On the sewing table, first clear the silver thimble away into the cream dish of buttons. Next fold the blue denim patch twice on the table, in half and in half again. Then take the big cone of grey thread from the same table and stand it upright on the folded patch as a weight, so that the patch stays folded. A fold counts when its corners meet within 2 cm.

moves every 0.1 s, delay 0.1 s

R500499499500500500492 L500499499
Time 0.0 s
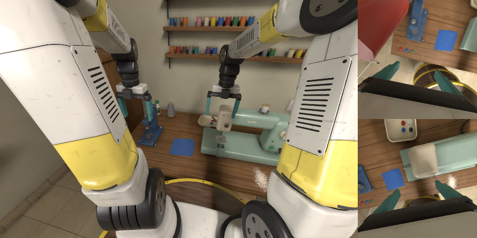C536 R550597389500600500597500477110e562497307 L454591375500600500597500477110e459490293

R494503495501497500500
R484509488502492501478
R473515481503486502500
R463520475504481503464
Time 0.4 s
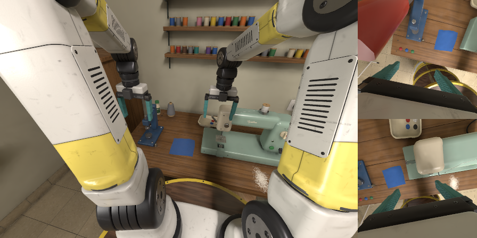C536 R545599386499600502599501485104e561496306 L454591375500600500597500477110e459490293

R458523472505479503500
R456524471505478503485
R455524472505477503500
R455524473505477503485
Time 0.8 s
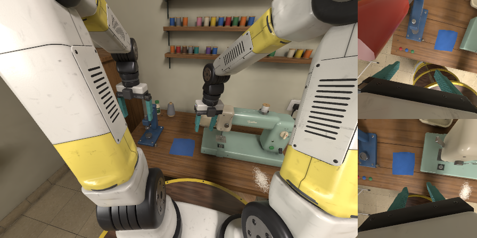C536 R527610374494600508598505517059e559494301 L454591375500600500597500477110e459490293

R454526480505476504500
R452528489505475504500
R452529502505474504500
R453528515506473504500
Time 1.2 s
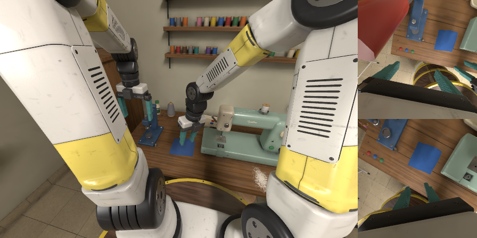C536 R506622368485598511585507552044e555495305 L454591375500600500597500477110e459490293

R458527526506474504500
R462526533505476504500
R464524538505478504500
R466524540505478504500
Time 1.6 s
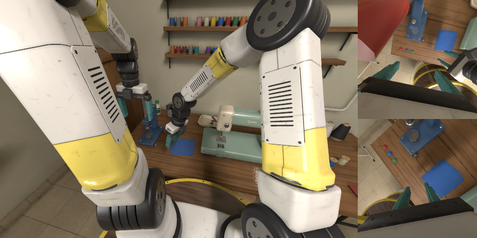C536 R488634380476597511559506581044e550506324 L454591375500600500597500477110e459490293

R468523539505479503500
R470522537505481503500
R475517530505484503500
R484511521504489502500
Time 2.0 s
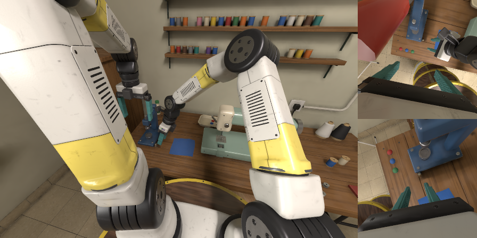C536 R473644395469595508531502595044e547522343 L454591375500600500597500477110e459490293

R493505512502494502500
R498502504501498501500
R501500501
hold
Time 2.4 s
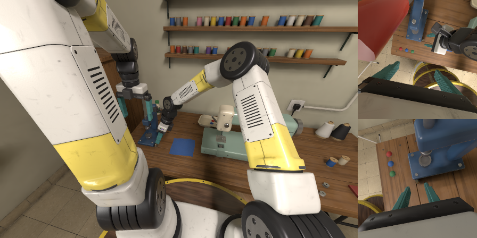C536 R470647400467594508523500597044e546530349 L454591375500600500597500477110e459490292

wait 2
R501498499
R501498498
R501498498
hold
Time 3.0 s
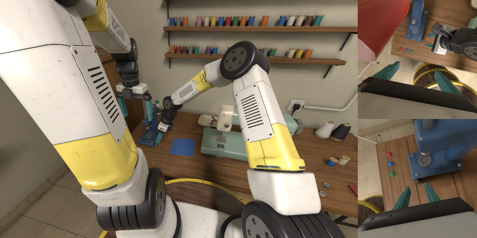C536 R470646400467594508523500597044e546529348 L454591375500600500597500477110e459490293

R501499499
hold
R500502499
R497510500
R494519501
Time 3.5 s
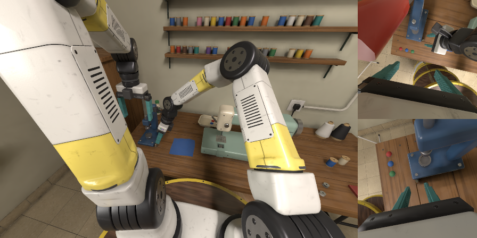C536 R470647400467594508523500597044e546529349 L454591375500600500597500477110e459490293

R493521501
R494519500
R494516500
R495513500
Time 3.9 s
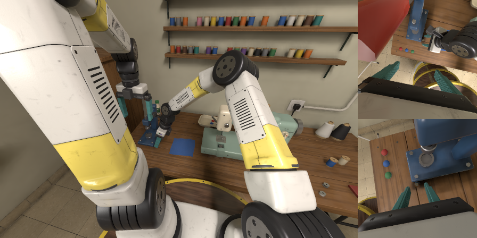C536 R467656400467594508523500597044e542535352 L454591375500600500597500477110e459490293

R498508500
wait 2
R501499498500500500460
R501499498500500500460
R500499499500500500460
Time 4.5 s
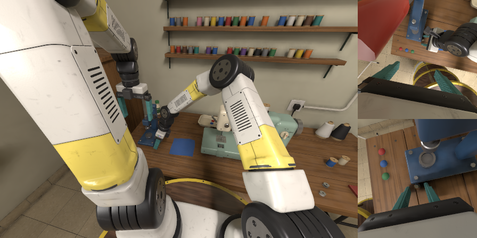C536 R466659401467594508523500597044e540538353 L454591375500600500597500477110e459490293

R500499499
hold
R501499499500500500471
hold
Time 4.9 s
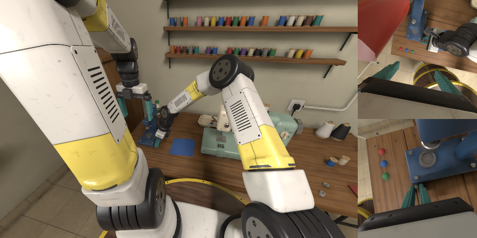C536 R465659401467594508523500597015e540538353 L454591375500600500597500477110e459490293

hold
R501496498
R503485498
R506475498
R507473498
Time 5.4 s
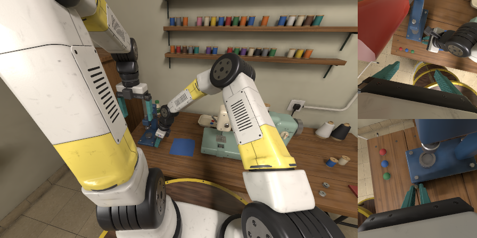C536 R466657400467594508523500597015e541536352 L454591375500600500597500477110e459490293

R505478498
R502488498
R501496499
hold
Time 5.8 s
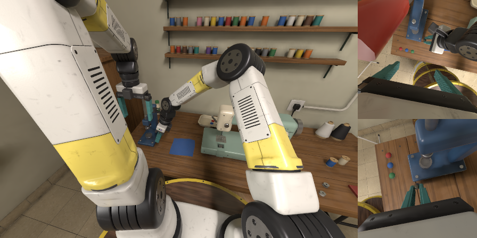C536 R468648400467594508523500597015e544531349 L454591375500600500597500477110e459490293

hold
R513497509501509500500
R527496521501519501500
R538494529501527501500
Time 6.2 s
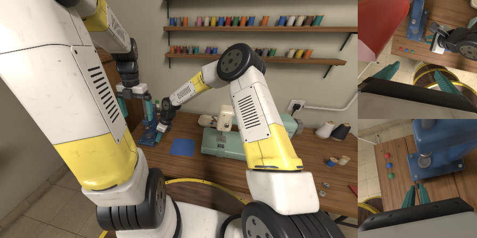C536 R470648402468594510528500596015e544530349 L454591375500600500597500477110e459490293

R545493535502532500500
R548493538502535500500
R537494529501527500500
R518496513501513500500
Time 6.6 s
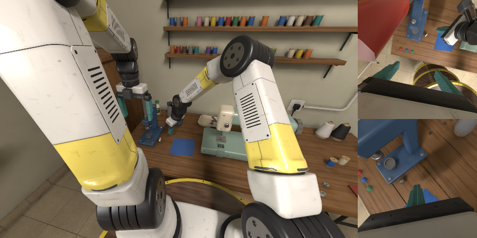C536 R488645417475593525568499573000e544525345 L454591375500600500597500477110e459490293

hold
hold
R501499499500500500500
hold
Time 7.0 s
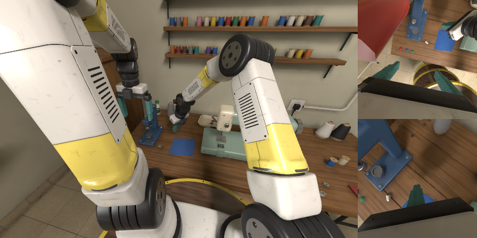C536 R492645420478593528576499565000e543524344 L454591375500600500597500477110e459490293

hold
R491501488498499498540
R482504478495498496540
R475505471493498494540
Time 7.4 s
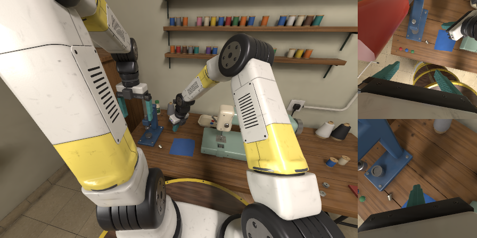C536 R491645419478594527576499565000e542524344 L454591375500600500597500477110e459490293

R473505468492498493540
R472505466492498493540
R473506468493498494540
R478511476494498495540
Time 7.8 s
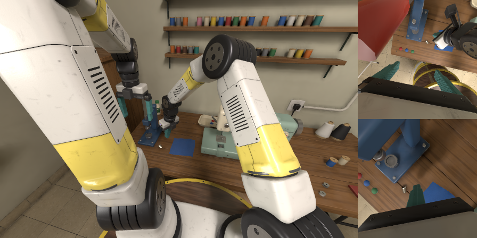C536 R480647406487598515574499568000e530524342 L454591375500600500597500477110e459490293

R484515484496499497527
R490518492
R494518496
R497517498500500500500
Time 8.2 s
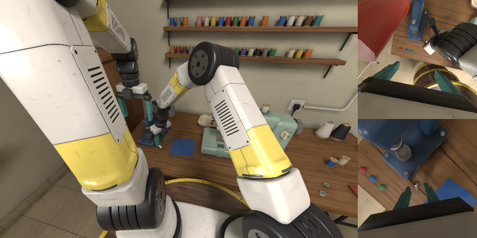C536 R472654399491599509573500569042e522528342 L454591375500600500597500477110e459490293

R498513500500500500460
R500507500500500500460
R500501500500500500460
hold
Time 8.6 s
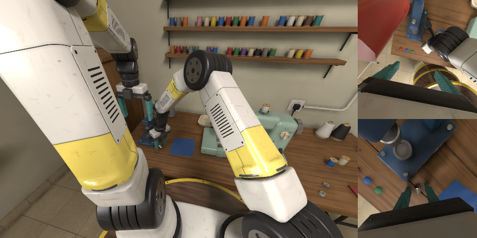C536 R471660398492599509573500569042e519532344 L454591375500600500597500477110e459490293

R501499499500500500479
hold
R502497499
R506487502
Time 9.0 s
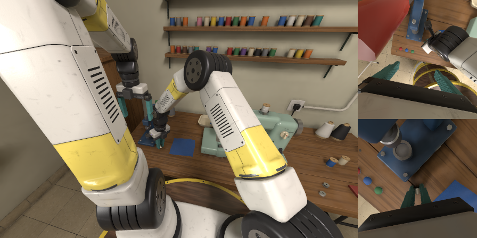C536 R471660399492599509573500569017e520532344 L454591375500600500597500477110e459490293

R510476506
R511473507
R510477506
R506486503
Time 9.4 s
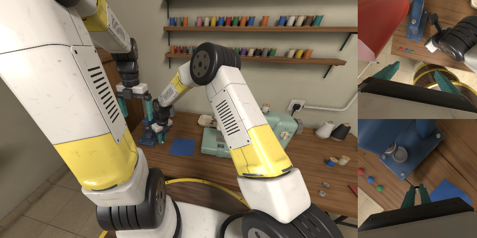C536 R475651401492599509573500569017e524528343 L454591375500600500597500477110e459490293

hold
hold
hold
hold
R514497510502507500500
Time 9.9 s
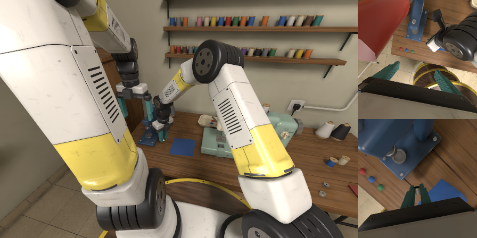C536 R475649402492599509573500569017e525527342 L454591375500600500597500477110e459490293

R528495522503515500500
R540494532504522501500
R547493538505526500500
R550492541506528500500
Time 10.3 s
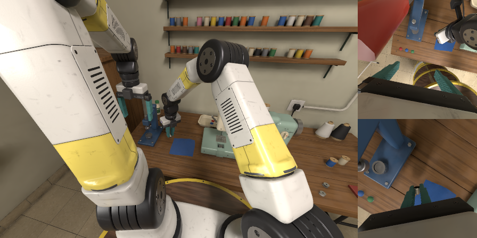C536 R489647413494599515588498548017e528526343 L454591375500600500597500477110e459490293

R550492541506529500500
R551493541506528500500
R552494540506528500500
R552495540506528500500
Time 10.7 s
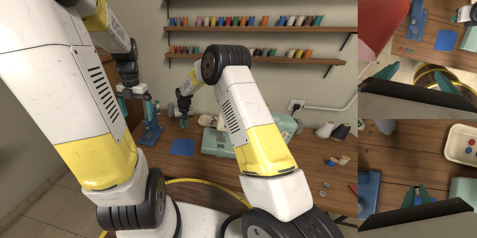C536 R510644431503597523600496507017e531528345 L454591375500600500597500477110e459490293

R551496540506528499500
R551498540506529499500
R551501540506529500500
R551504539506528500500
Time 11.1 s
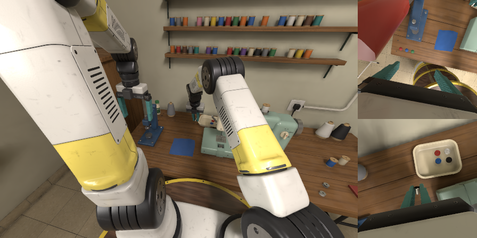C536 R532643449514595527593496464017e532537351 L454591375500600500597500477110e459490292

R549508536505526500500
R538513529504519500500
R526519520503512500500
R516522512
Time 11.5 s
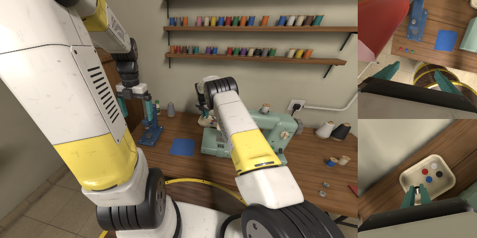C536 R551648464523594526576500435017e536555361 L454591375500600500597500477110e459490292

R509523507
R504519503501500500500
R501513500501500500514
R501505499
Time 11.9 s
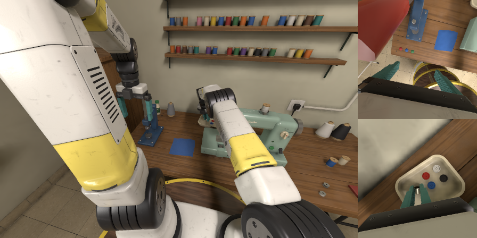C536 R554657467524593527574500432017e539567364 L454591375500600500597500477110e459490292

hold
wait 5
R500499498
hold
hold
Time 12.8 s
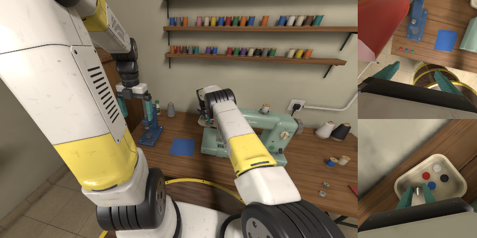C536 R554658467524593527574500433031e539568364 L454591375500600500597500477110e459490292

hold
R497485494
R492472489500500500508
R484469480498497500500
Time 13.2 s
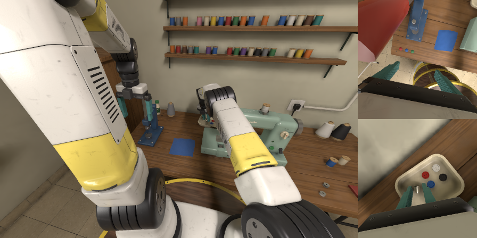C536 R553654466524593527574501433031e538565364 L454591375500600500597500477110e459490292

R479476469496493501524
R472484459494489503500
R467491452493487503527
R464495449492485503500
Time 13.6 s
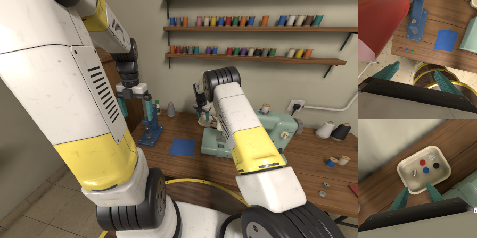C536 R542646452518595524582499442065e534546356 L454591375500600500597500477110e459490292

R463496448491485504516
R465496448491485504500
R465497448492485503513
R464500448491485503500
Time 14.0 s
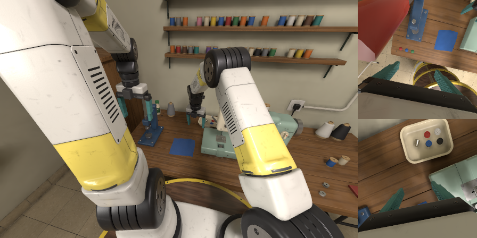C536 R527644430509598516593497463097e532530347 L454591375500600500597500477110e459490293

R464504449491485504500
R467508451492486504500
R469511453492487503500
R475510463494489502500
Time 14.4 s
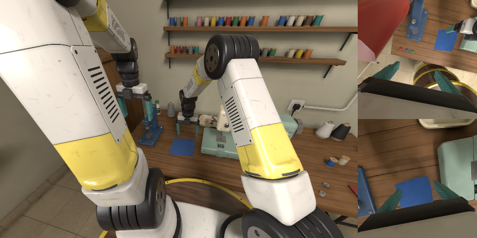C536 R512647408502600506599499484100e532522340 L454591375500600500597500477110e459490293

R483508474496493502500
R492504486497497502500
R499501495499499501500
R501500499
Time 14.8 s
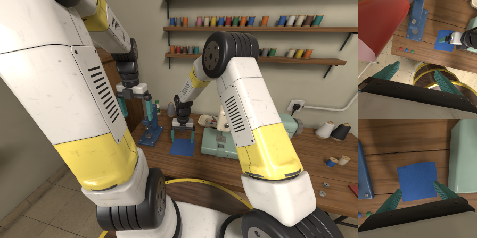C536 R505650399500600500600500493100e531521339 L454591375500600500597500477110e459490293

hold
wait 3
R501500500
hold
hold
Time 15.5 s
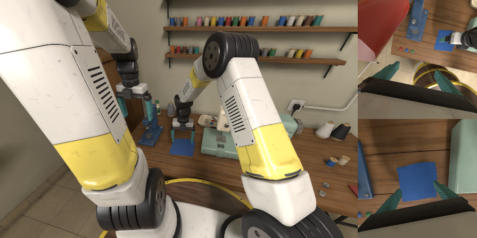C536 R505650399500600500600500493100e531521339 L454591375500600500597500477110e459490293

hold
R501511499500500500509
R501523500500499500500
R501524500
R500518499
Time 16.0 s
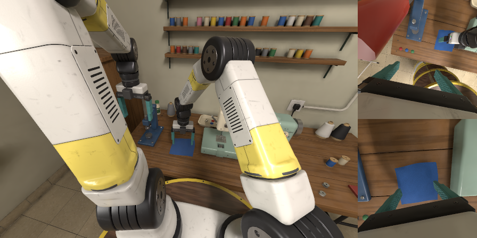C536 R505655400500600500600500494108e530524342 L454591375500600500597500477110e459490293

R500513499
R501509499
R501505499
R501505499500500500490
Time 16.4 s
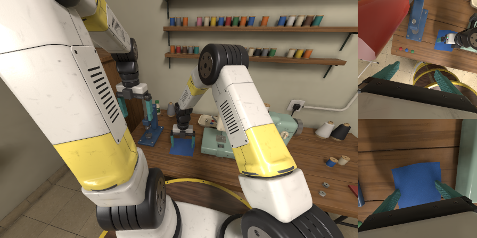C536 R505660400500600500600500494109e529528344 L454591375500600500597500477110e459490293

R501505499500500500490
R501505499500500500490
hold
R501505498500500500490
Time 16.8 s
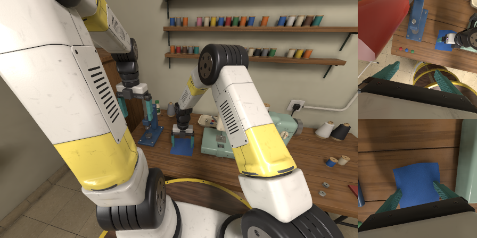C536 R505660400500600500600500494099e529528345 L454591375500600500597500477110e459490293

R501505498500500500490
R501505498500500500490
R501505498500500500490
R501505498500500500490
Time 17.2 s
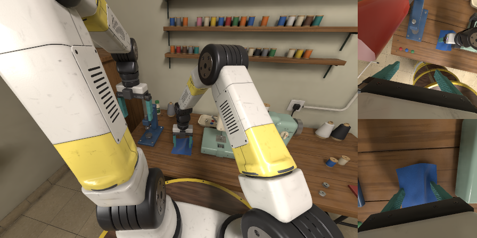C536 R505660400500600500600500494080e529528345 L454591375500600500597500477110e459490293

R501505498500500500490
R501505497500500500490
R501505497500500500490
R501505497500500500490
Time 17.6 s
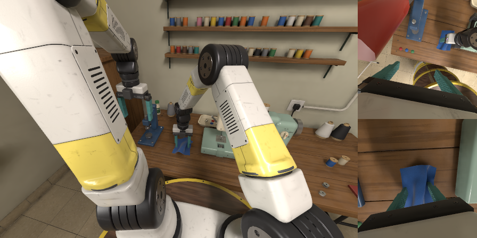C536 R505660400500600501600500494062e529528344 L454591375500600500597500477110e459490293

R501505497500500500490
R501505498499500500490
R501505498499500500490
R501505498500500500490
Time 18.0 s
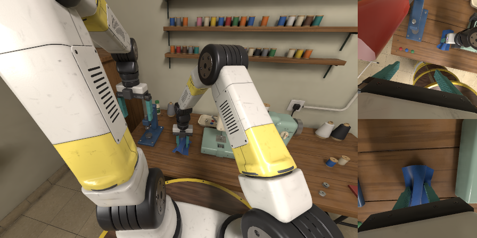C536 R505660400500600500600500494043e529528345 L454591375500600500597500477110e459490293

R501505498500500500490
R501505497500500500490
R501505497500500500490
R501505497500500500490
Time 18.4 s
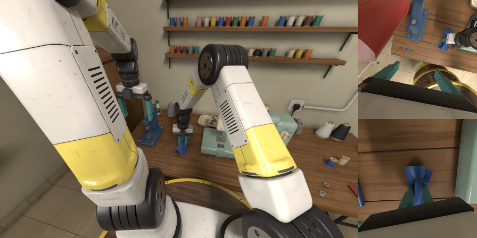C536 R505660400500600500600500494024e529528345 L454591375500600500597500477110e459490293

R501505497500500500490
R501505497500500500492
R501505497499500500492
R501505497499500500493
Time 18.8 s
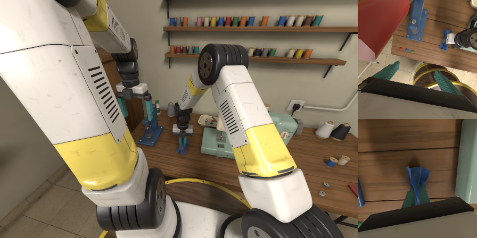C536 R505660400500600501600500494013e529528344 L454591375500600500597500477110e459490293

R501505497500500500493
R501499497500500500494
R501489497
R501477499
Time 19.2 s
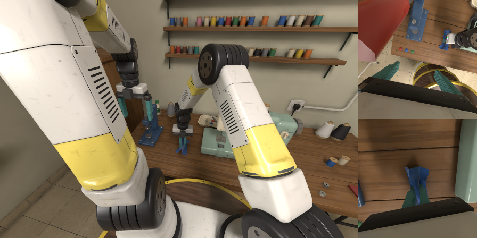C536 R505660400500600500600500494012e529527344 L454591375500600500597500477110e459490293

R500468499
R500469499
R501474499
R501483499
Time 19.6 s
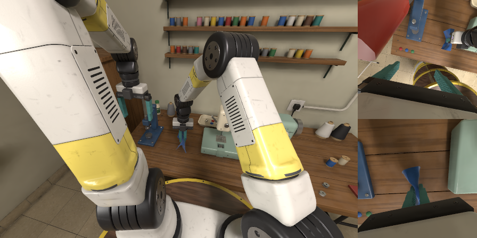C536 R505648400500600500600500494012e531521339 L454591375500600500597500477110e459490293

R501492499
hold
hold
hold
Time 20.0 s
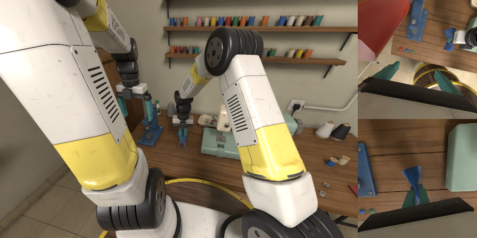C536 R505645400500600500600500494012e532519338 L454591375500600500597500477110e459490293

hold
hold
hold
hold
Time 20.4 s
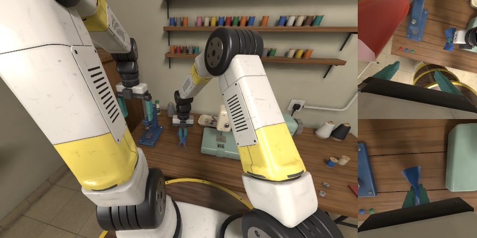C536 R506645400500600500600500494012e532519338 L454591375500600500597500477110e459490293

hold
R500500499
R499508499
R498516499
R494518499
R490515500
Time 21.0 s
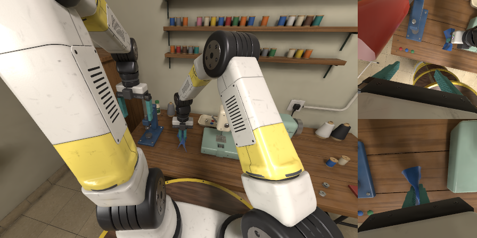C536 R505649400500600500600500494012e530521339 L454591375500600500597500477110e459490293

R489515499
R491515499
R495514500
R498513500
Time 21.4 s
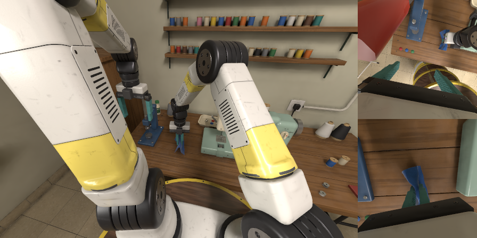C536 R501656400500600500600500494012e527526342 L454591375500600500597500477110e459490293

R500511499
R501508499
R501505498
R501503498
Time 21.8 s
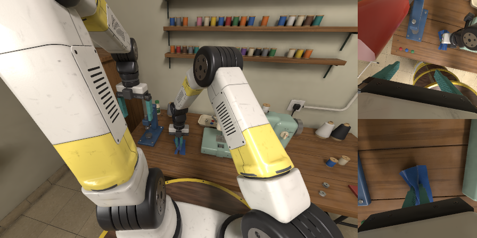C536 R500660400500600500600500494012e526529344 L454591375500600500597500477110e459490293

hold
hold
R501499499
hold
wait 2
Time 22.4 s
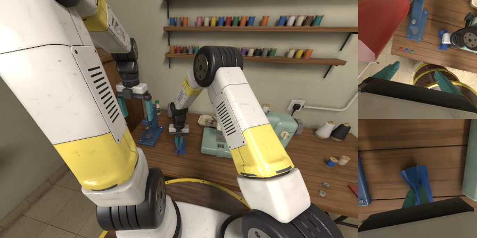C536 R500660400500600500600500494012e526529344 L454591375500600500597500477110e459490293

hold
R500500499500500500540
R500500499500500500540
R500499499500500500540
R501500499500500500540
R501500499501500500540
R501499499501500500540
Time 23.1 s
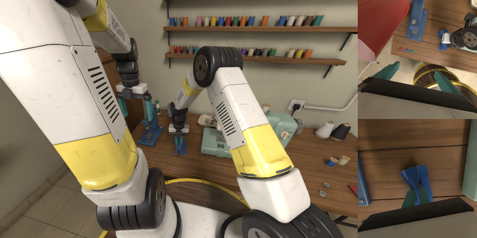C536 R500660400500600500600500494023e525529344 L454591375500600500597500477110e459490293

R500500498500500500540
R500500499500500500529
hold
hold
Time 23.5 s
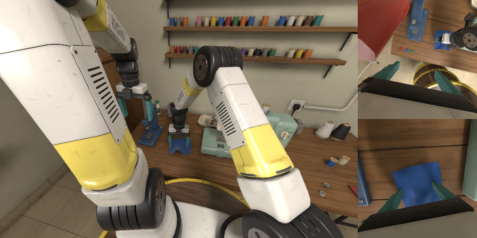C536 R500660400500600500600500494092e525529344 L454591375500600500597500477110e459490293

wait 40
R501498499500500500503
R502494498
R504489498500500500516
R508486498
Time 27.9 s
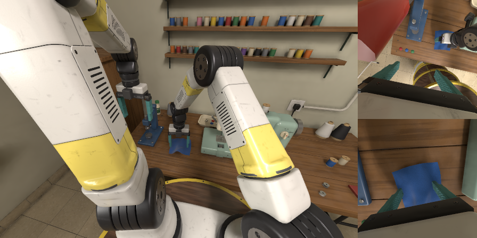C536 R500659400500600500600500494092e526528344 L454591375500600500597500477110e459490293

R510487499
R507492499
hold
hold
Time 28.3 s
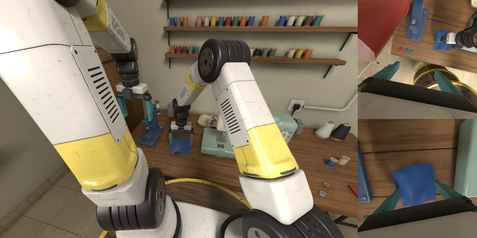C536 R503655400500600500600500494108e528525342 L454591375500600500597500477110e459490293

hold
hold
R498506498500500500497
R496512498
R497512498
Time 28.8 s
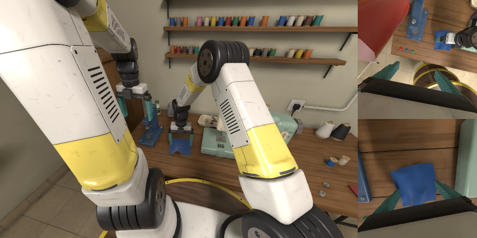C536 R502657400500600500600500494108e528525342 L454591375500600500597500477110e459490293

R500509499
R501508499
R501507499
R501505499
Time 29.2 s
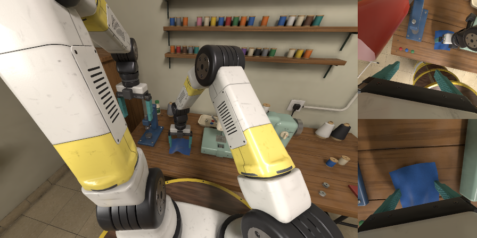C536 R502660400500600500600500494105e526528344 L454591375500600500597500477110e459490293

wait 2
R501505498500500500490
R501505498500500500490
R501505499500500500490
hold
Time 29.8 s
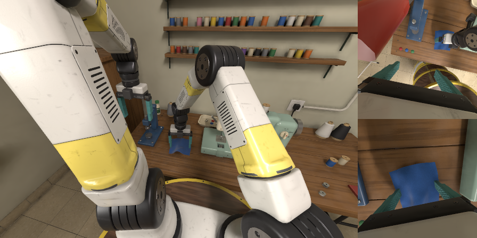C536 R502660400500600500600500494097e527528344 L454591375500600500597500477110e459490293

R501505498500500500490
R501505498500500500490
R501505498500500500490
R501505498500500500490
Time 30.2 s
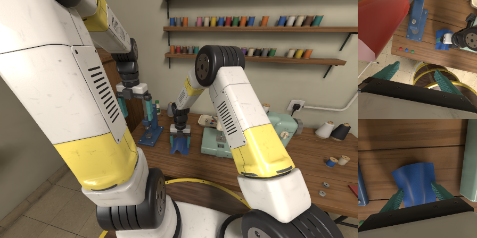C536 R502660400500600500600500494077e527528344 L454591375500600500597500477110e459490293

R501505498500500500490
R501505498500500500490
R501505497500500500490
hold
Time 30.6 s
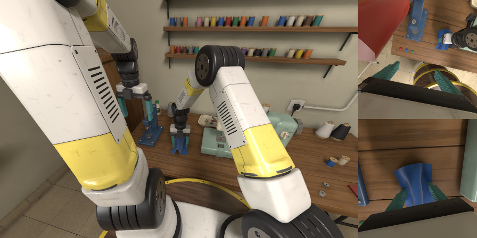C536 R502660400500600500600500494059e527528344 L454591375500600500597500477110e459490293

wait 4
R501505497500500500490
R501505497500500500490
R501505497499500500490
hold
R501505498500500500490
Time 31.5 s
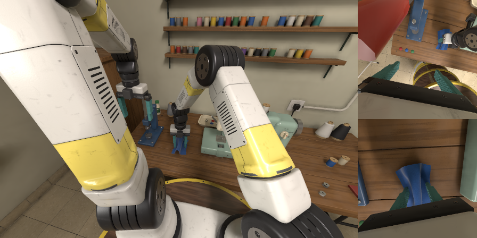C536 R502660400500600500600500494048e526528344 L454591375500600500597500477110e459490293

R501505498500500500490
R501505498500500500490
hold
R501505497500500500490
R501505497500500500490
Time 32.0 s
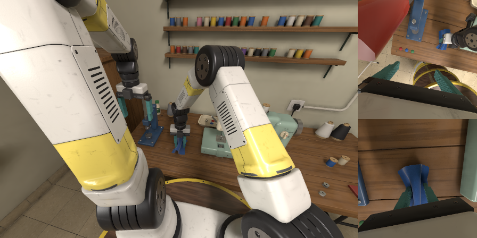C536 R502660400500600500600500494039e526528344 L454591375500600500597500477110e459490293

R502505497500500500490
R502505497500500500490
R501505498499500500490
R501505498499500500490
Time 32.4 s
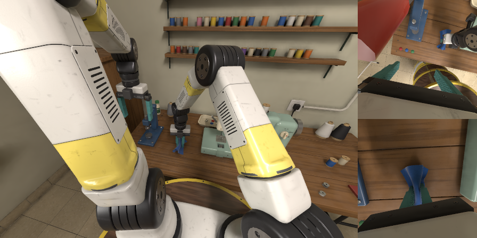C536 R502660400500600501600500494020e526528344 L454591375500600500597500477110e459490293

R501505498500500500495
R501505498500500500495
hold
hold
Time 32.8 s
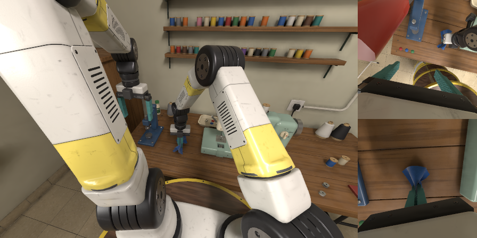C536 R502660400500600500600500494004e527528344 L454591375500600500597500477110e459490293

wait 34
R501494498
R501482497
R501472498
R500468499
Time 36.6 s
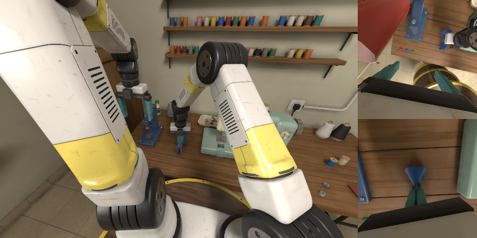C536 R502656399500600500600500494003e527526343 L454591375500600500597500477110e459490293

R500472499
R500478499
R501488499
hold
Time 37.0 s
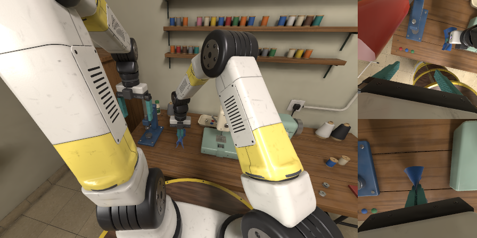C536 R502645400500600500600500494003e529520338 L454591375500600500597500477110e459490293

R501499499
hold
hold
hold
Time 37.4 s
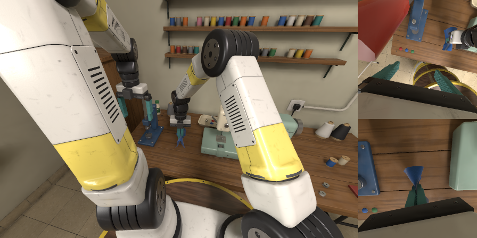C536 R502645399500600500600500494003e530520338 L454591375500600500597500477110e459490293

hold
R497500489494490507500
R493500478488480513500
R494500475485477516500
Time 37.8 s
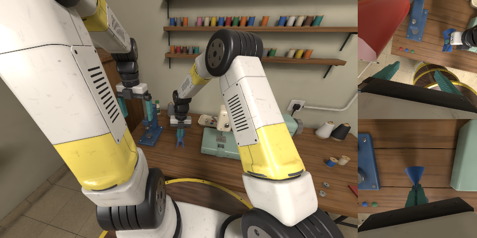C536 R501645397494600493600506504003e533520339 L454591375500600500597500477110e459490293

R493500474484476517500
R494499474484476517500
R494499473484476517500
R495499473484476517500
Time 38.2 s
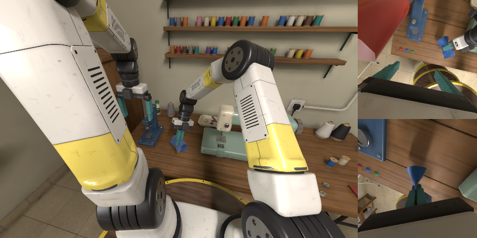C536 R498645386478591466588534534003e547528347 L454591375500600500597500477110e459490293

R496498474484476517500
R497498474484476516500
R497498474485476516500
R497498474485476516500
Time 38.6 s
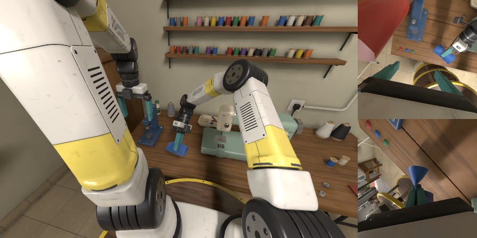C536 R496645375476574437560562550003e553542356 L454591375500600500597500477110e459490292

R498497474484476516500
R499497475484476516500
R499498476484476516500
R499498477485478515500
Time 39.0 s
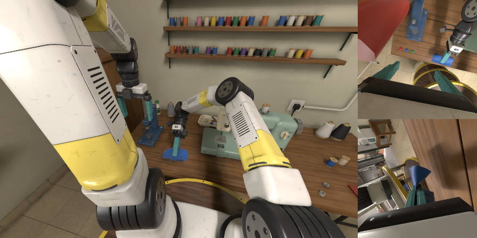C536 R495643364487552416523584548003e550558363 L454591375500600500597500477110e459490292

R500498480488481513500
R501498488493488508500
hold
hold
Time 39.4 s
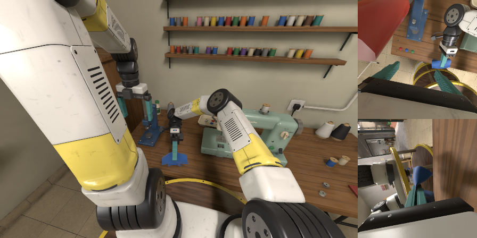C536 R495643358501538407499593538003e544570366 L454591375500600500597500477110e459490292

hold
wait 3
R500509502
R500518507
R501516514502500500500
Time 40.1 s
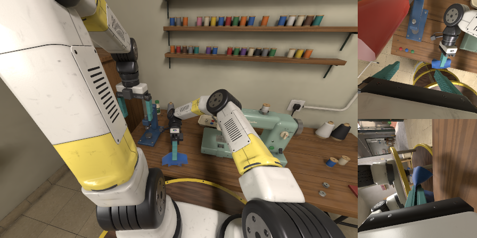C536 R494644359501538407500593538003e543572366 L454591375500600500597500477110e459490293

R501510520504500500500
R501506523505500500500
R500506522506500500500
R500508519507500500500
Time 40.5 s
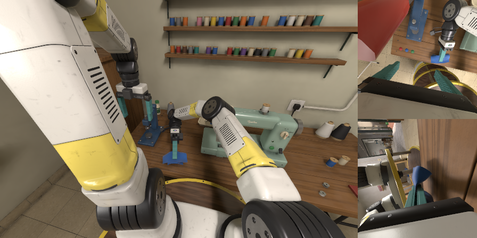C536 R494650367501542409500591542003e539579366 L454591375500600500597500477110e459490292

R501511516508500500500
R501513512510500500500
R500512508510500500500
R501507504506500500500
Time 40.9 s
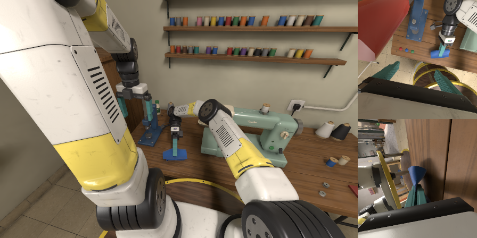C536 R494655375501552415500585552003e537580366 L454591375500600500597500477110e459490292

hold
hold
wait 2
R500499498
hold
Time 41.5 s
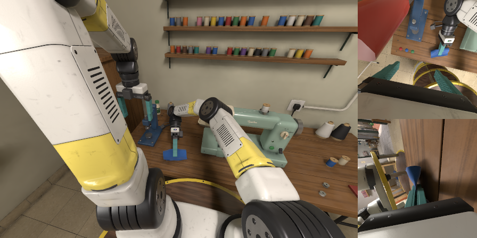C536 R494657376501556417500583556003e537579366 L454591375500600500597500477110e459490292

R500499498
hold
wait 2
R499495498499492512500
R498491497498484525500
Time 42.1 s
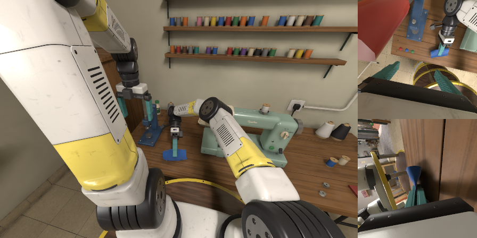C536 R494657376501556417497583556003e537579366 L454591375500600500597500477110e459490292

R498489497498481529500
R498490497498482527500
R499493498498489517500
R500497498
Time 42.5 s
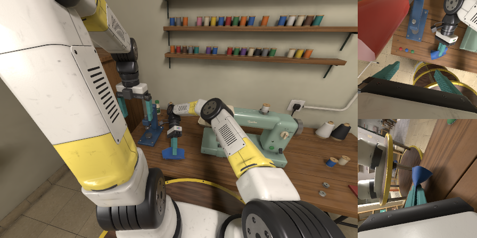C536 R493653375501554416451574547003e539580366 L454591375500600500597500477110e459490292

hold
hold
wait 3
R493499497501498504500
R487499496501495507500
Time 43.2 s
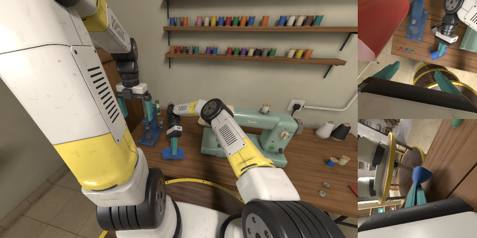C536 R493652375500553415450573546003e539581366 L454591375500600500597500477110e459490292

R487499495501495507500
R492500496501497505500
R503502499502500501500
R514505501502503496500
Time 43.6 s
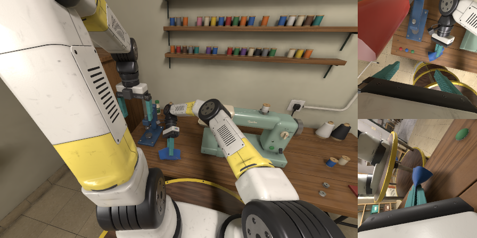C536 R488652374501554416440568543003e536581366 L454591375500600500597500477110e459490292

R518505502501506492500
R516505502501508488500
R514504502501512482500
R512504502501516477500
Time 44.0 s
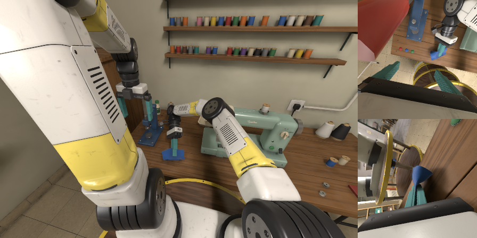C536 R494655375500556417452573549003e540579366 L454591375500600500597500477110e459490292

R509504502501517474500
R506503501501516475500
R503501500501510485500
hold
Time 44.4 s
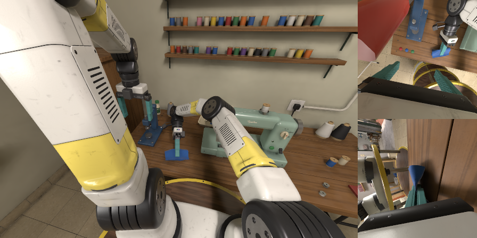C536 R497657376501557418494582556003e539578366 L454591375500600500597500477110e459490292

hold
R501499498500500500500
R501499498500500500510
hold
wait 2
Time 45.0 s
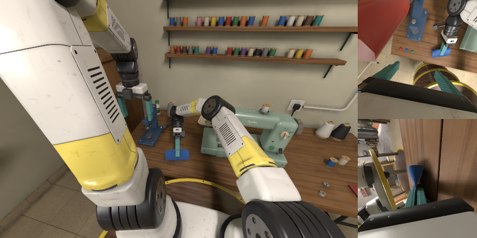C536 R498657376501557418499582557003e539577366 L454591375500600500597500477110e459490292

R500499500500500500517
R500494503501500500500
R500492511505501500517
R500486519509501500500
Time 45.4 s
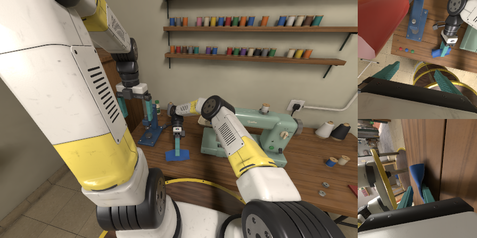C536 R498655376501557418499582557030e539577366 L454591375500600500597500477110e459490293

R501482525514500500511
R500474520522500501500
R501469513529502500508
R501477505525512495500
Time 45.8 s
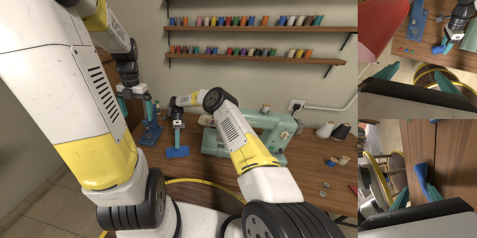C536 R497648385500572431500569572055e541563364 L454591375500600500597500477110e459490292

R499490498517524492508
R499498495512531491500
R499500494511534491507
R499502493510534491500
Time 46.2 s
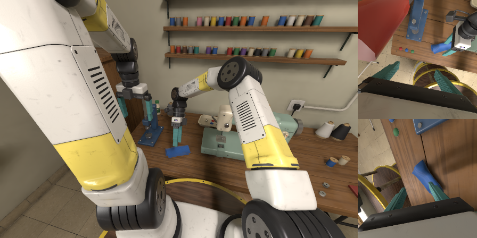C536 R497642386493590456530544585071e548538354 L454591375500600500597500477110e459490293

R500503493510534490507
R501503492510534490500
R501503492510534491508
R501503492510534491500
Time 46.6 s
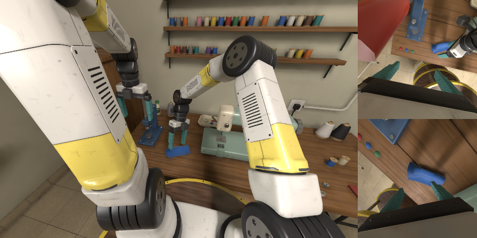C536 R497644383489596475575524562085e546524344 L454591375500600500597500477110e459490293

R502503492510534490507
R502503491510534490500
R502503492509532491500
R502501495506520495500
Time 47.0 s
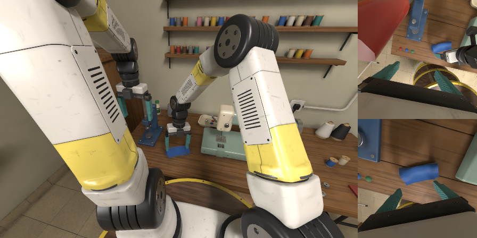C536 R497646380496600494598505518100e535514333 L454591375500600500597500477110e459490293

hold
hold
hold
hold
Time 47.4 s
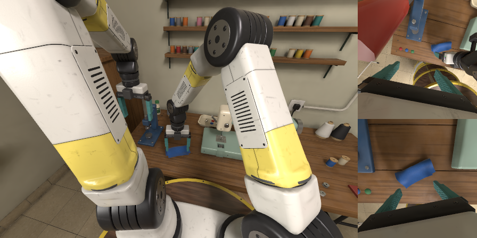C536 R498646379499600500600501501100e530512329 L454591375500600500597500477110e459490293

hold
R500500498
hold
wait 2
R501500502502486501482
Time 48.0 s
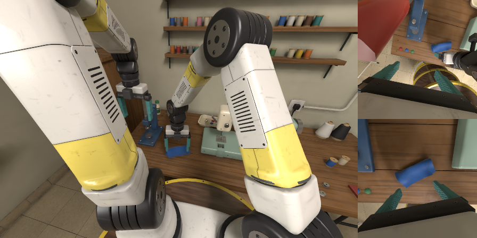C536 R498646379500600500600500501100e529512329 L454591375500600500597500477110e459490293

R501501505504472502463 L501501498500499500500
R501501505505467502500 L504512497500494500500
R500501505505466502460 L507526495500489501500
R499501504505466502472 L510539494501483501500
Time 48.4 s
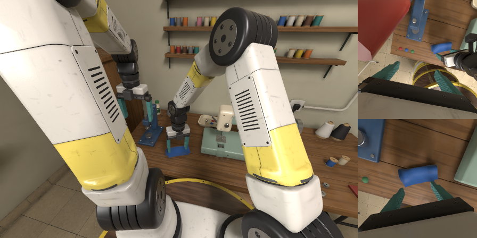C536 R498647381497600504594502534072e534512331 L455593375500600500598500480110e459490294

R499501504505467503474 L513547493501479501500
R498501503505467504500 L513551493501477501500
R497502503504467506491 L513550496501479501500
R493503502504469510500 L511547498501487501500
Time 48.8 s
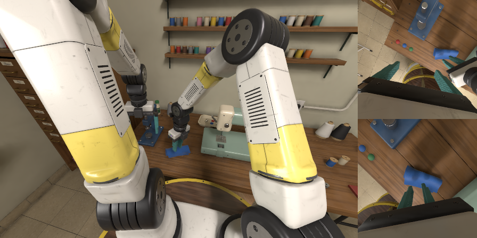C536 R497647383490599508565501576028e542513334 L459613372499600500599502510110e459491302

R491504501504470514491 L509544500
R489504500504470516500 L508542503501499500500
R488503499503470516491 L508541505
R486503498503470516500 L507541505
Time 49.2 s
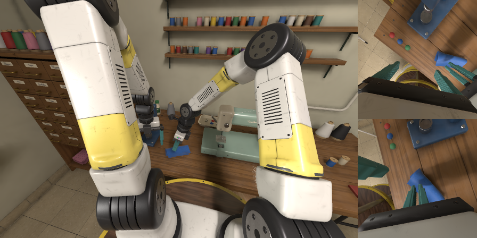C536 R493649384469595504524503597009e561522342 L463633373498600500598502522110e460495319

R488503497504472516500e553553521 L507539505
R493501497502483511500e535538513 L505531504
R498499498501494504500e514516505 L504522503
L502511501
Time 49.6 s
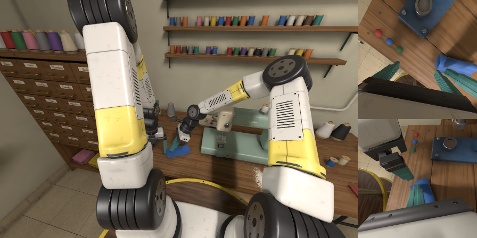C536 R488651383451587493486500599000e581539349 L466650375498600500598502522110e463503336

hold
R500500499
hold
hold
hold
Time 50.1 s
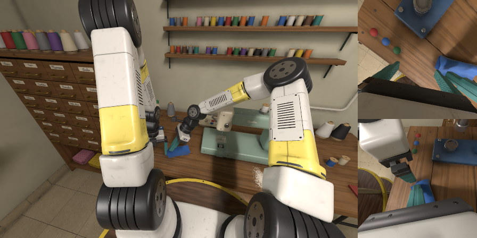C536 R488651383451587493485500599000e582540349 L466653376498600500598502522110e464504339

L500499498
hold
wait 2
L501506500
R501501499 L501513501
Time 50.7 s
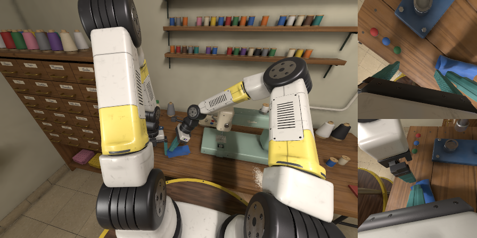C536 R488651383451587493485500599000e582540349 L466653376498600500598502522110e464504339

R501508499 L501514501
R500514499 L500511500
R500514499 L500509500
R501512499 L500507499
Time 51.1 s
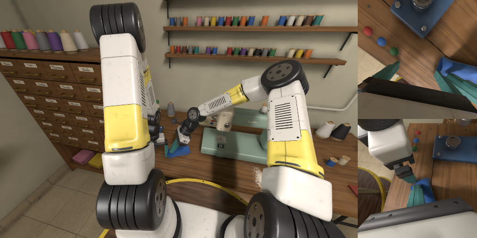C536 R488655383451587493485500599000e581542351 L466659376498600500598502522110e465508345

R500510499 L501504499500500500500
R500508499
L500501499
R501501499
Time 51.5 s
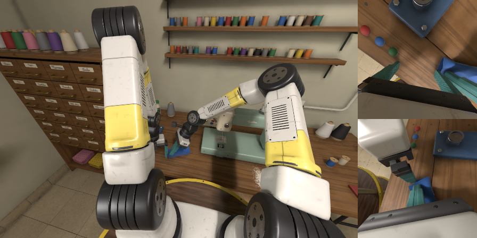C536 R488659383450587493485500599000e580545352 L467660376499600500598501522110e465509346

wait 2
L500502499
R501501499500501500500 L500503499
R499501502500505500500
R497501505500509500500
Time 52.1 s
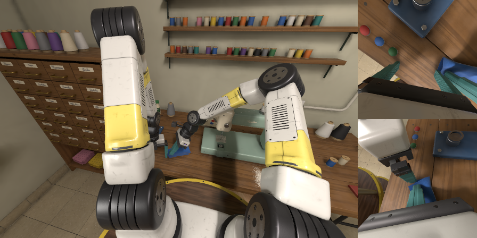C536 R488659383450586493487500599000e581545353 L467660377499600501598501522110e464509346

R495501507500511500500
R495501507500511500500
R495501507500511500500
R495501506501511500500
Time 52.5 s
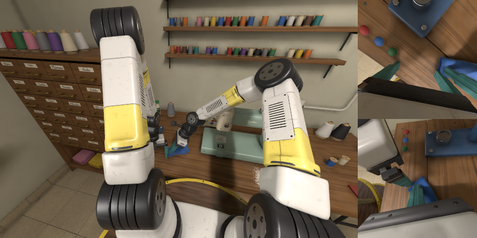C536 R486659386450586501502500600000e576541352 L467661377499600501598501522110e464509346

R497501503501507500500
R499501501
hold
hold
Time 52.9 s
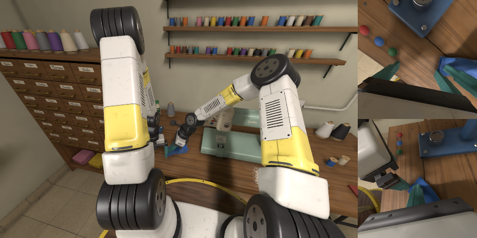C536 R485659388450586505510500599000e572538351 L467661377499600501598500522110e464509347

hold
R500502499501495498500
R500502498501489497500
R500502498501487497500
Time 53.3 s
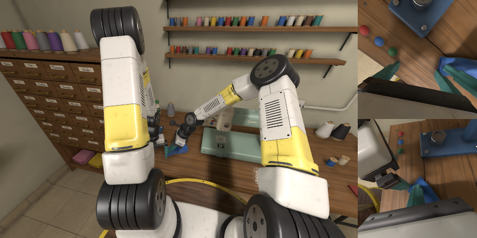C536 R485659388451587503505499600000e572538352 L467661377499600501598500522110e464509347

R500502498501487497500
R500503498502486497500
R500503498502487497513
R500503501501492498500
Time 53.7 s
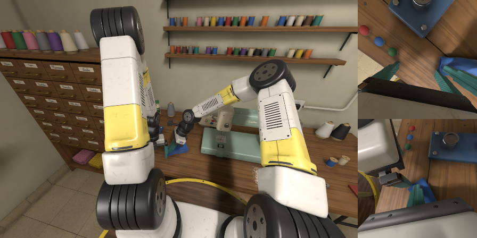C536 R485659387455589496485497599000e573542354 L467661377499600501598500522110e464509346

R499503505500497499521
R499502506
R499502505500500500529
R499503502500500500500
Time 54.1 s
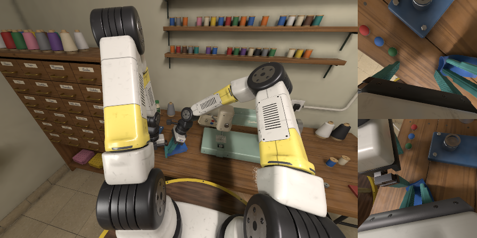C536 R484659390456590494480497598028e573544355 L467661377499600501598500522110e464509346

R499502503500500500507
R499502503
R499502502
R499502502
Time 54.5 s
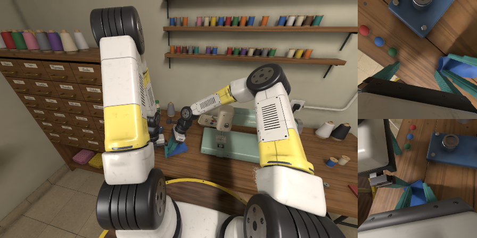C536 R484659391457590493480498598036e572546355 L467661377499600501598500522110e464509346

hold
hold
hold
L498491498
L494480498
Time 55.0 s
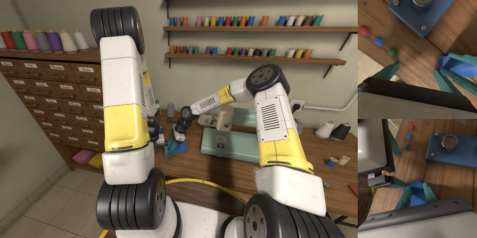C536 R484659391457590493480498598036e572546356 L467660377499600501598501522110e464509346

L487473497500501501500
L480472495
R500502500497500499500 L470472492500502500500
R500502500493500499500 L462472490499504500500
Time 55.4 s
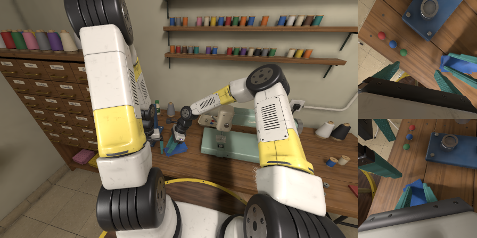C536 R484659391457590492480499598036e572546356 L460649375498600501598501520110e460503336

R500501500492500498500 L459471489499504499500
R500501499492500498500 L459471489500504499500
R500501499494500499500 L460472490500503500500
L463474490500503500500
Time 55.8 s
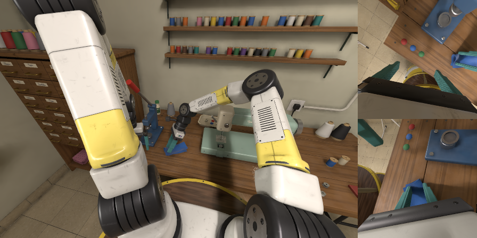C536 R484659392459589482480511597036e571551358 L442637371500600501599500514110e452498321

L471480492
L481486494500502500500
L491493497
hold
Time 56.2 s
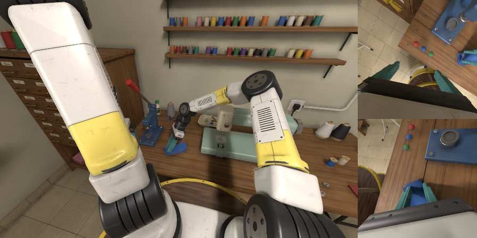C536 R484659392459589481480512597036e571552359 L431629368500600501599500511110e451495312

hold
hold
hold
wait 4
R501492498
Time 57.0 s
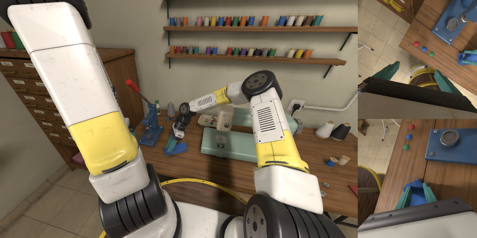C536 R484659392459589481480512597036e571552358 L431629368500600500599500511110e451495312

R502482499500501499507
R503480500499508497500
R505484500498517494518
R507489501498525491500
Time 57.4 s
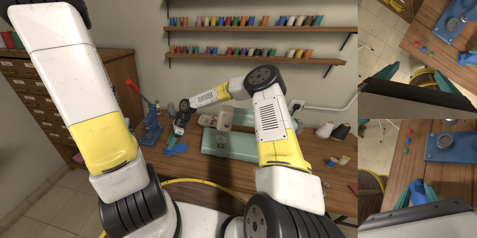C536 R485652392460590483489514598052e571546356 L431629368500600500599500511110e451495312

R506493502498529490512
R507495502497532489500
R508495502497532488511
R508494501497532488500
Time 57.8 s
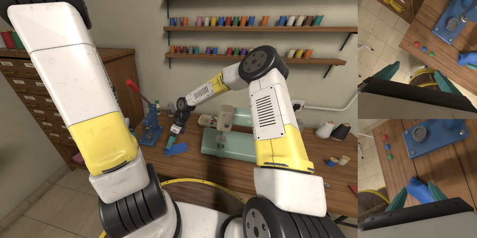C536 R488650393470595495535516592076e561532350 L431629368500600500599500511110e451495312

R509495501497532488512
R510495500497532488500
R510495500497532488511
R509495500497532488500
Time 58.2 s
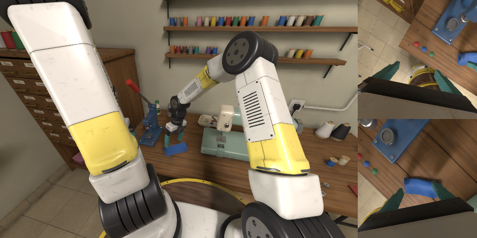C536 R491648394487599501576510564099e546523343 L431629368500600500599500511110e451495312

R508495500498530489500
R506497499499519493500 L501499499
R503498499
hold
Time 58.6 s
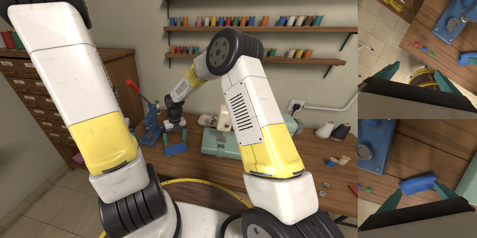C536 R494647394500600500594500533100e534521340 L431629368500600500599500511110e451495312

hold
R498511503500495500503
R497522506500491500504
R498522505
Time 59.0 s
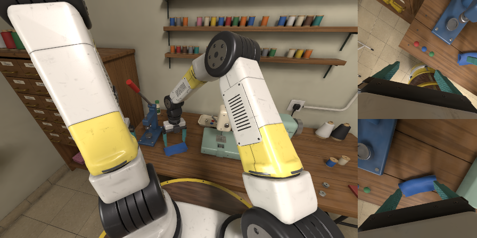C536 R494650395500600500593500538100e533522341 L431629368500600501599500511110e451495312

R499514502
R499509501501505500500
R500507500500510500500
R500505500500511500500
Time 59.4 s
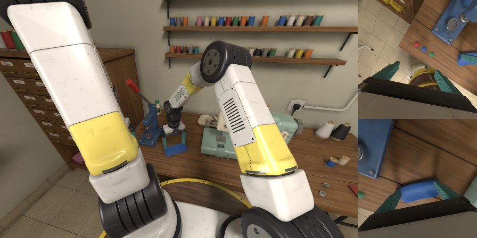C536 R493656397500600500593500536104e531527345 L431629368500600501599500511110e451495312

R500504500501509500500
R500503500501505500500
R501501499500502500500
hold
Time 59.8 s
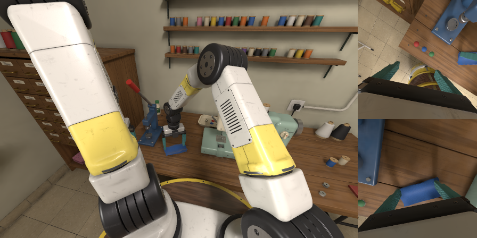C536 R493658397500600500597499526104e529528345 L431629368500600500599500511110e451495312

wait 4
R501499499
hold
hold
R501501499500503501500
R501504500500506501500
R501506500500505500500
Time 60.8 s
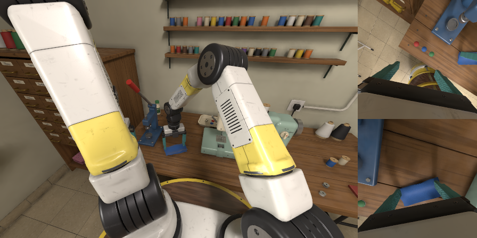C536 R493658397500600500597500524104e529529345 L431629368500600500599500511110e451495312

R500505499500503500500
hold
hold
hold
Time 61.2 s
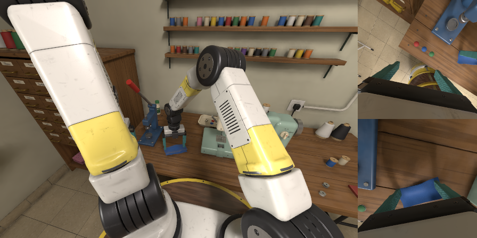C536 R493660398500600500598500519104e528530346 L431629368500600501599500511110e451495312

R501492498
R501483496500499500500
R504483490500496500500
R506490485500493500500
R505496488500495500500
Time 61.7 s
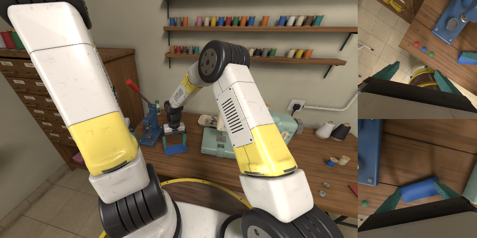C536 R494655396500600500598500521104e530526343 L431629368500600500599500511110e451495312

hold
hold
hold
R501506499
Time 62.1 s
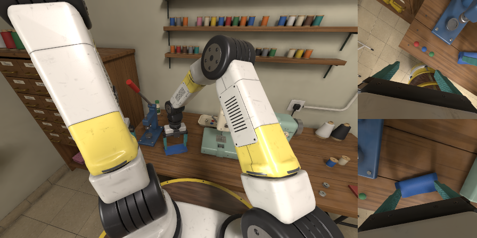C536 R495654393500600500597500526104e531524342 L431629368500600500599500511110e451495312

R501512499500499500503
R501513499
R501510499
R501508498
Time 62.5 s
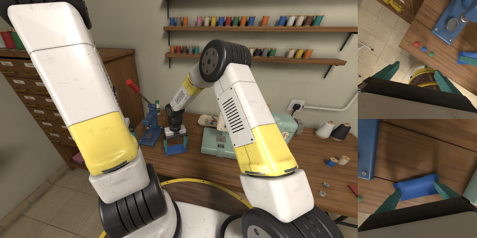C536 R495659393500600500596500526105e530526343 L431629368500600500599500511110e451495312

R500506498501500500497
R500505498
hold
R501505498500500500496
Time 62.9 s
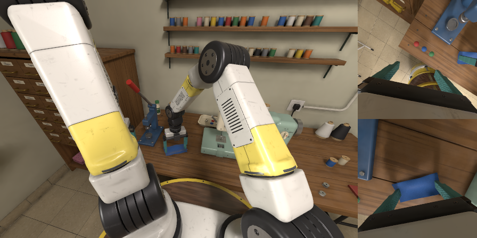C536 R495660393500600501596500526107e529527344 L431629368500600501599500511110e451495312

R501505498
R501505498500500500503
hold
hold
R501505498499500500490
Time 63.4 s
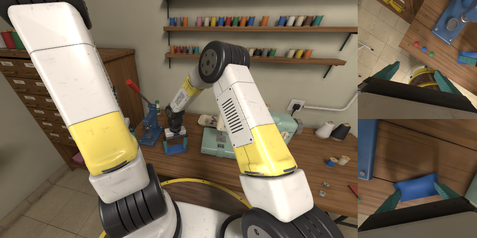C536 R495660393500600501596500526106e530527344 L431629368500600500599500511110e451495313

R501505498499500500490
R501505498500500500490
R501505498500500500490
R502505498500500500497
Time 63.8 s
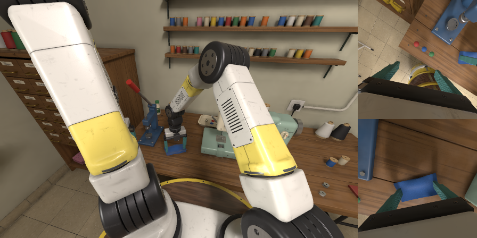C536 R495660393500600500596500526096e529527344 L431629368500600500599500511110e451495313

hold
hold
hold
R501505498500500500490
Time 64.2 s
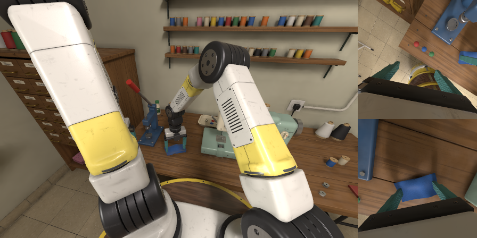C536 R495660393500600500596500526094e530527344 L431629368500600500599500511110e451495313

R501505498500500500490
R501505497500500500497
hold
hold
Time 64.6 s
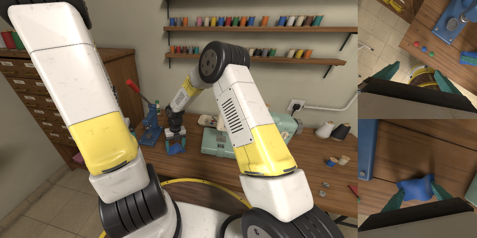C536 R495660393500600501596500526082e530527344 L431629368500600500599500511110e451495312

hold
R501505498499500500490
R501505498499500500490
R501505498500500500496
hold
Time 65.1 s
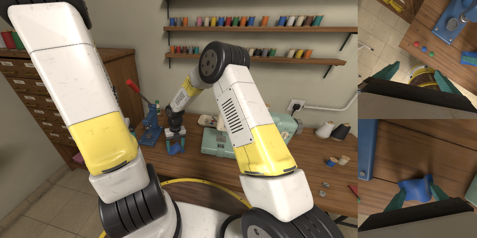C536 R495660393500600500596500526073e530527344 L431629368500600501599500511110e451495312

hold
hold
hold
hold
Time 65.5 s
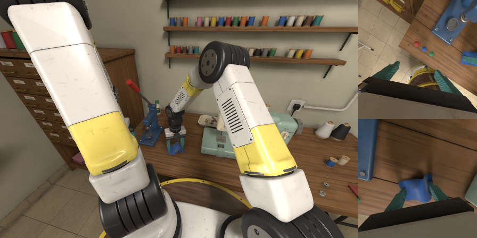C536 R495660393500600500596500526069e530527344 L431629368500600500599500511110e451495313

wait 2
R501505497500500500490
R501505497500500500490
R502505498500500500490
hold
R501505497500500500490
R501505497500500500490
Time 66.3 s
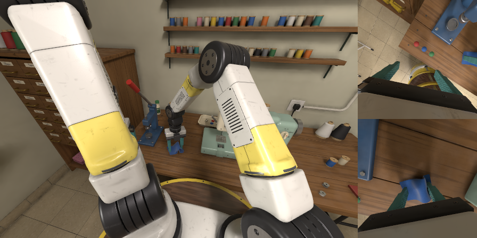C536 R495660393500600501596500526060e530527344 L431629368500600500599500511110e451495313

R501505497499500500490
R501505497499500500490
R502505498500500500490
R502505498500500500490
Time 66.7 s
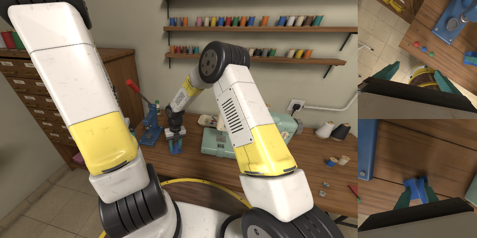C536 R495660393500600500596500526041e530527344 L431629368500600500599500511110e451495312

hold
hold
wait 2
R501505497500500499490
hold
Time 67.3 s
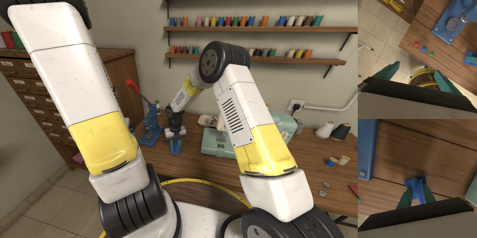C536 R495660393499600500596500526032e530527344 L431629368500600500599500511110e451495312

hold
hold
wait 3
R501499499500500500500
hold
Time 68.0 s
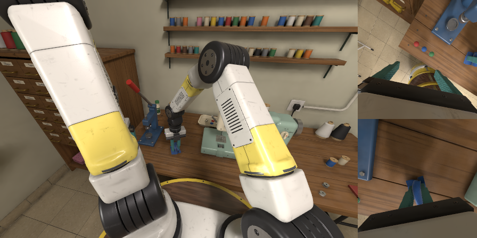C536 R495660393500600501596500526022e529527344 L431629368500600500599500511110e451495312

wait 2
R500500499
R500501499
R501503498
R501505497
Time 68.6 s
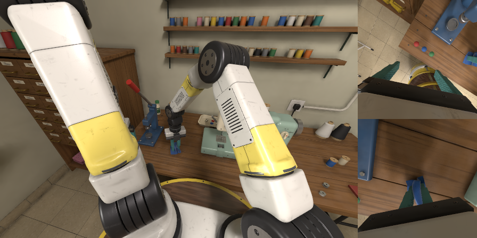C536 R495660393500600501596500526022e529527344 L431629368500600500599500511110e451495312

hold
hold
R501499499500500500500
hold
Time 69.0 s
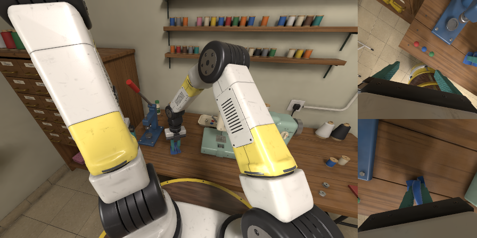C536 R495660393500600501596500526022e529527344 L431629368500600500599500511110e451495312

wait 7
R501499499500500500540
R501499499500500500540
R500499499500500500540
R500500499500500500540
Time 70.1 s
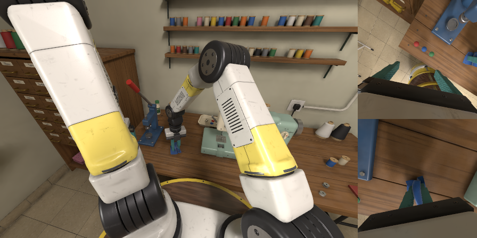C536 R495660393500600501596500526022e529527344 L431629368500600500599500511110e451495312

R500500499500500500540
R501499499500500500540
R501499499501500500540
R500500499501500500540
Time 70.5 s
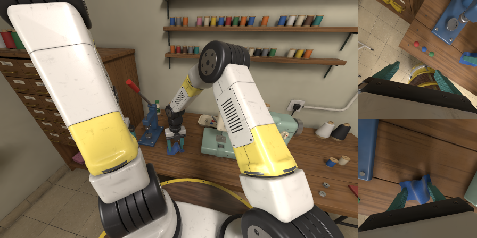C536 R495660393500600500596500526068e529527344 L431629368500600500599500511110e451495312

hold
R501499499
hold
R501500499
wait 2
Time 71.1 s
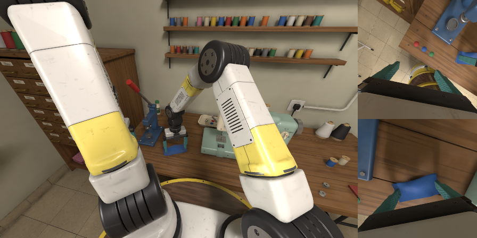C536 R495660393500600501596500526108e529527344 L431629368500600500599500511110e451495312

R501495498499500500500
R501490497
R501487497499500500500
R500487497
R501491499
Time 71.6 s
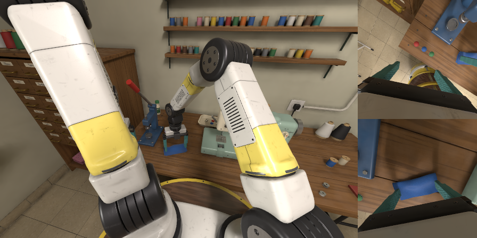C536 R495657392500600500596500526108e530525342 L431629368500600500599500511110e451495312

hold
R501499499
hold
R500499498500500500482
R500499498500499500500
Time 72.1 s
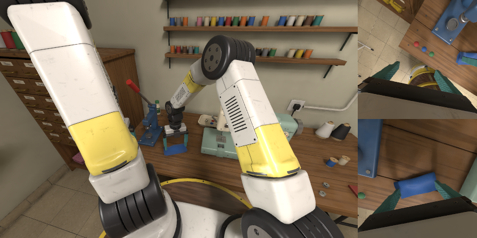C536 R495655392500600499596500526108e531524342 L431629368500600500599500511110e451495312

R500499497500498500464
R501500497500498500500
R501501497500498500500
hold
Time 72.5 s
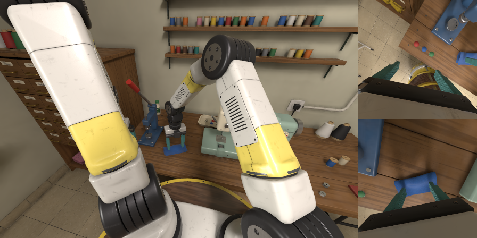C536 R495655392500600499596500528072e531524342 L431629368500600500599500511110e451495312

R500501498
R501503499
R501506499
R500507499500501501500
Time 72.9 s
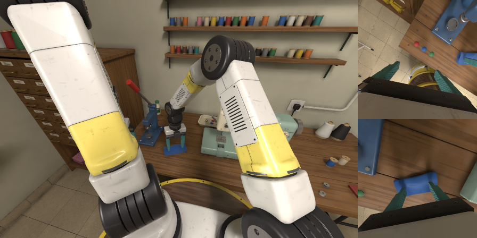C536 R495656391500600499596500529072e531524342 L431629368500600500599500511110e451495312

R499507498
R499505499500501500500
R499504500500502500500
R499504500500503500500
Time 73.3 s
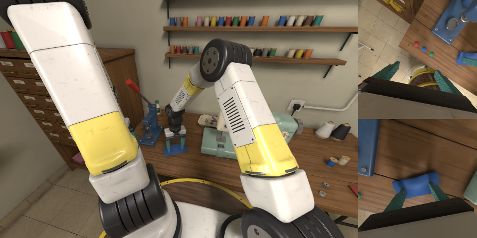C536 R494659391500600499596500528072e530526343 L431629368500600500599500511110e451495312

R499504499500503500500
R498504499501503500500
R498505499
R499508499500501500500
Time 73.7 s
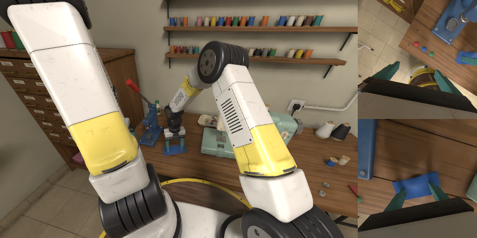C536 R494660392500600499597500524072e528527344 L431629368500600501599500511110e451495312

R500510499
hold
R500511498
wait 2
R500508499
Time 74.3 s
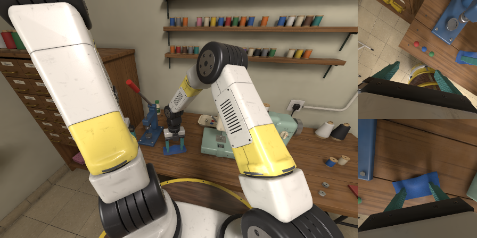C536 R494660392500600499597500523072e528527344 L431629369500600501599500511110e451495313

R500506499501501501490
R500506499501500501490
R500506499501500500490
R500506499501500500490
R501506498500500500490
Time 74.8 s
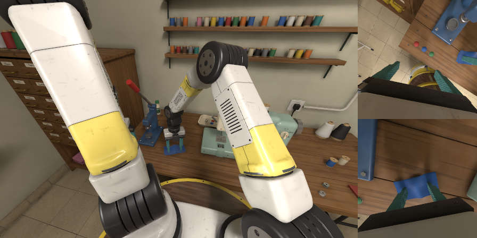C536 R493660392500600500597500523062e528527344 L431629369500600500599500511110e451495313

R501506498500500500490
R501506498500500500490
hold
R502506498501500500490
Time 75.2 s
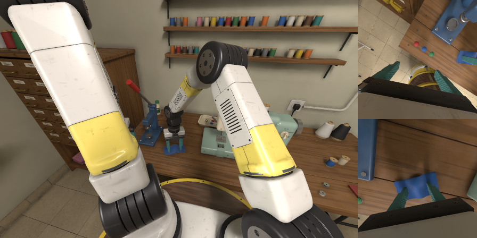C536 R493660392500600500597500523053e528527344 L431629368500600500599500511110e451495313

hold
R502506498500500500500
hold
hold
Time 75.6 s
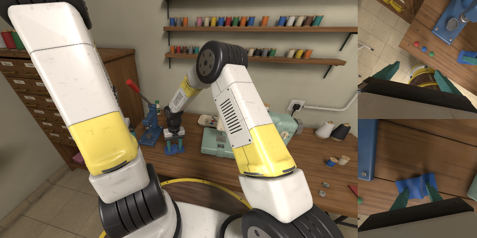C536 R493660392500600500597500523053e528527344 L431629368500600500599500511110e451495313

R501506498500500500497
hold
hold
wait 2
R501499499
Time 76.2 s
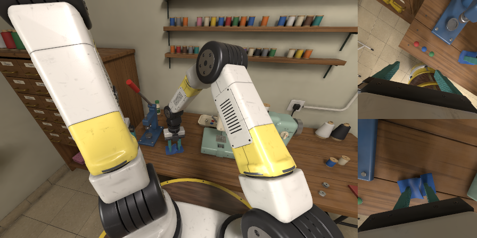C536 R493660392500600500597500523041e528527344 L431629368500600500599500511110e451495313

hold
hold
hold
hold
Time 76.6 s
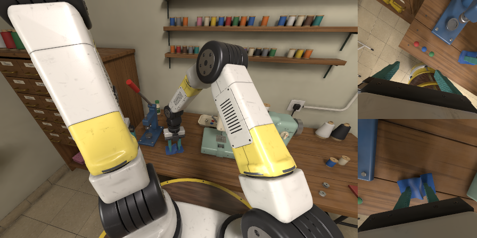C536 R493660392500600500597500523040e528527343 L431629368500600500599500511110e451495312

hold
hold
hold
hold
R501499499500500500537
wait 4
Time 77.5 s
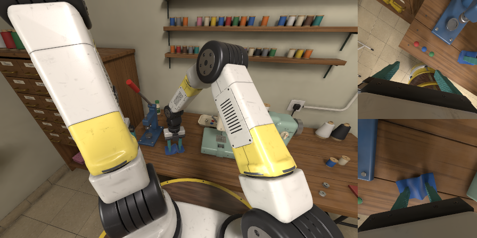C536 R493660392500600500597500523059e528527343 L431629368500600500599500511110e451495312

hold
R500499499
R501496498
R501492496
R501489496
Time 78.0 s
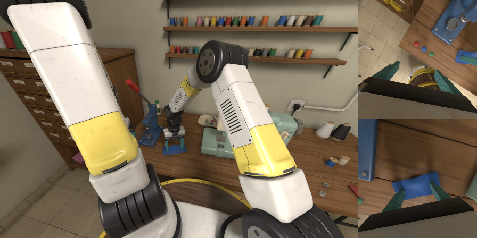C536 R494659392500600500597500523077e528526343 L431629368500600500599500511110e451495312

R501488497
R501491498
hold
hold
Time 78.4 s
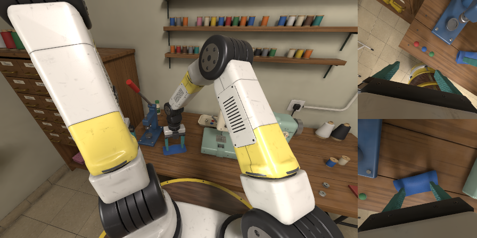C536 R494655391500600500597500523077e529523341 L431629368500600500599500511110e451495312

R500499499500501500465
R499500499
R499505499
R500510499
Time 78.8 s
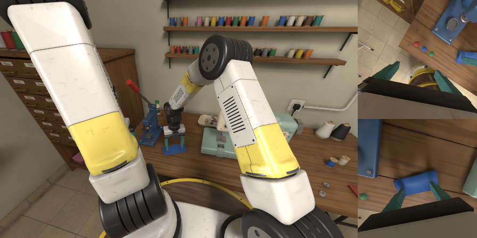C536 R493655391500600500598500522077e529524341 L431629368500600500599500511110e451495312

R501510499
R501509499
R501508499
R501507499
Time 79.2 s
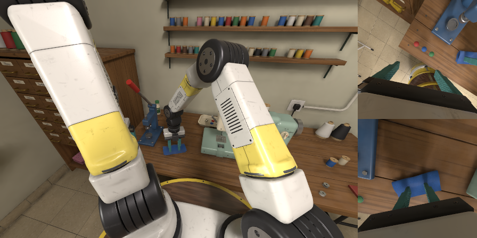C536 R493660391500600500598500522042e528526343 L431629368500600500599500511110e451495312

hold
R501505499
hold
hold
R501505499501501500490
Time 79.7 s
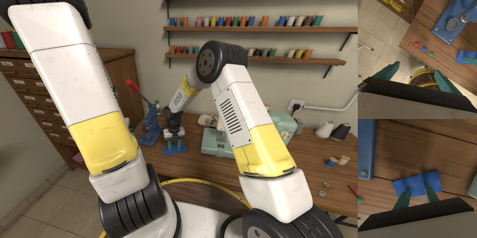C536 R493660391500600500598500522042e528527343 L431629368500600500599500511110e451495313

R501505499501501500490
R501505499501500500490
hold
R501505498500500500490
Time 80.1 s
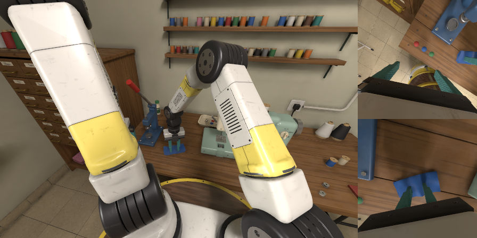C536 R493660392500600500598500522033e528527343 L431629368500600500599500511110e451495313

R501505498500500500490
R501505498500500500490
R501505498500500500490
R502505498500500500496
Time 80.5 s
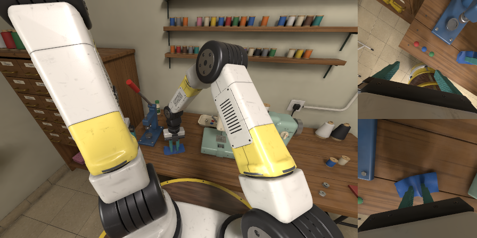C536 R493660392500600500598500522023e528527343 L431629368500600500599500511110e451495313

hold
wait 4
R501499499
hold
hold
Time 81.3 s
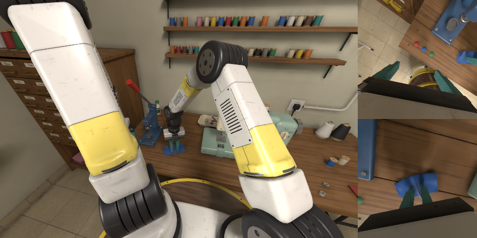C536 R493660391500600500598500522020e528527343 L431629368500600500599500511110e451495312

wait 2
R500500499500500500525
hold
R500492499
R500484500500500500540
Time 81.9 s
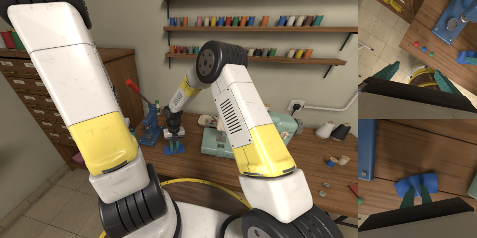C536 R493660391500600500598500522020e528527343 L431629368500600500599500511110e451495312

R500484506501498500540
R499489511501497500540
R499494508500498501540
R500498502500499500540
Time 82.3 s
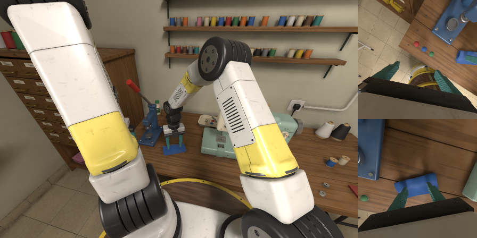C536 R493654394500600500597500524060e529525342 L431629368500600500599500511110e451495312

R501499500500500500540
R500499499500500500540
R501499499500500500527
hold
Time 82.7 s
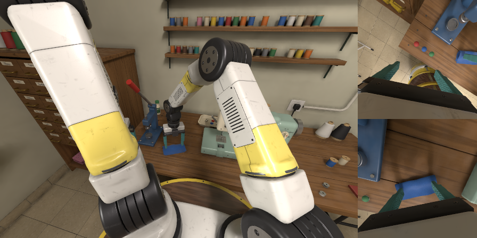C536 R493654395500600500597500525099e529525342 L431629368500600500599500511110e451495312

hold
hold
R499503499
R498506499
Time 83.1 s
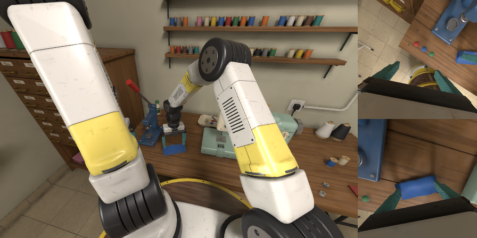C536 R493654395500600500597500525104e529525342 L431629368500600500599500511110e451495312

R498507500501502500500
R499506500501504500500
R499505500500504500500
R499505501500503501500
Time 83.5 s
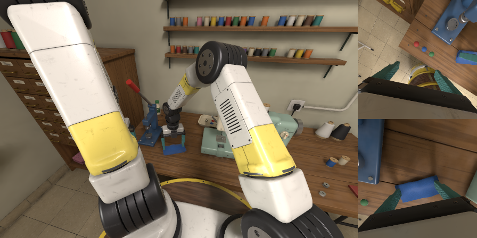C536 R492657395500600500598500521104e527527343 L431629368500600500599500511110e451495312

R500505500500503501500
R500505500500503500500
R500506500
R500506499
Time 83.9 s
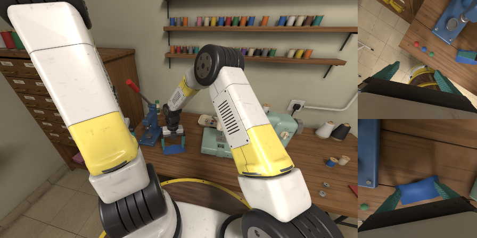C536 R491660396500600500599500517104e527529344 L431629368500600500599500511110e451495312

R501505499
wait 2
R501505499500500500490
R501505499500500500490
R501505499501500500490
hold
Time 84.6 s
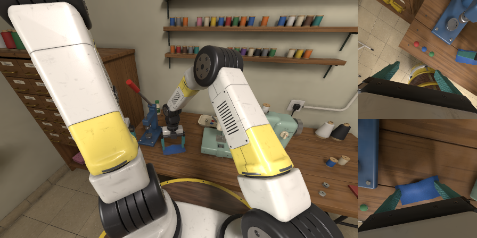C536 R491660396500600500599500517104e526529345 L431629368500600500599500511110e451495313

hold
R501505498500500500490
R501505498500500500490
R501505498500500500490
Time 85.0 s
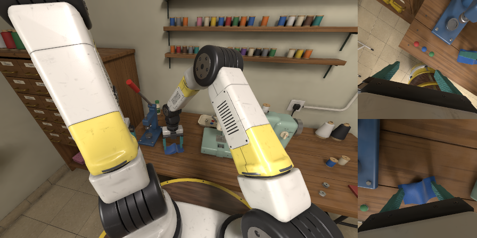C536 R491660396500600501599500517085e526529345 L431629368500600500599500511110e451495313

hold
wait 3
R501499499
hold
hold
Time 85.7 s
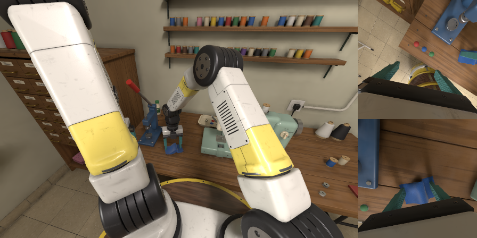C536 R491660396500600500599500517075e526529345 L431629368500600500599500511110e451495312

hold
hold
R500500499500500500531
hold
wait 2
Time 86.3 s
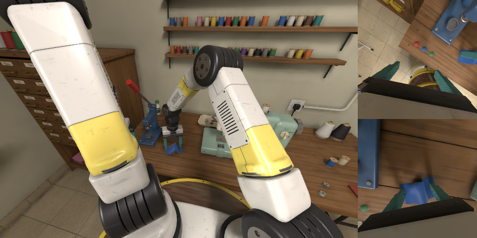C536 R491660396500600500599500517075e526529345 L431629368500600500599500511110e451495312

hold
hold
R501498499
R501492498
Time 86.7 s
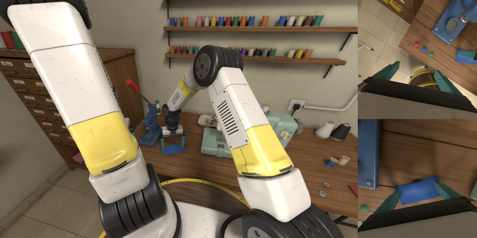C536 R491660396500600500599500517106e526529345 L431629368500600500599500511110e451495312

R500487497500500500490
R494486496500500500490
R490489495500500500490
R493493496
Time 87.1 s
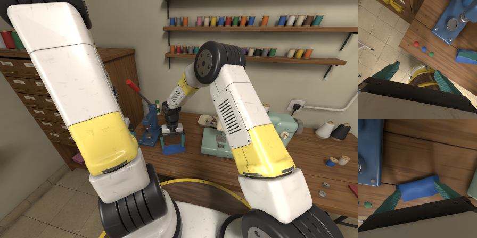C536 R490656395500600500599500517106e526527343 L431629368500600500599500511110e451495312

R498497498500500500476
hold
hold
hold
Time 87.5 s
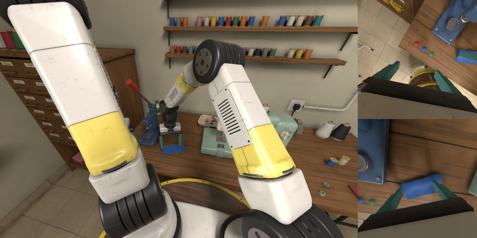C536 R488654395500600500599500517096e525526342 L431629368500600500599500511110e451495312

hold
hold
R500504498500498500500
R500508498500496500500
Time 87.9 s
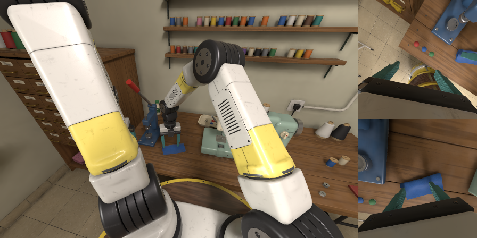C536 R488654395500600500599500517074e525526342 L431629368500600500599500511110e451495312

R500508499500498500500
R500506500501501501500
R499507500501503501500
R500507500
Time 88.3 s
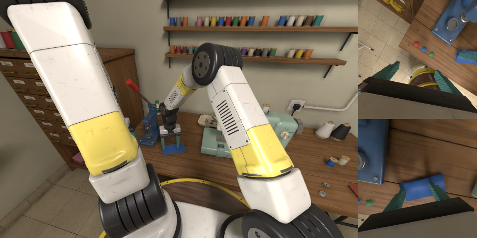C536 R487658395500600500598500519074e525528343 L431629368500600500599500511110e451495312

R500507500500501500500
R501506500
R501505499
hold
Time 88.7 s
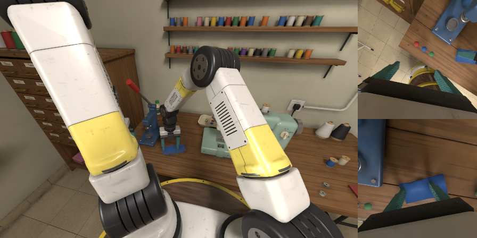C536 R487660395499600500599501517074e524530344 L431629368500600501599500511110e451495312

hold
R501505499500500500490
R501505499500500500490
R501505499500501499490
hold
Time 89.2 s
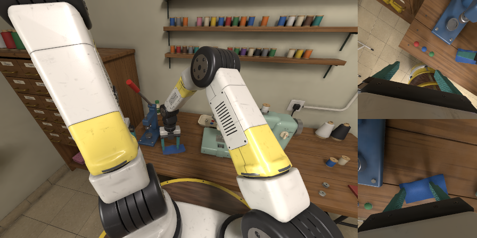C536 R487660395499600500599501517074e524530345 L431629368500600500599500511110e451495313

R501505499501500500500
R502505498501500500490
R502505498500500499490
R502505498500500499490
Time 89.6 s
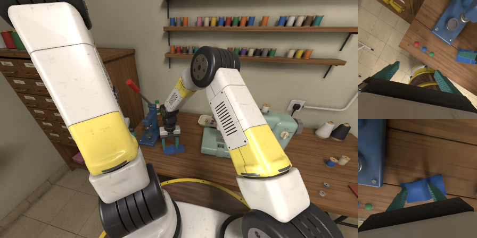C536 R487660395499600500599501517064e524530344 L431629368500600500599500511110e451495313

R502505498500500500496
hold
hold
hold
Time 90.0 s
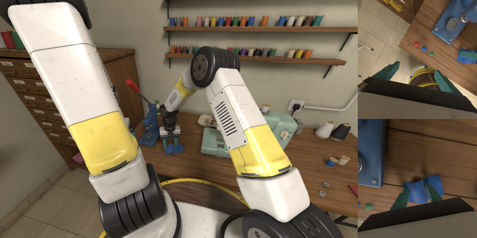C536 R487660396499600500599501517052e524530345 L431629368500600500599500511110e451495312

hold
hold
R501499499500500500500
hold
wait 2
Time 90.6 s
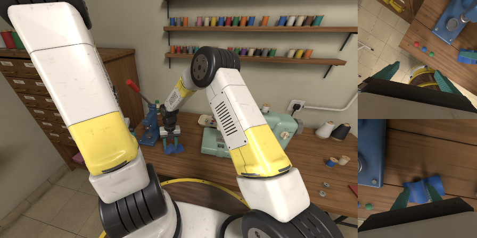C536 R487660395499600500599501517051e524530344 L431629368500600500599500511110e451495312

hold
R500500499500500500526
hold
hold
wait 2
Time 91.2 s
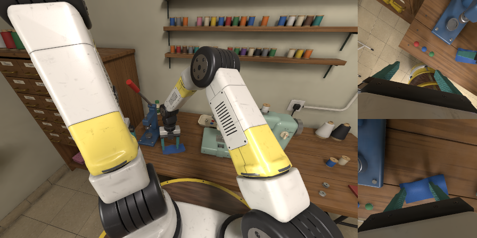C536 R487660395499600500599501517077e524530344 L431629368500600500599500511110e451495312

hold
R501498499
R502491498
R504484500500500499490
R508485506500500499490
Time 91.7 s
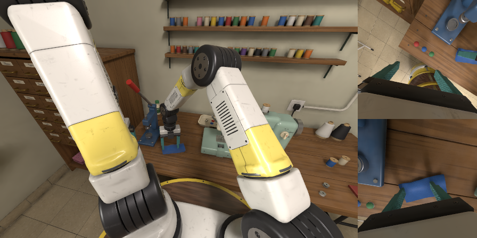C536 R487658395499600500599501517077e525529344 L431629368500600500599500511110e451495312

R511491511500500500490
R508495508
R503498502
R501499499501500500472
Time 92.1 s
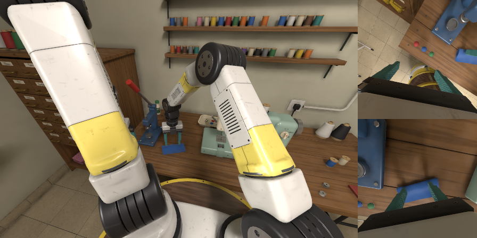C536 R490654399500600500599500517067e527528344 L431629368500600500599500511110e451495312

hold
hold
hold
hold
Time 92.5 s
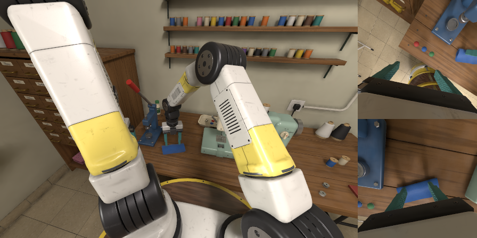C536 R491654399500600500599500517057e527527344 L431629368500600500599500511110e451495312

hold
hold
R500504499500499500500
R500508499
R500509500500499500500
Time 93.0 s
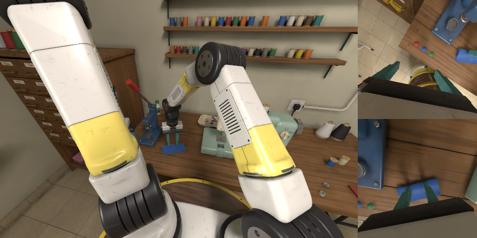C536 R490655399500600500599500517039e527528344 L431629368500600501599500511110e451495312

R500508500
R500508500
R501507500
R501506500
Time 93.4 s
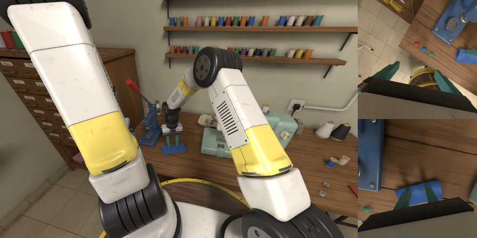C536 R490659399500600500598500518039e526531346 L431629368500600500599500511110e451495312

R501505499
R501504499
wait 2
R501504499500500500490
R501504499500500500490
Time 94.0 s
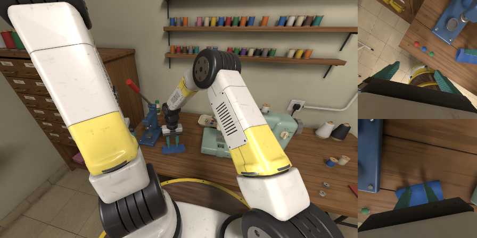C536 R490660400500600500598500518039e526531346 L431629368500600500599500511110e451495312

R501504499501500500490
R501504499501500500490
R501504498500500500496
hold
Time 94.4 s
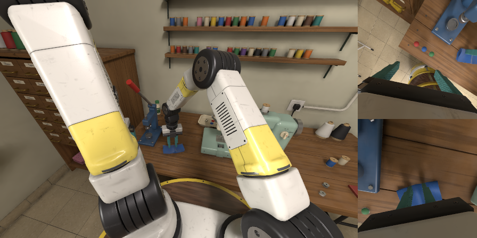C536 R490660400500600500598500518030e526531346 L431629368500600500599500511110e451495312

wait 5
R501503498500500500490
R501502498500500500490
R501502499500500500490
hold
hold
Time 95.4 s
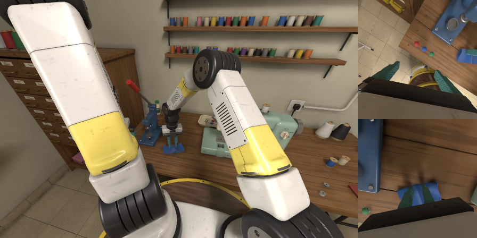C536 R490660400500600500598500518027e526532346 L431629368500600500599500511110e451495312

R501503498501500500491
R501502498501500500491
R502502498500500500494
R502503498500500500494
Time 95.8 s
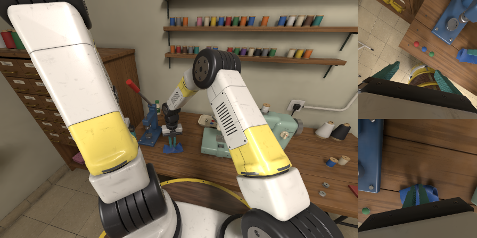C536 R490660400500600501598500518012e526531346 L431629368500600500599500511110e451495312

hold
hold
hold
R502496497
R502490496
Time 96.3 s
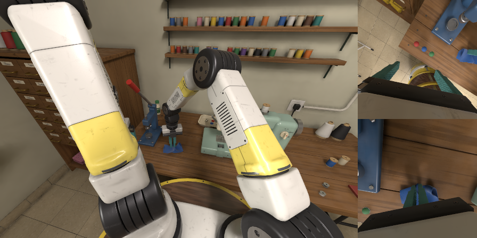C536 R490660400500600501598500518009e526531346 L431629368500600500599500511110e451495312

R501487496
R501486496
R501485497
R501485497
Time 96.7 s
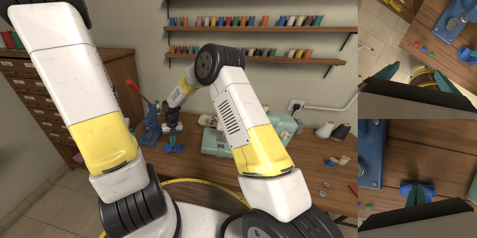C536 R490655399500600501598500518003e527528344 L431629368500600500599500511110e451495312

R501490497
hold
R500499499
hold
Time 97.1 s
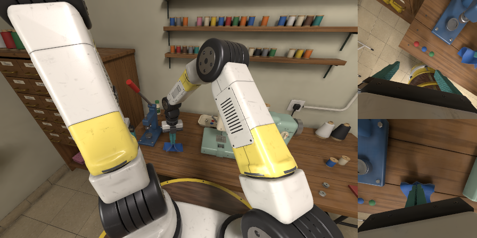C536 R491652398500600501598500518003e528525342 L431629368500600500599500511110e451495312

hold
hold
R501506500
R501514502
R500517502
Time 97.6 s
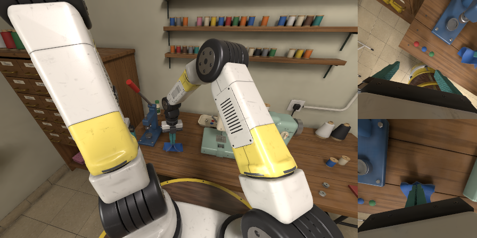C536 R490653398500600500598500518003e527526343 L431629368500600500599500511110e451495312

R500515502
R500511501
R501508500500500500540
hold
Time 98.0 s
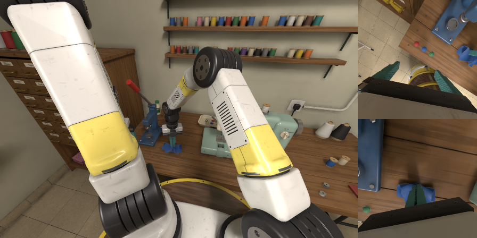C536 R490659399500600500598500518003e526531345 L431629368500600501599500511110e451495312

R500502499
R500502499
hold
hold
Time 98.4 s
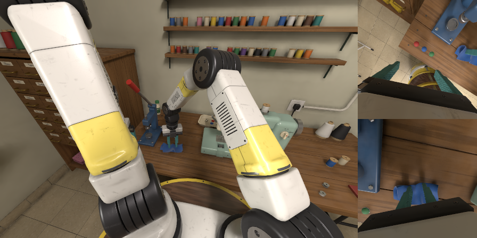C536 R490660400500600500598500518042e526531346 L431629368500600500599500511110e451495312

R500500498
R501493498
R501486498500500500529
R501484495
R501487491
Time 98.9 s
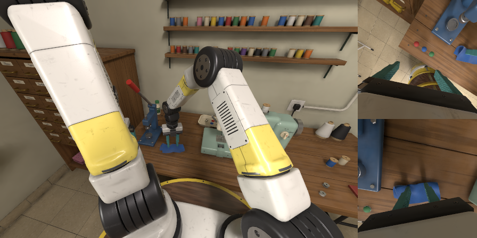C536 R490657399500600500598500518043e526529345 L431629368500600500599500511110e451495312

R501493492
R501497497
hold
hold
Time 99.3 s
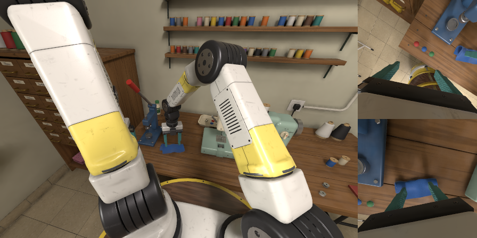C536 R490654397500600500598500518071e527526343 L431629368500600500599500511110e451495312

R501499499
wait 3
R500499498500501500532
R500499498500503500500
hold
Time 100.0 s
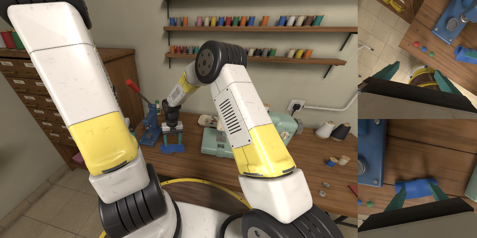C536 R491654397500600500599500517071e527526343 L431629368500600500599500511110e451495312

R501500499
R501503499
R500506499
R500506500500502500500
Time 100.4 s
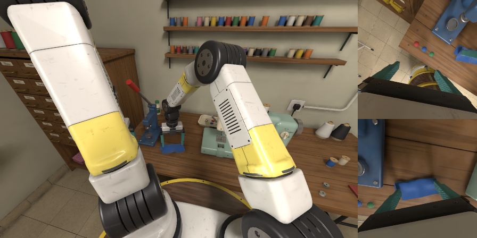C536 R491655397500600500599500515103e527527343 L431629368500600500599500511110e451495312

R499504501500505500500
R498503501501507500500
R498503501501507500500
R498502502500507500500
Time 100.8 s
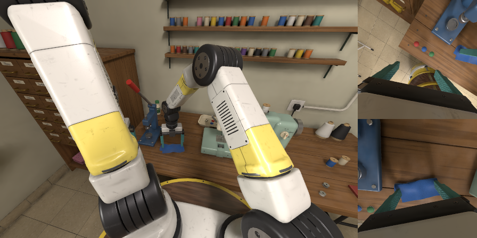C536 R490657398500600500600500509103e525528344 L431629368500600500599500511110e451495312

R498502502500508501500
R498502502500508501500
R498503502500507500500
R498503502500507500500
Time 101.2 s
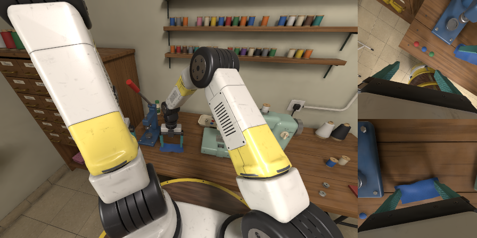C536 R489659399500600500600500497103e523530344 L431629368500600500599500511110e451495312

R499502501500507500500
R500501500
hold
hold
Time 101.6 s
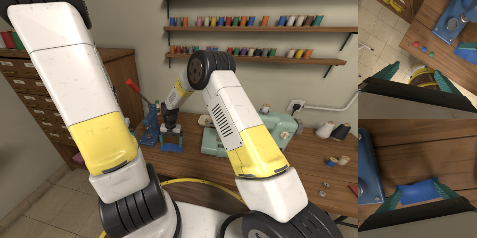C536 R488660400500600500599500488103e522531345 L431629368500600500599500511110e451495312

R500499499501502500500
R499499499501503500500
R499499499500503500500
R500499499500503500500
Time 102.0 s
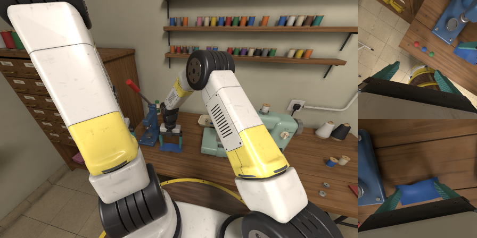C536 R488660400500600500599500486103e521531344 L431629368500600500599500511110e451495312

R500494499
R500488499
R499487498
R497489497500500500507
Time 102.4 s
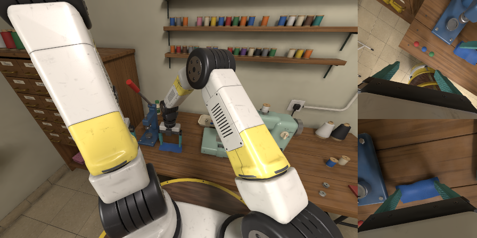C536 R487657400500600501599500484103e521530343 L431629368500600500599500511110e451495312

R493492497500499500500
R490495496500498500500
R493498496
R498499498
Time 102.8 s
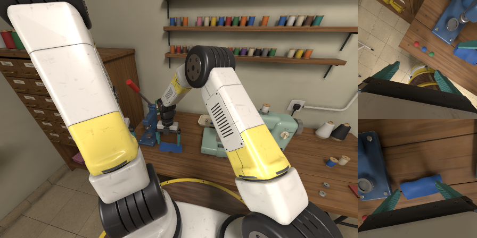C536 R484654399500600500599500485110e520528342 L431629368500600500599500511110e451495312

hold
hold
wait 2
R501505499500500499500
R501510499500500498500
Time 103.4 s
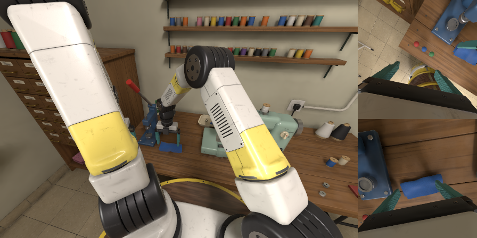C536 R484654399500600500599500485110e519529342 L431629368500600500599500511110e451495312

R500510499
R499507499
R498506499
R497506499500500500500
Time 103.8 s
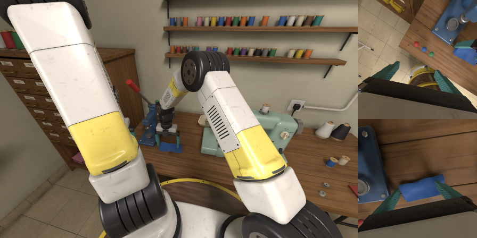C536 R483659399502600500599498485110e517531343 L431629368500600500599500511110e451495312

R498505499
R500504499
R500502499
R500502499
hold
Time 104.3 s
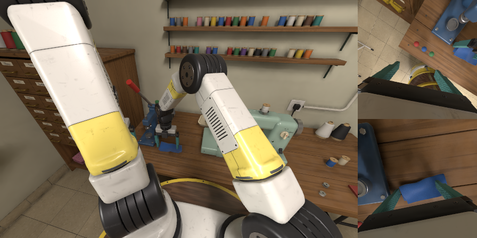C536 R483660399502600500599498485110e516533344 L431629368500600500599500511110e451495312

hold
R502502499500500500493
R504502498500500500486
R505502498
R506502498500500500484
R505502498
R505502498500500500490
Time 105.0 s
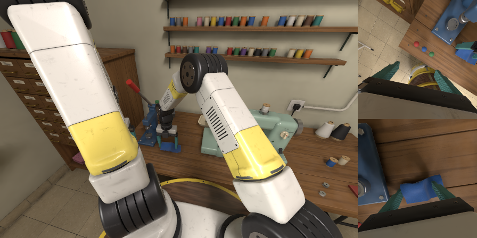C536 R484660399503600500599497485089e517533344 L431629368500600500599500511110e451495312

R506502498500500500490
R506502498500500500495
R507502498
R506502498500500500492
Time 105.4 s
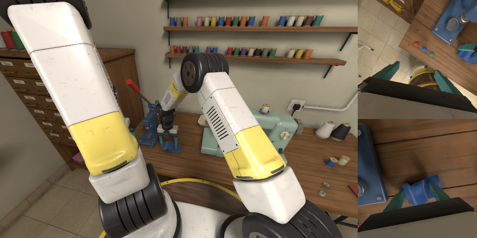C536 R485660398503600499599497485074e517532344 L431629368500600500599500511110e451495312

R507502498
R505502498
R504502498
hold
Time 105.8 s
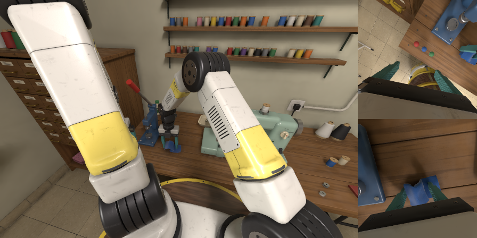C536 R487660398504600499599496485066e518532343 L431629368500600500599500511110e451495312

hold
R499502499500500500512
R496502499500500501525
R493502500
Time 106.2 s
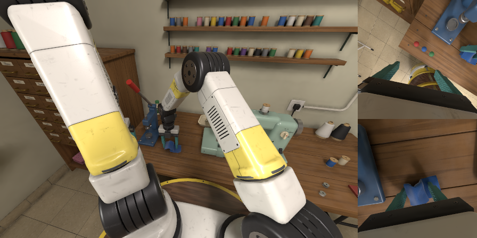C536 R487660398504600499599496485065e518532343 L431629368500600501599500511110e451495312

R491502500501500501538
R492502500
R492503499
R493503499
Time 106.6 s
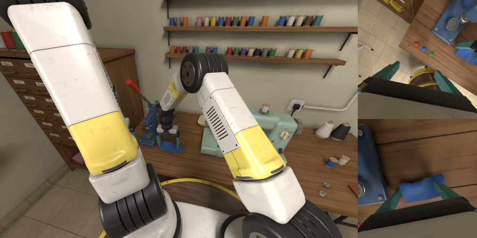C536 R484660399503600500599497485103e516533344 L431629368500600501599500511110e451495312

hold
hold
hold
R497494498
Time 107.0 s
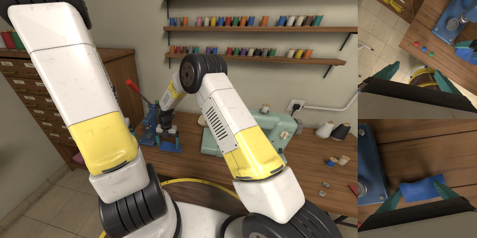C536 R483660399503600500599497485102e516533344 L431629368500600500599500511110e451495312

R497487498
R500482499
R502482500500500500460
R507488504500502501460
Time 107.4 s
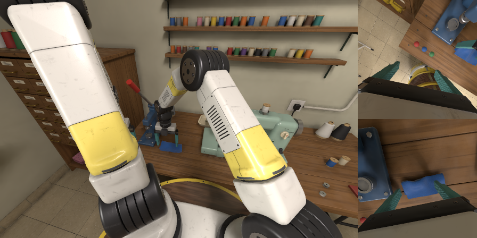C536 R483655399503600500599497485104e517531342 L431629368500600500599500511110e451495312

R513496507500504502460
R515498509500504502500
R514498508500504501460
R508498504501502501467
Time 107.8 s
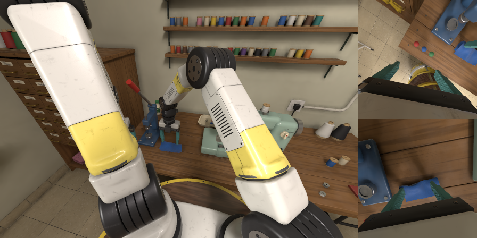C536 R487653402500600500598500481070e521529343 L431629368500600500599500511110e451495312

R504499501
R501499499500500500500
hold
hold
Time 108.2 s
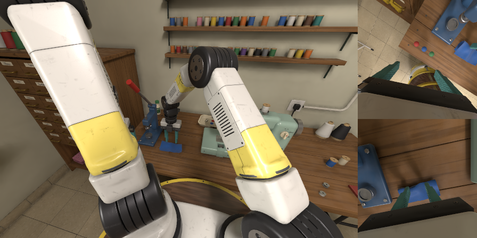C536 R489653403500600500598500479047e522529343 L431629368500600500599500511110e451495312

hold
R500505498500499500500
R500510497500498500500
R500510499
R500507502501502500500
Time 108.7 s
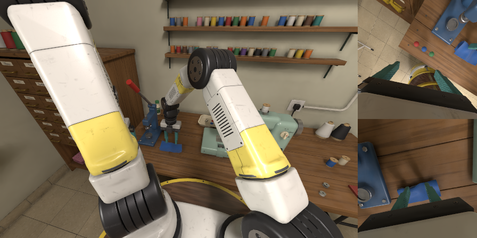C536 R488655403500600500598500481047e522530344 L431629368500600500599500511110e451495312

R501505503501504500500
R501504503500504500500
R501504503500504500500
R501505502500504500500
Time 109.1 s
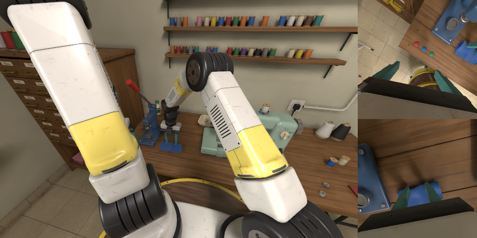C536 R488658404500600500597500477047e520533345 L431629368500600501599500511110e451495312

R501505501
R501505501
hold
hold
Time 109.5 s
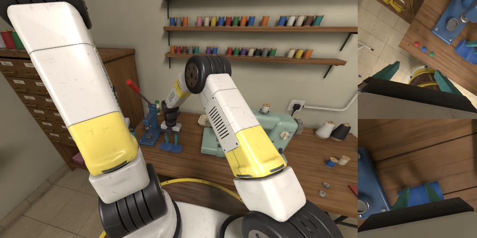C536 R489660405500600500596500473047e520534346 L431629368500600501599500511110e451495312

hold
hold
R501503499500501499492
hold
hold
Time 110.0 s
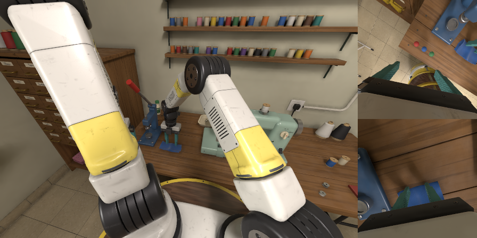C536 R488660406501600499596499472047e520535346 L431629368500600500599500511110e451495312

hold
hold
hold
R502503498500499500494
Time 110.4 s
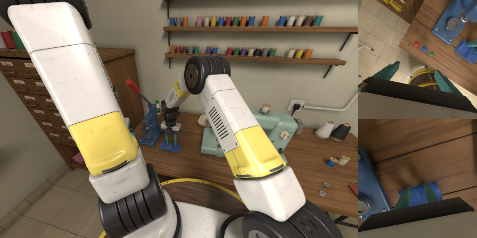C536 R488660406500600500596500472040e520535346 L431629368500600500599500511110e451495312

hold
R502503498500500499493
hold
hold
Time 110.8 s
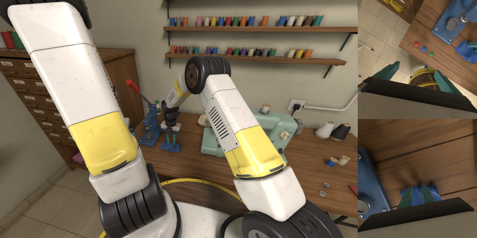C536 R488660406500600500596500473028e520535346 L431629368500600500599500511110e451495312

R502503498500500499495
hold
hold
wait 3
R501499499500500500500
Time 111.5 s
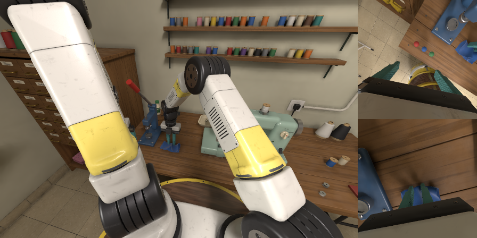C536 R488660406500600500596500473023e520535346 L431629368500600500599500511110e451495312

hold
hold
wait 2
R501500499500500500512
R501501498
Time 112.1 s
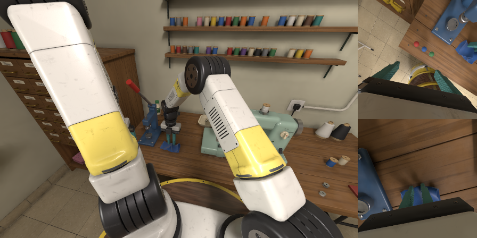C536 R488660406500600500596500473023e520535346 L431629368500600500599500511110e451495312

R502502497
R502502497500500499500
hold
hold
R501502498500500500512
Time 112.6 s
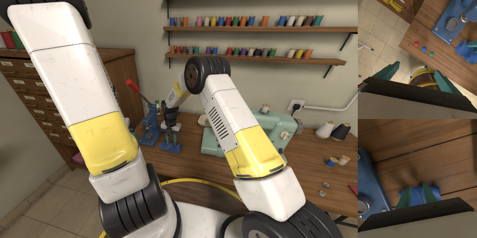C536 R488660406501600500596499472034e519535346 L431629368500600500599500511110e451495312

hold
hold
R501501499
R501499498
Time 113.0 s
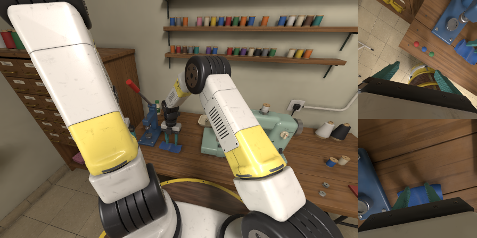C536 R488660406500600500596500472046e520535346 L431629368500600500599500511110e451495312

R500493497
R500488496499500500500
R499487495494500502500
R499489494489500503500
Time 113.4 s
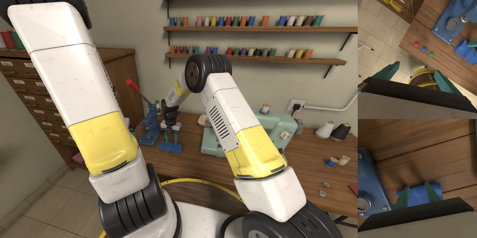C536 R488658405500600499596499473046e520533345 L431629368500600500599500511110e451495312

R499491493487500504500
R499492493488500504500
hold
R500498498498500501500
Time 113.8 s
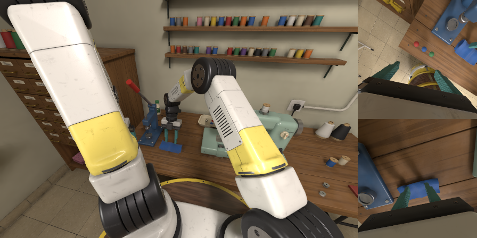C536 R488654402495598482596500473046e525537350 L431629368500600501599500511110e451495312

hold
R501499499
R501501499
R502505500
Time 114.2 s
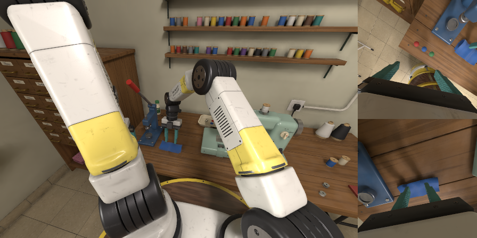C536 R488654402495598480596500473046e526538350 L431629368500600500599500511110e451495312

R503509501500500499500
R503509501500501499500
R502507501500502500500
R502506502
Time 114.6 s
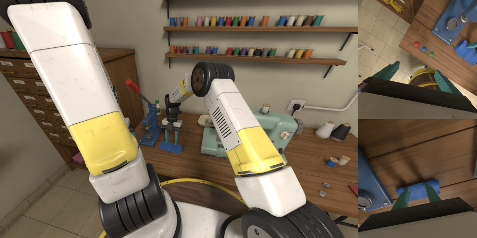C536 R488657403495598480596499472046e525540352 L431629368500600500599500511110e451495312

R501506502500502500500
R500505500
R500505499
hold
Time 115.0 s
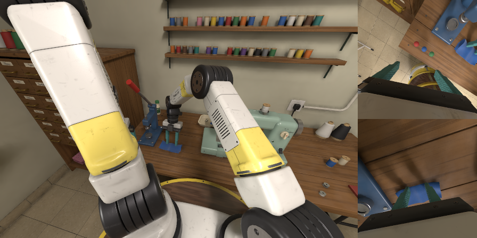C536 R489660404495598480595499470046e525543353 L431629368500600500599500511110e451495312

hold
hold
R501501499500500500493
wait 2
R501502499500500500504
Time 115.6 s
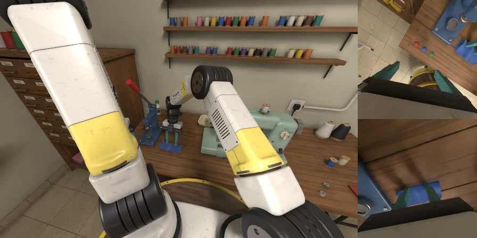C536 R489660404495598480595499470046e525543353 L431629368500600500599500511110e451495312

hold
hold
R501502498501500500497
hold
R501502498500500500495
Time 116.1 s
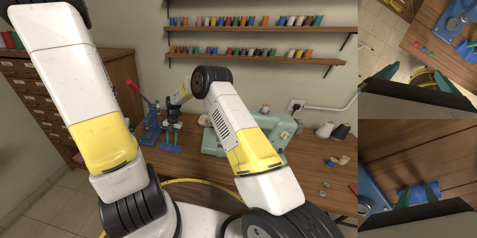C536 R488660404494598480595499469040e525543353 L431629368500600500599500511110e451495312

hold
hold
hold
R501502498500500500495
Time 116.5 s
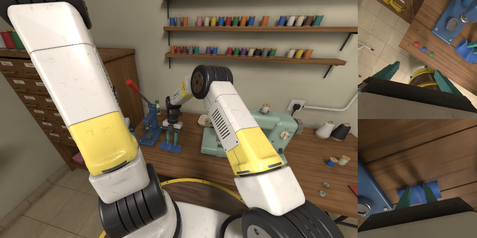C536 R488660404494598480595499469036e525543353 L431629368500600500599500511110e451495312

hold
R501501498500500500496
hold
R501502498500500500497
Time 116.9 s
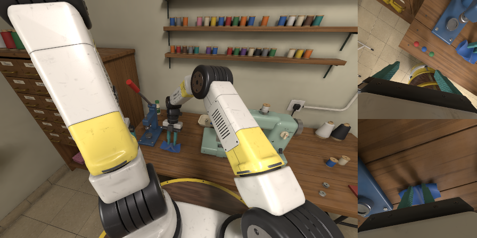C536 R488660404494598480595499469028e525543353 L431629368500600500599500511110e451495312

hold
hold
hold
R501502498500500500493
hold
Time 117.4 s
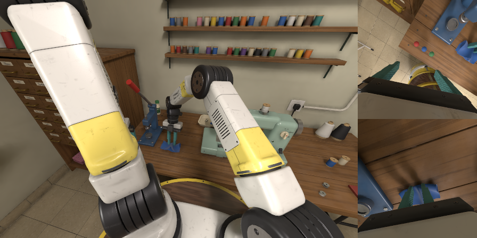C536 R488660404494598480595500469025e525543353 L431629368500600500599500511110e451495312

R501502497500500500493
hold
hold
hold
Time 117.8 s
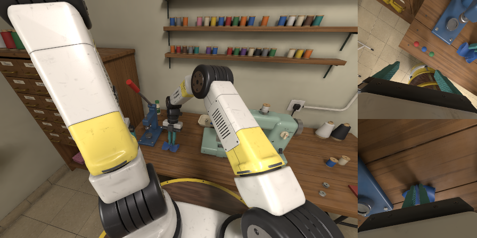C536 R488660404494598481595500469013e525542353 L431629368500600500599500511110e451495312

hold
hold
hold
R501499499500500500500
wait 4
R501500499500500500494
R501500499500500500494
R500500498500500500494
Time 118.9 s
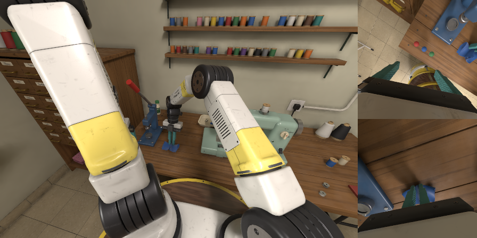C536 R488660404494598480595500469012e525542353 L431629368500600500599500511110e451495312

hold
hold
hold
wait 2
R501500499501500500490
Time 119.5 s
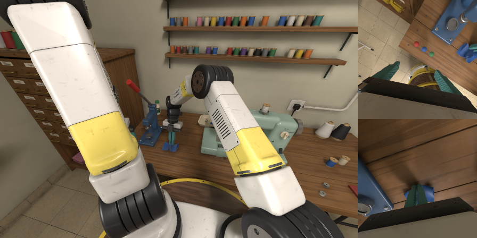C536 R488660404494598480595500469006e525542353 L431629368500600500599500511110e451495312

hold
hold
R501501499500500500500
hold
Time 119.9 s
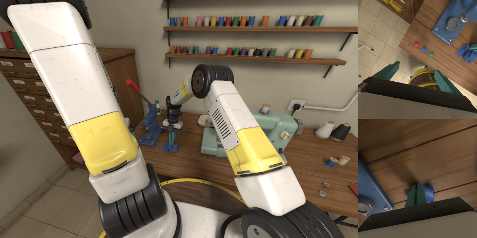C536 R488660404494598481595500469004e525542353 L431629368500600500599500511110e451495312

hold
R501497499
R501493499
R501490499
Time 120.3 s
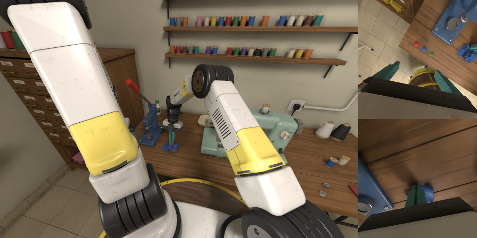C536 R488659404494598481595500469004e526542353 L431629368500600500599500511110e451495312

R501489498
R500490499
R500492499
hold
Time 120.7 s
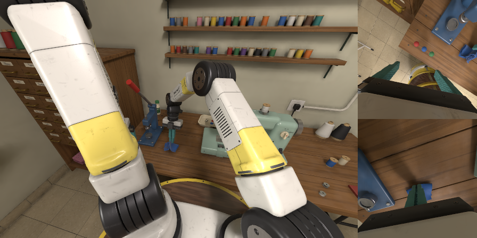C536 R488655404494598481595500469004e526539351 L431629368500600500599500511110e451495312

hold
hold
R501489495495507497500
R501480491489513494500
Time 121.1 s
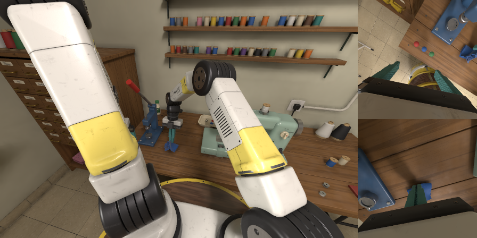C536 R488654404494598480595499468004e526539351 L431629368500600500599500511110e451495312

R501477488487516493500
R502478487486516493500
R501481486486517493500
R500487484485517492500
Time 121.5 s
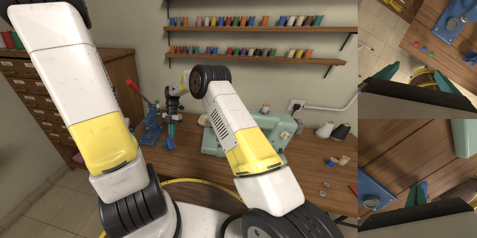C536 R489644399497593463584482448004e524542352 L431629368500600501599500511110e451495312

R500492482485517492500
R501496481485517493500
R501498481486517493500
R500500480486517493500
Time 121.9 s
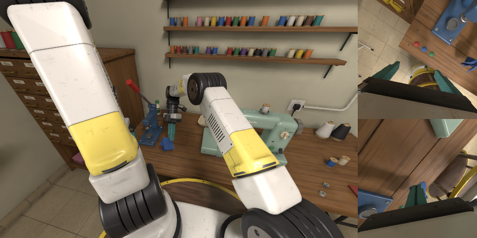C536 R489642392495583444565460435004e522548355 L431629368500600501599500511110e451495312

R500500480486517493500
R500500480485517492500
R499499481485517492500
R499500481486517493500
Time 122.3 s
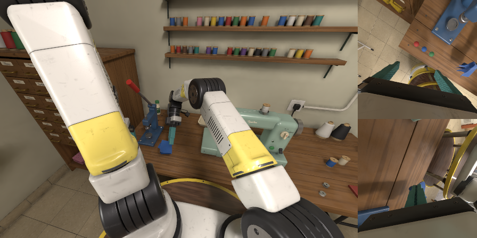C536 R488642384488570430541439432004e523554357 L431629368500600501599500511110e451495312

R499500481486517493500
R499499481486517493500
R498499481486517493500
R499499482486517493500
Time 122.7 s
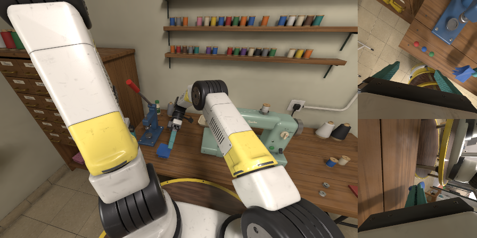C536 R487642376476556421517422439004e526556359 L431629368500600500599500511110e451495312

R499500483486517492500
R498500483486517492500
R498499483487516493500
R499499485488515494500
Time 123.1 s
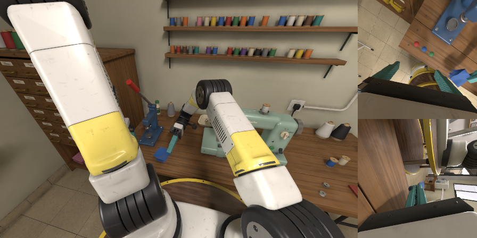C536 R486642369461543419493410456004e530556360 L431629368500600500599500511110e451495312

R500500491493509496500
R500500496
R500499498500500500500
hold
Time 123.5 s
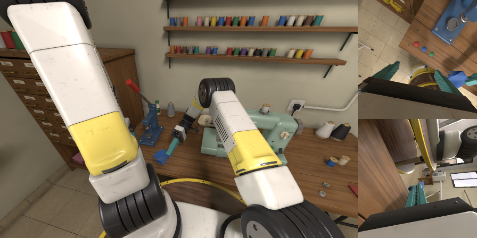C536 R486642366454538420485408465004e532554360 L431629368500600500599500511110e451495312

R501500501
R504504508501500500500
R507509516
R508512521502501499500
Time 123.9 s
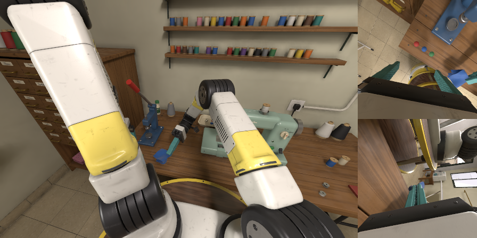C536 R487644369454538420485408464004e532556360 L431629368500600501599500511110e451495312

R508513521502501499500
R507512520503500499500
R507512519504500499500
R507511518505500499500
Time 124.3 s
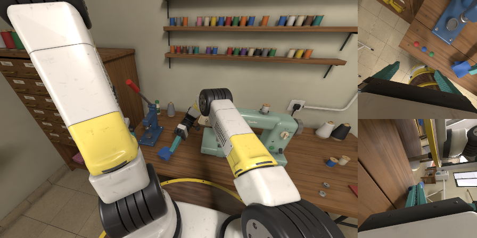C536 R490649378454542422483409461004e534565363 L431629368500600501599500511110e451495312

R506511517505500499500
R505510515506500498500
R505509513507501498500
R505508512507501498500
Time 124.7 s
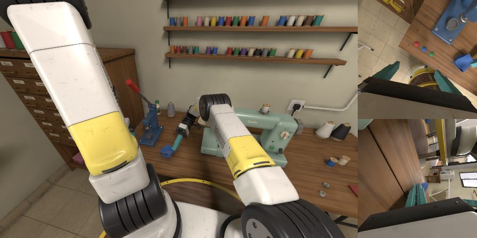C536 R492654386455549425481413454004e534571365 L431629368500600501599500511110e451495312

R505507511507500498500
R503504506
hold
hold
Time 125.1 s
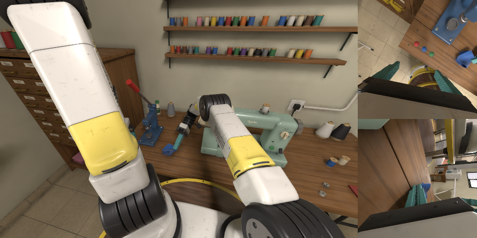C536 R493657390456555429480417448004e535572365 L431629368500600500599500511110e451495312

R500499499501500499510
hold
R500499498500500500500
R501500498
R501499499500499501500
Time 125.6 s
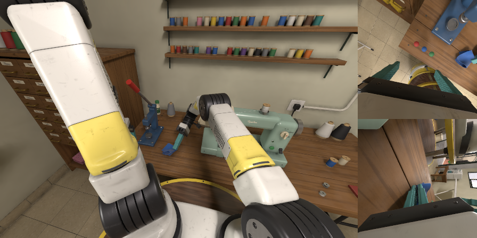C536 R493657390457556429479417448014e534571364 L431629368500600500599500511110e451495312

R501499499502496506500
R500499499504492512500
R500498499505490514500
R500498499505490514504
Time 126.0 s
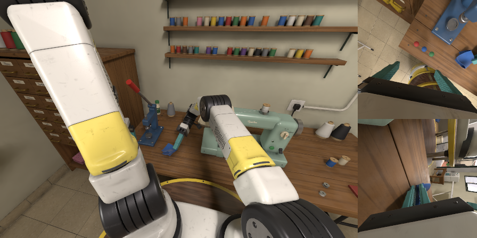C536 R493657390456554428490417445013e535573365 L431629368500600501599500511110e451495312

R500498499505490515500
R500498499505489515505
R501499498505489514500
R500499499505490514500
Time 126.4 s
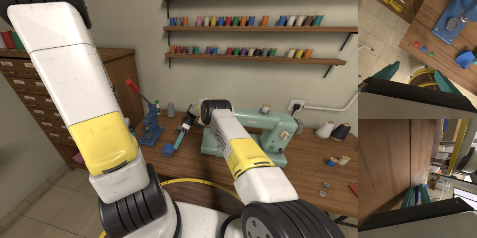C536 R493656390457550425517422439018e537579366 L431629368500600501599500511110e451495312

R500499499504490515500
R500499499504490515500
R501499498505490515500
R500498498505490514504
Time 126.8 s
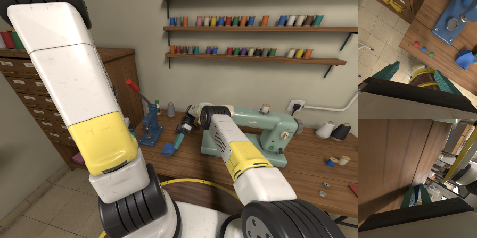C536 R493656391458545421542433439018e537586366 L431629368500600500599500511110e451495312

R500498498504492511500
R501498498502494508500
R500499496501495506500e503519499
R500500496501495506500e511519500
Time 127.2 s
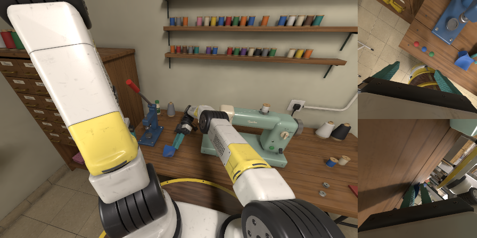C536 R493655391461543419560445442019e537592366 L431629368500600501599500511110e451495312

R502499499503496507500e515519500
R502498500503497505500e511514500
R501498498
R500498498500500501500
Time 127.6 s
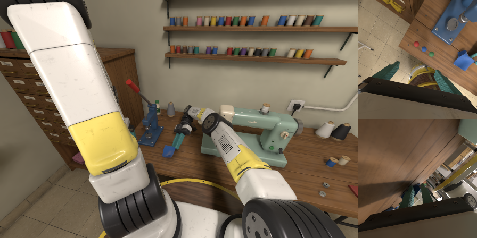C536 R493655390462542418568453444022e542598366 L431629368500600500599500511110e451495312

hold
hold
R501499497
hold
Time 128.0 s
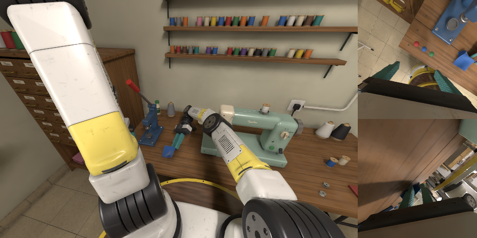C536 R493655391462542418569453444022e542598366 L431629368500600500599500511110e451495312

hold
hold
R502497501507498496500
R503496504513496493500
R503494506516496491500
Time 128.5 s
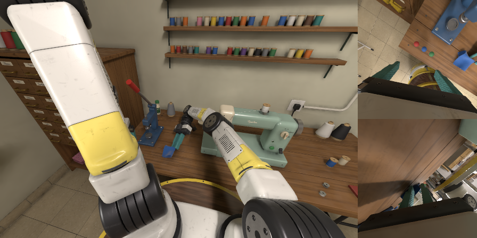C536 R493655391464546419568454444022e543595367 L431629368500600500599500511110e451495312

R503496506516496491500
R503495507515496491500
R504495507515496491500
R504494507516495492500
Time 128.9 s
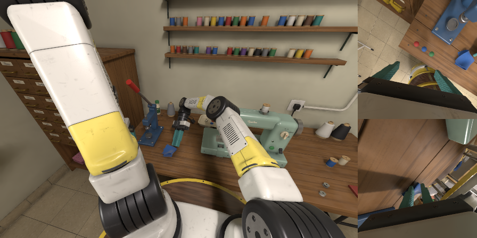C536 R494653394476567430566458438022e544576366 L431629368500600500599500511110e451495312

R504492507516496492500
R502488507516499492500
R502484506516502493500e505459488
R502482505516504494500
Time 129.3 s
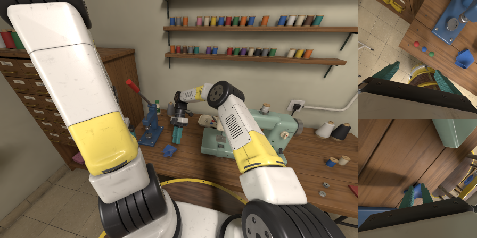C536 R496650398489584447564465432022e543559363 L431629368500600500599500511110e451495312

R503482504515504495500
R502488502509502497500
hold
hold
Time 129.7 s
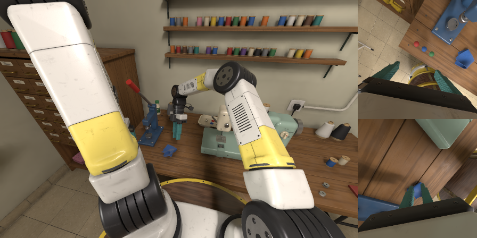C536 R496644400493593465559475423022e545543357 L431629368500600500599500511110e451495312

hold
R494500492506504498503
R487502485513507496505
R484502482515507496500
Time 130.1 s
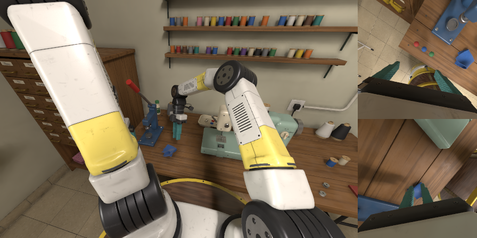C536 R495644399493594468557477421022e545541355 L431629368500600500599500511110e451495312

R485502483515507496500
R486502484515508495500
R487502484515508496500
R491507488510505497500
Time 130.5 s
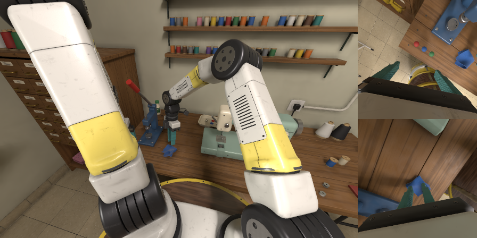C536 R488646392498600490546493412027e538526345 L431629368500600500599500511110e451495312

R496512493505502499503
R500514497502501500500
R501512499500501500500
R502511500500502500500
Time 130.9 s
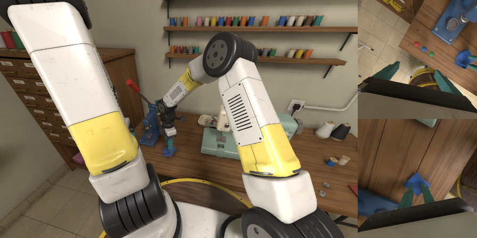C536 R486650389500600501541501409027e532523341 L431629368500600500599500511110e451495312

R503511499500502500500
R502510499500502500500
R502509499500502500500
R501506499500501500497
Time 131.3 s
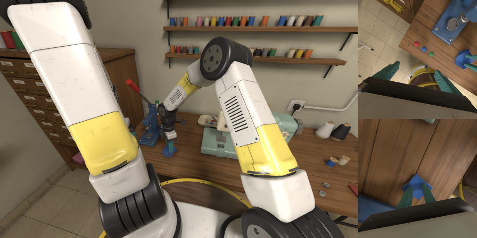C536 R486655389500600500539500408030e530526343 L431629368500600500599500511110e451495312

R501502499
hold
R501499499501500500496
R501499499501500500509
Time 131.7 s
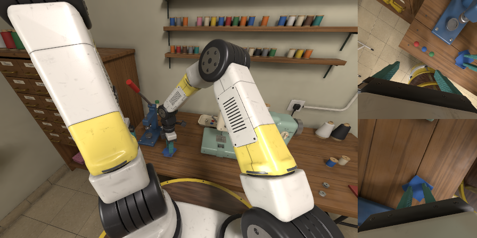C536 R487657389500600500538500407030e530527344 L431629368500600500599500511110e451495312

hold
hold
R501502499500502500500
R502504500500504500500
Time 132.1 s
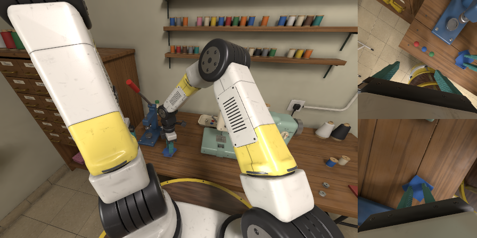C536 R487657389500600501538500407029e530526343 L431629368500600500599500511110e451495312

R502503502500507500500
R502501503500510500500
R501501503500512501500e500504503
R501501504500512501500e500504503
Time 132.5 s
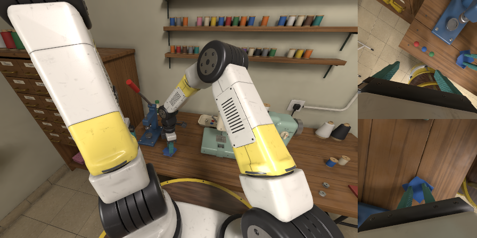C536 R487658390501600500528500404029e528527344 L431629368500600500599500511110e451495312

R502500502500508500500e499503502
R501500500e499502501
Re500502501
hold
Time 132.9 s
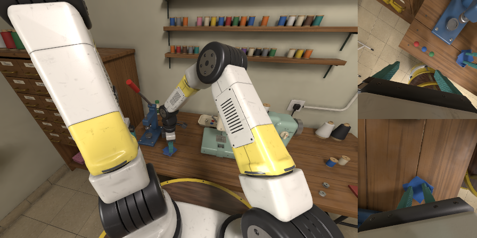C536 R488659391500600500517500401029e528528344 L431629368500600500599500511110e451495312

R501499499500499500500
R501499498500493500500
R501500498501486500500
R501500497500483500500
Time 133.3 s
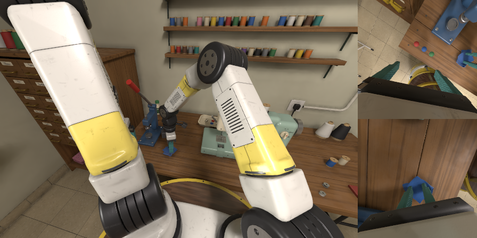C536 R488659391500600500524500403029e529528345 L431629368500600500599500511110e451495312

R501499497500483500500
R501500497500483500500
R501500497500483500500
R501499497500483500500
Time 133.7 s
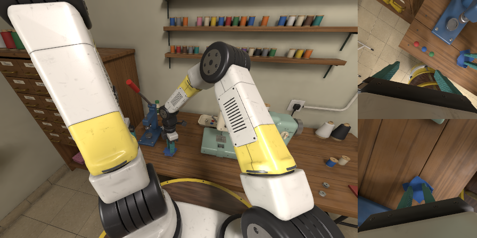C536 R488659390500600500548500412029e531528345 L431629368500600500599500511110e451495312

R502499497500483500500
R501499497500483500500
R501500498500483500500e510505506
R501500498500483500500
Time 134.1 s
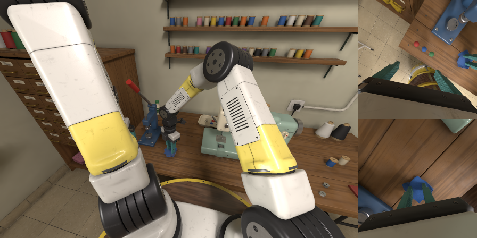C536 R488659390501600500569500428029e533529346 L431629368500600500599500511110e451495312

R502500497500484500500
R501499496500484500500
R501499497500483500500
R501500498500483500500
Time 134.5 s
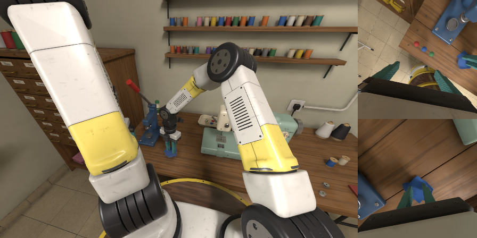C536 R488659389501600501585500447029e537530348 L431629368500600500599500511110e451495312

R501500498500483500500
R501499497500483500500
R502500497500483500500
R501500497500483501500
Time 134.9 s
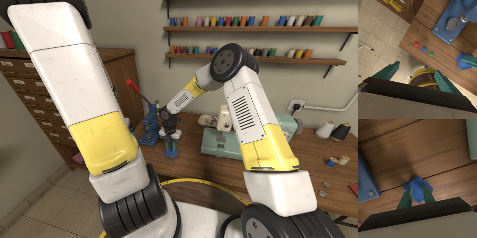C536 R489659388501600501596500471029e539530348 L431629368500600500599500511110e451495312

R501499498500485500500
R501499498500491500500
hold
hold
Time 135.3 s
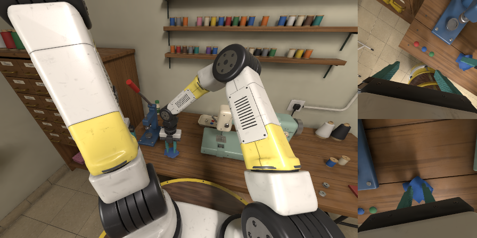C536 R489659388500600500599500489029e541531349 L431629368500600500599500511110e451495312

R501499499500500500500
R501500499500498500500
R501500498500492500500
R501499498500486500500
R501499497500483500500e509506505
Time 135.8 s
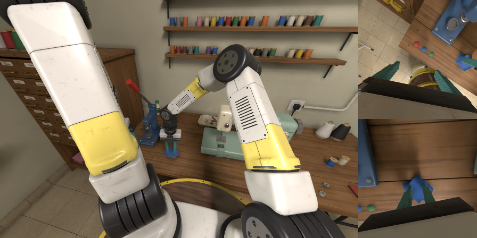C536 R489659388500600500600500497029e542531349 L431629368500600500599500511110e451495312

R501500497500482500500
R501500497500482500500
R501500497500482500500
R501499497500482500500
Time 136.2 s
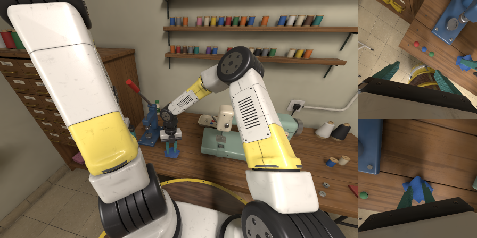C536 R489659387500600500597500524029e545533351 L431629368500600500599500511110e451495312

R502499497500482500500
R502500497500483500500
R501500497500483500500
R501499497500482500500
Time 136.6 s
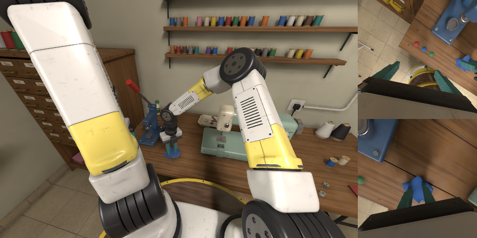C536 R489659386500600500587500549029e547534352 L431629368500600500599500511110e451495312

R501499497500482500500
R501500498500482500500
R501500498500482500500
R501499497500483500500e508507504
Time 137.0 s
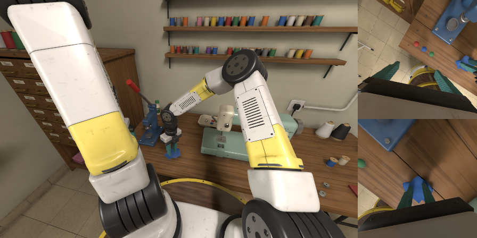C536 R490659385500600500570500571029e549535352 L431629368500600500599500511110e451495312

R501499496500483500500
R502500497500482500500
R501500497500482500500
R501500497500482500500
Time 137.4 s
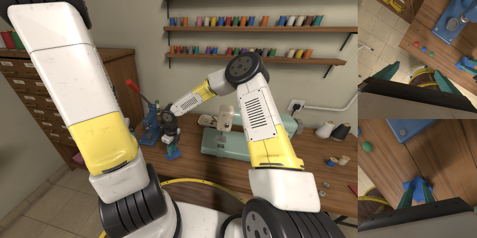C536 R490659384500600500549500587029e552537354 L431629368500600500599500511110e451495312

R501499498500482500500
R502499498500483500500
R501499497500483500500
R501500497500482500500
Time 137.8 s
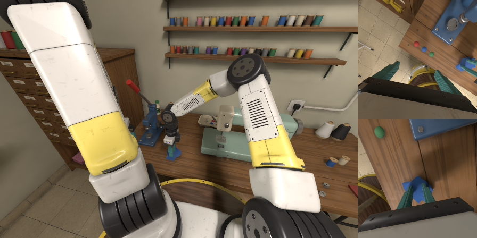C536 R490659384500600500524500597029e554538354 L431629368500600500599500511110e451495312

R502500497500482500500
R502500497500482500500e508507503
R501499497500482500500
R501500497500483500500
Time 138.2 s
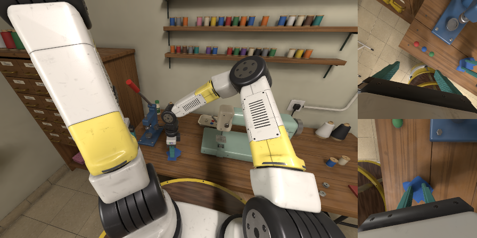C536 R490659383500600500496500600029e557540355 L431629368500600500599500511110e451495312

R501499497500483500500
R501499497500482500500
R501500497500482500500
R501500497500482500500
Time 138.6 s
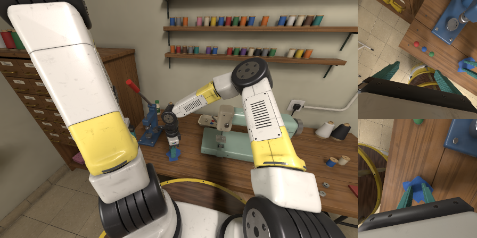C536 R491659382500600500470500595029e559541356 L431629368500600500599500511110e451495312

R501499498500482500500
R501499498500482500500e507507503
R501500497500483500500
R501500497500483500500
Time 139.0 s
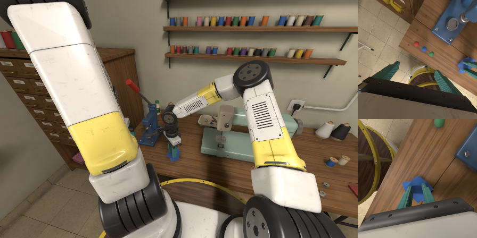C536 R491659382500600500445500584029e561543357 L431629368500600500599500511110e451495312

R502500497500482500500
R502499497500482500500
R501499497500483500500
R500500498500490500500
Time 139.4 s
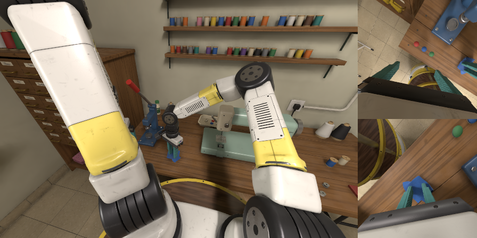C536 R491659381500600500425500566029e562545357 L431629368500600500599500511110e451495312

hold
R501499499
hold
hold
L509492500501493499494
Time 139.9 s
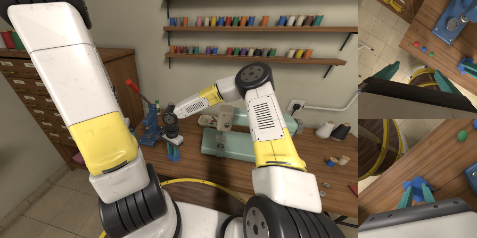C536 R491659381501600500421500562029e563545357 L431629368500600500599500511110e451495312

L518485501501485499487
L522482501501482499500
L522482502501482498480
L521482502501482498500
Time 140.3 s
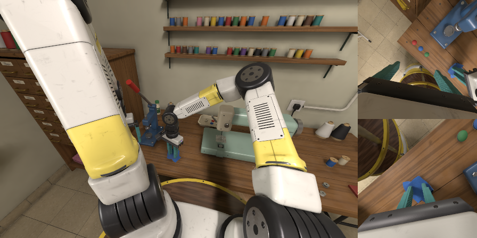C536 R491659381501600500421500562029e563545357 L438623369501600502595498532097e454493308

L521483501501481498493
L522482501501481498500
L522482502501482498494
L522482502501482498500
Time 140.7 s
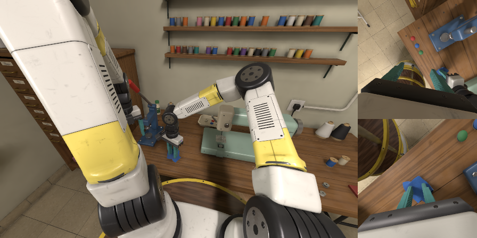C536 R491659381501600500422500562029e563545357 L447616370503600504582495557077e457491301

L521483502501482498493
L521484503501482498500
L520484505502482498493
L519486506502482498500
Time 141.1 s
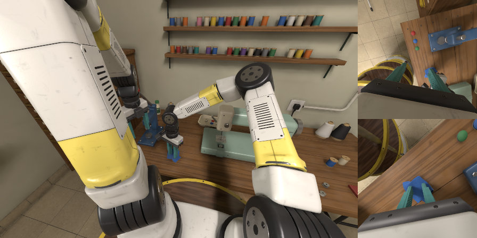C536 R491659381501600500422500562029e562545357 L456609372504600507563492577063e459490296

L518488509501483498494
L521491517501489499500
L523493526501496499495
L522498536501503499500
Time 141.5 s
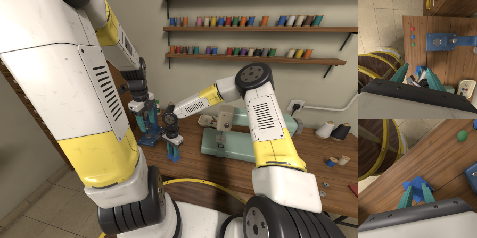C536 R491659381501600500422500562029e562545357 L465604379504599510546490588052e460490295

L519503543501507499496
L517507547501509499500
L516508547501509499495
L517510547502509500500
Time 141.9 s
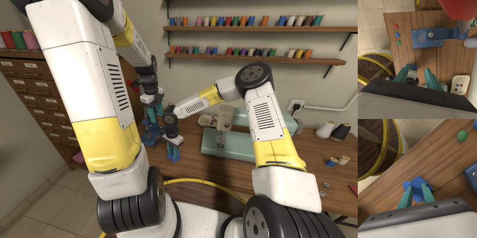C536 R491659381501600500421500562029e562545357 L472606398506599509554489583043e459493313

L517512545502509500496
L516516534499506500500
L514519522496502501497
L511519510492496502500
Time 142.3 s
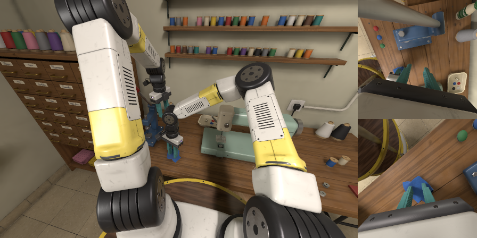C536 R491659380501600500421500562029e562545357 L479612415507599507563490577036e460501332

L508517500489490503497
L506517495487488504500
L507518492487488504497
L507520490487488504500e507522528
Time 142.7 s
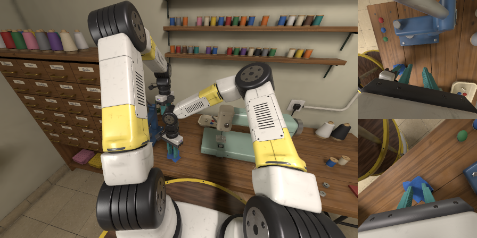C536 R491659380501600500422500562029e562545357 L482621416503599490551507586030e464509345

L507521488487488504500e507523527
L507521487487488503500
L508520487487488503495
L508520487487488504500
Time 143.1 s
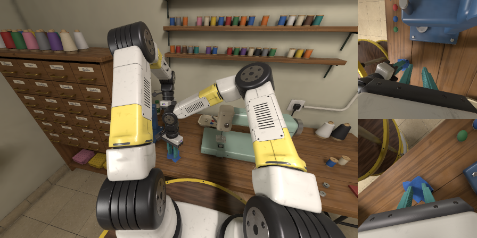C536 R491659380501600500422500562029e562545357 L485630411501596471534527590025e467517356

L508519488487489504500
L504511492492493502500
L502503496
hold
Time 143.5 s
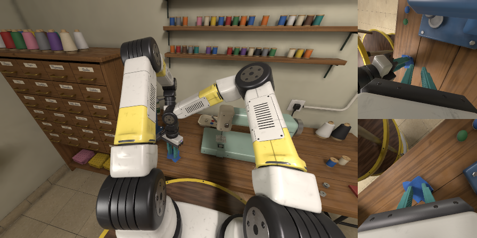C536 R491659380500600500421500562029e562545357 L488636407502590457521542588025e471526364

hold
L504508495495495502497
L507516490489490503494
L508520488487488503500
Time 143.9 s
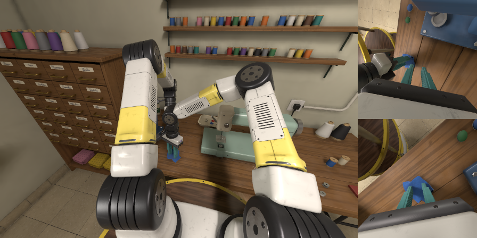C536 R491659380501600500422500562029e562545357 L489639406503588452516547587025e471528365

L507519488488488503500
L508518488487489504500
L509518488487489504495
L509519488488488503500
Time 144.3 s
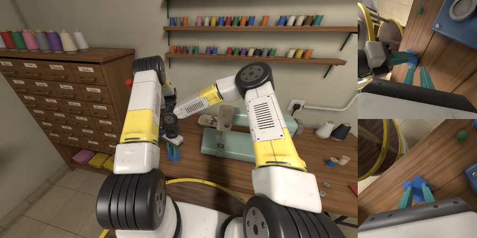C536 R491659380501600500421500562029e562545357 L492647401508577437498563577014e473540373

L507518487489489503500
L506515487493493502500
L504513488
L502507492
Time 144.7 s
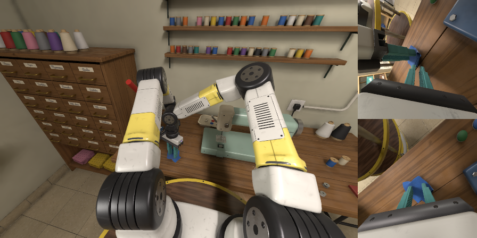C536 R491659380501600500422500562029e562545357 L495655396515569429486573567014e474551378

hold
hold
L501501495500500500503
L502502490
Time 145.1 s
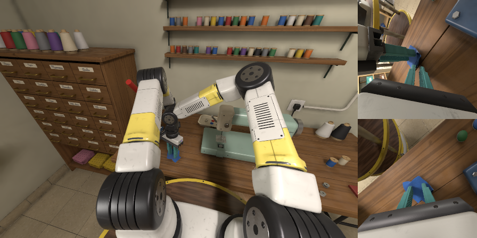C536 R491659380501600500421500562029e562545357 L495656395515569429486573567014e474551378

L502501489
L502500492
L501500493
L501500493
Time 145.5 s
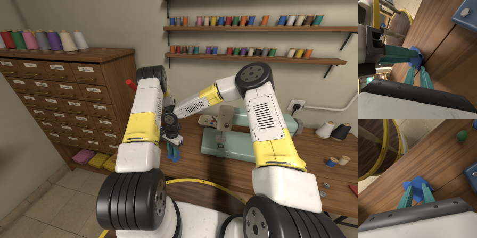C536 R491659380501600500421500562029e562545357 L496657391515568429486573567017e474549377

L502499493
L502499493
L501499495
hold
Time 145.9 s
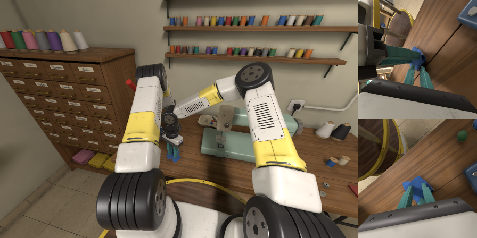C536 R491659380500600500421500562029e562545357 L496657389515569429486573567017e474547377

hold
L501499499500500500483
hold
hold
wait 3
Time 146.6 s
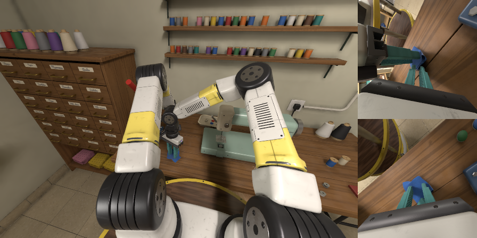C536 R491659380500600500421500562029e562545357 L496657389515568429486573567004e474547377

hold
hold
R500491499500499500504
R501483497500500500515
R505484492500506500500e509491494
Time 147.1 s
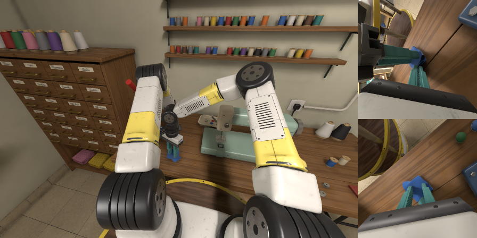C536 R491656380500600500421500561029e563544356 L496657389515568429486573567003e474547377

R510490486500511500528
R513496482500514500500
R514498480500516500529
R514499479500516500500
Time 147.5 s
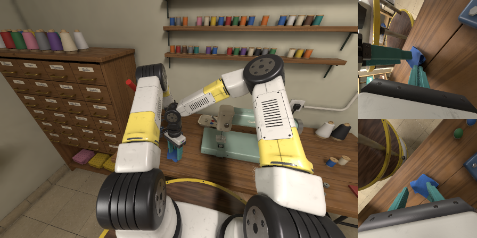C536 R495653374500600500433500574068e566539353 L496657389515568428486573567003e474547377

R513500480500516500513
R514500480500516500500
R514499479500516500513
R513499479500516500500
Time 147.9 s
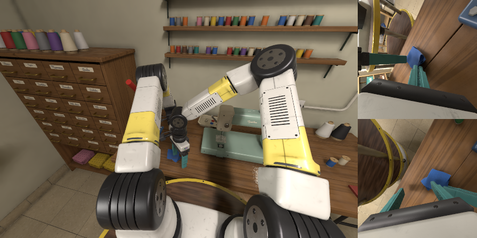C536 R501653366500600501453500588094e568532348 L496657389515568428486573567003e474547377

R512501481500515500503e506492493
R510506487500510500500
R506509492499505500500
R502507495499502500500 L500500499
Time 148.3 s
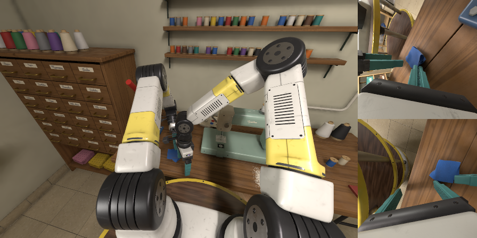C536 R506655359500600501470499595100e569528345 L496657389515568429486573567003e474547377

hold
hold
hold
R505500507
R508501514499500500500
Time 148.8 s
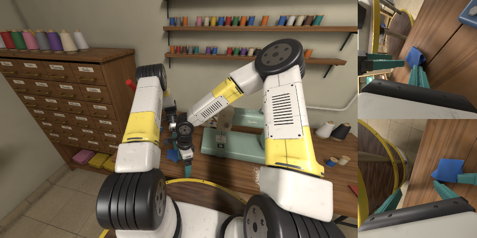C536 R506656359500600500471500596100e569528345 L496657389515568429486573567003e474547377

R507504513498500500500
R504506508
R501507502
R499506500
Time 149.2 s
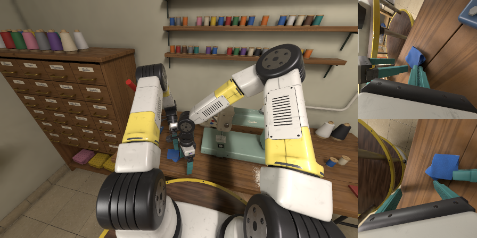C536 R508658364500600498471502596100e572532347 L496657389515568429486573567003e474547377

R499505500
R500503500
R500502499
hold
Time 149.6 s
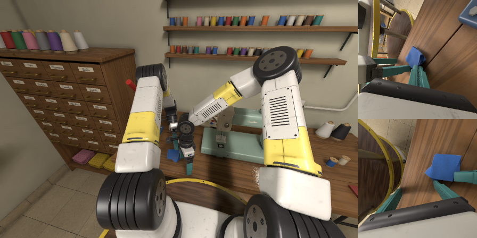C536 R508660364501600498471502596100e571533348 L496657389515568429486573567003e474547377

hold
hold
L500494498500501500500
L500490497500502500500
L501489496501504500500
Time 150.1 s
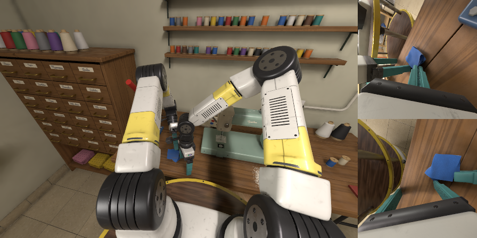C536 R508660364500600499471502596100e570533348 L496657389514568428486573567003e474547376

L502489495500506500500
L502490494500507500500e504497498
L502492494500508500500
hold
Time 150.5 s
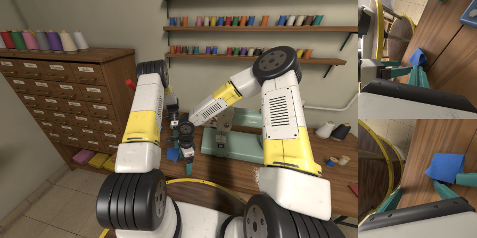C536 R508660364500600499471501596100e570533348 L497652387509569428492573568003e476543375

L501498498500502500500
hold
hold
hold
L499497495500505500500
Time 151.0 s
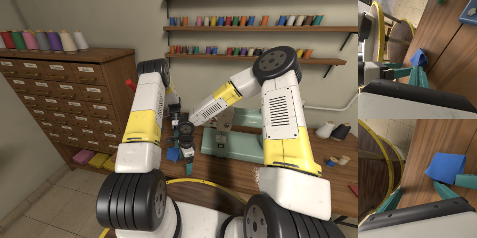C536 R508660364500600499471501596100e570533348 L497651386505568427495573568003e477543375

L499495491500510500500
L500493490500512500500
L499493490500512500500
L499494491500511500500
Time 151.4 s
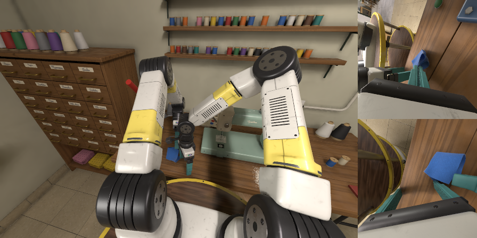C536 R508660364500600499471501596100e570533348 L496649383495568427505573568003e480540373

L499494491500510500500
L499496494500507500500
hold
hold
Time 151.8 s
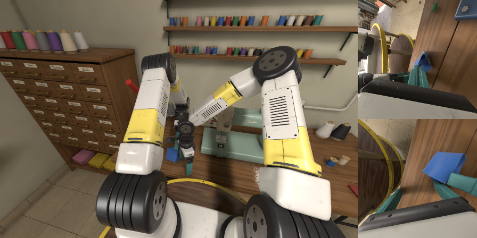C536 R508660364500600499471501596100e570533348 L496647381486569428513573567003e483537371

hold
R501497498
R502494497
R504493492
R505493487
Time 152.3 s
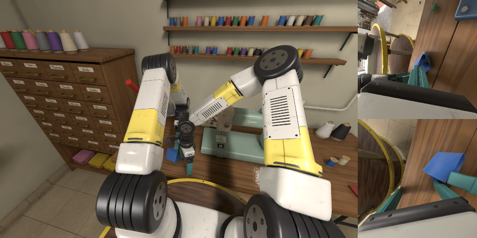C536 R508659364500600498471502596100e571532348 L496648381486568428513573567003e483538371

R504492483
R502491481
R501492480
R500493481
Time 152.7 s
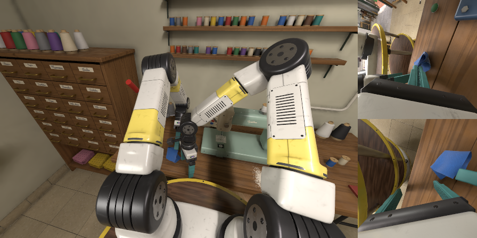C536 R510656357500600498471502596100e572527344 L496648381486568428513573567003e483538372

R499495488
hold
hold
hold
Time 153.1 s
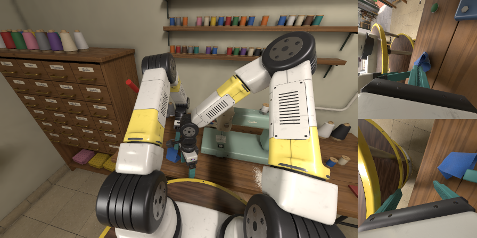C536 R510654353500600498471502596100e571524342 L496648381486568428513573567003e483538372

hold
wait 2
R499500499
hold
hold
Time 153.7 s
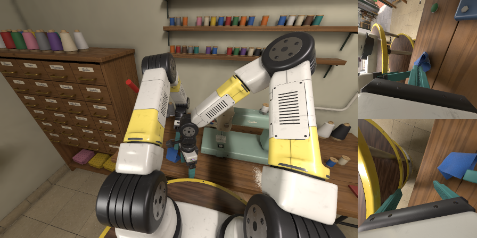C536 R509654353500600498471502596100e571525342 L496648381486568428513573567003e483538372

hold
L502501496500506500500
L504503494500512500500
L506504493501512500500
L506506494501510500500
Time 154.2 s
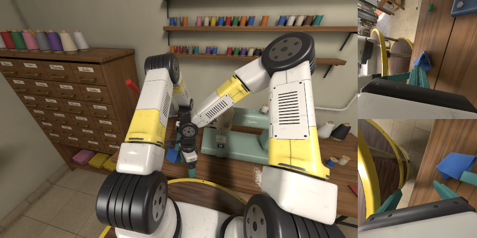C536 R510654353501600498471502596100e571525342 L497649379479568430520573565003e485538371

L505507495500509500500
L505506496500507500500
L503503497500504500500
L501501498
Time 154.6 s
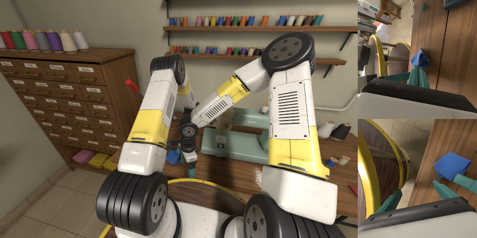C536 R509654353500600498471502596100e571525342 L499651378471569433528573563003e490539371

hold
hold
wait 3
L499499499
hold
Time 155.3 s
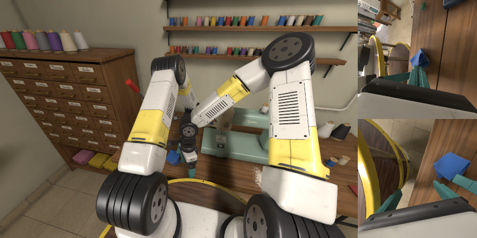C536 R509654353500600498471502596100e571525342 L499652377471568433528573563003e491539371

hold
hold
R496501500500507500500e499505505 L499499501500496500500
R492503501500513500500 L498499504500491500500
R490504501500515500500 L497499505500489500500
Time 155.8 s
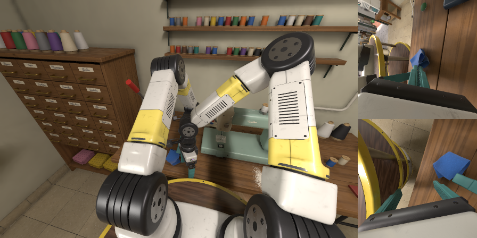C536 R509654353500600498475502597100e570525343 L499651378472568433526573563003e490539371

R491504500500515500500 L498499505500489500500
R491504500500515500500 L498498505500489500500
R491504501500515500500 L498498505500490500500
R491504501500515500500 L499499503500494500500
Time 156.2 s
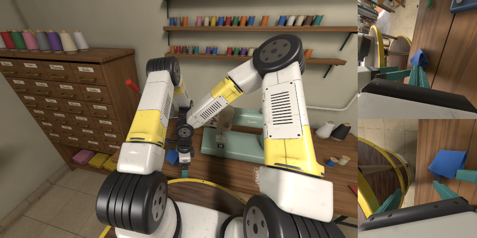C536 R505656353500600498498502600100e566526344 L498651380483568429515573567003e486540373

R491504500500513500500 L500500500
R495502500500508500500
hold
hold
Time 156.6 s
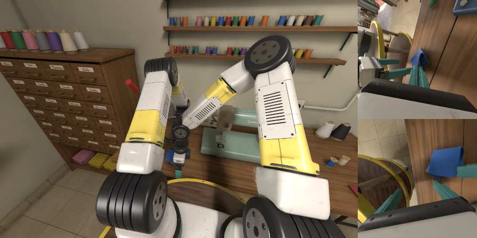C536 R501658354500600497516503599100e561526345 L497651381487568428511573567003e484541373

hold
R495501497501504500500
R490502496500507500500
R488502498500507500500 L500499499
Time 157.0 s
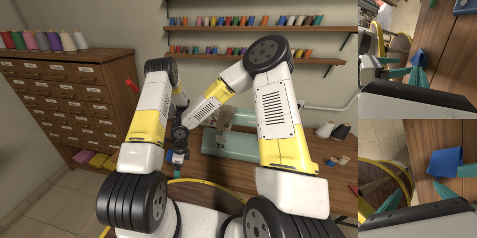C536 R500658353500600498520502598100e560526345 L497651381487568428512573567003e484541373

R490502500500506500500
R491501501
R494501501
R497502501
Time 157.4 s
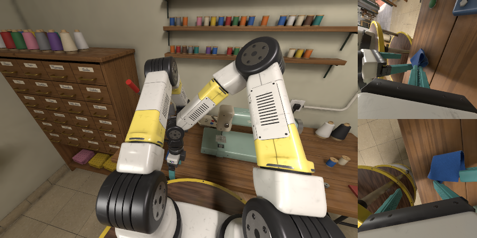C536 R496659354500600497527503596100e556527347 L498651381487568428512573567003e484541373

R499503500
R500502499
hold
hold
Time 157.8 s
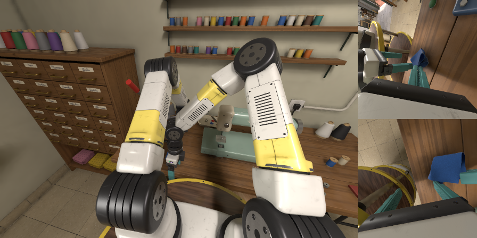C536 R495660354500600498527502596100e555528347 L497651381487568428512573567003e484541373

R502501501500497500500 L501501499e496503502
R505501502500493500500 L501502499e497504502
R506501503499492500500
R506501503499492500500 L501501500
R506501504500492500500e512508504 L501502500
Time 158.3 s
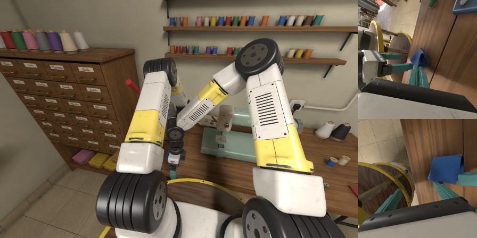C536 R496660355500600498519502598100e556528348 L498652381487568428512573567003e484541374

R506501504500492500500e512508504 L501502499
R506501504499492500500 L501502499
R505501504499492500500 L501502499
R505501504499492500500 L501502499
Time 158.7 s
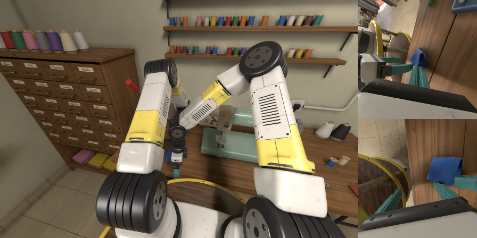C536 R499660358500600498507502600100e560530348 L498653382487568428512573567003e484542374

R505501504500493500500
R504501502500496500500
L500500499
hold
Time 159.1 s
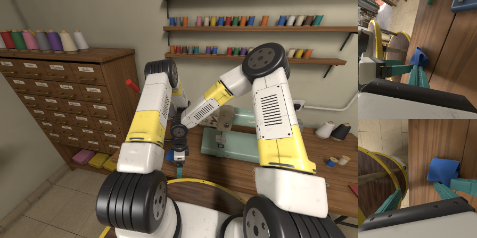C536 R500660359500600499498501600100e562531349 L498654382487568428512573567003e484543374

hold
R502500500499498500500 L501501499
R503500501499496500500 L501503499
R503501502500496500500 L501503499
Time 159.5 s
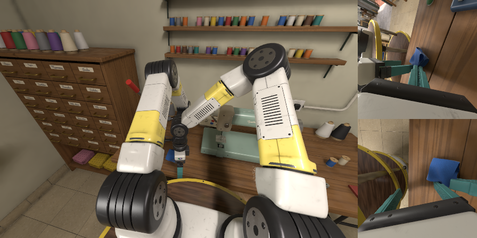C536 R501660360500600498495502600100e563531349 L498654382487568428512573567003e484543374

R502501502500496500500 L501503499
R503500502500496500500 L502503500
R503500502499496500500 L502503500
R502501502499496499500 L501503499
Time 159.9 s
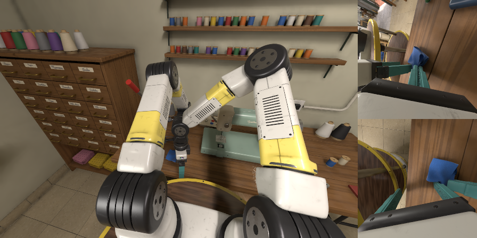C536 R502660361500600498489502599100e564532349 L499656382487568428512573567003e485545375

R502501503500496499500 L501503499
R502501503500496500500 L501502499
R502501502500496500500
hold
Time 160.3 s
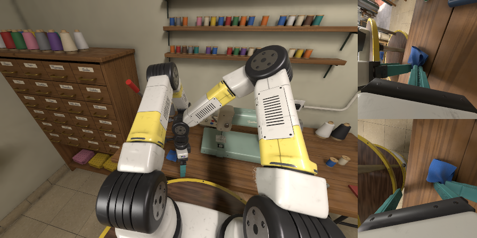C536 R502660362500600498483502599100e565532349 L499657382487568428512573567003e485546376

L500500498
R501500499499500500500
hold
hold
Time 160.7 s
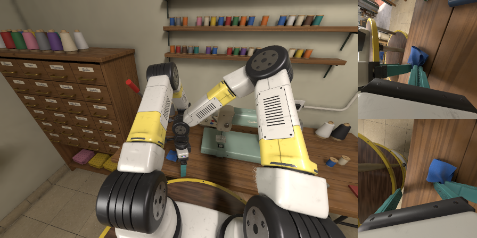C536 R503660363500600498482502598100e565533349 L499657382487568428512573567003e485546376

R501498499
R501496498
R503496494
R504496490
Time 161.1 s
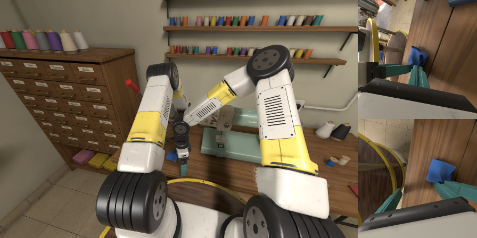C536 R503659362501600498482502598100e566532349 L499657382487568428512573567003e485546375

R504493489
R503489489 L500500500501500500500
R502486490
R501485492 L500499499
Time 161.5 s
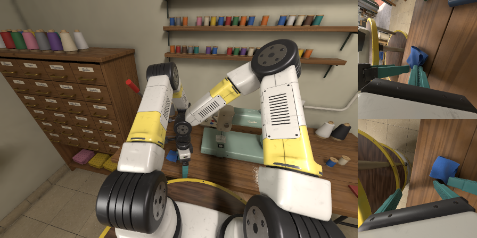C536 R504656358501600498482502598100e567529346 L499657382487568428512573568003e485546375

R500491494
hold
R500499499
hold
hold
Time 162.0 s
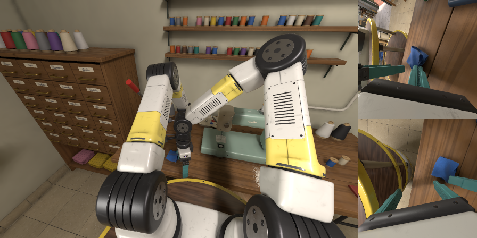C536 R504653356501600498482502598100e568526344 L499657382487569428512573568003e485545375

hold
R500500499500500500460
R500500499500500500460
R500500499500500500460
hold
R500499499501500500460
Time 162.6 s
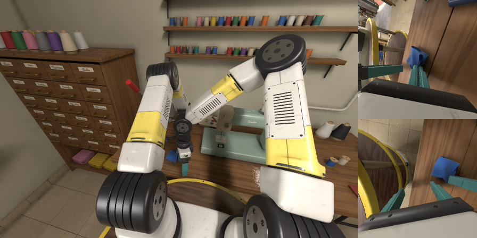C536 R504653356501600497482503598070e568526344 L499657382487569428512573568003e485545375

R500499499501500500470
hold
hold
hold
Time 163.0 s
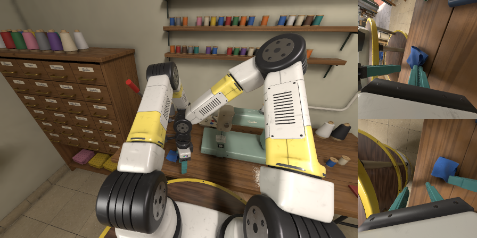C536 R504653356501600498482502598043e567525343 L499657382487569428512573568003e485545375

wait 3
L500499498500500500510
L500499498500500500515
L500498498
L500498498
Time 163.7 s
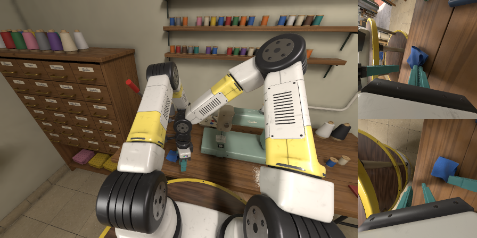C536 R504653356501600498482502598030e567525344 L499657382487568428512573567003e485545375

L500498498
hold
hold
hold
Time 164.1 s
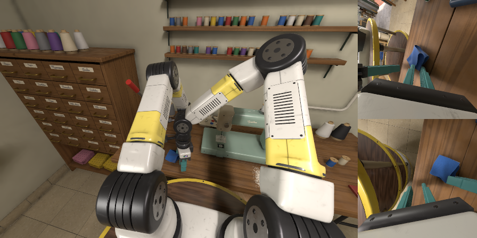C536 R504653356501600498482502598030e567525344 L499657382487569428512573568018e485545375

L500500499500500500491
hold
hold
hold
hold
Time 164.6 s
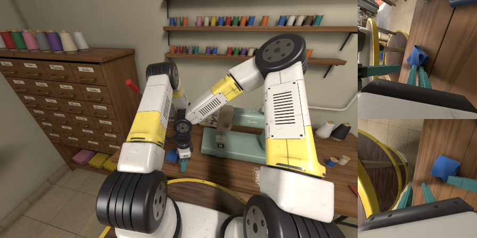C536 R504653356501600498482502598030e567525343 L499657382487568428512573567008e485545375

hold
L501500500500500500495
L501500501
L500501501
L500501500
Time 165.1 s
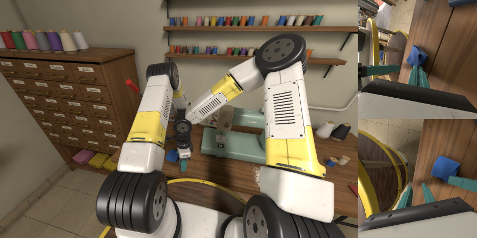C536 R504653356501600498482502598030e567525343 L499657382487568428512573567004e485545375

L500501500
hold
hold
hold
R495502499499503500513
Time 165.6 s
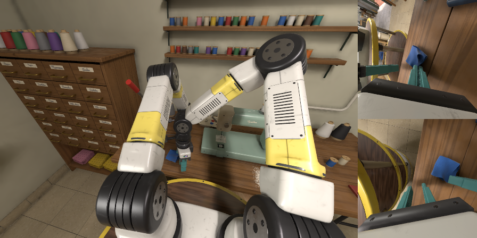C536 R504653356501600498482502598030e567525343 L499658383487568428512573567004e485546376

R490504498499506500525
R488504499500507500500
R488503500500507500500e492507507
R489502503500505500500
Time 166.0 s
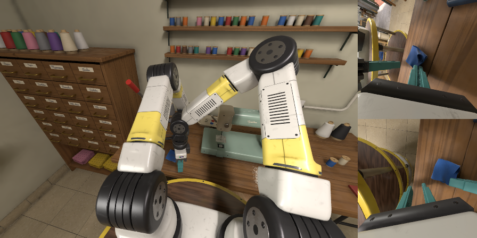C536 R500654356501600497490503599032e564527345 L499657383487568428512573567004e485546376

R490501506500504500500
R491501506500503500500
R491502506500503500500
R495505503
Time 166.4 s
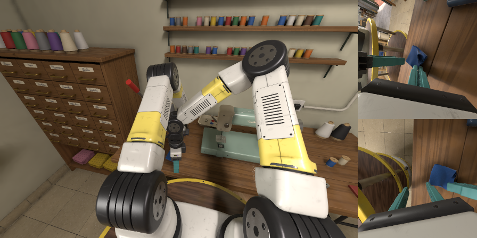C536 R496655359501600497496503600055e561529348 L499657383487568428512573567004e485546376

R498507501
R500508499
R500508498
R501508498
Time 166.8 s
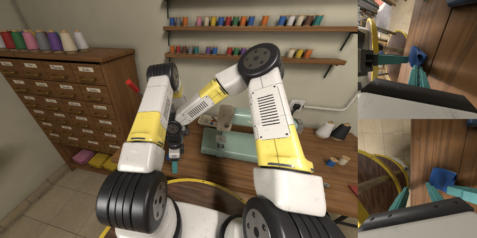C536 R494658360500600497497503600055e559531349 L499657383487568428512573567004e485546376

R502508497
hold
R500500499
hold
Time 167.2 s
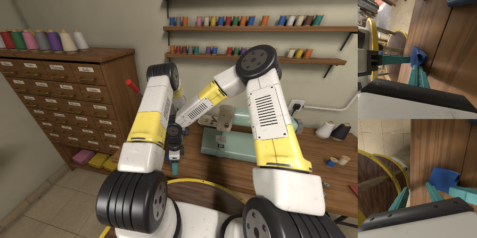C536 R495660360501600497497503600055e558532350 L499658383487568428512573567004e485546376

hold
L500496499500499500500
L499492499
L498491499501498500500
L498492499
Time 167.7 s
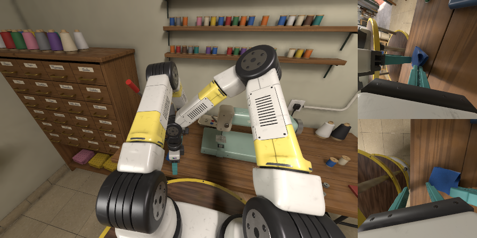C536 R495660360501600497497503600055e558532350 L499656383488568428511573568004e485545375

L499492500500499500500
L499492500499499500500
hold
L500498499
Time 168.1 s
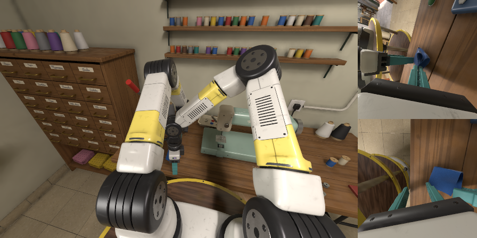C536 R495660360501600497497503600055e558532350 L498653383490568428509573568004e483543374

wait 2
L501501500
L501504500501499500500
L502506500
L502506500
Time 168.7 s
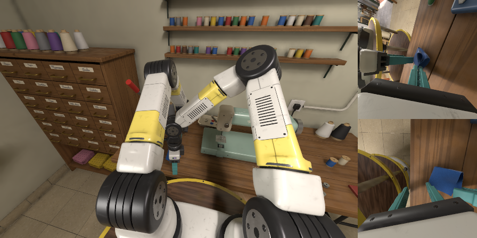C536 R495660360501600497497503600055e558532350 L498653383490569428509573568004e483543374

L502505499
L502504499500501500500
L502504498500502500500
L502504498
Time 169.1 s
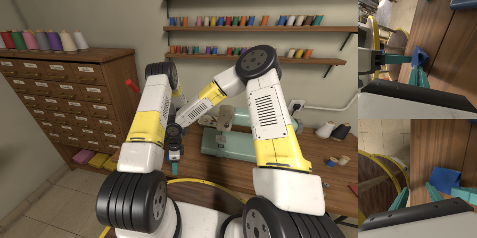C536 R495660360501600497497503600055e558532350 L499656383490569428509573568004e484545375

L501503498500501500500
hold
hold
L500499499
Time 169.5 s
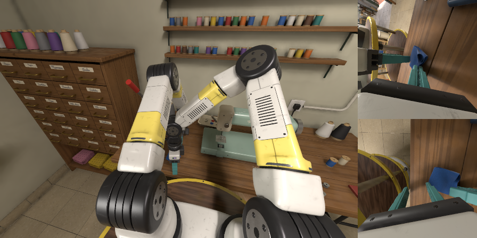C536 R495660360501600497497503600055e558532350 L500657383489569428511573568004e485546376

hold
R502500500500498500500
R503500501500496500500
R503500501500495500500
R502500501500495500500
R502500502500495500500
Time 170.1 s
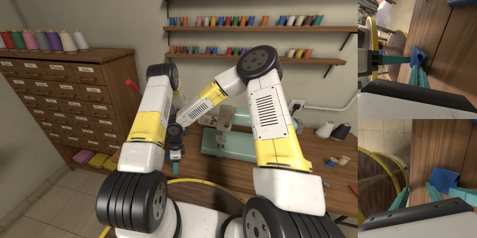C536 R496660360501600497492503600055e559533350 L499657383489569428510573568004e485546376

R503500502500495500500
R503500502500495500500
R503500501500495500500
R502500502500495500500
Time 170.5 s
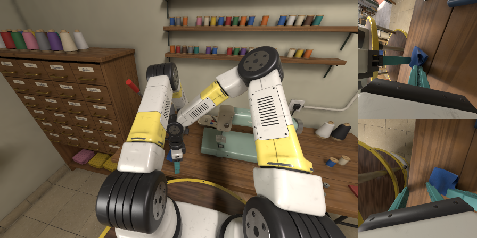C536 R496660361501600497485503599055e560533351 L499657383489569428510573568004e485546376

R502500502500495500500
R503500502500495500500
R503500501500496500500
R501500501500497500500
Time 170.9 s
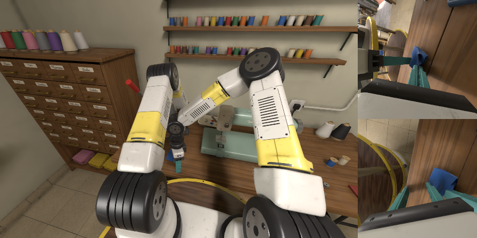C536 R497660362501600497477503597055e562534351 L499657383489569428510573568004e485546376

hold
hold
hold
L501499500500500500510
L502498501
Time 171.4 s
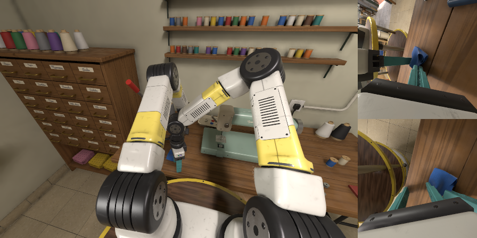C536 R498660363501600497475503597055e562534351 L499657383489569428510573568004e485546376

hold
hold
L500499499500500500497
hold
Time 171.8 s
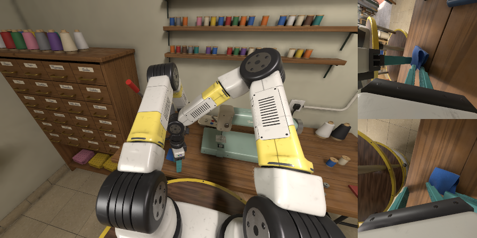C536 R498660363501600497475503597055e562534351 L500657384489568428511573568014e485546376

hold
L500499499500500500509
hold
hold
L504500500
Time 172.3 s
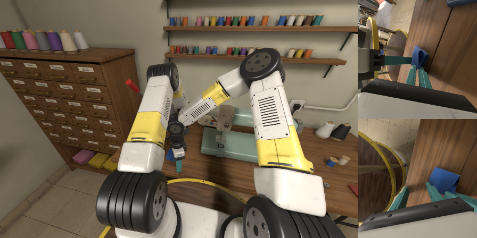C536 R498660363501600497475503597055e562534351 L500657384489568428511573567011e485546376

L507499501
L508499502
L509499502
L509499502
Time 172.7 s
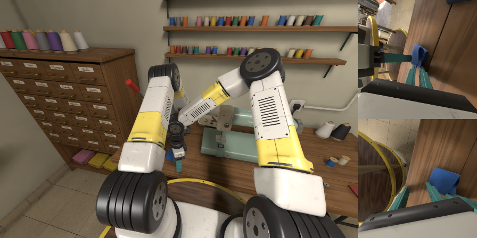C536 R498660363501600497475503597055e562534351 L502657384489568428511573567013e486547376

L508498502
L507498502
L507498501
hold
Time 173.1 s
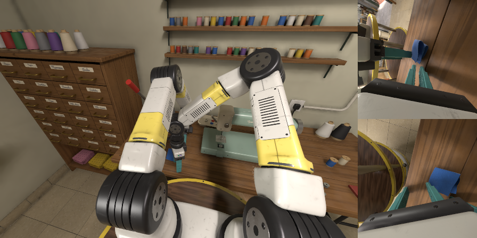C536 R498660363501600497475503597055e562534351 L506656386489568428511573567013e488548376

hold
hold
L498490500
L495481500
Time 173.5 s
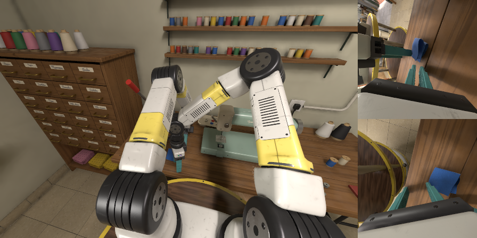C536 R498660363501600497475503597055e562534351 L506656386489568428511573567013e489548376

L485479499
L475483498e482487496
L467490496
L464497494
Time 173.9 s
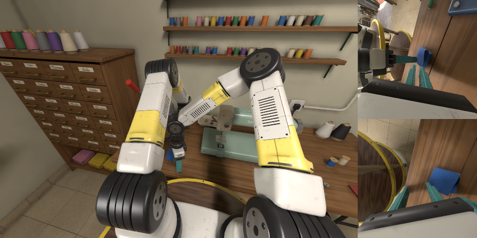C536 R498660363501600497475503597055e562534351 L498648386489569428511573568013e484542374

L468501494
L476504494
L486506496
L494507498
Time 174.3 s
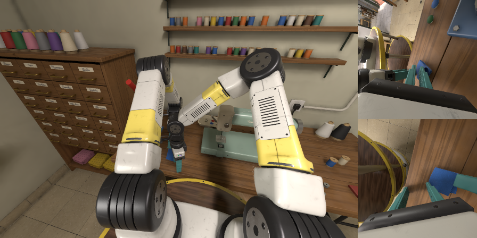C536 R498660363501600497475503597055e562534351 L486649384489568428511573568013e478539373

L499507499
L501507500
hold
L501501499
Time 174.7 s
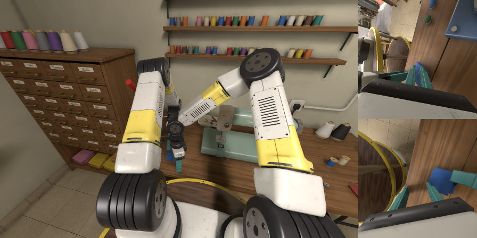C536 R498660363501600497475503597055e562534351 L485652384489568428511573567013e477541374

hold
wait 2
L502501498
L504503498
L505504499
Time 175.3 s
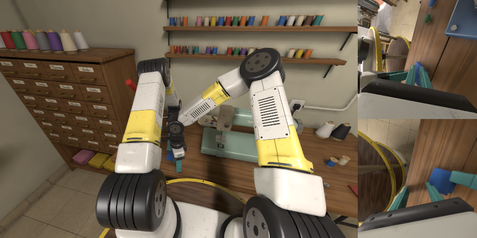C536 R498660363501600497475503597055e562534351 L486653384489568428511573567013e477542374

L505504499
L505504499
L504504499
hold
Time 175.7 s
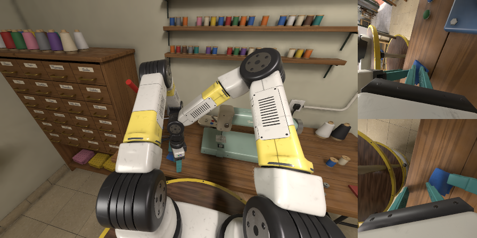C536 R498660363501600497475503597055e562534351 L488655384489568428511573567013e479543375

hold
hold
L500501499
L501502499
hold
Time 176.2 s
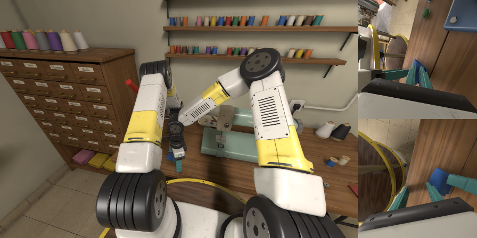C536 R498660363501600497475503597055e562534351 L488656384489568428511573567012e479544375

hold
hold
L500497500
L500494500
L501490500
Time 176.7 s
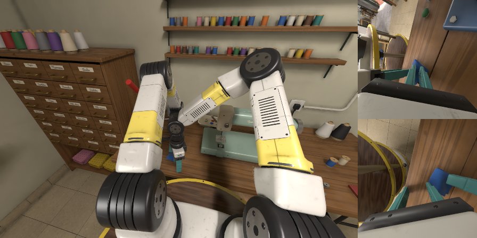C536 R498660363501600497475503597055e562534351 L488656384489568428511573567012e479544375

L501486501
L502483504
L502483506
L502489503
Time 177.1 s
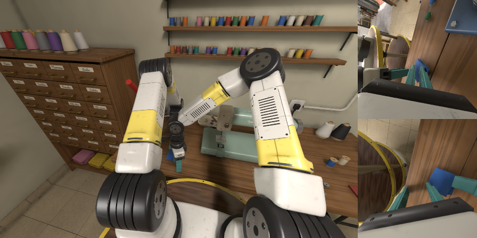C536 R498660363501600497475503597055e562534351 L489650385489568428511573568013e479541374

L501496500
hold
hold
R501500499500500500504 L503489511506507499508
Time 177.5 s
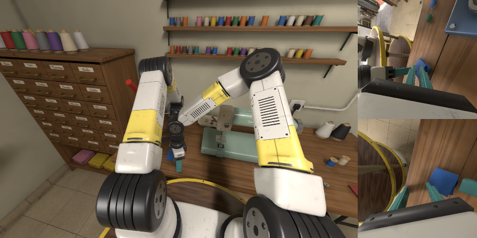C536 R498660363501600497475503597055e562534351 L489648386489568428511573568013e479540373

R501500498500500500509 L506478524512515498520
R501500497 L509470535517521497500e510474483
R501500497500500500513 L510467543520524497533e510473481
R501500496 L510467549521526497500e510475481
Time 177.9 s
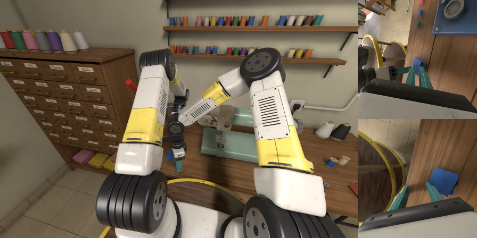C536 R498660363501600497475503597055e562534351 L491640396478579443526561574019e482533368

R501500496500500500505 L509472553521527497519e508480484
R501500496 L508478557521526497500e505486488
R501500497500500500504 L507482560521526497513e502490492
R501500497 L505485562521526497500
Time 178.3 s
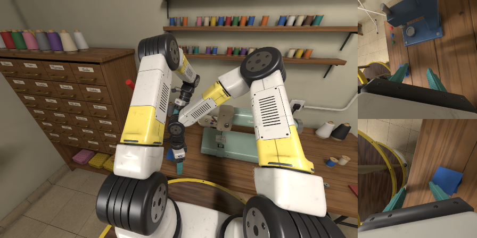C536 R498660362501600497475503597073e562534351 L495628419467593481558536573059e485523361

R501500496499500500505 L503488563521525497506
R501500496 L499493561519522497500
R501500497500500500505 L495497559516519497500
R501500496 L490501556513516498500
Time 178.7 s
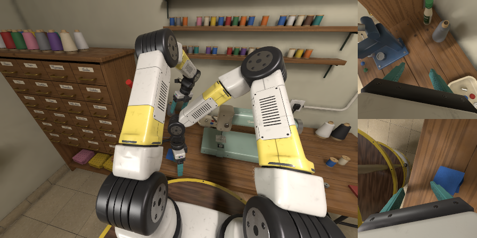C536 R498660361501600497474503597082e562533350 L496623447472594520583514554078e484521359

R501500496500500500504 L486505553511513498500
R501500496e503504502 L484508552510511498500
R501500496499500500505 L483509549509510498500
R501500496 L485507539508508499500
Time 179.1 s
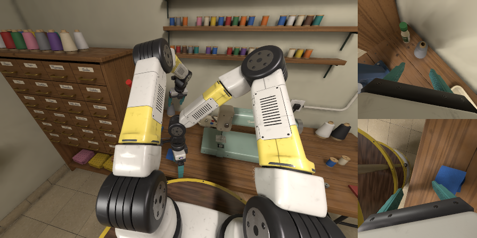C536 R499660359501600498475502597092e562533350 L491624471481590540593504537078e479529366

R501500497 L489505526506506499500
R501500496 L494503513
R501500496
hold
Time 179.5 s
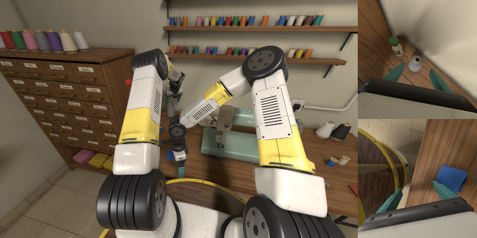C536 R499660358501600497475503597097e563533350 L486627483486587548596500528078e475535370

hold
hold
R501501499502500500500 L497511504
R501502499505500501500 L495522510
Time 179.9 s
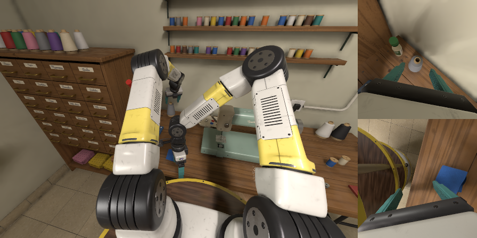C536 R499660358501600497475503597097e563533350 L486627483486586548596500528078e475535370

R500503499506500501500 L494528514
R500502499505500501500 L495527515e498533516
R500502499505500501500 L496524513
R500502499504500502500 L497519510
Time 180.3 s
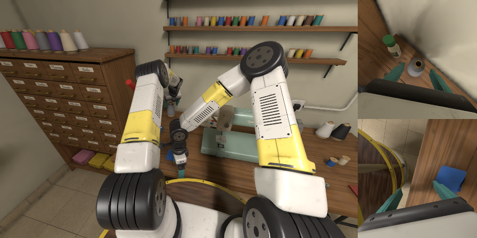C536 R499661358499600505475495597096e560530348 L484638489486587548596500528078e474546376

R500501498502500501500 L499510505
hold
hold
L501499498501501500460
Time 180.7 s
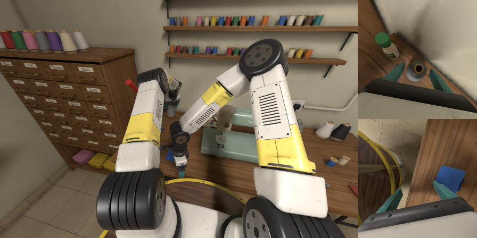C536 R499662358498600509475491596097e559529347 L483644492486587548596500529078e474553379

L501499499500501500460
L501498499500500500460
hold
L501499498500500500460
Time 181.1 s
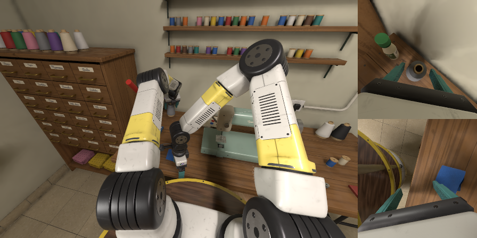C536 R499662358498600509475491596097e559529347 L483644493486587548596500528072e474552379

L500499498500500500460
L501497498500500500490
L502486495500500500490
L502473493500500500490
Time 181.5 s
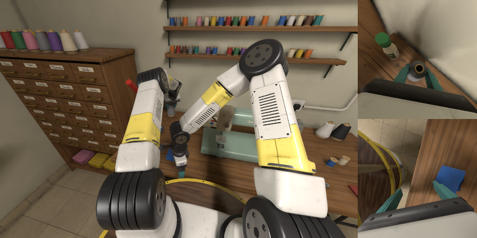C536 R499662358498600509475491596097e559529347 L483643492486587548596500528047e474552379

L502468492
L502473492
L502484495
hold
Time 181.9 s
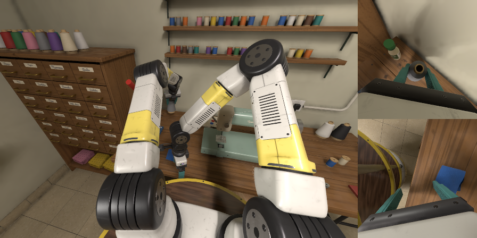C536 R499662358498600509475491596097e559529347 L484632490486587548596500528047e474544375

L500498499
hold
L500498498
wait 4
R501500499
L501498498
R501500498
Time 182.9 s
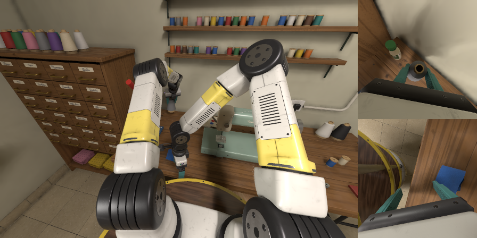C536 R499662358498600509475491596096e559529347 L484631489486587548596500528047e474543375

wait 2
R501500499
L504498491501498500500
L511497477501493500500
L518495463500489501500
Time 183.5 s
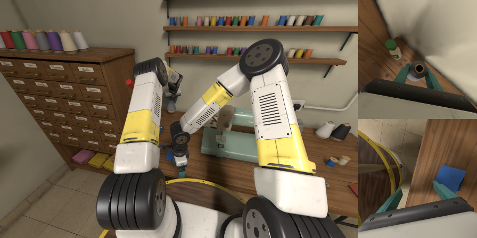C536 R499662358498600509475491596096e559528347 L484631488486586548596499529047e474542374

L523494452499485501500
L523495446500483500500e527472478
L520496443500483500500e525474477
L514497445499478500500
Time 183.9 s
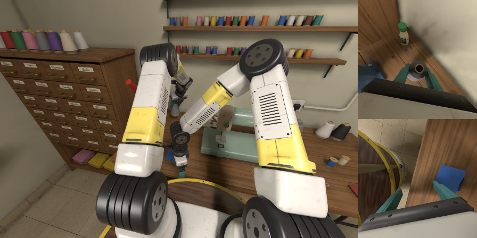C536 R499662358498600509475491596097e559529347 L493629469476586545588499548047e485528365

L508497449499470500500
L503498453499465500500
L500499453499463500500
L498500452499463500500
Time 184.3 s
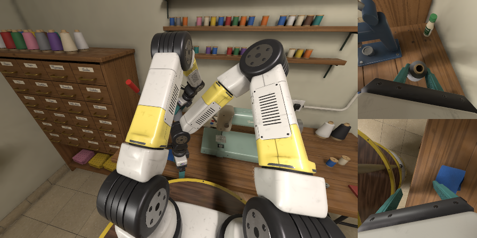C536 R499662358498600509475491596097e559529347 L497628448461586532561499579047e496521357

L496500452499463500500
L495501453499463500500
L495501456499463500500
L495501458499463500500e500505504
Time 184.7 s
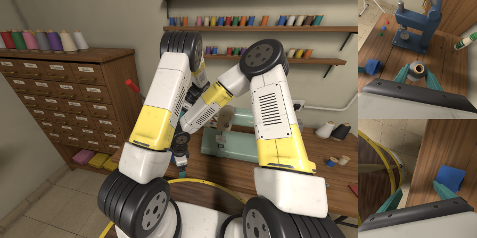C536 R499662358498600509475491596097e559529347 L495629428451587506510499599047e502521354

L494501459499463500500e496503505
L493501460500463500500e494502504
L494501461500463500500
L495502462499466500500
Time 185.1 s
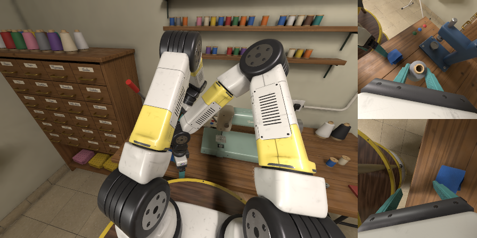C536 R499662358498600509475491596097e559529347 L493629411455587480457499590047e501521354

L496503463499471499500
L497504464499479499500
L498505466500488500500
L499505469500494500500
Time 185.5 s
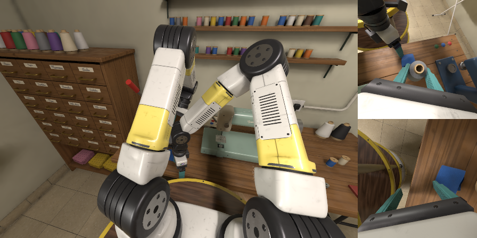C536 R499662358498600509475491596097e559529347 L491631395468587462423500564047e497517352

L499505472500496500500
L499503480
L500501490
hold
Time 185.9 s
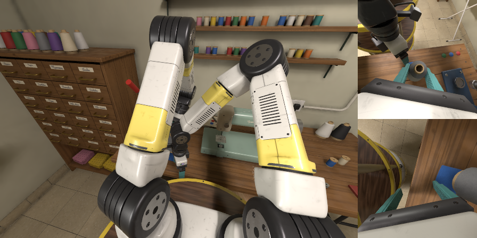C536 R499662358498600509475491596097e559529347 L490634384471587460419499559047e496513348

hold
hold
L500499499500499500500
hold
L500503499e508505503
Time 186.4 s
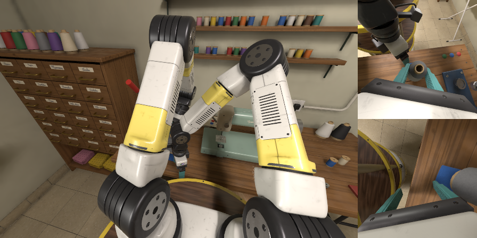C536 R499662358498600509475491596096e559529347 L490634383471587460419500558047e496513348

L500507499e512507504
L501508499e511507504
L501506499e509506504
L502505499
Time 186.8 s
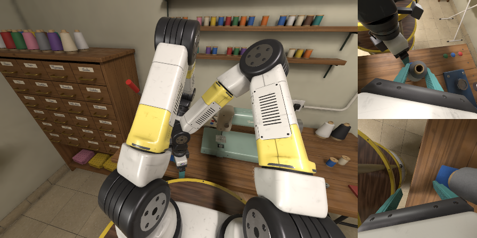C536 R499662358498600509475491596096e559529347 L490636383471587460419500558047e500515349

L503505498
L502505498
L502504498
L502502499
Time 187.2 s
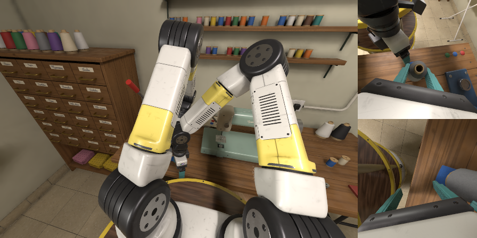C536 R499662358498600509475491596097e559529347 L491639383471587460419500558047e501516349

hold
L500499499
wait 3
L500500499
hold
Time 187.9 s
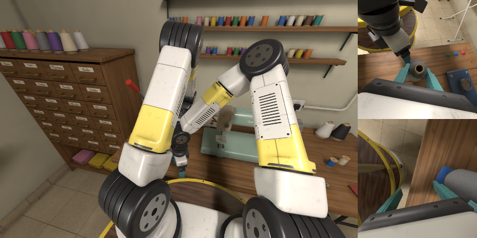C536 R499662358498600509475491596096e559529347 L491640383471587460419500558047e502516350

hold
hold
L500501500
L501502500
L501502500
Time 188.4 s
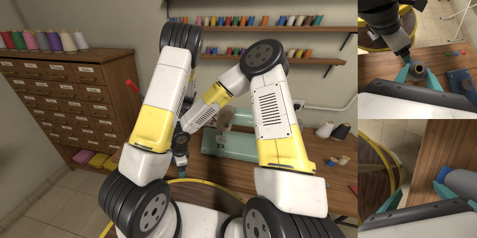C536 R499662358498600509475491596096e559529347 L491640383471587460418500558047e502517350

L501502499
hold
L500500499
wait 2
L500499498500502500500
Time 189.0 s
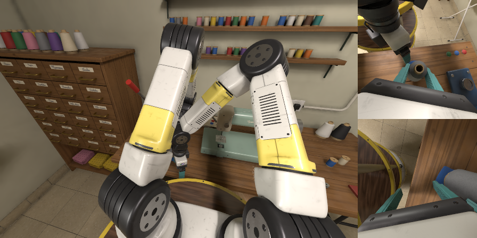C536 R499662358498600509475491596096e559529347 L492641383471587460419500558047e502517351

L501500497500503500500
L501500497500503500500
L501500498500503500500
hold
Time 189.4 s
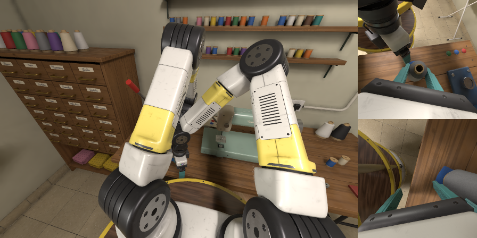C536 R499662358498600509475491596096e559529347 L492642383470587461421499561047e503517350

hold
hold
L500497500497500500500
L500494502494499500500
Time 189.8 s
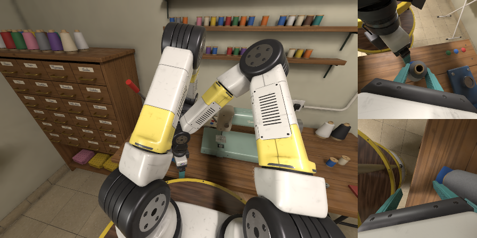C536 R499662358498600509475491596096e559529347 L492641383469587461422500562047e503517350

L500494505491498501500
L500494506489497502500
L500496505489497501500
L500498504491498501500
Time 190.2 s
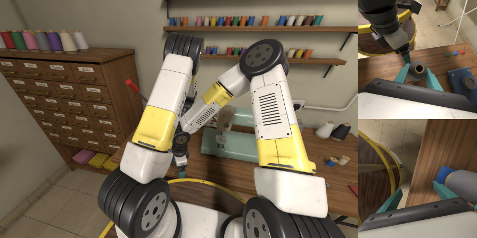C536 R499662358498600509475491596096e559529347 L492639385469580448419507559047e503523356

L500499502495499501500
hold
hold
L501499498
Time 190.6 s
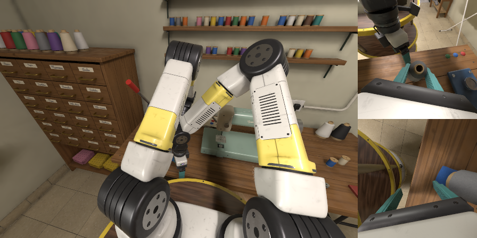C536 R499662358498600509475491596097e559528347 L492639386470576443419511557047e504528360

L502499498
L502500498
L502500498
L502501498
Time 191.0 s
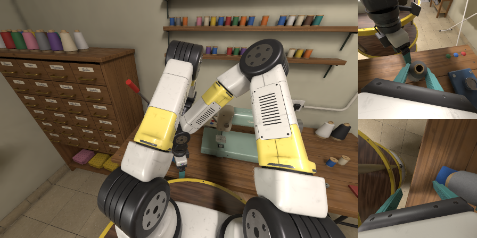C536 R499662358498600509475491596096e559529347 L493639386469576443419510557047e504528360

hold
hold
hold
L499496499
L498493500
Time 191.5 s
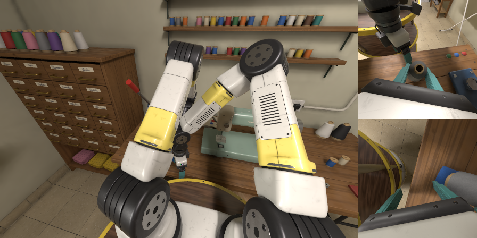C536 R499662358498600509475491596096e559529347 L493640386469576443419510557047e504528360

L497490501
L497489501
L497490500
L497493500
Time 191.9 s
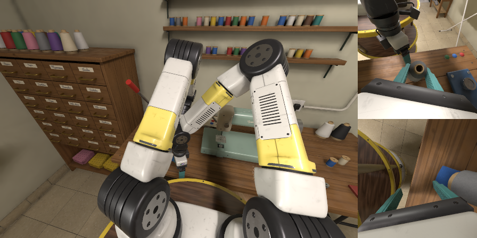C536 R499662358498600509475491596096e559529347 L492636386470576443419510557047e503526359

L498496499
hold
hold
hold
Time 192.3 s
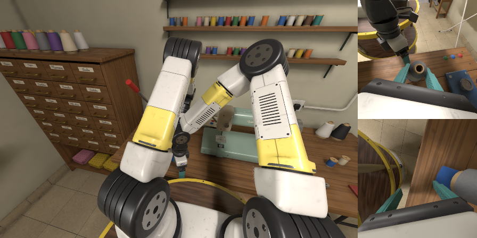C536 R499662358498600509475491596096e559529347 L491635386470576443419510557047e503525358

L504499508507496498500
L508499517513493496500
L510500520514493496500
L510505519511494497500
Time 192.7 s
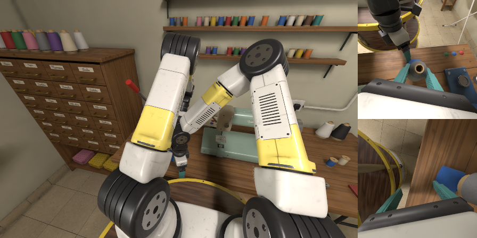C536 R499662358498600509475491596097e559529347 L493635391476583451415507553047e501523357

L510511515507497498500
L508515509
L506513501
L503508496
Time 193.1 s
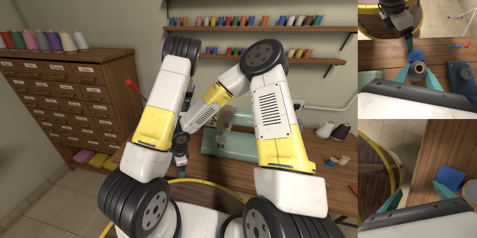C536 R499662358498600509475491596096e559529347 L497640397479588457413504550047e502524358

L501503493
L501500492
L501499492
L501499493
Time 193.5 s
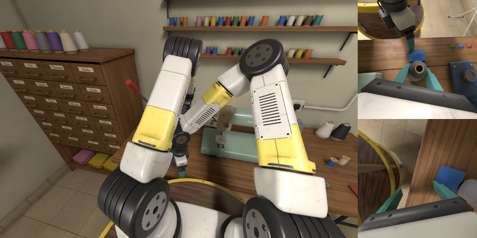C536 R499662358498600509475491596096e559529347 L498642394480588457413504550047e503524357

L500499495
hold
hold
hold
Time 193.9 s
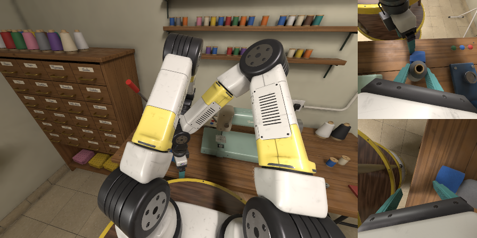C536 R499662358498600509475491596096e559529347 L498642393480588457413504550047e503523356

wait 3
L501499502
L501499504
L501498506
L501496506
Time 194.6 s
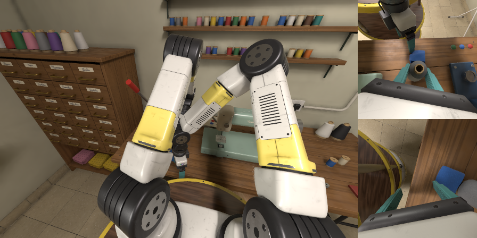C536 R499662358498600509475491596096e559529347 L498642394479588457413504550047e503524357

L500492505
L498487503
L495481498
L494480494e491489493
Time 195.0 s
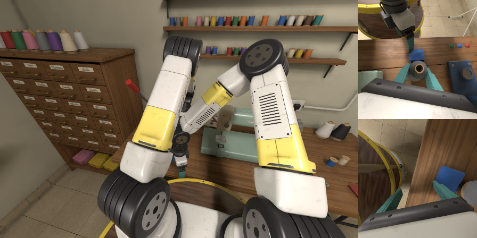C536 R499662358498600509475491596096e559529347 L498639397480588457413504550047e502524357

L496488494
L498496497
hold
hold
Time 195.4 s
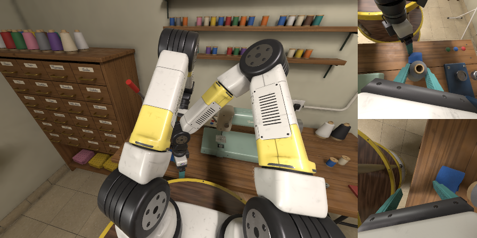C536 R499662358498600509475491596096e559529347 L496634395480588457413504550047e500520355

L494499489493503502500
L489500479487506504500
L489503479486507504500
L492504483489506503500
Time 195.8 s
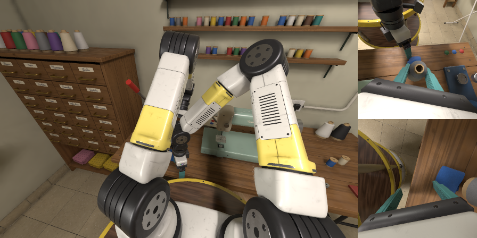C536 R499662358498600509475491596096e559529347 L494634391475583450416507553047e501522356

L496507489494503502500
L500508495498501501500
L502509498
L503508498
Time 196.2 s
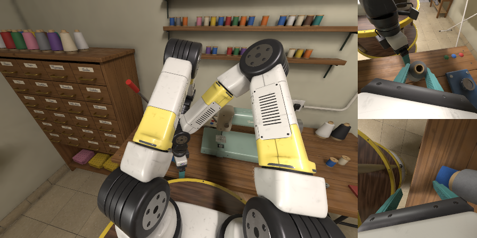C536 R499662358498600509475491596096e559529347 L492637386470576443418510557047e503527359

L502506498
L501504499
L500503500
L500503499
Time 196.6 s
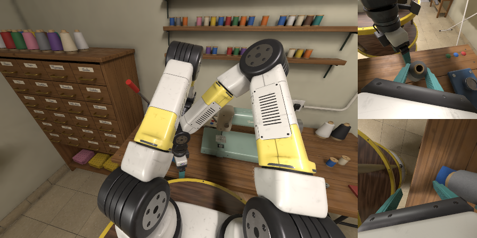C536 R499662358498600509475491596096e559529347 L492640386470576443418510557047e504528360

hold
hold
hold
L500499497503500500500
L500500496506500499500
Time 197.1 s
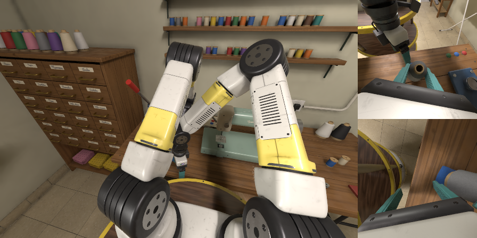C536 R499662358498600509475491596096e559529347 L492641386470576443418510557047e504529361

L500500495507500499500
L500500495507500499500
L500500494507500500500
L500499494507500500500
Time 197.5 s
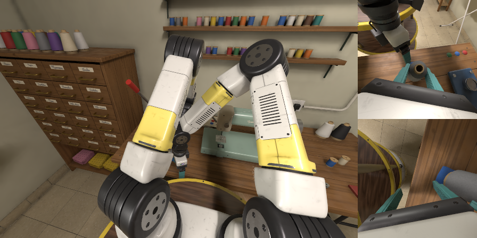C536 R499662358498600509475491596096e559529347 L492641385471582450418506558047e504523356

L500500494507500499500
L499500495506500499500
hold
L500500498501500500500
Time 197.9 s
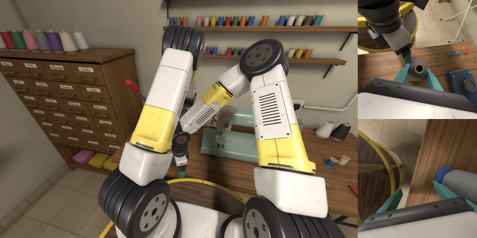C536 R499662358498600509475491596096e559529347 L492642383471587459418500558047e503518351

hold
hold
R500497499
R500494499
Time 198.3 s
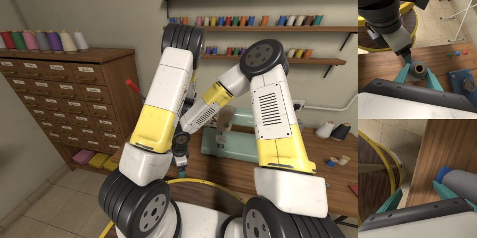C536 R499662358498600509475491596096e559529347 L492642382471587460418500558047e503517350

R501490498
R503487497
R508484497
R512483497
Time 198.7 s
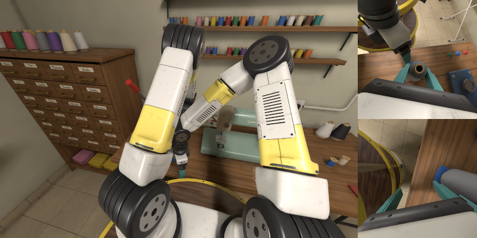C536 R500658358498600508475491596096e561526345 L492642382471587459418500558047e503517350

R509489497
hold
R500500499
hold
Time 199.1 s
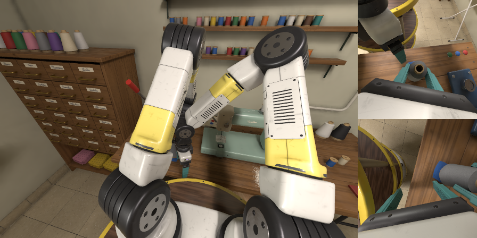C536 R503653357498600508475491596096e564522341 L492642383471587460418500558047e503517351

hold
hold
R512490497
R525480495 L500499499500500500519
R532474494
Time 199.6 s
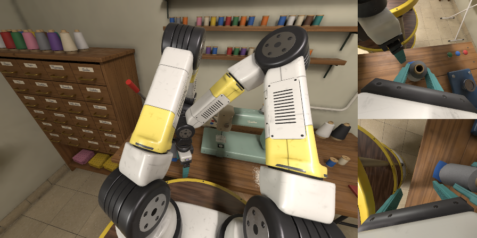C536 R505652357498600508475492596096e566521340 L492642382471587459418500558047e503517350

R533472493e532480465
R533470493e531480461 L500500499
R532470493e527481459
R527474493500500500500e520484463
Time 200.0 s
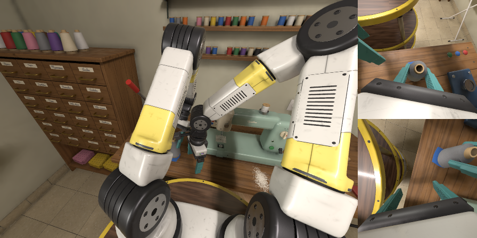C536 R519640354498600509475491596096e579511324 L492642382471587459418500558047e503518351

R521480494e514489471
R511490496
R503497499
hold
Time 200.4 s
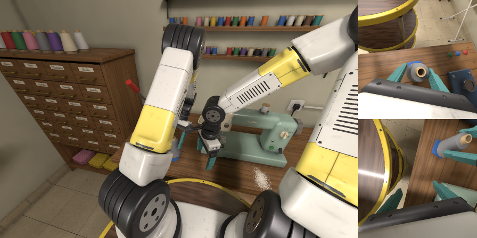C536 R528631352498600509475491596096e585505310 L492642383471587459418500558066e503518351

R500499499
hold
L500497500500500500510
L504486505
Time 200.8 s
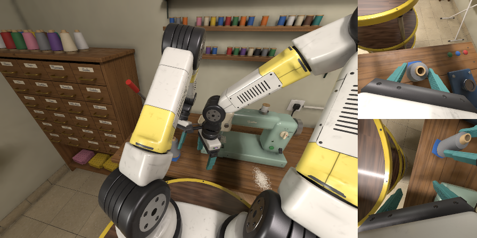C536 R528631352498600509475491596096e585505310 L492642382471587459418500558066e503518351

L508474511501500500515
L511465514
L510461514500500500516
L506457510
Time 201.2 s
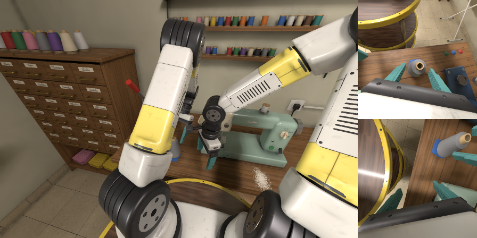C536 R528631352498600509475491596096e585505310 L495632387471587460418500558081e502515348

L502455505
L499461501
L498470499
L498483499
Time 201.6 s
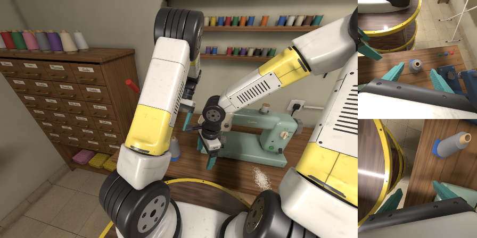C536 R528631352498600509475491596096e585505310 L497614390472587460418500558082e500510343

hold
hold
hold
hold
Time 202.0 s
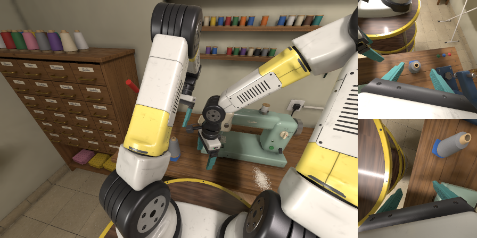C536 R528631352498600509475491596096e585505310 L496610390471587460418500558082e499509341

hold
hold
hold
hold
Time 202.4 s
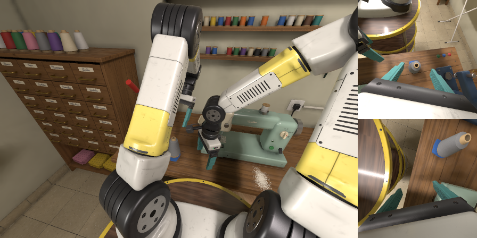C536 R528631352498600509475491596096e585505310 L496610390471587460418500558082e499509341

hold
hold
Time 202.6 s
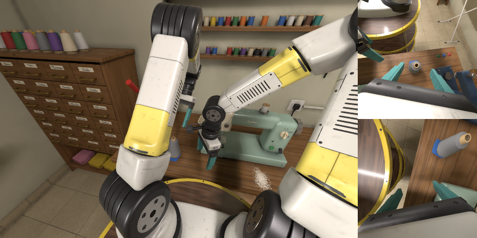C536 R528631352498600509475491596096e585505310 L496610390471587460418500558082e499509341

L500499499
done
